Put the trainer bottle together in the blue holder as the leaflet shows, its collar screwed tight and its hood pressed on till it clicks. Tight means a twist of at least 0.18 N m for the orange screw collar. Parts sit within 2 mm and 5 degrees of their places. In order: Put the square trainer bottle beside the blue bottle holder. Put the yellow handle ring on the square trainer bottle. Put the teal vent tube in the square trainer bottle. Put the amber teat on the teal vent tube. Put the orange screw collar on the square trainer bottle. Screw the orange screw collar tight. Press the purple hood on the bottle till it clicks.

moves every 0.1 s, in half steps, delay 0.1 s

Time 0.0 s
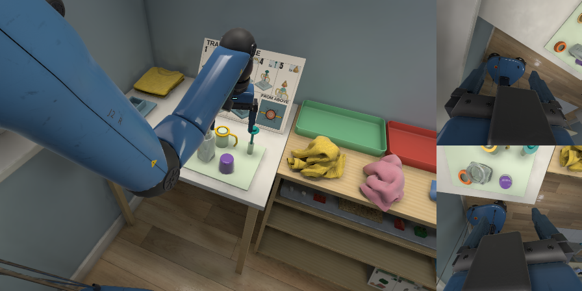C546 R511620384500600500600500493094e473581317 L403609405500600500600500493094e370575337

hold
B501499498
B505496494
B510492489
B514488484
B518484478
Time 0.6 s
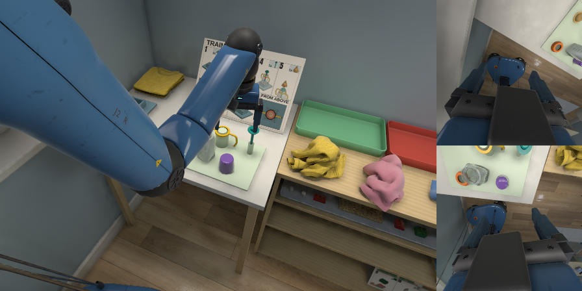C546 R515619384500600500600500491094e475581317 L408609407500600500600500491094e373575339

R505504503 B522480474
B525477470
B528475466
B530474463
B532472461
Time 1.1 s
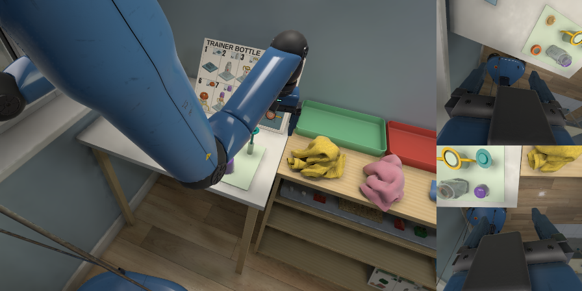C546 R541619383500600500598500480094e492581321 L438610419500600500598500480094e392575354

B532471460
B533470460
B533470460
B532471461
B529473463
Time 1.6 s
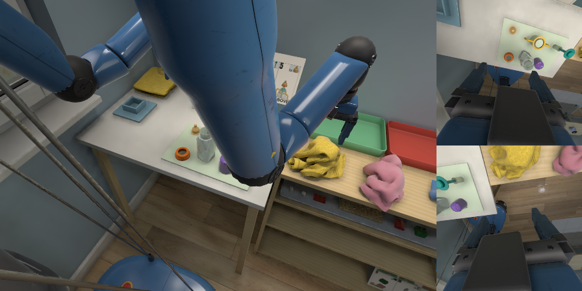C546 R575620377500600500594500465094e516581323 L478610428500600500594500465094e423575370

B528475466
B525478470
B522482474
B518485478
B514488483
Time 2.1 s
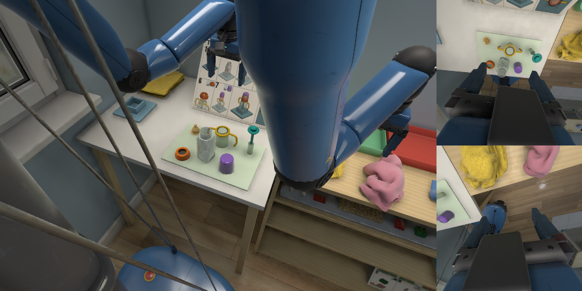C546 R599620368500600500589500454094e536581321 L509610430500600500589500454094e449575380

B509492488
B505496494
hold
hold
hold
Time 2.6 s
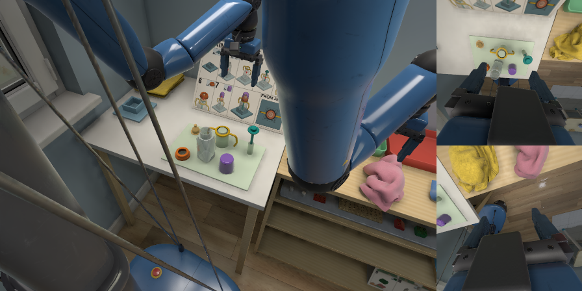C546 R605620365500600500587500451094e542581320 L517610430500600500587500451094e458575383

hold
hold
L502500499
L496502495
L488506489500502500500
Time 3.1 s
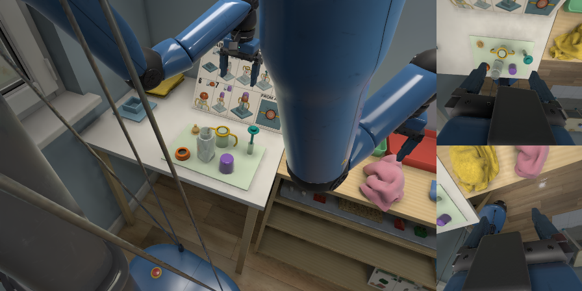C546 R605620365500600500587500452094e542581320 L517610430500600500587500451094e457575383

L476514481500504500500
L465524472500504500500
L454532460500506500500
L446538451500508500500
L442544450500510500500
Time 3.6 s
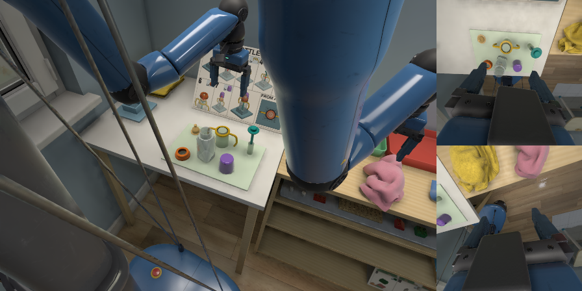C546 R605620365500600500587500452094e542581320 L508616423500600500585500448094e450580376

L442548450500510500500
L448556456500508500500
L454562463500508500500
L469560477500508500500
L485552489500506500500
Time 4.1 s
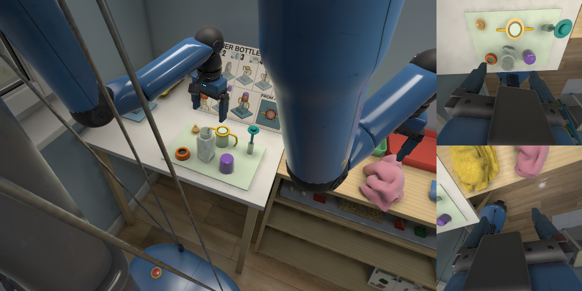C546 R605619365500600500587500452094e542581320 L493631411500600500580500440094e433586363

L496538495
L499522498
L500510500
hold
L499498498500502500500
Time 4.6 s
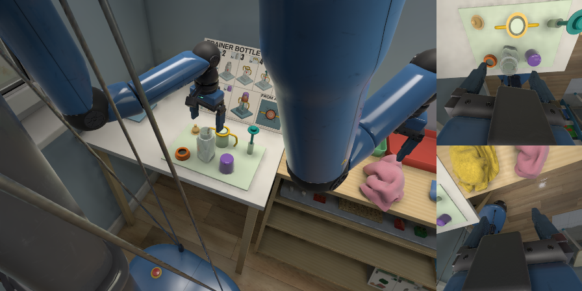C546 R605620365500600500587500452094e542581320 L492639410500600500579500439094e430587361

hold
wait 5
L500500500
hold
L500504500
L499510498500500500495
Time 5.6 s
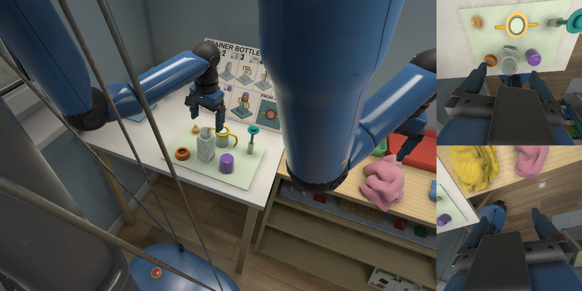C546 R605620365500600500587500452094e542581320 L492639410500600500579500438094e430587361

L498520494
L496530493500500500489
L496544493
L499554493500500500483
L499558496
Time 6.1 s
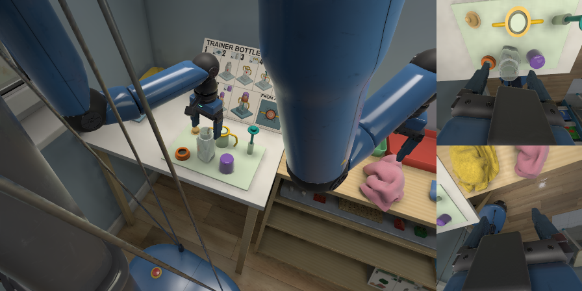C546 R605620365500600500587500452094e542581320 L492647408500600500579500438077e429587360

L500558500500500500497
L498550501
L500540500
L500528500
L500516500
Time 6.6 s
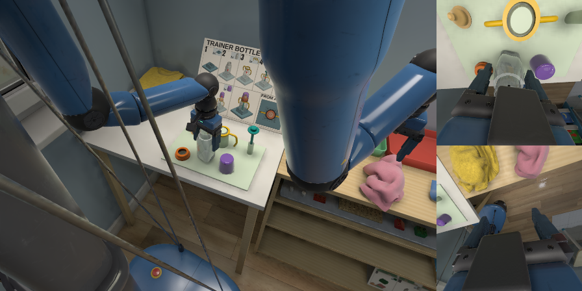C546 R605620365500600500587500452094e542581320 L492661408500600500579500438074e430587360

L500506500
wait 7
L499500498500500500460
L500500500500500500460
L500500500500500500460
hold
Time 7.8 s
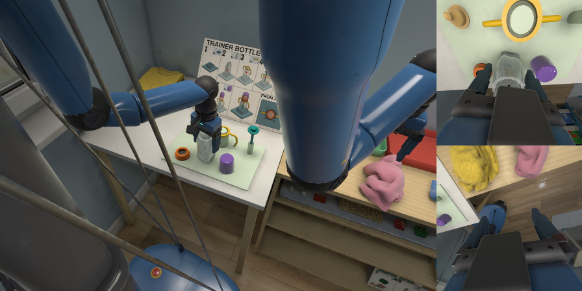C546 R605620365500600500587500452094e542581320 L492663408500600500579500438074e430587361

L500500500500500500460
L500500500500500500460
L500500500500500500490
L500500500500500500490
L500500500500500500490
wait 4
L499492498
L499480498
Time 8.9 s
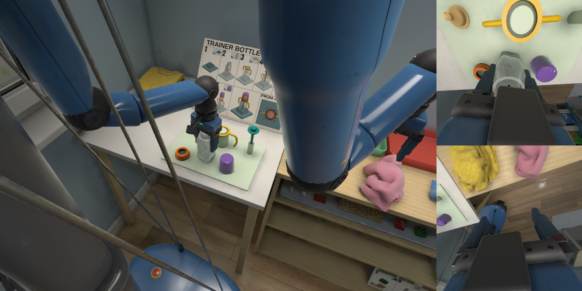C546 R605620365500600500587500452094e542581320 L492663408500600500579500438058e430587361

L499464498
L499448498
L493432504500498500500
L485422510
L471430525498496501500
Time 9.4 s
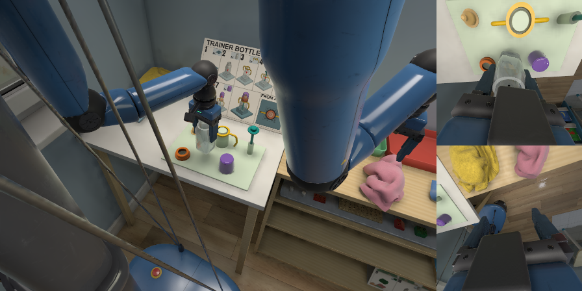C546 R605620365500600500587500452094e542581320 L490649409500600500579500439058e428587359

L456446538498494501500
L443468550500494500500
L435488557501494502500
L432498559501492502500
L431500561501492502500
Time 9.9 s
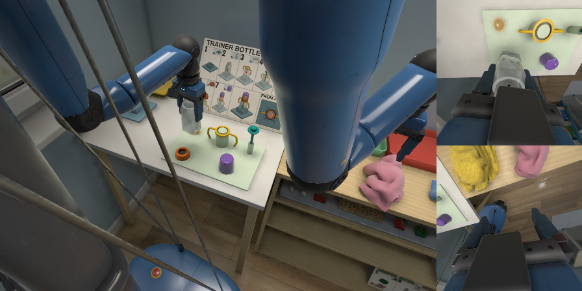C546 R605620365500600500587500452094e542581320 L477639421500600500582500443058e426587359

L430500559500494500500
L431502558500494500500
L433502557501494502500
L433502554501494502500
L433502554501494502500
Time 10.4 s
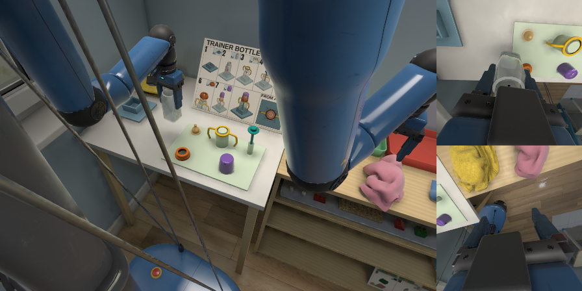C546 R605620365500600500587500452094e542581320 L460639436501600499585499448058e426587364

L434502555501492502500
L435502557501492502500
L434500558501494502500
L434498558500494500500
L432498559500494500500
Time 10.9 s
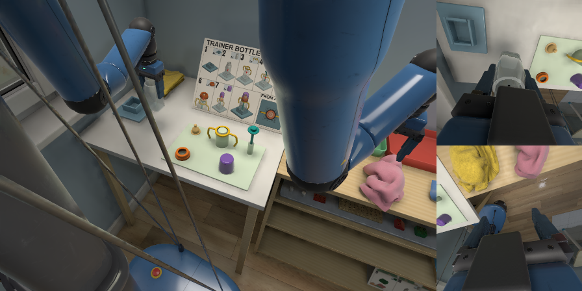C546 R605620365500600500587500452094e542581320 L441640451500600500589500454058e426585373

L432498559501494502500
L433498557501494502500
L431496555501494502500
L434498555500494500500
L437512553500494500500
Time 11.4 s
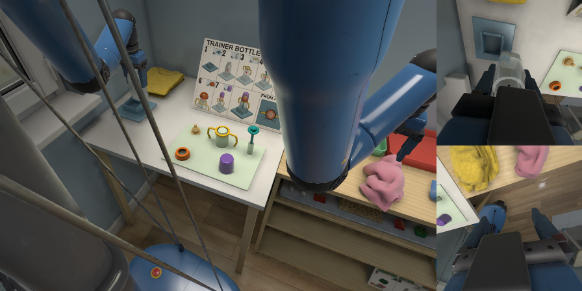C546 R605620365500600500587500452094e542581320 L421639469500600500591500459058e422581387

L443526545501496502500
L464538529
L485542513
L497534505
L501520502
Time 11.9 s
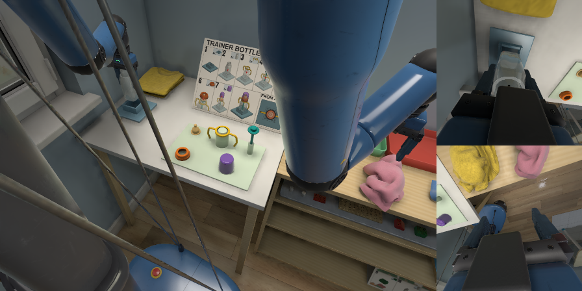C546 R605619366500600500587500452094e542581320 L411647478500600500592500462058e418575399

L502508499
hold
hold
hold
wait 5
L500500500
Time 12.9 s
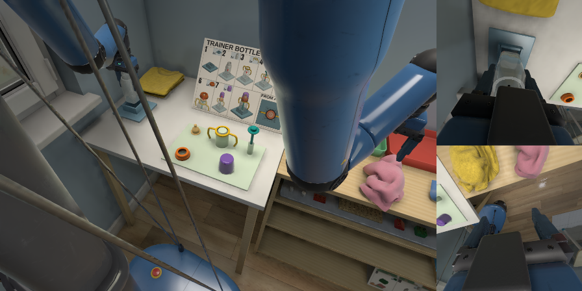C546 R605620365500600500587500452094e542581320 L411650478500600500592500462058e418575400

L500504500
L498508501
L497510500
L497510500
L500510500
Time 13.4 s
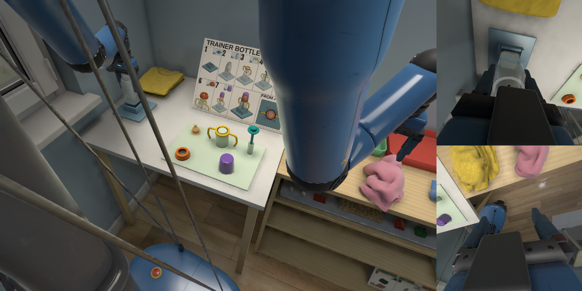C546 R605620365500600500587500452094e542581320 L410652478500600500592500462058e418575400

L500510500
L499510498
L500510500
L502510499
L500510497
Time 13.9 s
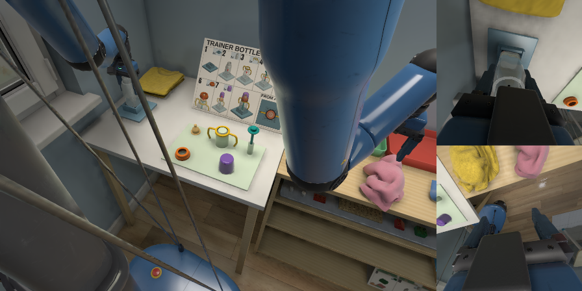C546 R605620365500600500587500452094e542581320 L410655478500600500592500462058e417574401

L499510498
L500510500
L500510500
L500510500
L500508500
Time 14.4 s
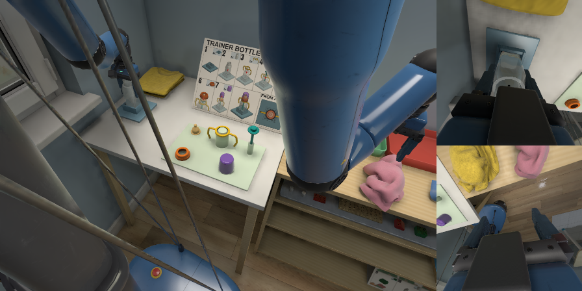C546 R605620365500600500587500452094e542581320 L410659478500600500592500462058e417573402

L500504500
L502502499
L502502499
L500502500
L500502500
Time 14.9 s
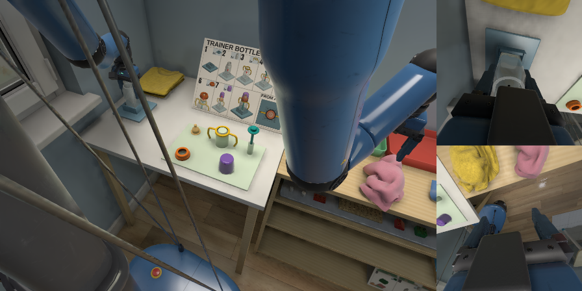C546 R605620365500600500587500452094e542581320 L410660478500600500592500462058e417573403

L500502500
hold
L502502499
hold
L500502500
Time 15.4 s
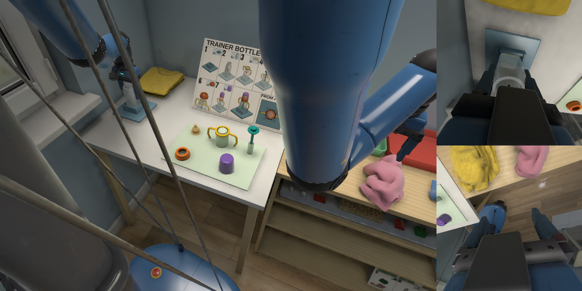C546 R605620365500600500587500452094e542581320 L410661478500600500592500462058e417573403

hold
L500502500
hold
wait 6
L500500500500498500520
hold
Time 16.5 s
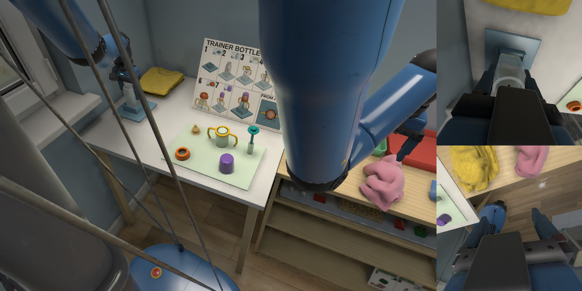C546 R605620365500600500587500452094e542581320 L410661478500600500592500462058e417572404

hold
hold
hold
hold
L499498498
L499494498
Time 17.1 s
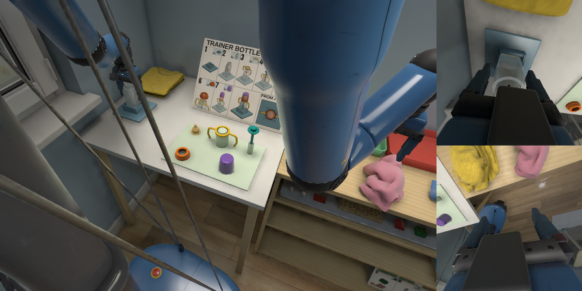C546 R605620365500600500587500452094e542581320 L410661478500600500593500462078e417572404

L502486499
L502474499
L500462500
L498450501
L497444500
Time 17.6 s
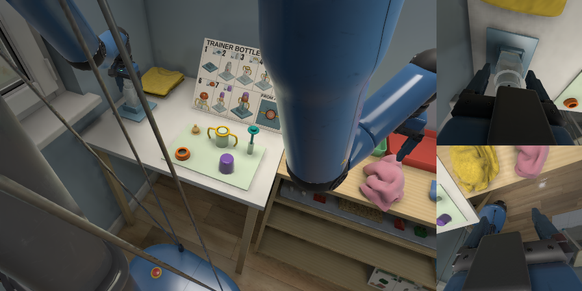C546 R605620365500600500587500452094e542581320 L410656478500600500593500462078e418574401

L498442501
L500444503
L502454499
L500466497
L500478497
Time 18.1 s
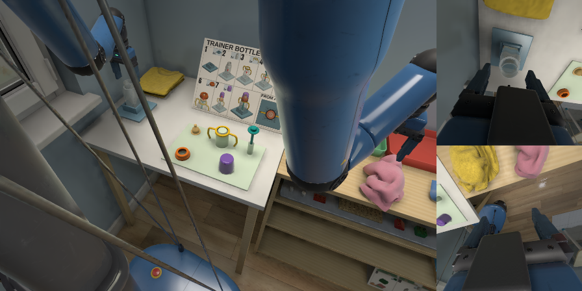C546 R605620365500600500587500452094e542581320 L410641478500600500593500462078e418576398

L500488500
hold
L500498500
hold
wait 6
L507500496
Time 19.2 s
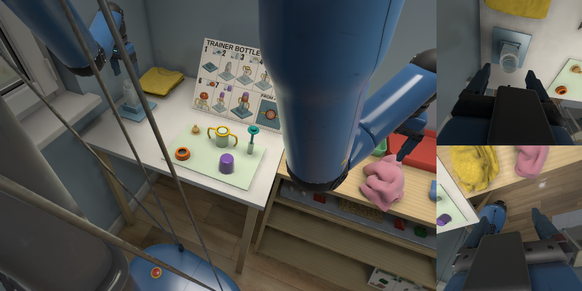C546 R605620365500600500587500452094e542581320 L410638478500600500593500462078e418576398

L516498491
L529498482500496500500
L547498475500488500500
L567498465500480500500
L582496460500474500500
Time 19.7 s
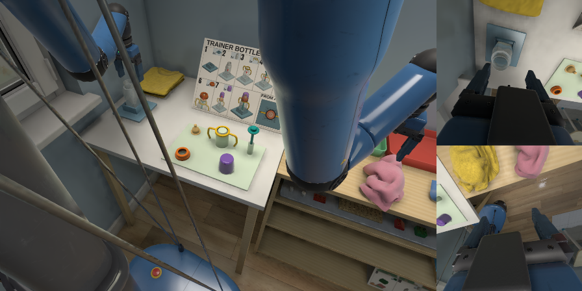C546 R605619365500600500587500452094e542581320 L417637474500600500594500466078e420578394

L585498457500470500500
L582500457499470498500
L581500456499470498500
L582498457502470499500
L581498458502470499500
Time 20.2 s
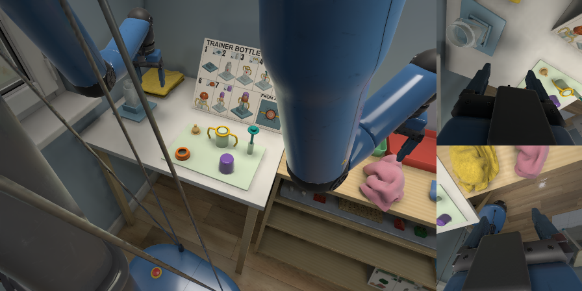C546 R605620365500600500587500452094e542581320 L437637463500600500600500490078e427582384

L581500456499470498500
L584500456499470498500
L585502454499470498500
L585498454499470498500
L582496454500470500500
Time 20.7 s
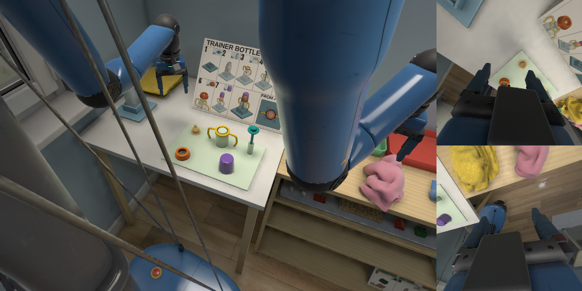C546 R605620365500600500587500452094e542581320 L463637450500600500598500522078e431584377

L582498454500470500500
L582500454500470497500
L582500454500470497500
L584500453499470498500
L581504456499470498500
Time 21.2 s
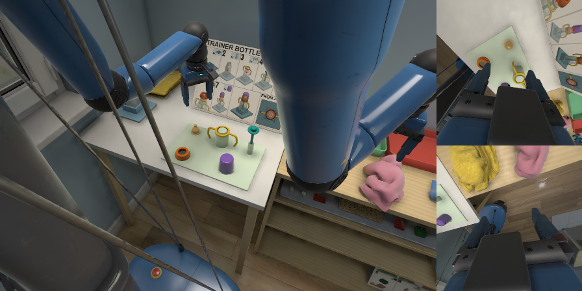C546 R605620365500600500587500452094e542581320 L486637437500600500587500549078e437584374

L575514458500472500500
L565540464500472500500
L551562476500474497500
L526566488
L509556495499496498500
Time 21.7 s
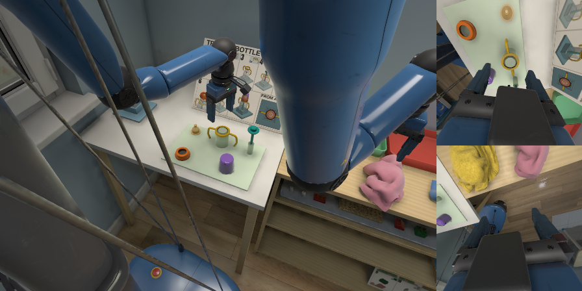C546 R605620365500600500587500452094e542581320 L504643427499600500572500569078e445582374

L500540500
L498524501
L500510500
L500502500
hold
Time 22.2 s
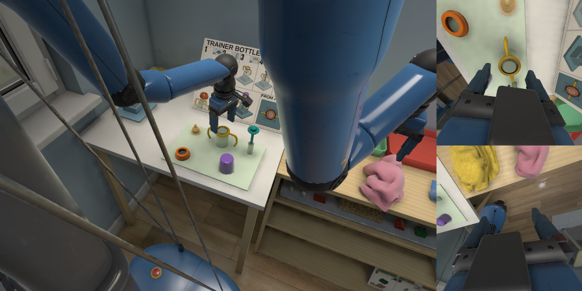C546 R605620365500600500587500452094e542581320 L506655426500600500569500572078e446581375

hold
L500500500
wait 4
L500502500
L500508500500500500495
L498516501
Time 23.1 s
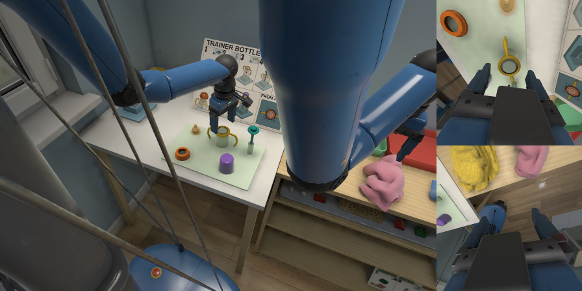C546 R605620365500600500587500452094e542581320 L506655426500600500570500572078e446581375

L498524501502500499491
L500526500
L500526497501498502493
L502518499
L500510500500500500500
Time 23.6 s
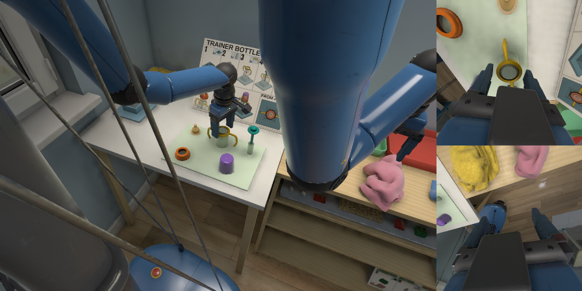C546 R605620365500600500587500452094e542581320 L506662426500600500569500572068e448581376

L498504501
L500502500
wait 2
L500500500500500500460
L500500500500500500460
L500498500500500500460
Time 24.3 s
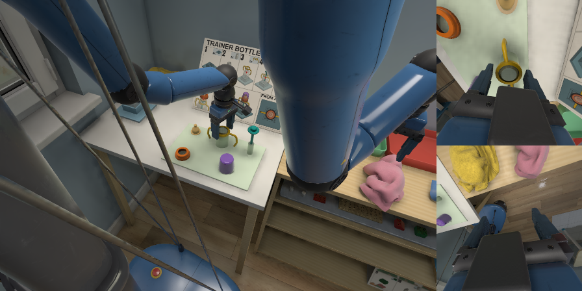C546 R605620365500600500587500452094e542581320 L506663426500600500569500572068e448580377

L500498500500500500460
L499500498500500500490
L499500498500500500490
L500500500500500500490
hold
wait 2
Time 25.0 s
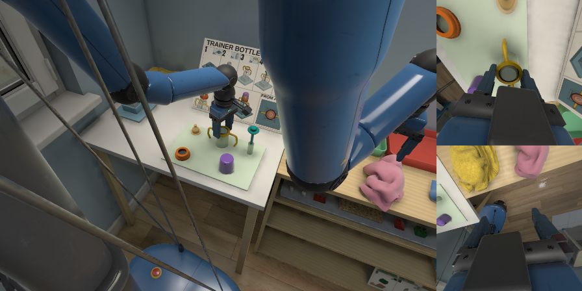C546 R605620365500600500587500452094e542581320 L506663426500600500569500572055e448580377

hold
L499492498
L499482498
L499464498
L499448498
L498428501
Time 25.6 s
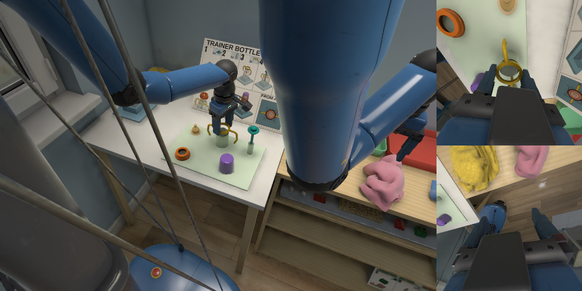C546 R605620365500600500587500452094e542581320 L506657426500600500569500572055e447581376

L498414501
L493410501
L487412503
L474416512
L460422522
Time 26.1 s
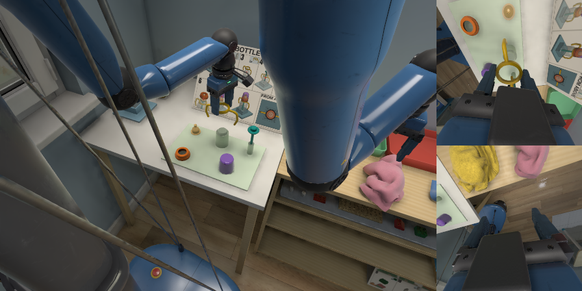C546 R605620365500600500587500452094e542581320 L505636426500600501569499572055e444582374

L446438529
L433458535
L424478540
L419490542
L417496541
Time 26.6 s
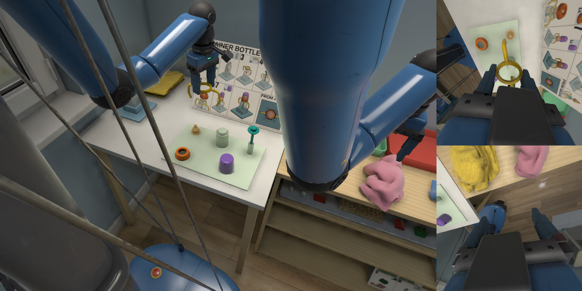C546 R605620365500600500587500452094e542581320 L487622436500600500569500572055e439583375

L417500541
L418500543500498500500
L421500543
L421500543
L419500544
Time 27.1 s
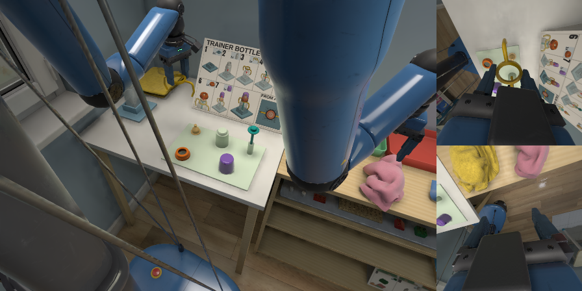C546 R605620365500600500587500452094e542581320 L464621448501600500568500573055e433584377

L419500544
L421500543
L422500545501498502500
L421498546
L422500545
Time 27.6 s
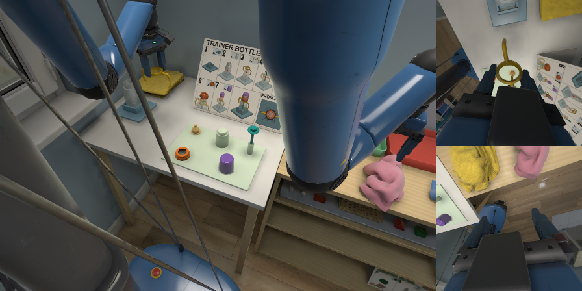C546 R605620365500600500587500452094e542581320 L442622460501600500568500573055e428582383

L425500545
L421500543
L418500543
L418508543
L425520539
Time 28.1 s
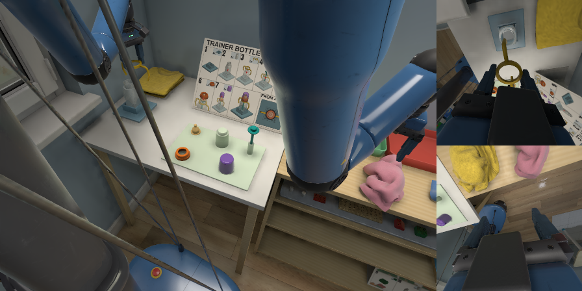C546 R605620365500600500587500452094e542581320 L422622471501600500568500573055e422578393

L449548524
L475574511
L493574504
L501558502
L503538500
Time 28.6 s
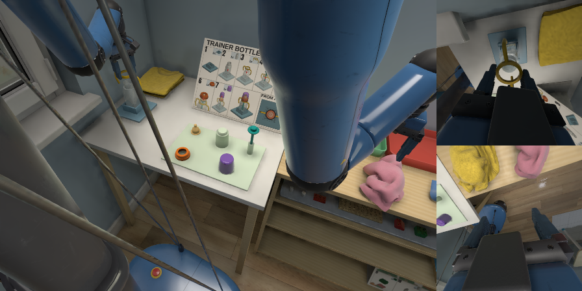C546 R605619365500600500587500452094e542581320 L410636478500600500568500573055e418576398

L502522499
hold
hold
L500500500
hold
hold
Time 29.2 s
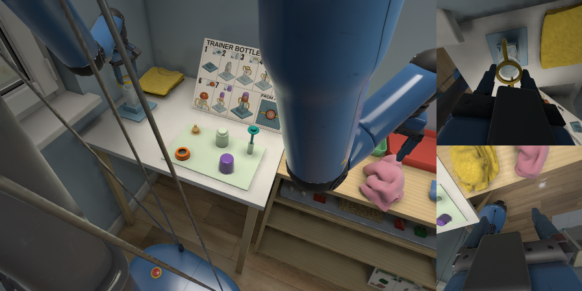C546 R605620365500600500587500452094e542581320 L411642478500600500568500573055e418576398

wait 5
L502500499500498500500
hold
L499502498500498500500
L499502498500496500500
L500502497
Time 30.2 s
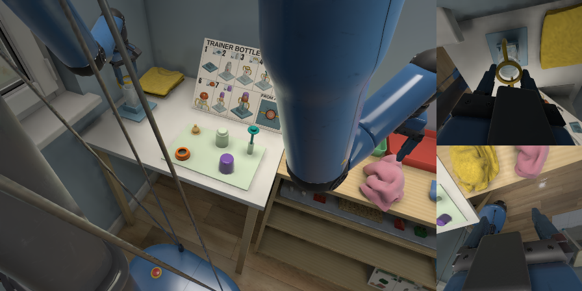C546 R605620365500600500587500452094e542581320 L411642478500600500567500574055e418576398

L502502499
L500504500
L500506500
L499506498
L499506498
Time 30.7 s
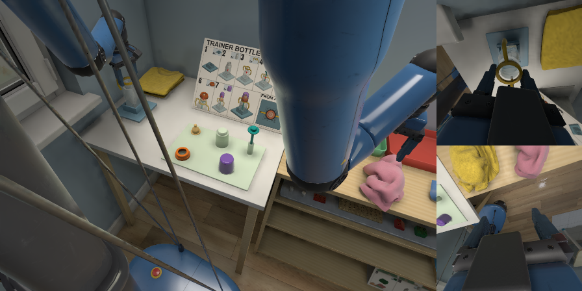C546 R605620365500600500587500452094e542581320 L411644477500600500566500575055e418576398

L500508500
L500508500
L500508500
L500508500
L500508500
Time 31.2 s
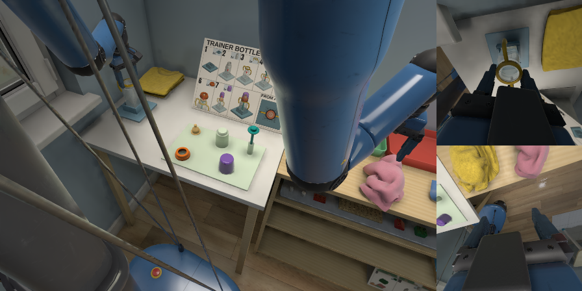C546 R605620365500600500587500452094e542581320 L411646477500600500566500575055e418576398

L500508497
L500508497
L499506498
L498504501
hold
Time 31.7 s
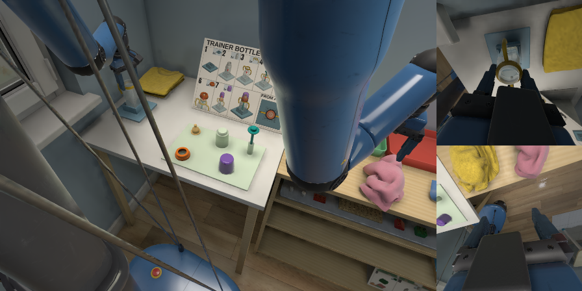C546 R605620365500600500587500452094e542581320 L411648477500600500566500575055e418576399

L500502500
L500502500
L500502500
L500502500
hold
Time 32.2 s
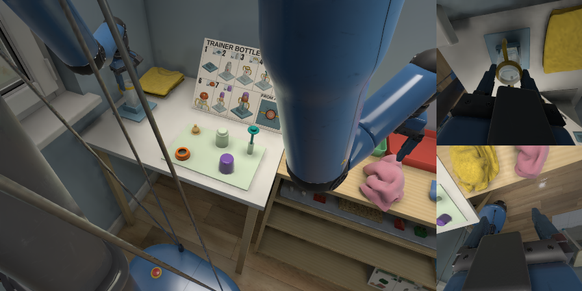C546 R605620365500600500587500452094e542581320 L410649477500600500566500575054e418575399

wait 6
L500500500500500500518
hold
hold
hold
hold
hold
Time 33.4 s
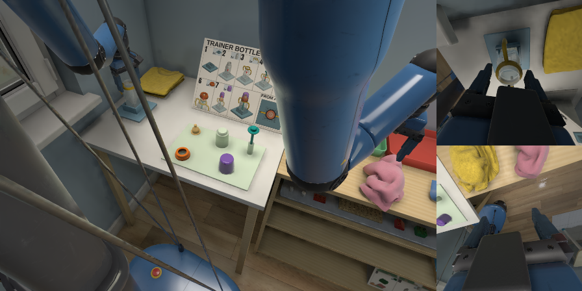C546 R605620365500600500587500452094e542581320 L411649477500600500566500575072e418575399

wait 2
L500492500
L500482500
L500466500
L502452499
L519440488
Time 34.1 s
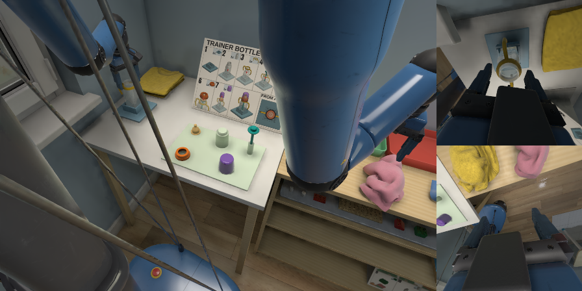C546 R605620365500600500587500452094e542581320 L410645477500600500566500575072e418576398

L541438477
L560462468
L576488462498500501497
L581498458
L581498458
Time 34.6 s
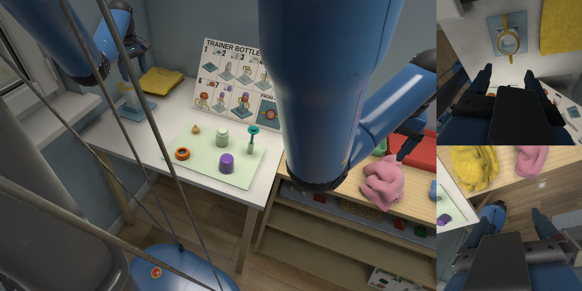C546 R605620365500600500587500452094e542581320 L423633471500600500566500575072e422579391

L579502460
L581502458499500498496
L581500456
L581500458
L581500458
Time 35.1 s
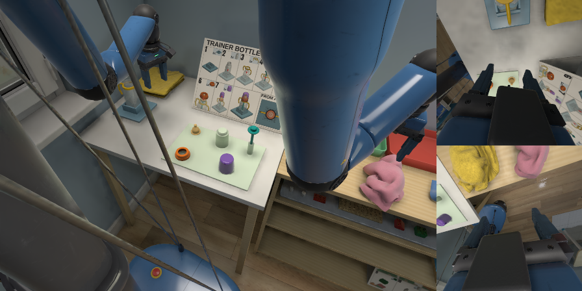C546 R605619365500600500587500452094e542581320 L445633459499600500566500575065e428583382

L581500458502500499496
L579502457
L578500458499500498497
L578500458
L579502460
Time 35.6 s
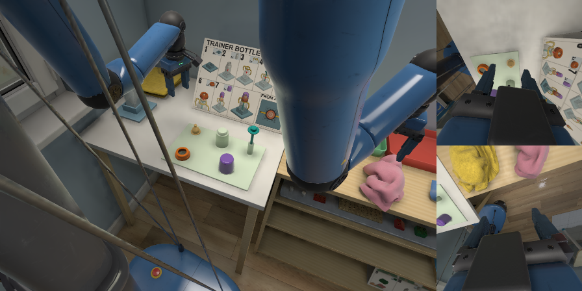C546 R605620365500600500587500452094e542581320 L465634449499600501566500575058e433584376

L579500460
L579496460500500500495
L579496460
L580498461
L580500461
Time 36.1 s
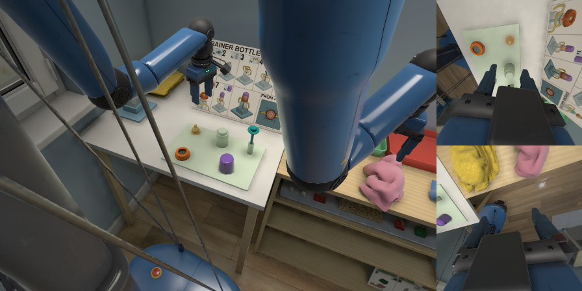C546 R605620365500600500587500452094e542581320 L490633436499600500566500575054e439583375

L580498464500500497497
L580498461
L582498460
L579498460
L578500458
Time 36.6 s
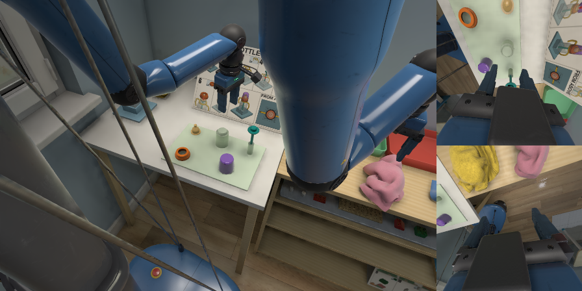C546 R605620365500600500587500452094e542581320 L512633425500600500566500575051e449580376

L576504460
L573512462
L551526474
L526536485
L510532494
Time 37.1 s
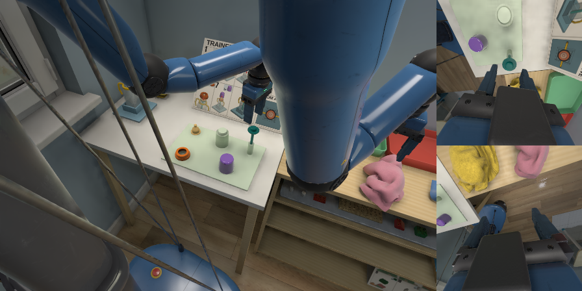C546 R605620365500600500587500452094e542581320 L531637415499600500566500575051e462575376

L502520499
L498510501
hold
hold
hold
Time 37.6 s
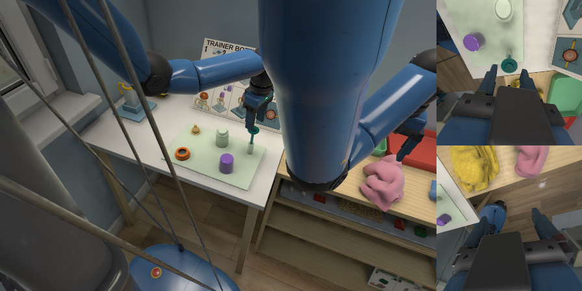C546 R605619365500600500587500452094e542581320 L533642414500600500566500575051e463574376

hold
hold
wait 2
L500504500500500500497
L500508500500500500492
L500512500
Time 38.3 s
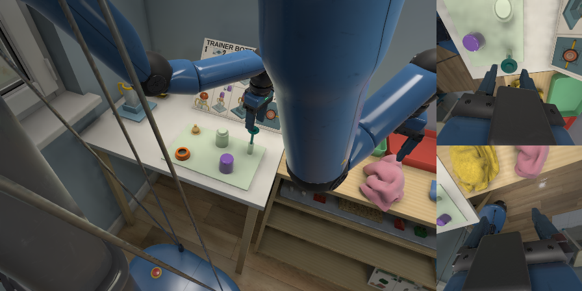C546 R605620365500600500587500452094e542581320 L533643414500600500566500575051e463574377

L499518498498502501492
L497520500
L498520501
L501516502
L503510500
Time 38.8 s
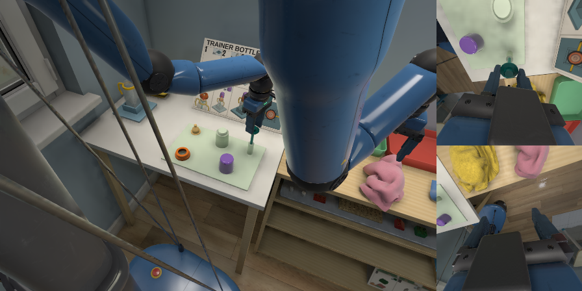C546 R605620365500600500587500452094e542581320 L532648415499600500566501575038e464574377

hold
hold
hold
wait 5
L497500500499500498496
L497498500499500498462
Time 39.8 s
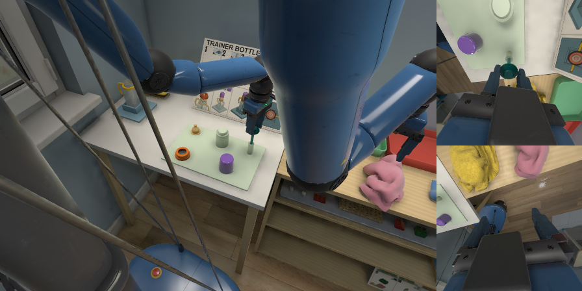C546 R605620365500600500587500452094e542581320 L533648415500600500566500575038e464573377

hold
hold
hold
hold
hold
L500492500
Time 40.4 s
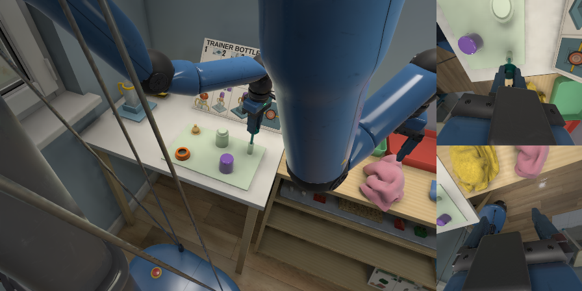C546 R605620365500600500587500452094e542581320 L532648415500600499566500575020e464574377

L500480500
L500464500
L499450498
L500430500
L497418503
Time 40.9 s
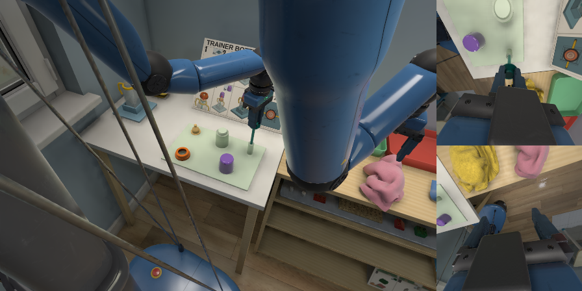C546 R605620365500600500587500452094e542581320 L533641415501600499566500575020e462574377

L484418512
L463428522
L440452534
L425478545
L419492550501500502500
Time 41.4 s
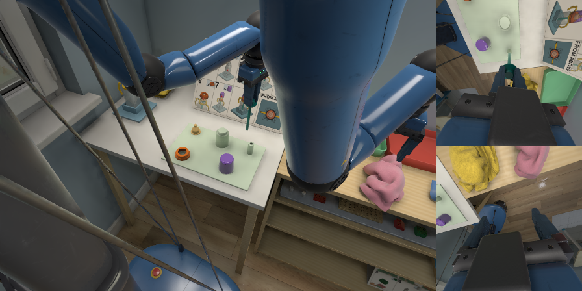C546 R605620365500600500587500452094e542581320 L525621419501600499566500575020e458576377

L419496550
L420496549
L420494549
L416496547
L416498544
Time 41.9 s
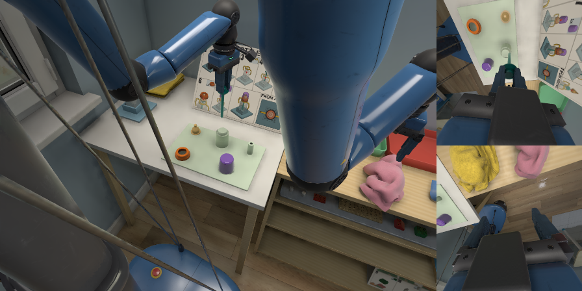C546 R605620365500600500587500452094e542581320 L503620433501600500566500575020e447580379

L416500544
L418498546
L419496544
L419494544
L419492544
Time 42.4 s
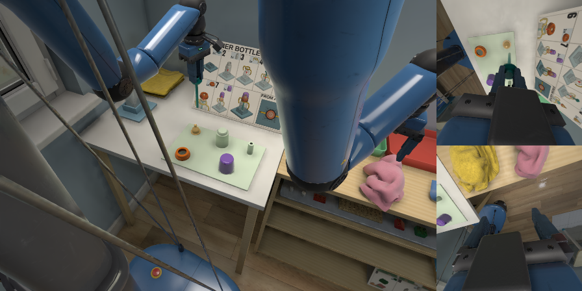C546 R605619365500600500587500452094e542581320 L480619446501600500566500575020e439582381

L418490543
L417488541501498502500
L418486540
L418484540
L417482539
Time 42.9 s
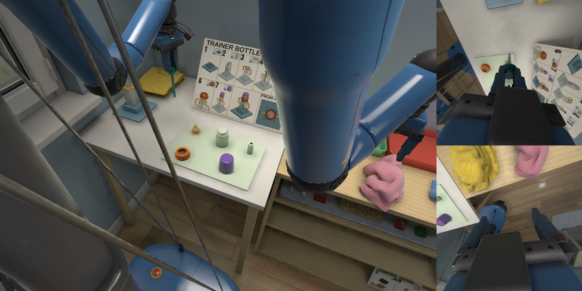C546 R605620365500600500587500452094e542581320 L457616458500600500566500575020e432581385

L414484536
L416486534
L417486536
L418486537
L414486536
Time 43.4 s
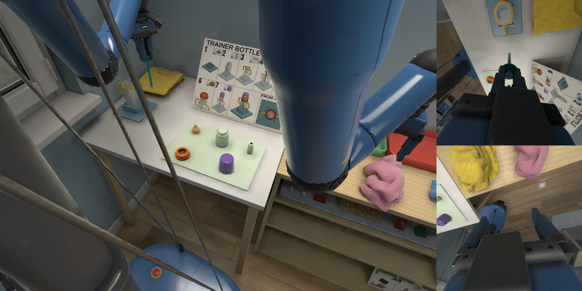C546 R605620365500600500587500452094e542581320 L434612468500600500566500575020e426579393

L414488530
L428494524
L445498519
L464500513
L478498509
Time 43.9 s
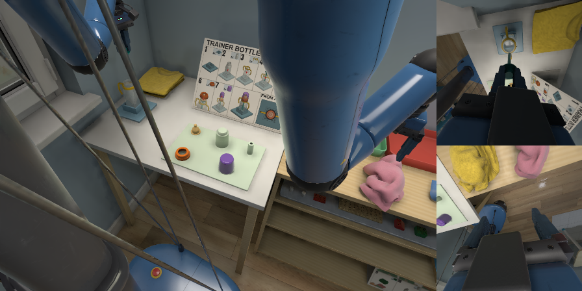C546 R605619365500600500587500452094e542581320 L413610476500600500566500575020e419575400

hold
L498498501
hold
hold
hold
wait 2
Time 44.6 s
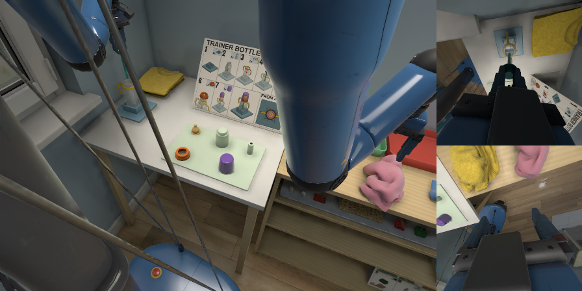C546 R605620365500600500587500452094e542581320 L411610477500600500566500575020e418574401

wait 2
L497506500
L496512501
L496520501
L495530504
L495544504
L498552501
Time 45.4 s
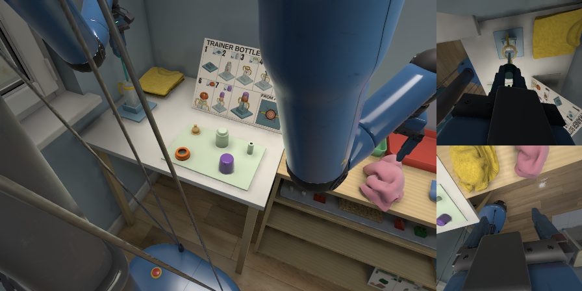C546 R605620365500600500587500452094e542581320 L410615478500600500566500575020e417574401

L500556500
L500558500
L500558500
L500556500
L500548500
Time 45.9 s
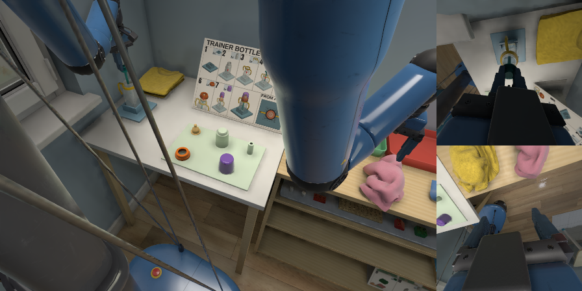C546 R605620365500600500587500452094e542581320 L409629478500600500566500575020e417575399

L502538499
L500524497
L499512498
L499504498
hold
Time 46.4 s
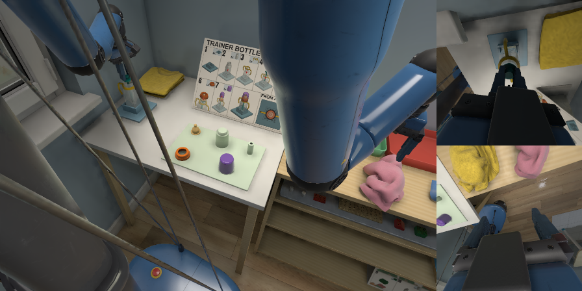C546 R605620365500600500587500452094e542581320 L409640478500600500566500575020e417575399

hold
L500500500
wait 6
L502500499
L503500497
L504502499
L504502499
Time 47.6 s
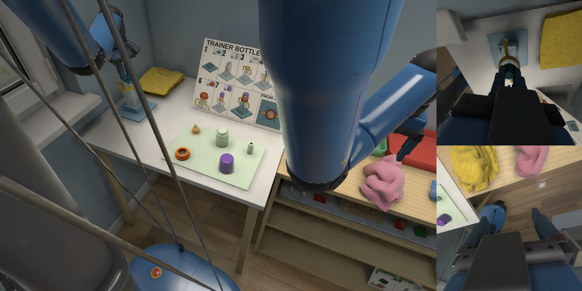C546 R605620365500600500587500452094e542581320 L410640478500600500566500575020e417576398

L502502499
L500504497
L499504498
L500504500
L500504500
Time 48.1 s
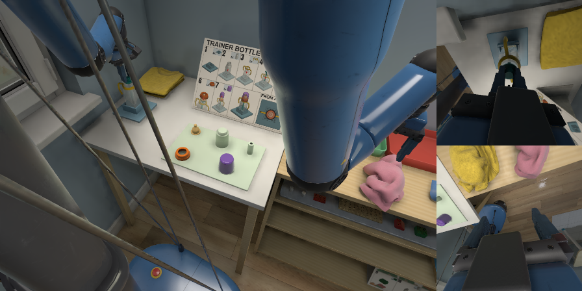C546 R605620365500600500587500452094e542581320 L410641477500600500566500575020e418576398

L500504500
hold
L499502498
L499502498
L500502500
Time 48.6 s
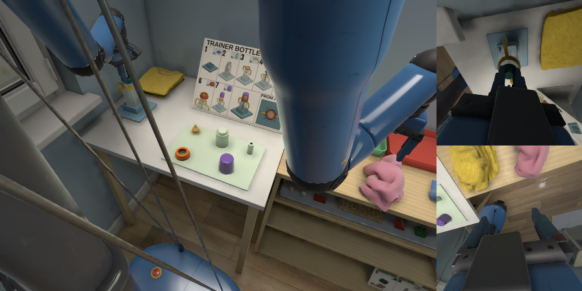C546 R605620365500600500587500452094e542581320 L410642477500600500566500575020e418576398

L500502500
hold
hold
L500502500
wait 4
L500502500500500500530
hold
hold
hold
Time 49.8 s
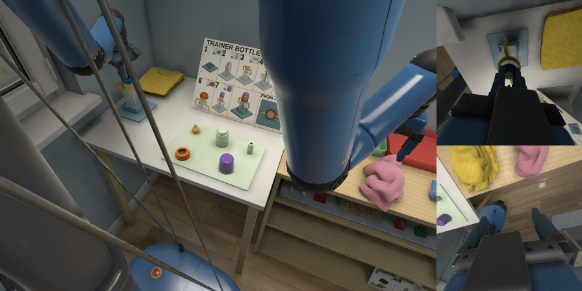C546 R605620365500600500587500452094e542581320 L410642477500600500566500575020e418576398

hold
hold
hold
hold
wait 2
L499492498
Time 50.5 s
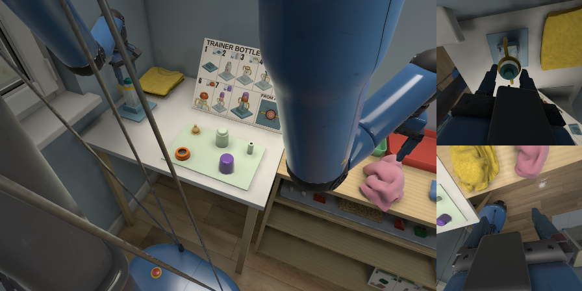C546 R605620365500600500587500452094e542581320 L410643477500600500566500575050e418576398

L499482498
L499466498
L506454498
L529456485
L554468471
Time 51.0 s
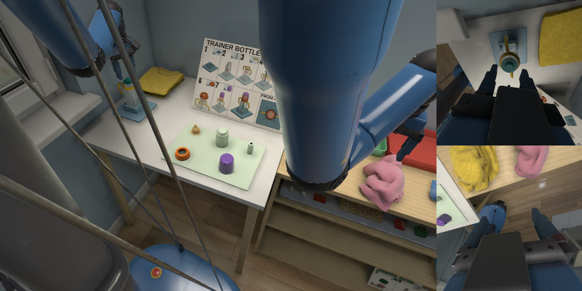C546 R605620365500600500587500452094e542581320 L410636477500600500566500575050e418576397

L569488463
L576504462
L578508461
L578508461
L575510461
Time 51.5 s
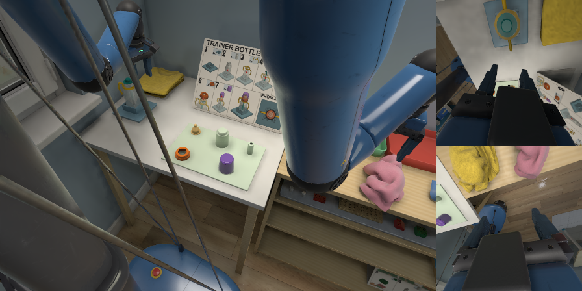C546 R605620365500600500587500452094e542581320 L431633467500600500566500575050e424581388

L575510461
L578510461
L580510461
L578510461
L575510461
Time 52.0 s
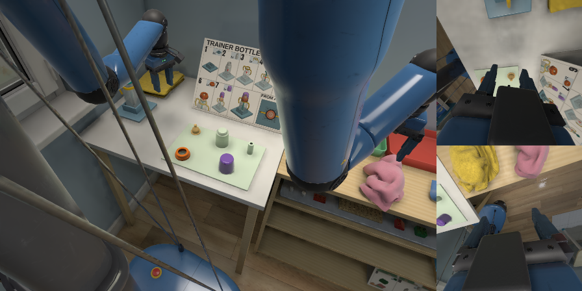C546 R605620365500600500587500452094e542581320 L453636456500600500566500575050e429583380

L575512461
L575514464
L570526465
L563542469
L550560475
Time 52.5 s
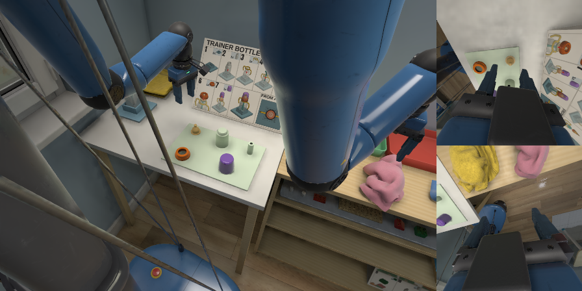C546 R605620365500600500587500452094e542581320 L473642445499600500566500575050e433584376

L536572484
L522580491
L510582494
L503570497
L500554500
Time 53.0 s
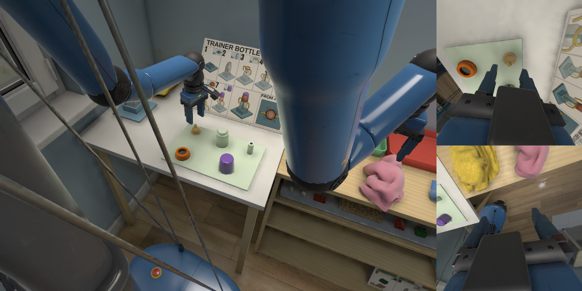C546 R605620365500600500587500452094e542581320 L480660442499600500566500575050e437583377

L498536501
L497520500
L500508500
L500502500
hold
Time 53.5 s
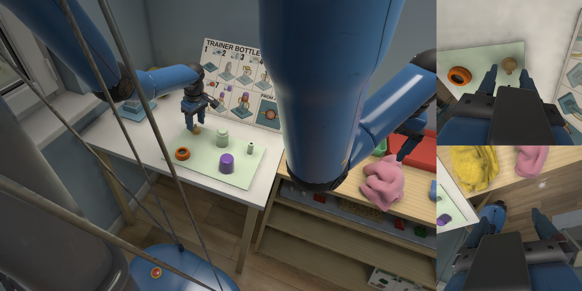C546 R605620365500600500587500452094e542581320 L480670442500600500566500575050e439582380

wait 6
L500502500
L498508501500500500497
L498514501
L497520500
L499522498
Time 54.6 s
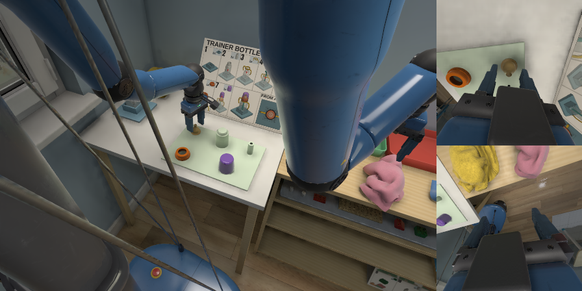C546 R605620365500600500587500452094e542581320 L480671442500600500566500575050e439581381

L499522498500500500497
L500516500
L500508500
L500504500
hold
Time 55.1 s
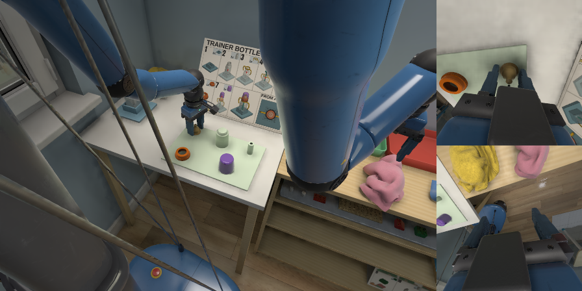C546 R605620365500600500587500452094e542581320 L480676442500600500566500575044e441580383

hold
hold
L499500498500502500460
L500500500500502500460
L500500500500500500460
hold
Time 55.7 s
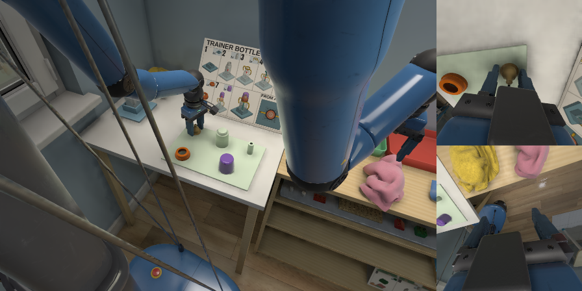C546 R605620365500600500587500452094e542581320 L480677442500600500566500575044e441580383

hold
L500498500500500500465
hold
hold
hold
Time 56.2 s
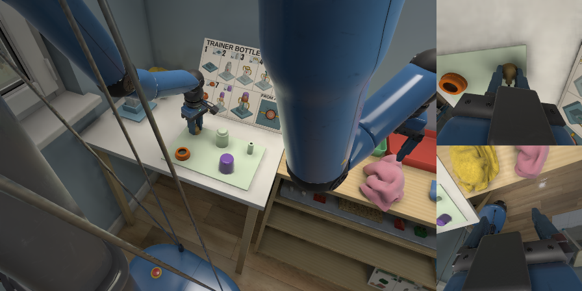C546 R605620365500600500587500452094e542581320 L480677442500600500566500575029e441580383

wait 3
L500492500
L498482501
L497466500
L500450500
L498432501
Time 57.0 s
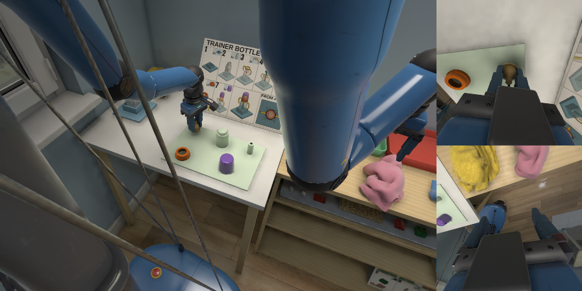C546 R605620365500600500587500452094e542581320 L479671442500600500566500575029e439581381

L493422501
L484416506
L478416511
L466422516
L458428521
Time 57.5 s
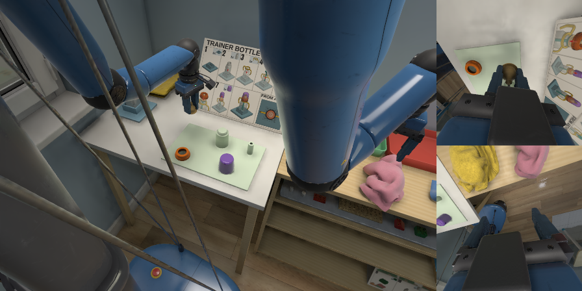C546 R605620365500600500587500452094e542581320 L476649444500600500566500575029e435584376

L447438528
L437450534500500500500
L430464535
L425474536
L421482540
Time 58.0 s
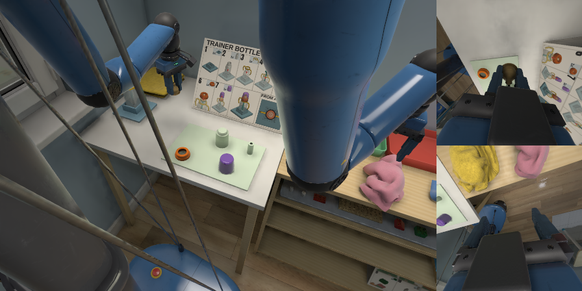C546 R605620365500600500587500452094e542581320 L459635452501600500566499575029e431584377

L421490540
L422492539
L421490540
L421490540
L422490539
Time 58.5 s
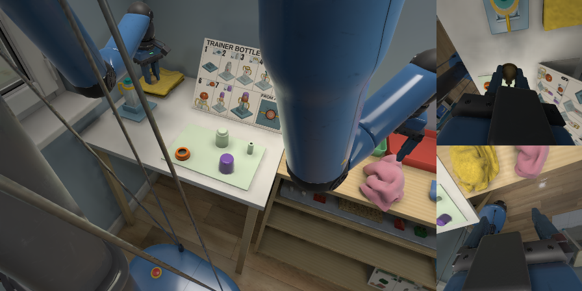C546 R605620365500600500587500452094e542581320 L437632464501600500566500575029e426582384

L422488539500498500500
L422488542
L422492542
L427502538
L449520524
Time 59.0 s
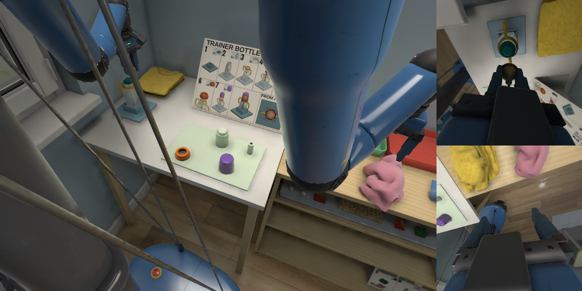C546 R605620365500600500587500452094e542581320 L416630475501600500566499575029e420578395

L475534511
L490532504
L497520500
L502508499
hold
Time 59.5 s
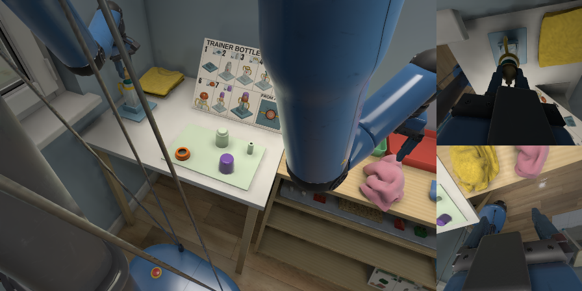C546 R605620365500600500587500452094e542581320 L410637478501600500566500575029e417576398

hold
hold
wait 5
L500502500
hold
L499504498
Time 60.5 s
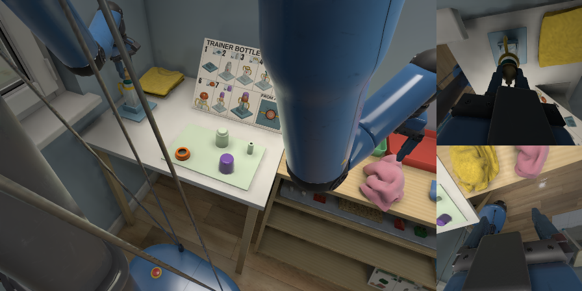C546 R605620365500600500587500452094e542581320 L410637478501600500566500575029e418576398

L499506498
L499506498
L500506500
L500506500
L500506500
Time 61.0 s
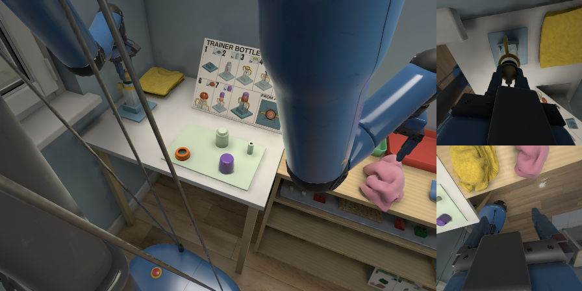C546 R605620365500600500587500452094e542581320 L410639477501600500566500575029e417576398

L500506500
L500506500
L500506500
L500504500
L500504500
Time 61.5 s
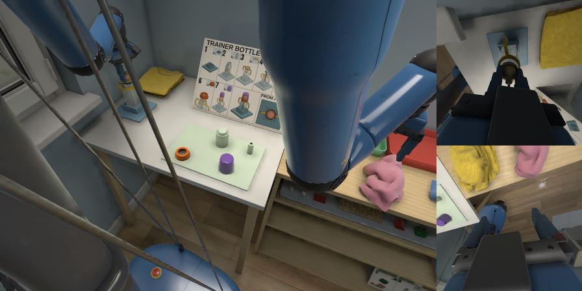C546 R605620365500600500587500452094e542581320 L410641478501600500566500575029e417576398

hold
L502502499
hold
L499502498
L499502498
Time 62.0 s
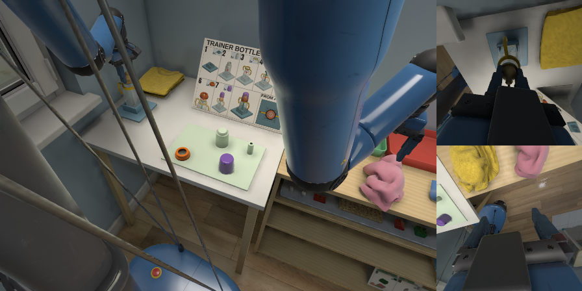C546 R605620365500600500587500452094e542581320 L410642478501600500566500575029e418576398

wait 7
L500504500500500500521
hold
hold
hold
hold
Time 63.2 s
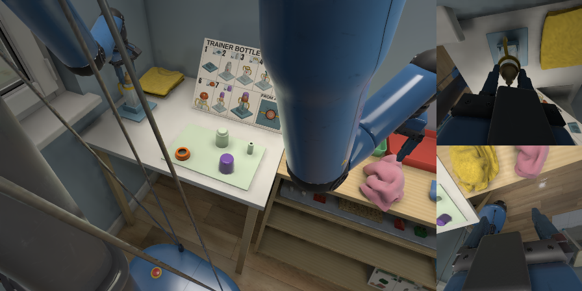C546 R605620365500600500587500452094e542581320 L410642477500600500566500575049e418576398

hold
L499498498
hold
hold
hold
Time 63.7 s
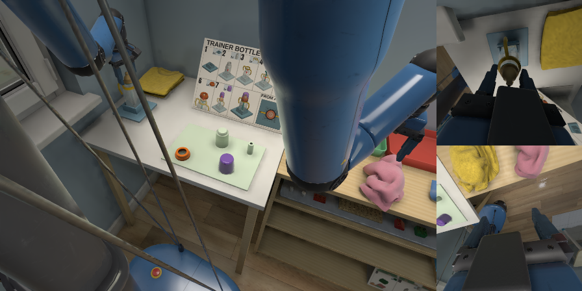C546 R605620365500600500587500452094e542581320 L410642477501600500566500575050e417576398

L500492500
L500480500500500500503
L500464500
L500450497500500500505
L514440485
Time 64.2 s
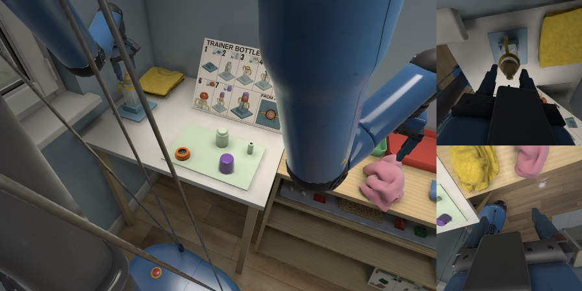C546 R605620365500600500587500452094e542581320 L410636477501600500566499575050e418576398

L527440471500498500508
L543468452500490500500
L556498437499482498500
L562512432497478500500
L562512432498474501505
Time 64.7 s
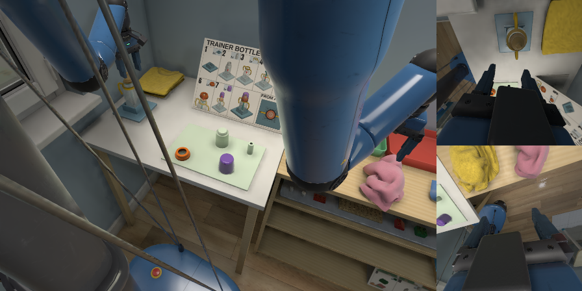C546 R605620365500600500587500452094e542581320 L421628466501600500558499581058e421581388

L560512432500474500500
L558514430499474498503
L560514429499474498500
L561512430500476500500
L562510432500476500500
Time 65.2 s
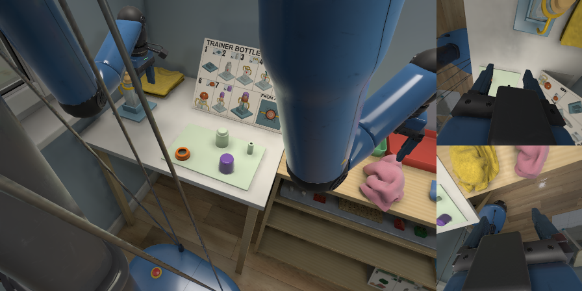C546 R605620365500600500587500452094e542581320 L438631446500600500536500593066e424586370

L562508432499474498500
L558510430499474498500
L557512431499474498500
L558516433499474498500
L558524433500476500500
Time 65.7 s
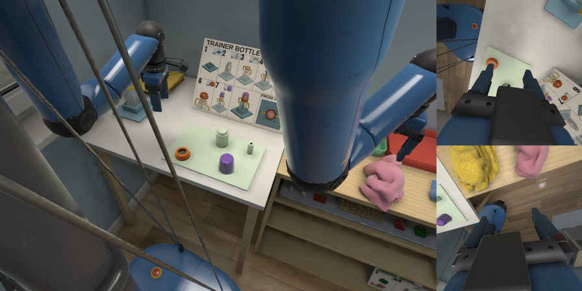C546 R605620365500600500587500452094e542581320 L454634427500600500512500599066e422587356

L556536437500476500500
L552548444499474498500
L542562457499474498500
L530576468499476498500
L518586481500480497500
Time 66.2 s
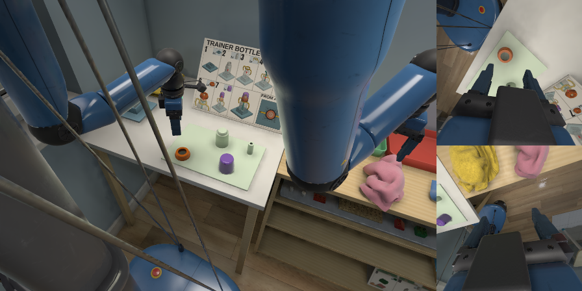C546 R605620365500600500587500452094e542581320 L468647412499600500488500599066e418587350

L509588489502484499500
L503576495
L500558500
L498538501
L500522500
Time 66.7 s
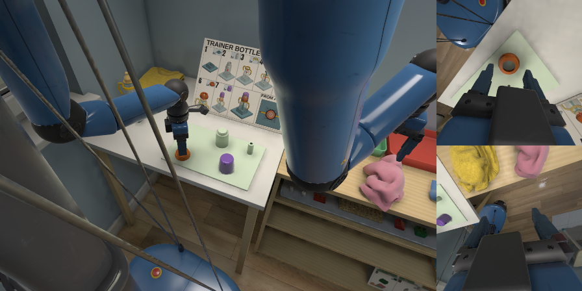C546 R605620365500600500587500452094e542581320 L470668410500600500479500598066e419587351

L500510500
hold
hold
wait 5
L500510500
L502522499499500498496
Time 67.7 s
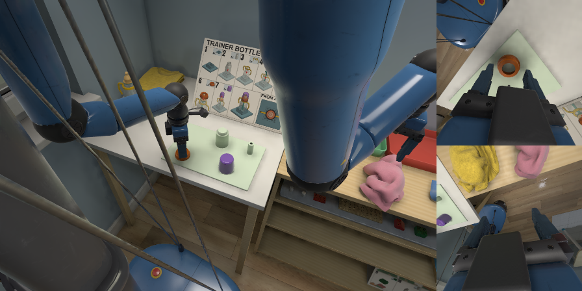C546 R605620365500600500587500452094e542581320 L470670410500600500479500598066e420587352

L502524499
L503522497
L500514497
hold
hold
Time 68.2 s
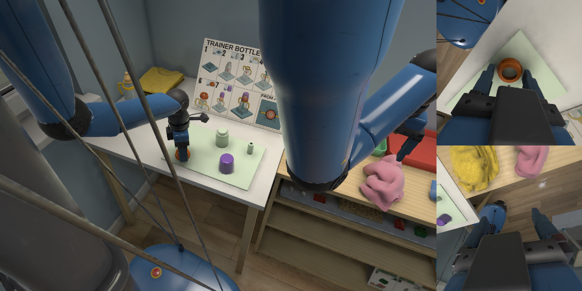C546 R605620365500600500587500452094e542581320 L470675409500600500479500598063e421587353

hold
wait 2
L500500500500498500460
L502500499500498500460
L502500499500500500460
L500498500500500500460
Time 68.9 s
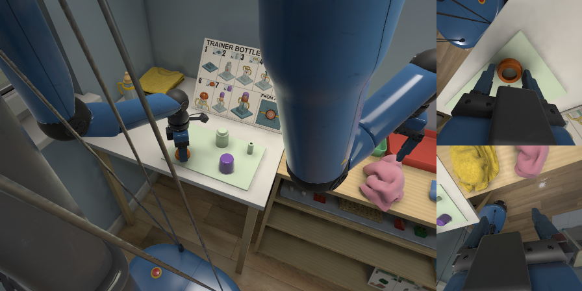C546 R605620365500600500587500452094e542581320 L470675409501600500478500598054e421587353

L500498500500500500490
L500500500500500500490
L500500500500500500490
hold
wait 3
L498492501
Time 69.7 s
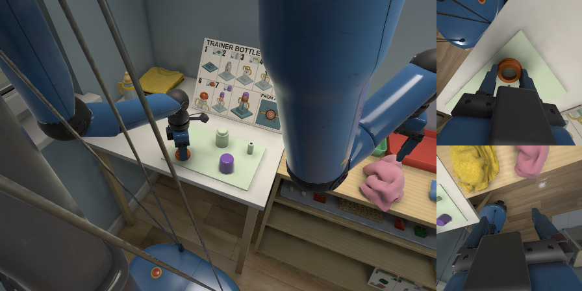C546 R605620365500600500587500452094e542581320 L470675409501600500478500598049e421587353

L498482501
L500466500
L500450500
L498432501498494501500
L494418505498486501500
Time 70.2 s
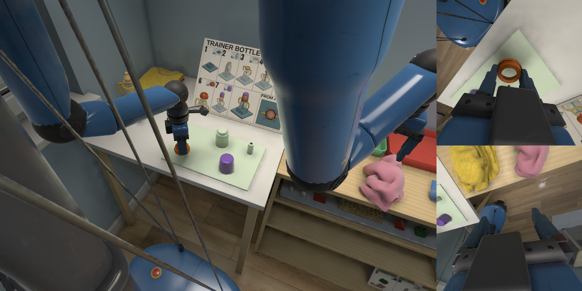C546 R605620365500600500587500452094e542581320 L470666410501600500478500598049e419587351

L488414513500480500500
L480416520500476500500
L473422529498474501500
L468426539498474501500
L459434550500474503500
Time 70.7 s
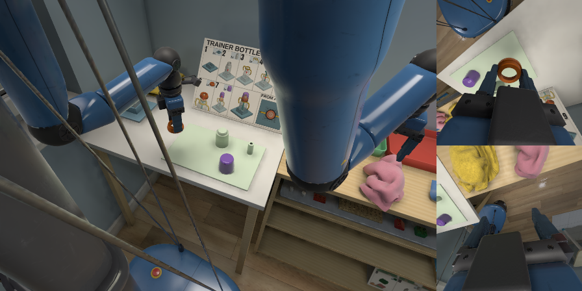C546 R605620365500600500587500452094e542581320 L465643415501600500458501591049e418587350

L451444556500476503500
L448458562500476500500
L445470567500474500500
L443480569501474502500
L440484568500476503500
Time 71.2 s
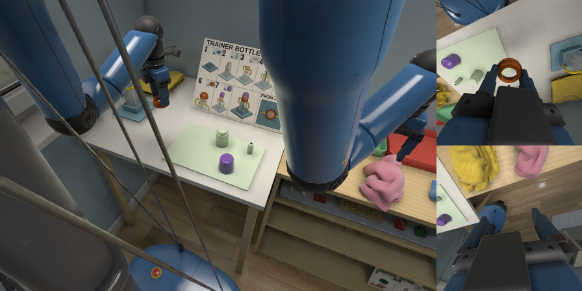C546 R605620365500600500587500452094e542581320 L451631432501600499438501578049e423587357

L439484570500476503500
L439484570501476502500
L438484565501476502500
L438484563501476502500
L441486566500476500500
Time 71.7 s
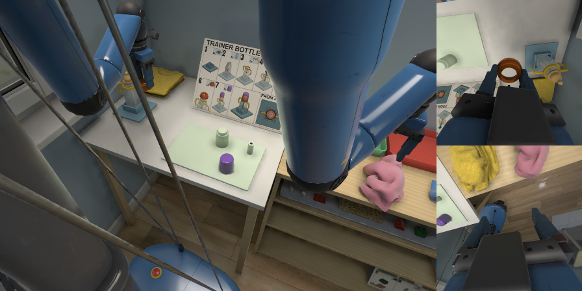C546 R605620365500600500587500452094e542581320 L434627450500600499421501562049e424585372

L443486569500474500500
L443486569501474502500
L442488567501476502500
L441488566501478502500
L444492563501482502500
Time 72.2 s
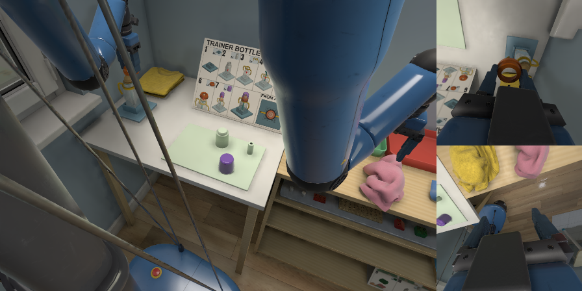C546 R605620365500600500587500452094e542581320 L418623469500600499409501541049e421580389

L457522548
L472554532
L486564515
L498556501
L503538497
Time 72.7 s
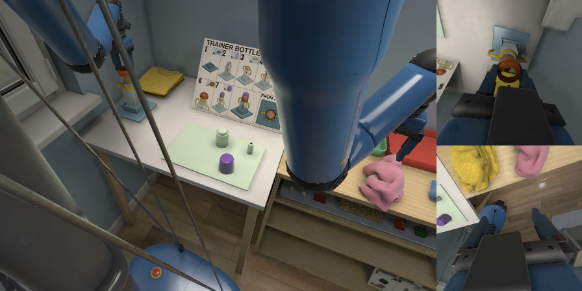C546 R605620365500600500587500452094e542581320 L410634479500600499407500536049e417575400

L503522497
L502510499500498500500
hold
hold
hold
hold
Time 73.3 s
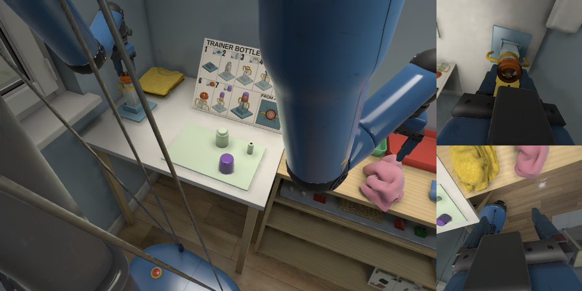C546 R605620365500600500587500452094e542581320 L410638479500600499406500535049e418575399

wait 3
L500502497
L502502496502500499500
L502502496
L502502496
L502502496
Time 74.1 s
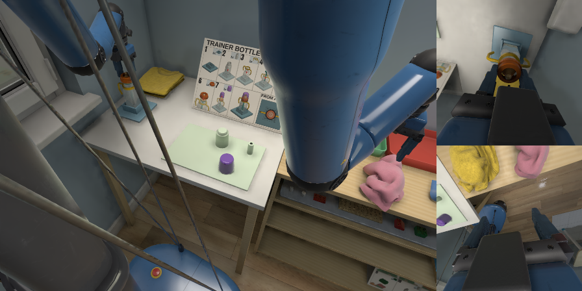C546 R605620365500600500587500452094e542581320 L411638478500600500406500535049e418576398

L502502499
hold
hold
hold
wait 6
L500502500
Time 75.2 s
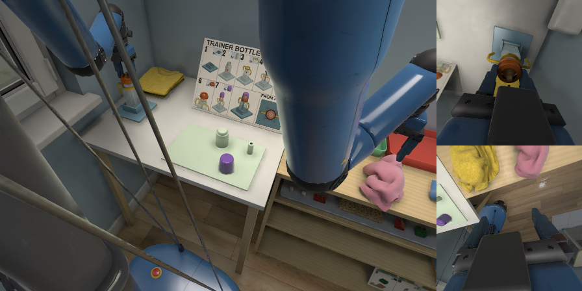C546 R605620365500600500587500452094e542581320 L411639478500600500406500535049e418576398

hold
L500504500
hold
L500504497
L500504497
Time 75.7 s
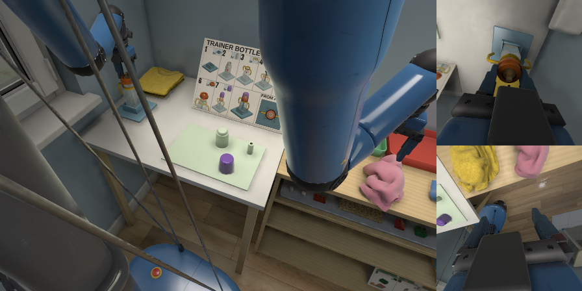C546 R605620365500600500587500452094e542581320 L411640478500600500406500535049e418576398

L500504500
L500504500
L500504500
L500504500
L500504500
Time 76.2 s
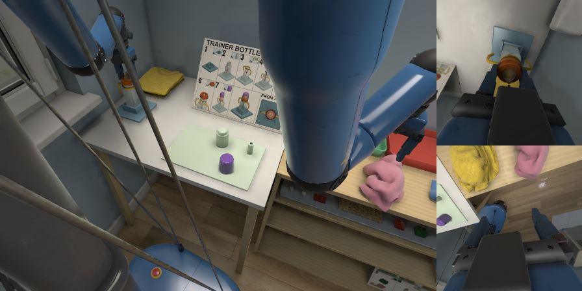C546 R605620365500600500587500452094e542581320 L411641478500600500406500535049e418576398

L500504500
hold
L500502497
L500502497
L500504500
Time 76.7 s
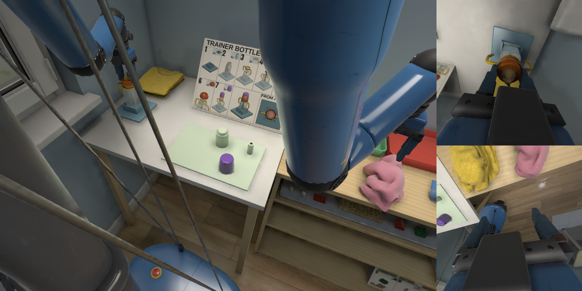C546 R605620365500600500587500452094e542581320 L411642477500600500406500535049e418576398

hold
L502502499
L502504499
L500506500
L500500500
hold
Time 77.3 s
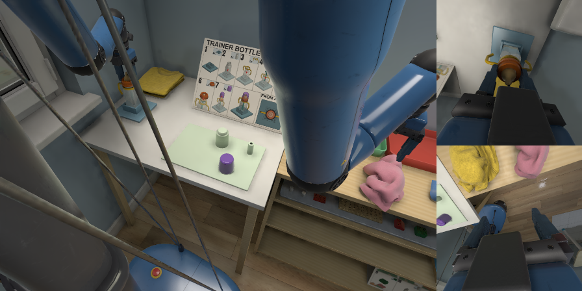C546 R605619365500600500587500452094e542581320 L411642478500600500406500535049e418575399

hold
hold
hold
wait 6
L500500500500504500500
L500502500500510500500
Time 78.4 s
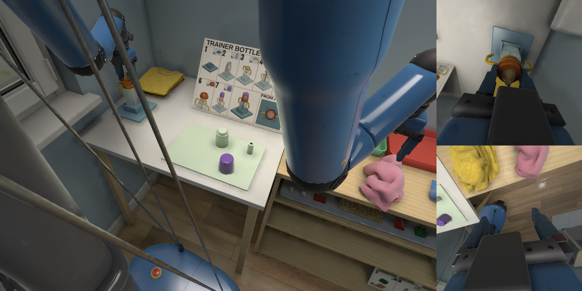C546 R605620365500600500587500452094e542581320 L411642478500600500406500535049e418576398

L499502498500516500500
L499502498500524500500
L499502498500530500500
L500502500500534500500
L500504500500538500500
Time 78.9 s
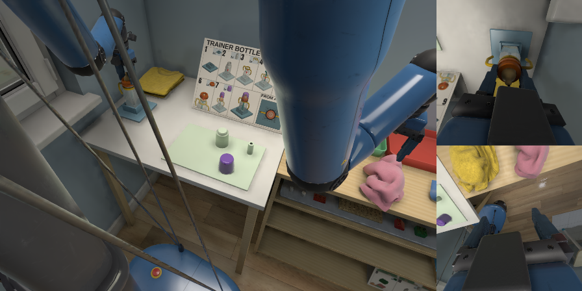C546 R605620365500600500587500452094e542581320 L411642478500600500414500552049e418576398

L500504500500538500500
L500502500500538500500
L500502500500538500500
L500502500500538500500
L500502497500538500500
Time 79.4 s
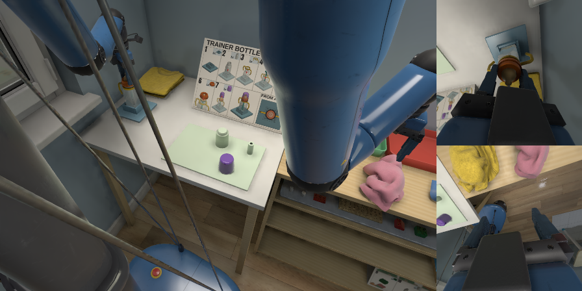C546 R605620365500600500587500452094e542581320 L411643478500600500438500578049e418575399

L500502497500538500500
L500504500500538500500
L500502500500538500500
L500502497500538500500
L500504497500538500500
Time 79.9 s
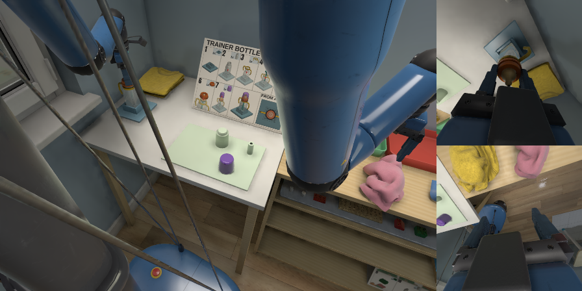C546 R605620365500600500587500452094e542581320 L411643478500600500469500595049e418575399

L500504500500538500500
L500502500500538500500
L500502500500540500500
L500502500500538500500
L499502498500538500500
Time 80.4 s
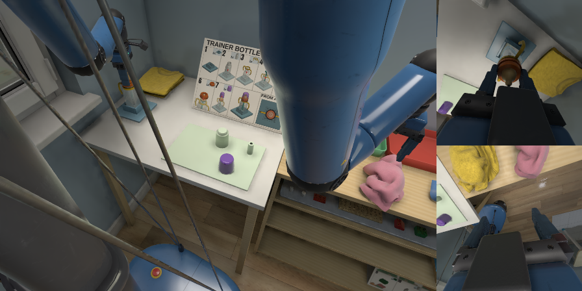C546 R605620365500600500587500452094e542581320 L411643477500600500506500600049e418576398

L500502497500538500500
L500502497500538500500
L500504500500538500500
L500502500500538500500
L499502498500538500500
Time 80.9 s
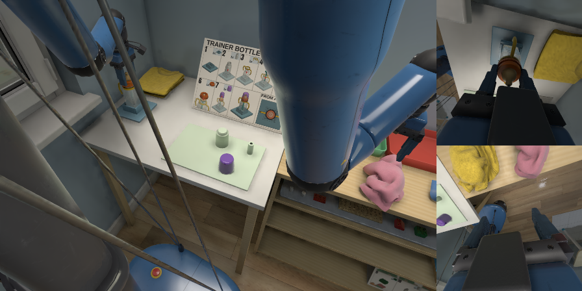C546 R605620365500600500587500452094e542581320 L411643477500600500541500591049e418576398

L500502500500538500500
L500504500499532498500
hold
L500502497500504500500
hold
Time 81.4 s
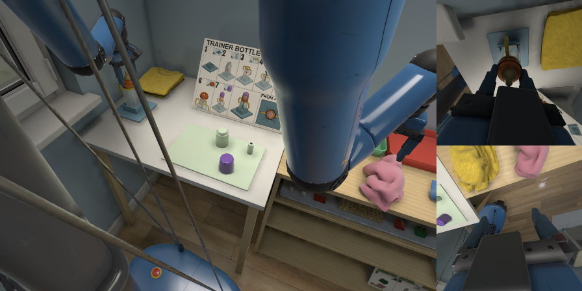C546 R605620365500600500587500452094e542581320 L411643477500600500565500576049e418576398

hold
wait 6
L500502500500502500500
L500502500500510500500
L500502500499520498500
L500502500499530498500
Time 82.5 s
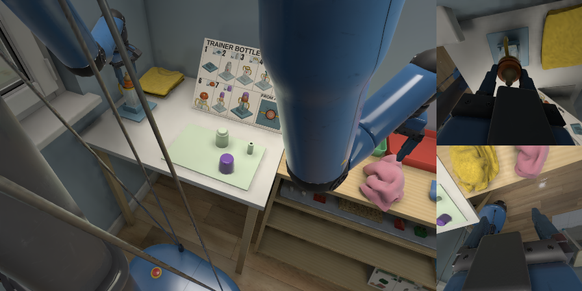C546 R605620365500600500587500452094e542581320 L411643477499600500568500573049e418576398

L500502500500536500500
L500502500500536500500
L500502500500536500500
L499502498500538500500
L499500498500538500500
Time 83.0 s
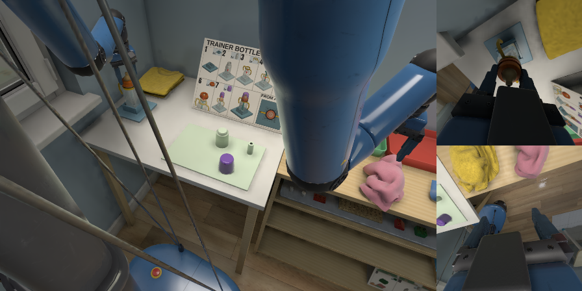C546 R605620365500600500587500452094e542581320 L411643477499600500588501548049e418576398

L500502500500538500500
L500502500500538500500
L500502500499538498500
L500500500499538498500
L499500498500538500500
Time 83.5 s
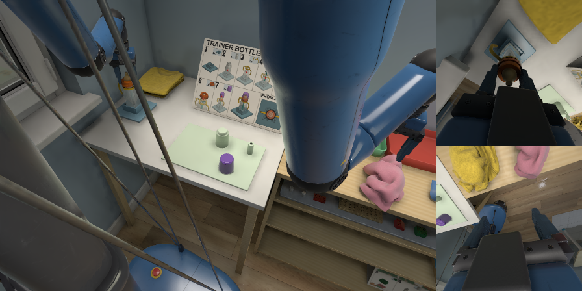C546 R605619365500600500587500452094e542581320 L410643477499600500599501513049e418576398

L500502500500538500500
L500502500500536500500
L500502500500536500500
L499500498499538498500
L500502500499538498500
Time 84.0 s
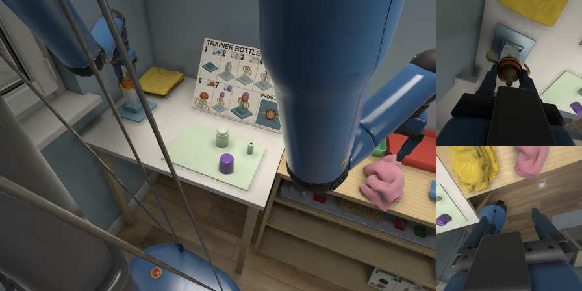C546 R605620365500600500587500452094e542581320 L410643477499600500597501477049e418576398

L500502500500536500500
L500502500500538500500
L500500500502538499500
L500502500499536498500
L500502500499538498500
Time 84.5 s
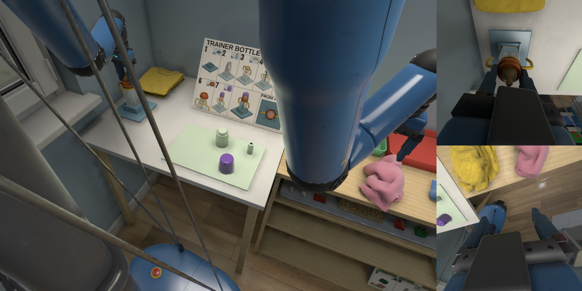C546 R605620365500600500587500452094e542581320 L410643477499600500583501444049e418576398

L500502500500538500500
L500500500500536500500
L500502500499536498500
L500502500499538498500
L499500498500538500500
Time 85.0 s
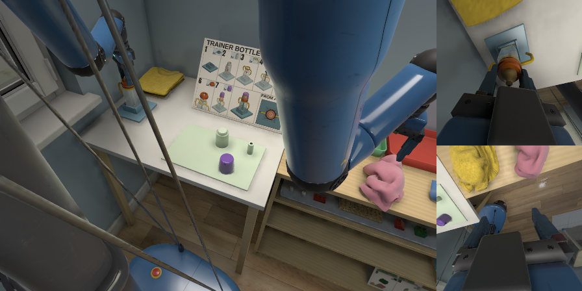C546 R605620365500600500587500452094e542581320 L410643477500600500558500419049e418576398

L500502500500538500500
L500502500500536500500
L500502500500528500500
L500500500500520500500
hold
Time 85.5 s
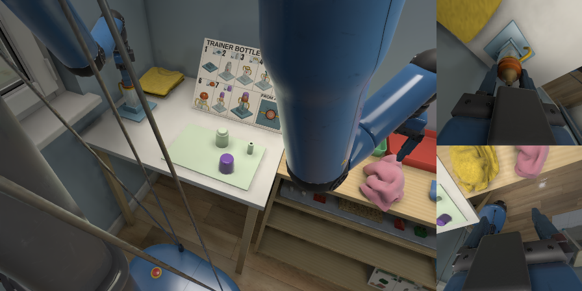C546 R605620365500600500587500452094e542581320 L410643477500600501528501404049e418576398

hold
hold
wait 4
L500500500499500498514
hold
hold
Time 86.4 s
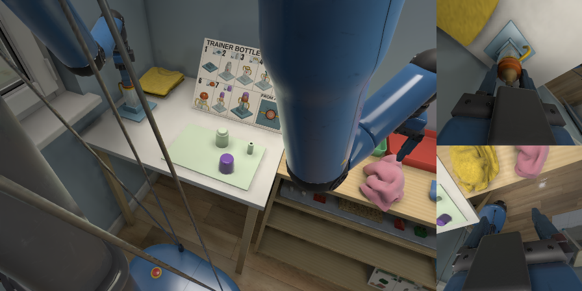C546 R605620365500600500587500452094e542581320 L410643478500600500524500403049e418576398

hold
hold
L500500500500490500500
L500498500500476500500
L500498500500450500500
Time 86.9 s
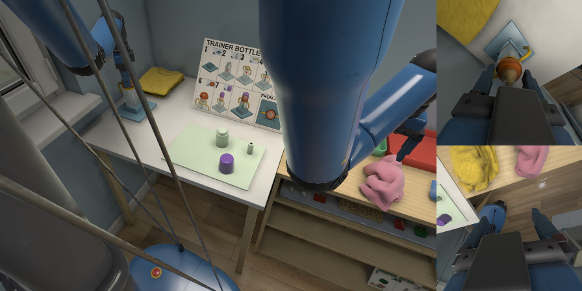C546 R605620365500600500587500452094e542581320 L410643477500600500529500404063e417576398

L500498500500420500500
L502500499500404500500
L502500499500400500500
L500500500500400500500
L500500500500400500500
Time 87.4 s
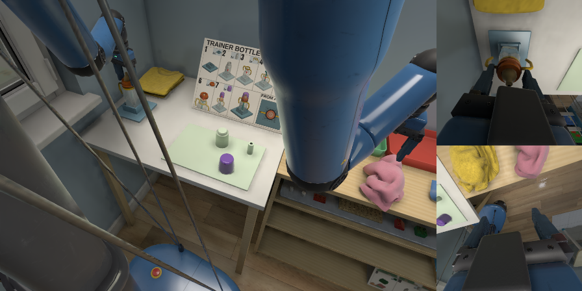C546 R605620365500600500587500452094e542581320 L410643477500600500585500447063e418576398

L500500500500400500500
L500500500500400500500
L500498500500400500500
L500500500500400500500
L500500500500398500500
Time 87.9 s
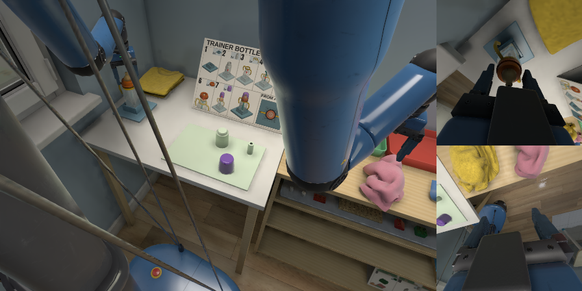C546 R605620365500600500587500452094e542581320 L410643477500600500588500547063e418576398

L499500498500398500500
L499498498500400500500
L498500501500400500500
L498500501500400500500
L500500500500400500500
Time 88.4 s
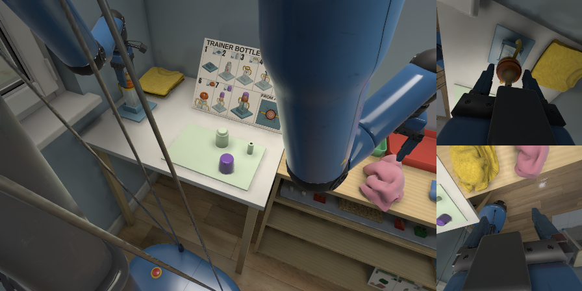C546 R605620365500600500587500452094e542581320 L410643478500600500511500599063e418575399

L502500499500400500500
L502500499500400500500
L499498498500400500500
L499498498500400500500
L500500500500416500500
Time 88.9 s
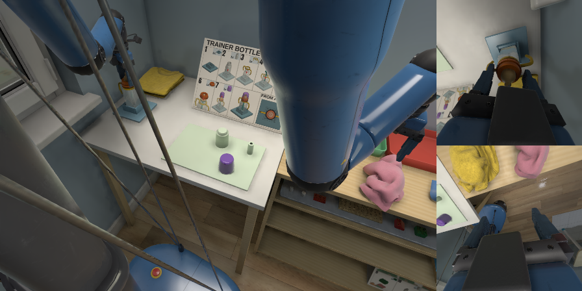C546 R605620365500600500587500452094e542581320 L410643478500600499425500566063e417575399

L501500502500442500500
L501498502501468502500
hold
hold
hold
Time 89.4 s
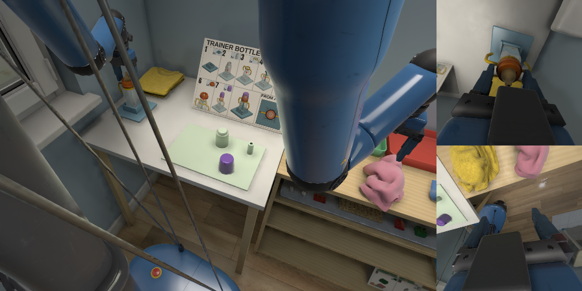C546 R605620365500600500587500452094e542581320 L410643478500600500406500533063e418576399

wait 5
L500500500500500500496
hold
hold
hold
hold
L499498498500500500496
hold
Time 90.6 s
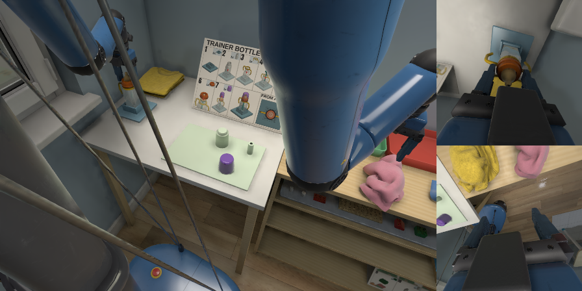C546 R605620365500600500587500452094e542581320 L410643478500600500406500534059e418575399

L500500500500500500496
hold
L500500500500500500496
hold
L500500500500500500496
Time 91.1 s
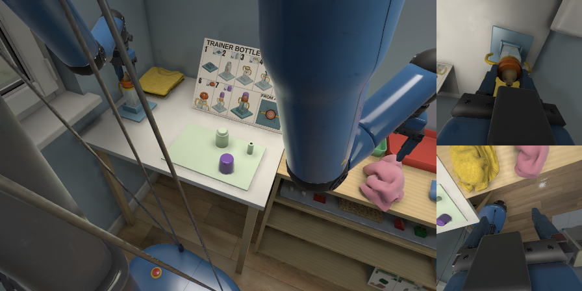C546 R605620365500600500587500452094e542581320 L410643478500600500406500534049e418575399

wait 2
L500500500502504499500
L500500500502512499500
L502502499499520498500
L502502499499530498500
L500502497500536500500
L500502497500538500500
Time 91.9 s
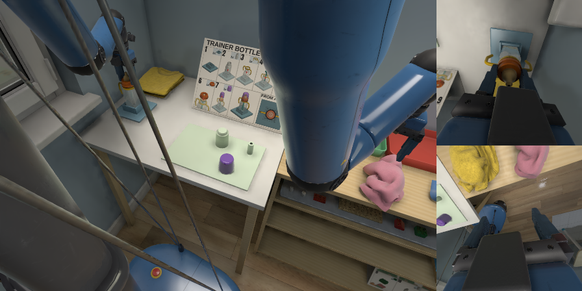C546 R605620365500600500587500452094e542581320 L410643478500600500410500544049e418575399

L500502500500538500500
L500502500499536498500
L500502500499536498500
L500502497500538500500
L500502497500538500500
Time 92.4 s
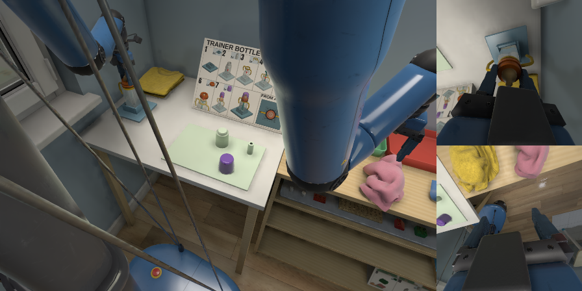C546 R605620365500600500587500452094e542581320 L411643478500600500431500573049e418575399

L500502500498536501500
L500502500498536501500
L499502498500538500500
L499502498499538498500
L499502498499536498500
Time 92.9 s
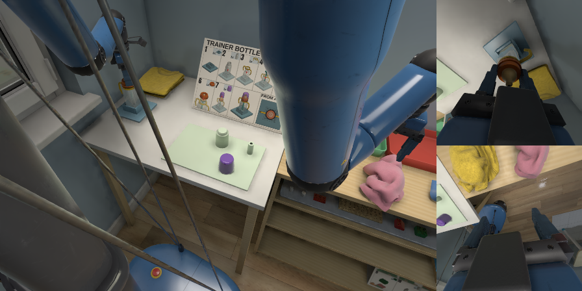C546 R605620365500600500587500452094e542581320 L411643478500600500465500594049e418576398

L500502497500536500500
L500502497500538500500
L499502498500538500500
L499500498497536500500
L500502500498536501500
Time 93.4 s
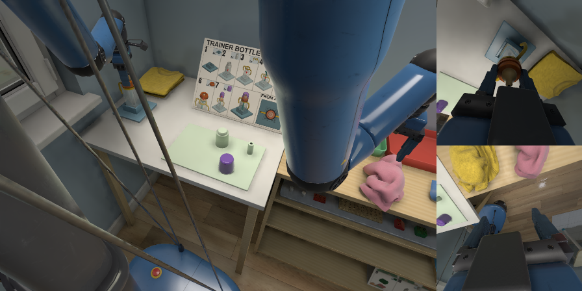C546 R605620365500600500587500452094e542581320 L411643477500600501500499600049e418576398

L502502499500538500500
L500502497500538500500
L499502498500536500500
L499500498500536500500
L499502498500536500500
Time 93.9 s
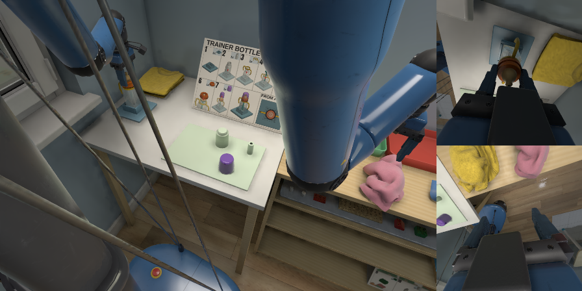C546 R605620365500600500587500452094e542581320 L411643477500600500535500594049e418576398

L499502498498538501500
L499502498498538501500
L499500498499536498500
L499500498499536498500
L500502500498536501500
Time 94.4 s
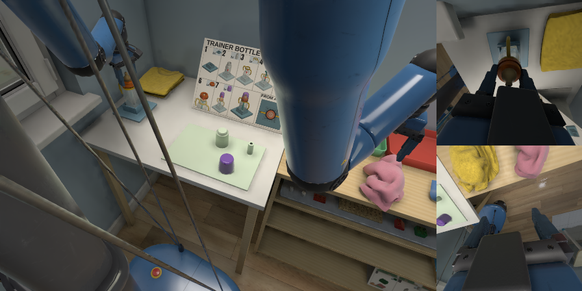C546 R605620365500600500587500452094e542581320 L410643477500600500565500576049e418576398

L500502500498538501500
L499502498500538500500
L499500498500536500500
L499502498500536500500
L499502498500536500500
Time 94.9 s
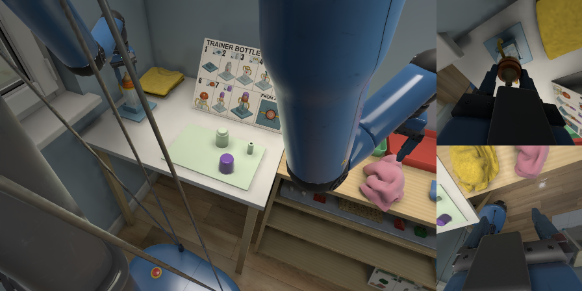C546 R605620365500600500587500452094e542581320 L410643477500600500588500548049e418576398

L499502498500536500500
L500502500500538500500
L500500500500538500500
L500502500500536500500
L499502498500536500500
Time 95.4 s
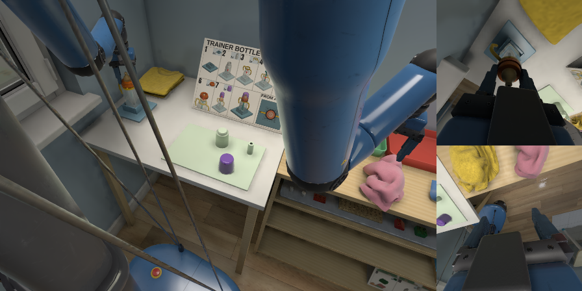C546 R605620365500600500587500452094e542581320 L410644477500600500599500514049e418576398

L499500498500536500500
L500502500500536500500
L500502500500538500500
L500500500500538500500
L499500498500536500500
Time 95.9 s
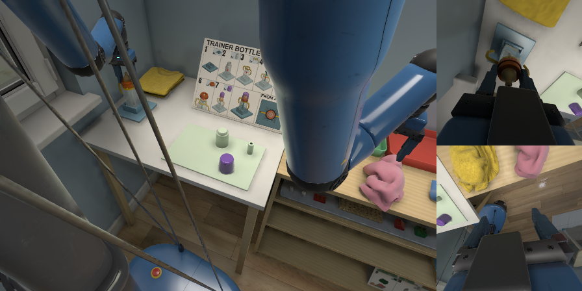C546 R605620365500600500587500452094e542581320 L410644477500600500598500479049e418576398

L500502500500536500500
L500502500500538500500
L499502498500538500500
L499500498500536500500
L500502500498536501500
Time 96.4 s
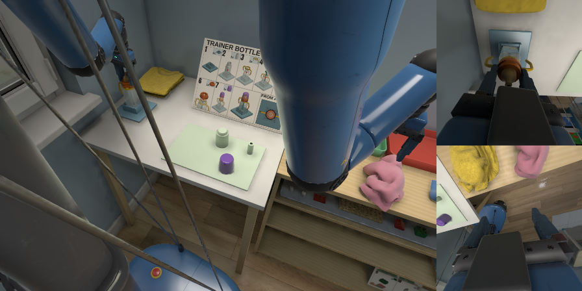C546 R605620365500600500587500452094e542581320 L410644477500600501584500446049e418576398

L500502500498536501500
L499502498500536500500
L499500498500538500500
L500502500500538500500
L500502500500536500500
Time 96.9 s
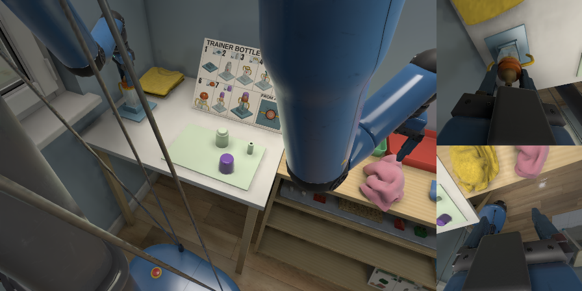C546 R605620365500600500587500452094e542581320 L410644477500600501560501420049e418576398

L500502500500536500500
L500500500500536500500
L500502500500532500500
L500502500500526500500
L499502498500516500500
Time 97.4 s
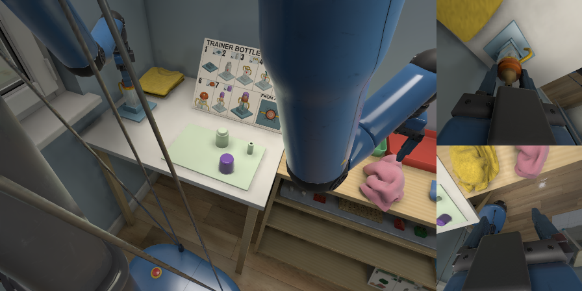C546 R605620365500600500587500452094e542581320 L410644477500600501530501404049e418576398

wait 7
L500500500500500500515
L500500500500500500514
hold
hold
hold
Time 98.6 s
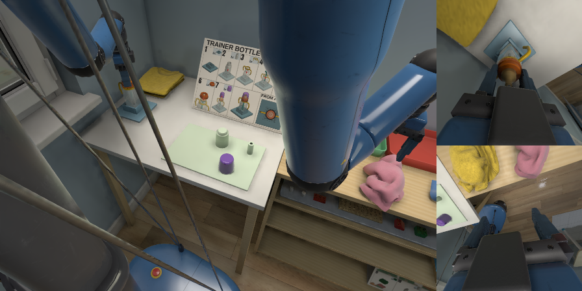C546 R605620365500600500587500452094e542581320 L410644477500600501522501403049e418576398

hold
L500498500500498500500
L500498500500486500500
L500500500500468500500
L500500500500442500500
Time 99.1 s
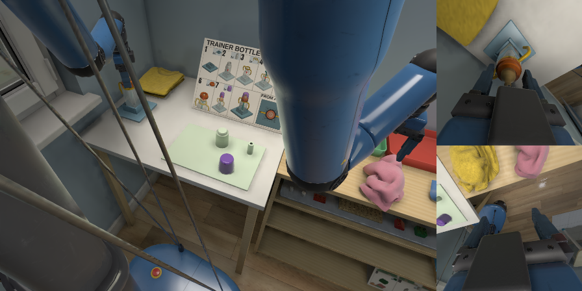C546 R605620365500600500587500452094e542581320 L410644477500600501524501403063e418576398

L500498500500420500500
L500498500499408498500
L500498500499406498500
L500500500500406500500
L500500500500406500500
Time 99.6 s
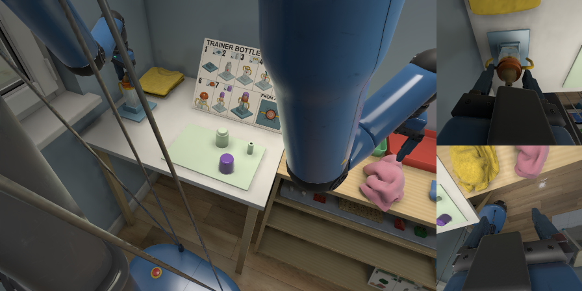C546 R605620365500600500587500452094e542581320 L410644477500600500585500447063e418576398

L502500499500404500500
L500500500500404500500
L499500498500406500500
L499498498500406500500
L500500500500406500500
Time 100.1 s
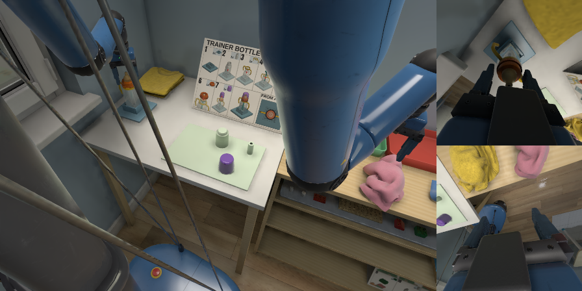C546 R605620365500600500587500452094e542581320 L410644477500600500594500534063e418576398

L500500500500406500500
L500498500500406500500
L500498500500406500500
L500500500500406500500
L500500500500408500500
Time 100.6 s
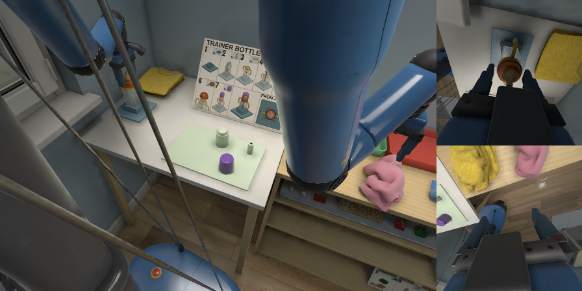C546 R605620365500600500587500452094e542581320 L410644477500600500531500595063e418576399

L500498500500428500500
L500498500500452500500
L500500500500476500500
hold
hold
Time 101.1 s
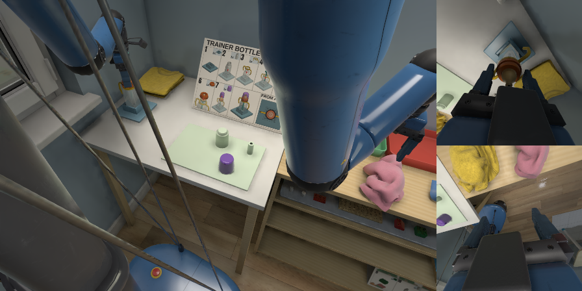C546 R605620365500600500587500452094e542581320 L410644478500600499474501597063e418575399

L500498500500500500500
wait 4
L502502499500500500497
L502502499500500500496
L500502497
L499500498502500499496
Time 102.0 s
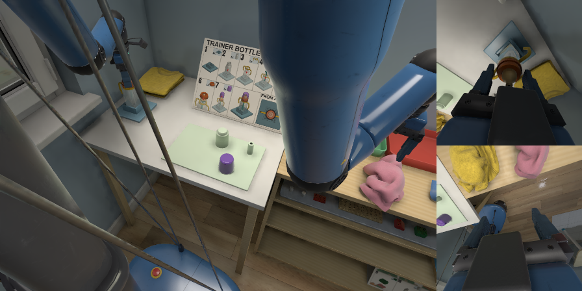C546 R605620365500600500587500452094e542581320 L410644477500600499474501597059e418575399

hold
L500500500500500500496
hold
L500500500500500500496
hold
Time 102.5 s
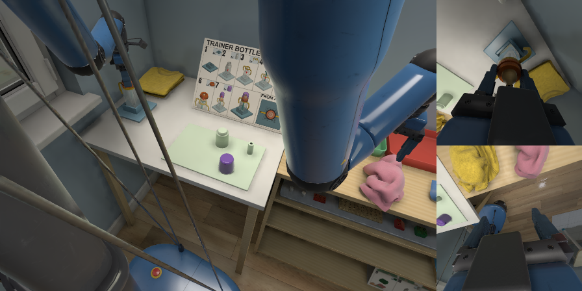C546 R605620365500600500587500452094e542581320 L410644477500600500474500597051e418576399

L500500500500500500496
hold
L500500500500500500496
L500500500500500500505
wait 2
L500500500500504500500
L500500500500510500500
L502502499500518500500
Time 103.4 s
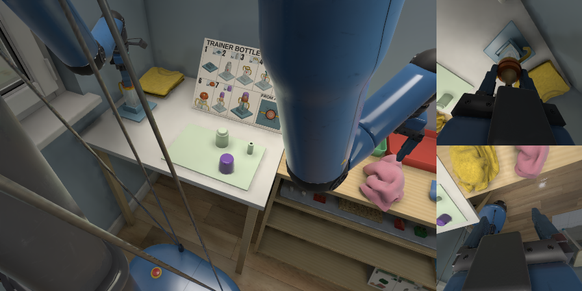C546 R605620365500600500587500452094e542581320 L410644477500600500474500597049e418575399

L500502497500524500500
L499502498500528500500
L500502500500528500500
L500502500500528500500
L500502500500528500500
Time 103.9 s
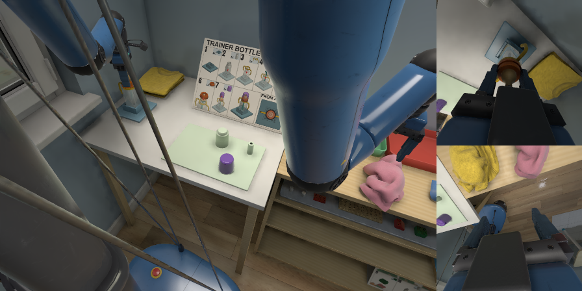C546 R605620365500600500587500452094e542581320 L410644477500600500495500600049e418575399

L500502500500528500500
L502502499500530500500
L502502499500530500500
L499502498500528500500
L499502498500526500500
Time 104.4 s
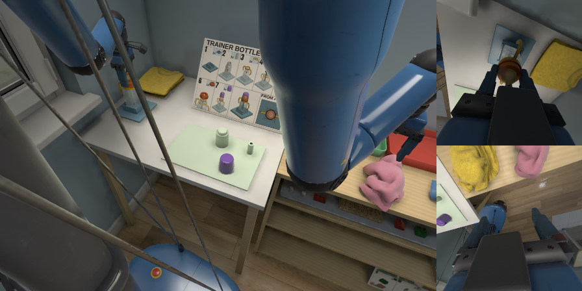C546 R605620365500600500587500452094e542581320 L410644477500600500524500597049e418575399

L500502500500524500500
L502502499500520500500
L502502499500516500500
L500502500500514500500
L500502500499512498500
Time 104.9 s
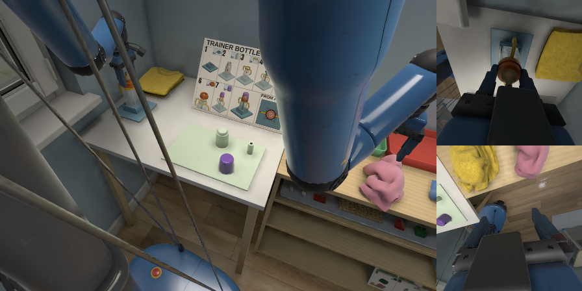C546 R605620365500600500587500452094e542581320 L410644477499600500544500590049e418576399

L499502498499512498500
L499502498500514500500
L502502499500514500500
L502502499500512500500
L502502499500512500500
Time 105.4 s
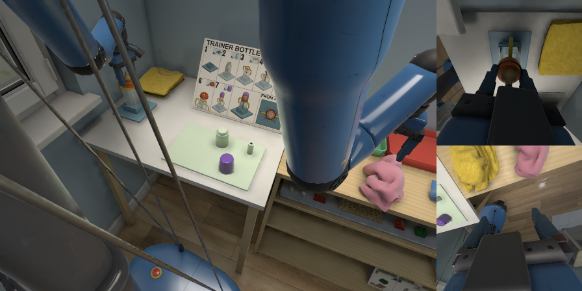C546 R605620365500600500587500452094e542581320 L410644477500600500555500583049e418575399

L499502498500514500500
L499502498500514500500
L500502500500512500500
L500502500500512500500
L500502500500514500500
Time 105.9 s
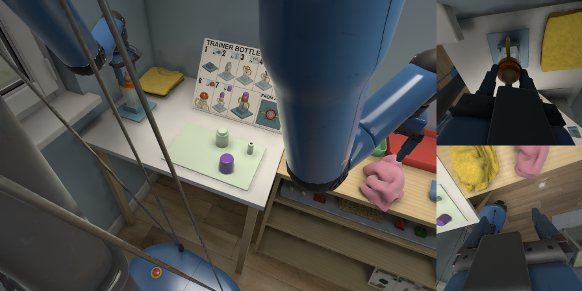C546 R605620365500600500587500452094e542581320 L410644477500600500565500576049e418575399

L499502498500514500500
L499502498500512500500
L500502500500512500500
L502502499500512500500
L502502499500512500500
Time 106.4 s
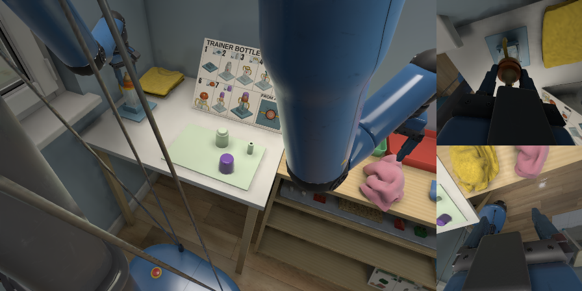C546 R605620365500600500587500452094e542581320 L410644477500600500574500567049e418575399

L499502498499514498500
L499502498499514498500
L502502499500512500500
L502502499500512500500
L499502498500508500500
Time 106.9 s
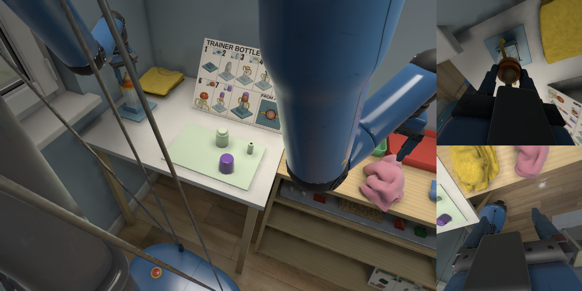C546 R605620365500600500587500452094e542581320 L410644477500600500581500558049e418575399

L499502498500506500500
hold
L500500500500498500500
hold
hold
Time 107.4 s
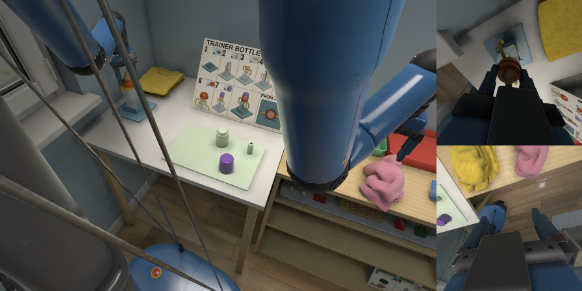C546 R605620365500600500587500452094e542581320 L410644477500600500584500555049e418576399

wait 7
L500500500500500500504
L500500500500502500500
L500502500500506500500
L500502500500506500500
L500502500500506500500
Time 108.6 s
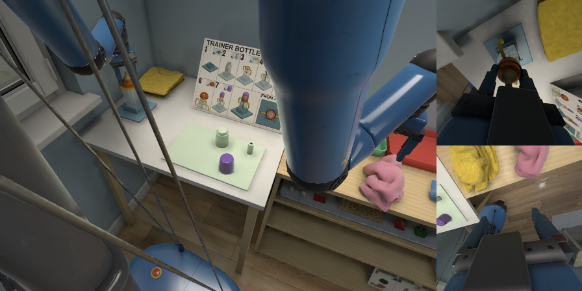C546 R605620365500600500587500452094e542581320 L410644478500600500585501553049e418575399

L499502498500506500500
L499502498500506500500
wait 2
L500502500500502500500
hold
L500502500500504500500
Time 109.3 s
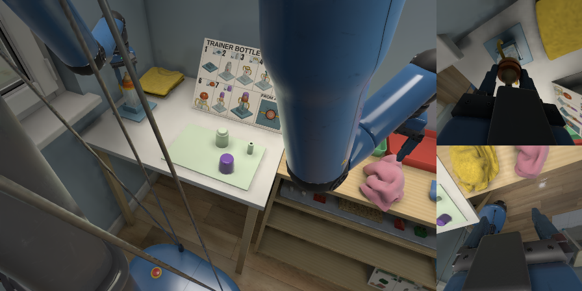C546 R605620365500600500587500452094e542581320 L410644478500600500587500550049e418575399

hold
hold
hold
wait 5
L499502498500504500500
L499502498500506500500
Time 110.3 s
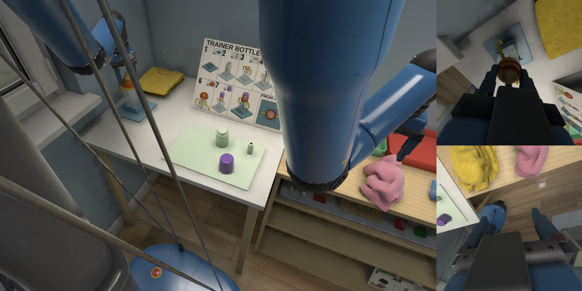C546 R605620365500600500587500452094e542581320 L410644478499600500588501548049e418575399

L500502500500508500500
L500502500500508500500
L500502500500508500500
L499502498500508500500
L499502498500508500500
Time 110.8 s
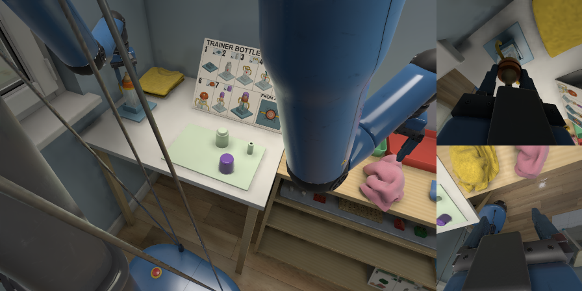C546 R605620365500600500587500452094e542581320 L410644478499600500590501543049e418575399

L500502500500506500500
L500502500500506500500
hold
hold
L499502498500504500500
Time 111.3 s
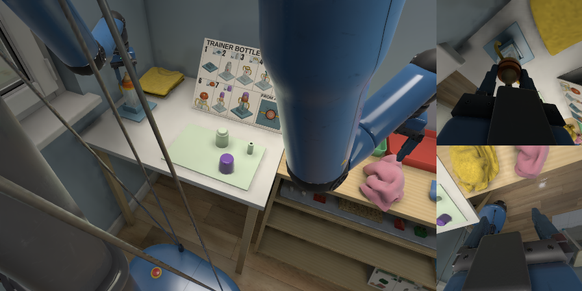C546 R605620365500600500587500452094e542581320 L410644478499600500592501539049e418575399

hold
L499502498500504500500
L500502500500506500500
L500502500500506500500
hold
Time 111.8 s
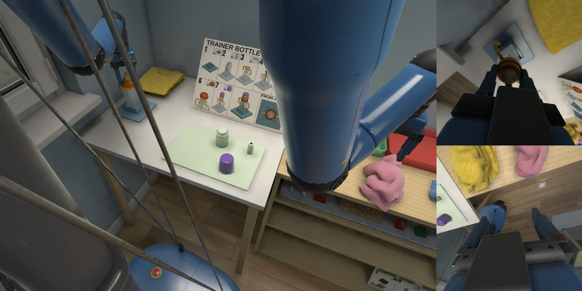C546 R605620365500600500587500452094e542581320 L410644478499600500593500536049e418576399

hold
hold
hold
L499502498500502500500
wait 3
L500502500500504500500
L500502500500506500500
L500502500500508500500
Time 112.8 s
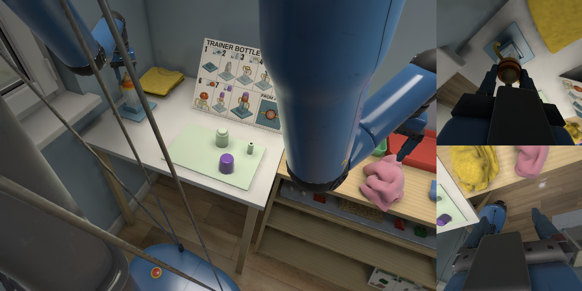C546 R605620365500600500587500452094e542581320 L410644478499600500594500535049e418576399

L499502498500510500500
L499502498500508500500
L499502498499508498500
hold
L500502497498504501500
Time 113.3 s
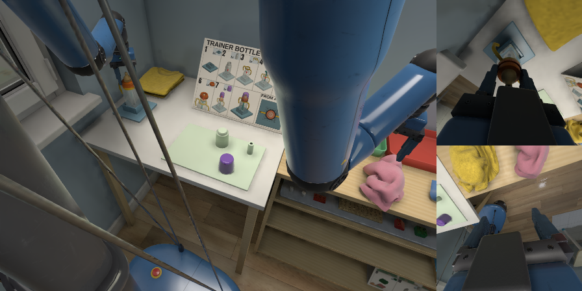C546 R605620365500600500587500452094e542581320 L410644478500600500596500529049e418576399

L500502497498504501500
L500502497500504500500
L499502498500504500500
L499502498500504500500
L500502497498504501500
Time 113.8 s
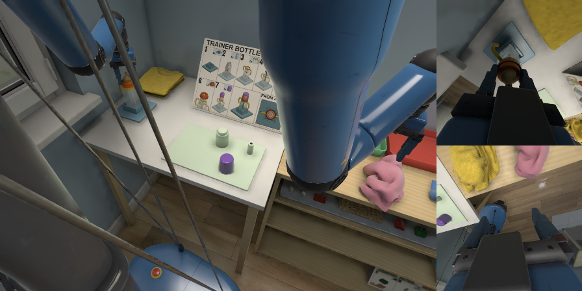C546 R605620365500600500587500452094e542581320 L410644478500600500596500527049e418576399

L500502497498504501500
L499502498500506500500
hold
hold
L500502497498504501500
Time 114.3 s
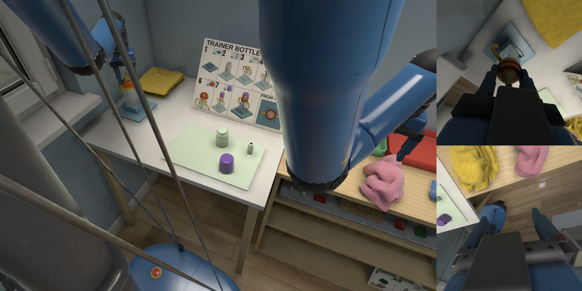C546 R605620365500600500587500452094e542581320 L410644478500600501597500525049e418576399

hold
L500502497498504501500
L500502497500504500500
L500502497500504500500
L499502498498506501500
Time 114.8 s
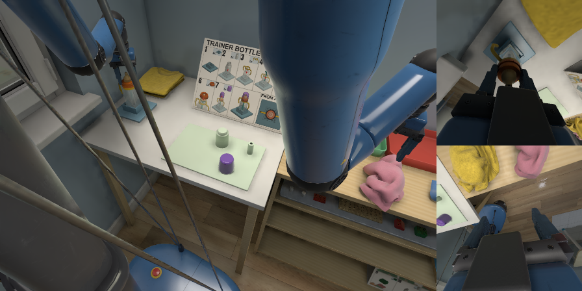C546 R605620365500600500587500452094e542581320 L410644478500600500597500523049e418576398

hold
hold
hold
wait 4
L500502497500502500490
hold
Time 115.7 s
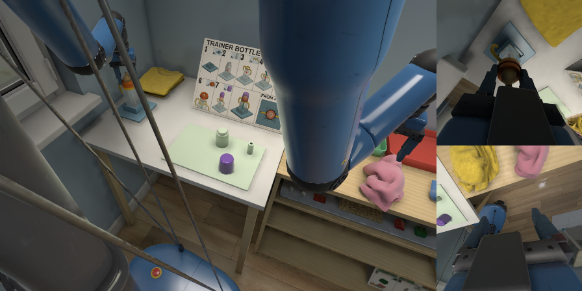C546 R605620365500600500587500452094e542581320 L410644478500600500598500521049e418575399

hold
hold
L500502497500504500500
L500502497500506500500
L500502497498508501500
hold
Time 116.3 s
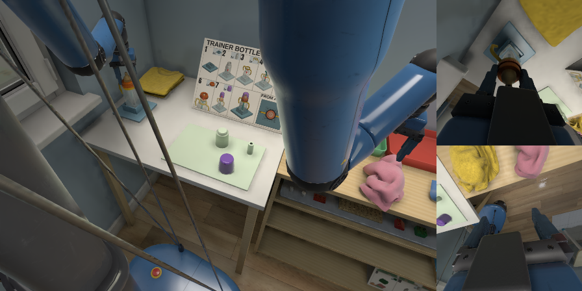C546 R605620365500600500587500452094e542581320 L410644478500600501598500519049e418576398

L499502498500506500500
hold
hold
L500502497498504501500
hold
hold
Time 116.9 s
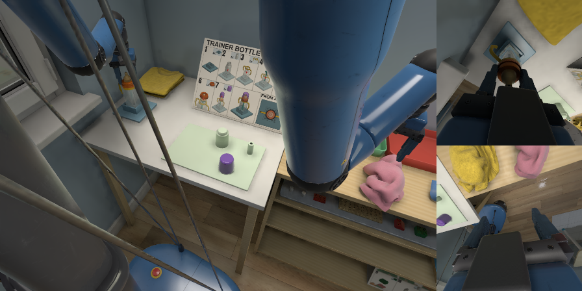C546 R605620365500600500587500452094e542581320 L410644478500600501599500516049e418576398

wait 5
L499500498500498500500
L500502497
L500502497498496501500
L500502500498496501500
L500502500499494498500
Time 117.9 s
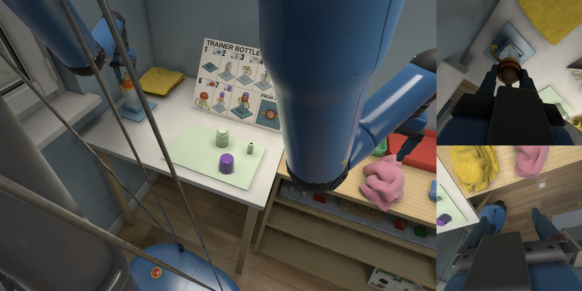C546 R605620365500600500587500452094e542581320 L410644478500600501598500517049e418576398

L499502498500494500500
L500502497500494500500
L500500497500494500500
hold
hold
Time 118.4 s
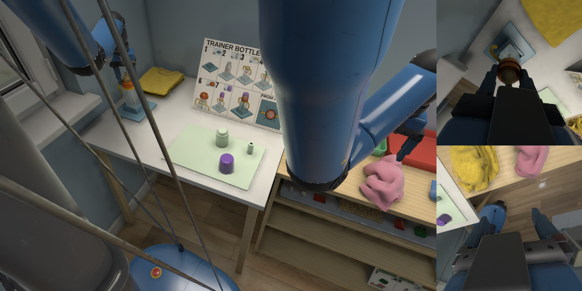C546 R605620365500600500587500452094e542581320 L410644477500600501597500522049e418576398

L500502500
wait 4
L500502500500500500523
hold
hold
hold
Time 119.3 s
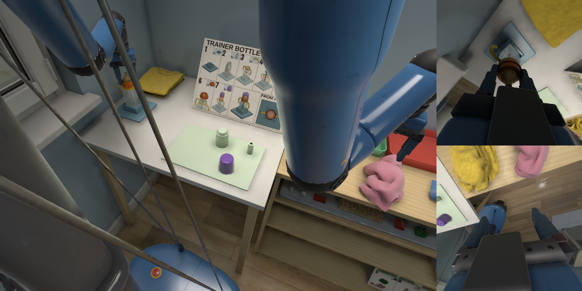C546 R605620365500600500587500452094e542581320 L410644477499600501597500523049e418576398

hold
L500500500
hold
hold
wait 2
L500492500
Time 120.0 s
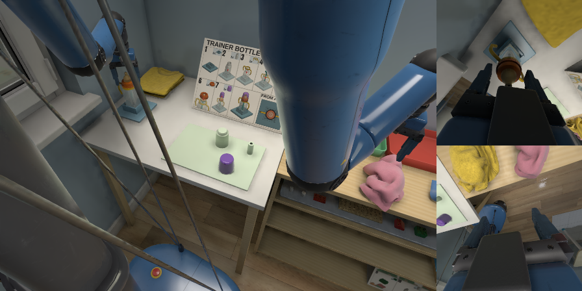C546 R605620365500600500587500452094e542581320 L410644477500600501597500523072e418576398

L500482500
L500466500
L500450500
L506432495
L517426485
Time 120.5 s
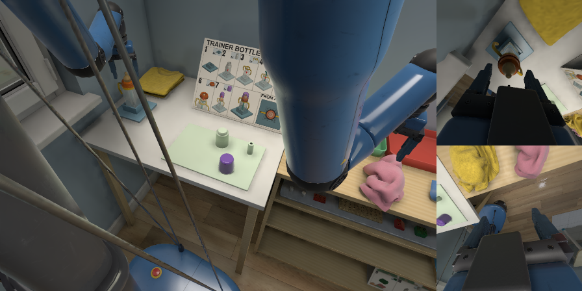C546 R605620365500600500587500452094e542581320 L410637477500600501597500523072e418576397

L538452467
L560484450497500500500
L570500444
L570504444
L570506444
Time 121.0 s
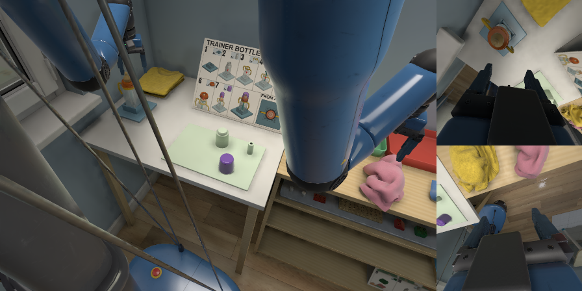C546 R605620365500600500587500452094e542581320 L424627466499600500597501523072e422580389

L570508446
L569508445
L567506443
L569506445
L569508445
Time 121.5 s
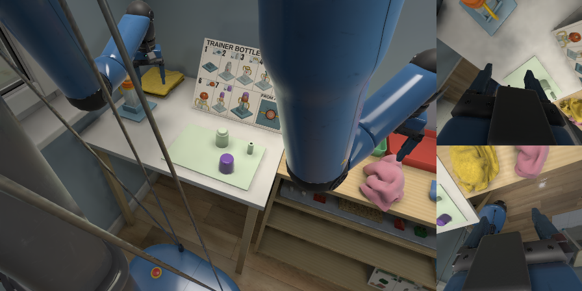C546 R605620365500600500587500452094e542581320 L443629451499600500597501523072e426585375

L569510442
L572510442
L570508444
L569506445
L567506443
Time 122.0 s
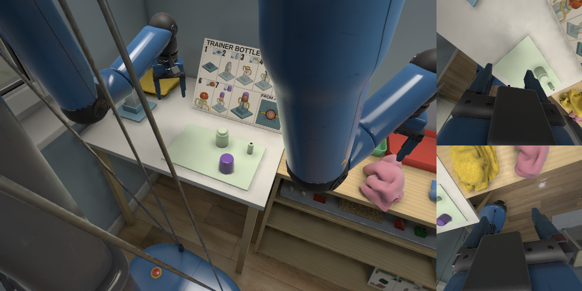C546 R605620365500600500587500452094e542581320 L461631436499600500597501523072e427586365

L568506441
L568506441
L569506442
L570506444
L570506444
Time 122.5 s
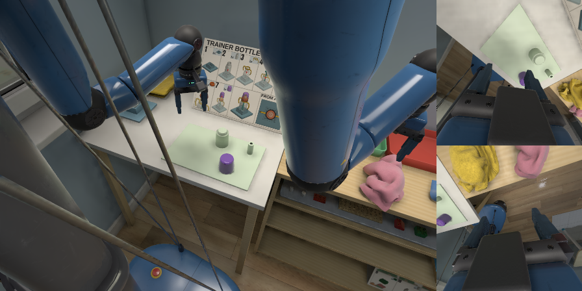C546 R605620365500600500587500452094e542581320 L481633418499600500597501523072e428587361

L572506445
L572508445
L570514446
L566522448
L557540453
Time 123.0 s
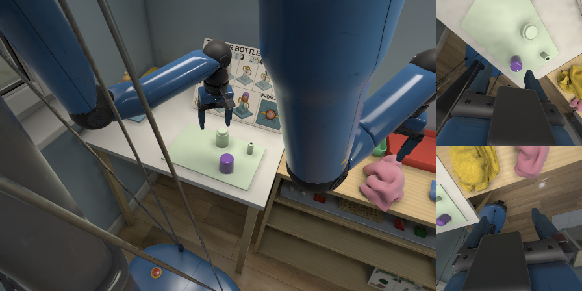C546 R605620365500600500587500452094e542581320 L499635404499600500597501523072e433586361

L546560462
L531576475
L518582487
L507572496
L503556500
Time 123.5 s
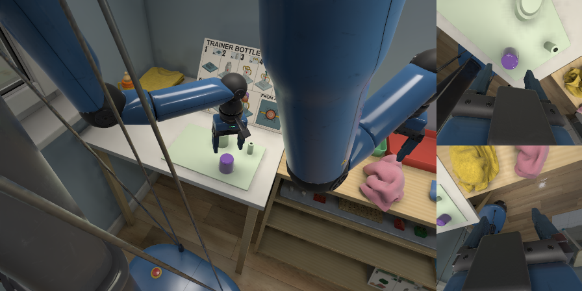C546 R605620365500600500587500452094e542581320 L510652395499600500597501523072e438585362

L501538502
L500524500500498497500
hold
hold
hold
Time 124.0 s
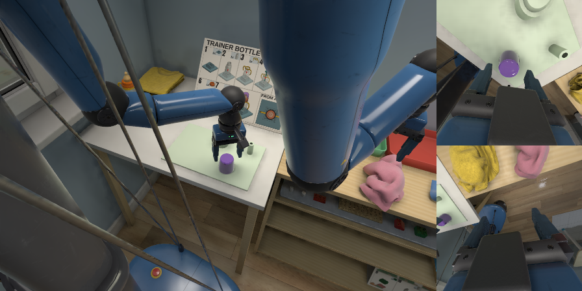C546 R605620365500600500587500452094e542581320 L510662395500600500597500523072e440585363

hold
hold
L500500500
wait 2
L498502501
L498506501
L500514500
L500520500500502500500
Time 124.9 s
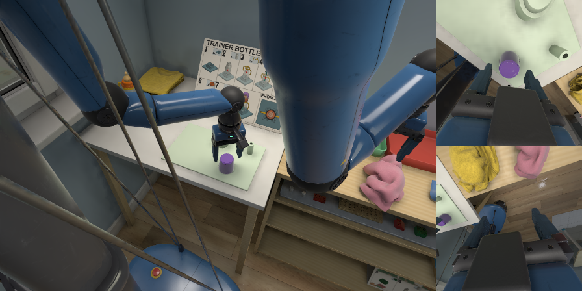C546 R605620365500600500587500452094e542581320 L510663395500600500597500524072e440585363

L498526501
L498532501500500500497
L497536500
L500534500
L500526500
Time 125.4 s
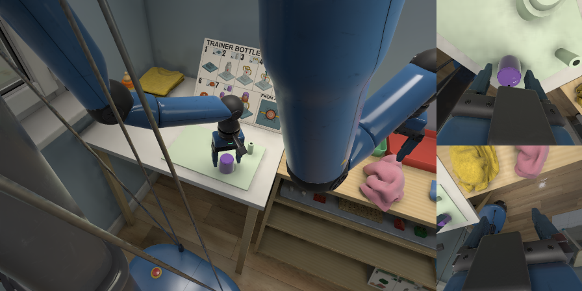C546 R605620365500600500587500452094e542581320 L510671396500600500597500523072e442584364

L500520500
L500516500
L500508500
L500502500
hold
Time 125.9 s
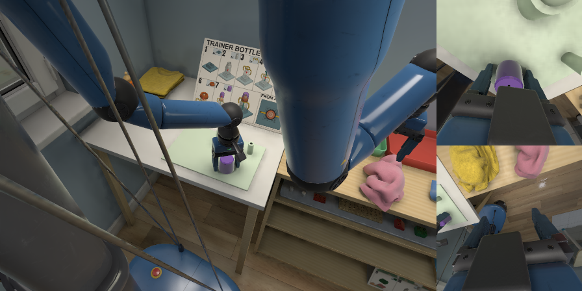C546 R605620365500600500587500452094e542581320 L510676396500600500597500523069e444584365

L500500500
hold
L500500500500500500460
L500500500500500500460
L500500500500500500460
hold
L499498498500500500460
L499498498500500500490
L500500500500500500490
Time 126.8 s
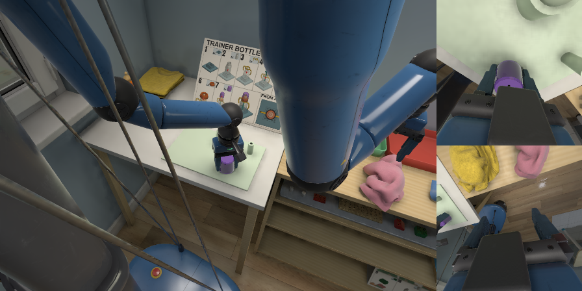C546 R605620365500600500587500452094e542581320 L510677396500600500597500523053e445584365

L500500500500500500490
hold
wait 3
L500492500
L500482500
L500466500
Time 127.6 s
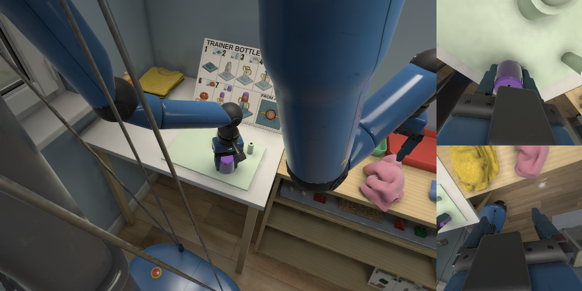C546 R605620365500600500587500452094e542581320 L510676396500600500597500523053e444584365

L498450501
L497430503
L495416504
L489412509
L483414517
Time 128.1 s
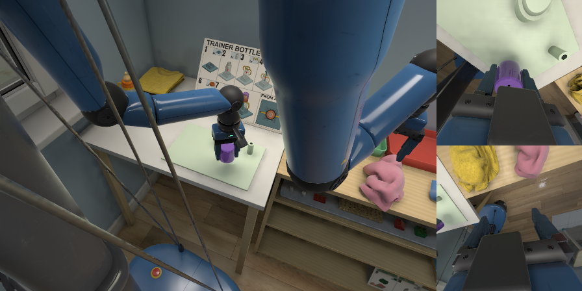C546 R605620365500600500587500452094e542581320 L509660396500600500597500523053e439585362

L471420525
L461428532
L452440539
L443450547
L436464551
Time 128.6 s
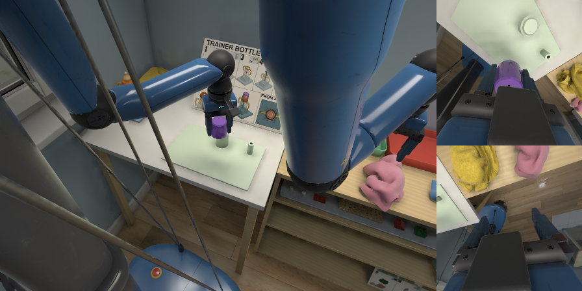C546 R605620365500600500587500452094e542581320 L501639404501600500597500523053e433586361

L430476554
L428484555
L430486556
L430490556
L428492558
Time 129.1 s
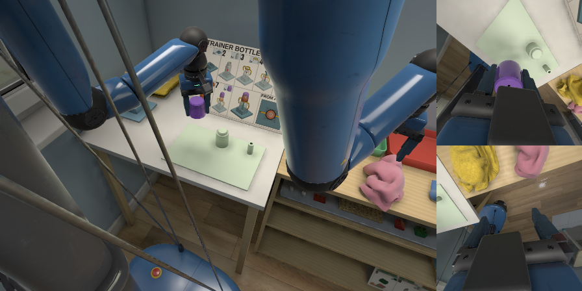C546 R605620365500600500587500452094e542581320 L484633417501600499597500523053e428587361

L428490558
L430488556
L430490556
L428492558
L428492558
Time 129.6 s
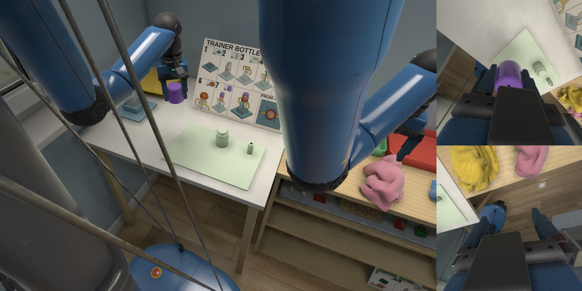C546 R605620365500600500587500452094e542581320 L463629434501600499597500523053e427586365

L430490556
L431488558
L430488556
L431488558
L434488558
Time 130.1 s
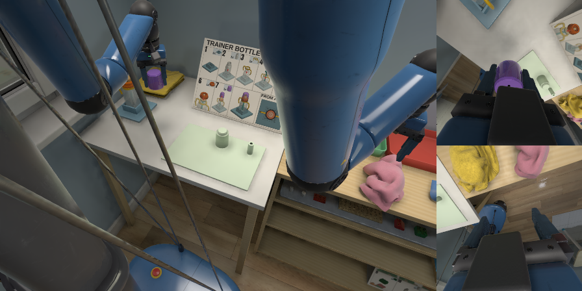C546 R605620365500600500587500452094e542581320 L444627450500600499597500523053e426585374

L433490557
L430492556
L428490558
L428490558
L430490556
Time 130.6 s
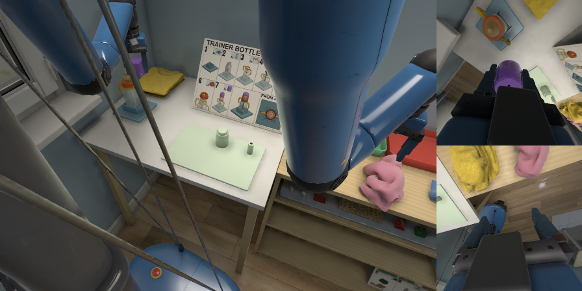C546 R605620365500600500587500452094e542581320 L425624466500600499597500523053e423581388

L434498555
L452528539
L472558522
L488564508
L497554500
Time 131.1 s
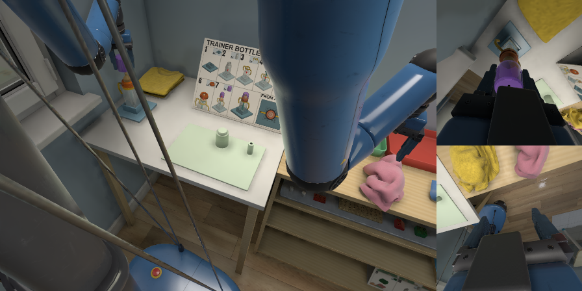C546 R605620365500600500587500452094e542581320 L410628478500600499597500523053e417575399

L503538497
L503524497
hold
hold
L500500500
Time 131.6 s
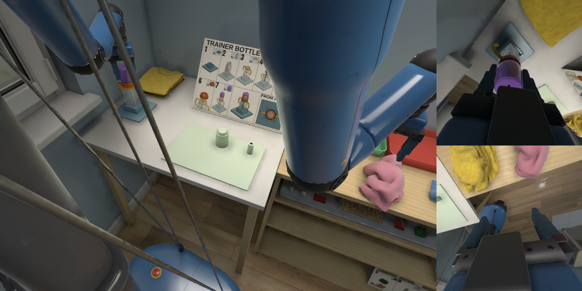C546 R605620365500600500587500452094e542581320 L410639478500600500597500523053e417575399

hold
hold
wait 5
L502502499
hold
L500504500
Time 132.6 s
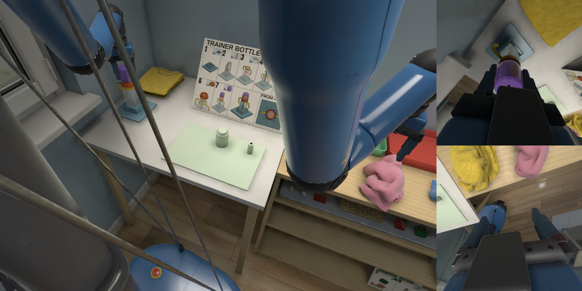C546 R605620365500600500587500452094e542581320 L410639478500600500597500523053e417575399

L499504498
L499504498
L500504500
L500504500
L500504500
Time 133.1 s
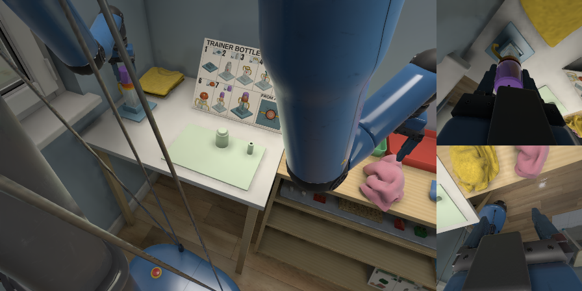C546 R605620365500600500587500452094e542581320 L410641478500600500597500523053e417575399

L500504500
L500504500
L500504500
hold
L499502498
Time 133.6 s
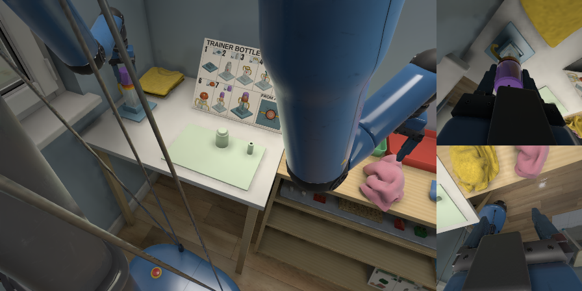C546 R605620365500600500587500452094e542581320 L410642478500600500597500523053e417575399

L499502498
L500502500
L500502500
L500502500
L502504499
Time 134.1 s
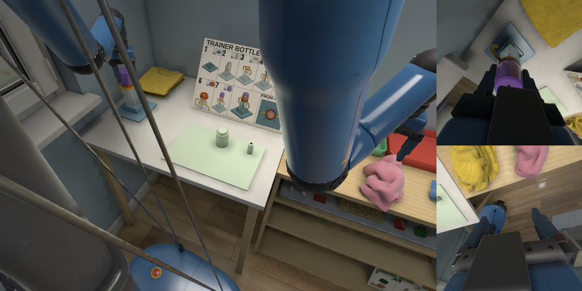C546 R605620365500600500587500452094e542581320 L410643478500600500597500523053e417575399

hold
L500502500
L500504500
L499504498
L500500500
hold
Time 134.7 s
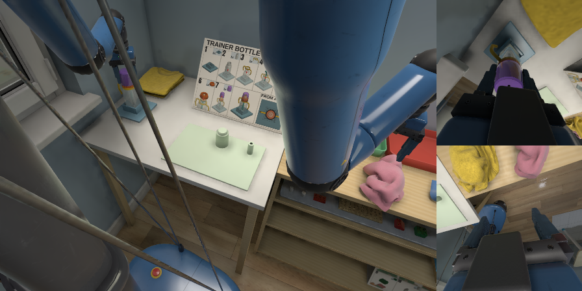C546 R605620365500600500587500452094e542581320 L410643478500600500597500523053e417575399

hold
hold
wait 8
L499502498
L500506500
L500510500
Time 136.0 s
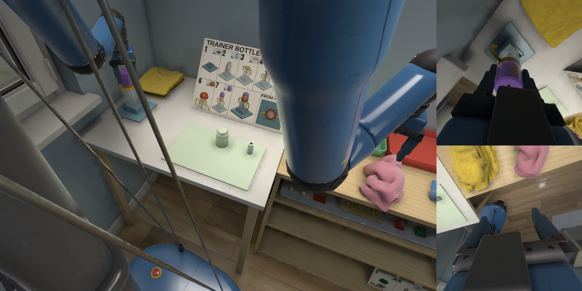C546 R605620365500600500587500452094e542581320 L410643478500600500597500523053e417575399

hold
hold
hold
hold
hold
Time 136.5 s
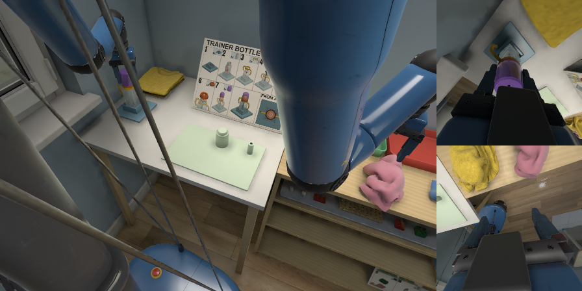C546 R605620365500600500587500452094e542581320 L410643478500600500597500523053e417575400

hold
L498504501
L498506501
L498504501
L499502498
L499500498
L500498500
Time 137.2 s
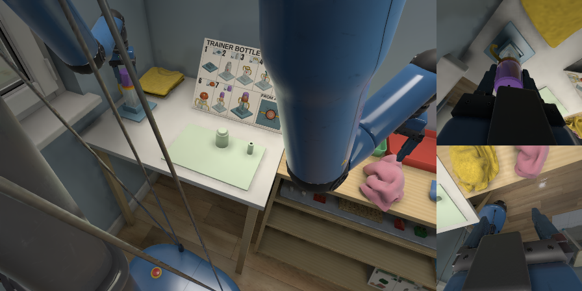C546 R605620365500600500587500452094e542581320 L410643478500600500597500523053e417575399

hold
hold
hold
hold
L499498498
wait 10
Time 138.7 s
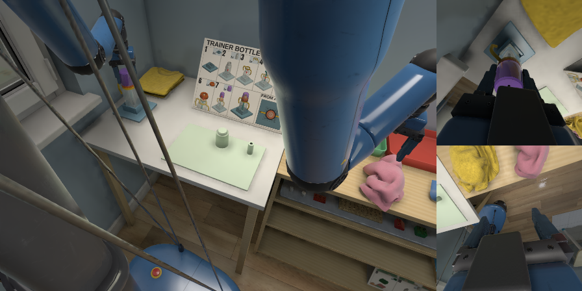C546 R605620365500600500587500452094e542581320 L410643478500600500597500523053e417575399

L502500499
hold
L500502500
hold
hold
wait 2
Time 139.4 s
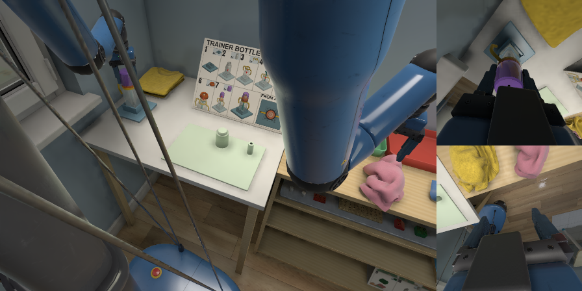C546 R605620365500600500587500452094e542581320 L410643478500600500597500523053e417575399

L499502498500500500525
hold
hold
hold
hold
hold
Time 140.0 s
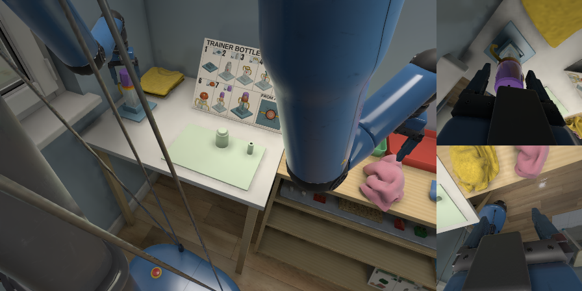C546 R605620365500600500587500452094e542581320 L410644478500600500597500523078e417575399

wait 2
L500492500
L500482500500500500503
L500470500
L500456500500500500505
L500440500
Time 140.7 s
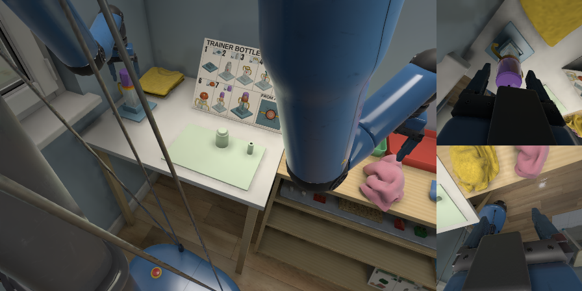C546 R605620365500600500587500452094e542581320 L410639478500600500597500523078e417576399

L502428496500500500508
L503434482
L507448465500500500511
L511470445
L512490428
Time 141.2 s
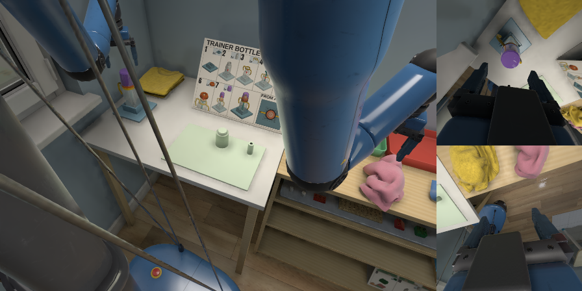C546 R605620365500600500587500452094e542581320 L411622473500600501597500523089e418577395

L512498420
L512500423500500500504
L510502435
L508502448
L504502465
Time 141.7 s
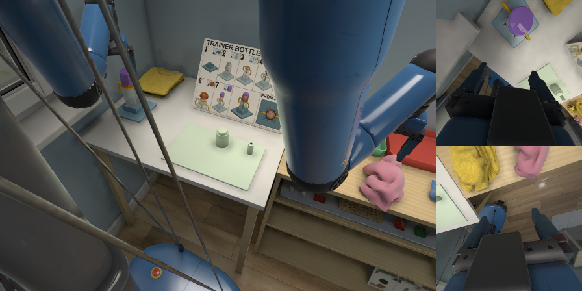C546 R605619365500600500587500452094e542581320 L414622453500600501597500523093e420584377

L501502480
L501500492
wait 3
L500500500
hold
L500502500
hold
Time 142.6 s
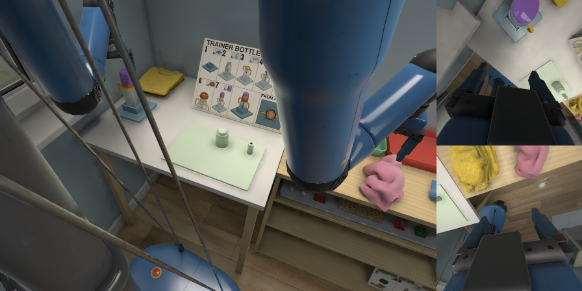C546 R605620365500600500587500452094e542581320 L414622449500600501597500523093e420585372

L500500500
hold
hold
hold
hold
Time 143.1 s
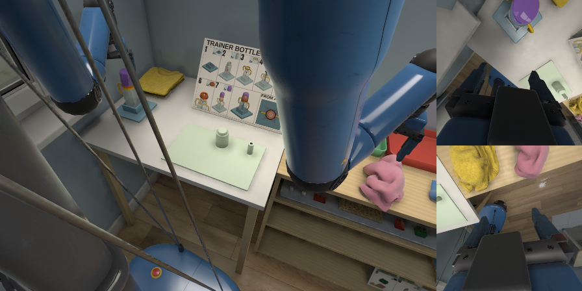C546 R605620365500600500587500452094e542581320 L414622449500600501597500523093e420585372

hold
hold
hold
hold
hold
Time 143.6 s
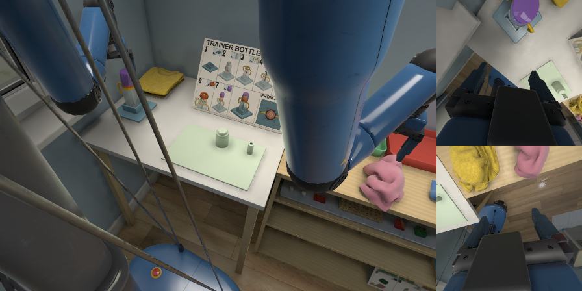C546 R605620365500600500587500452094e542581320 L414622449500600501597500523093e420585372

done
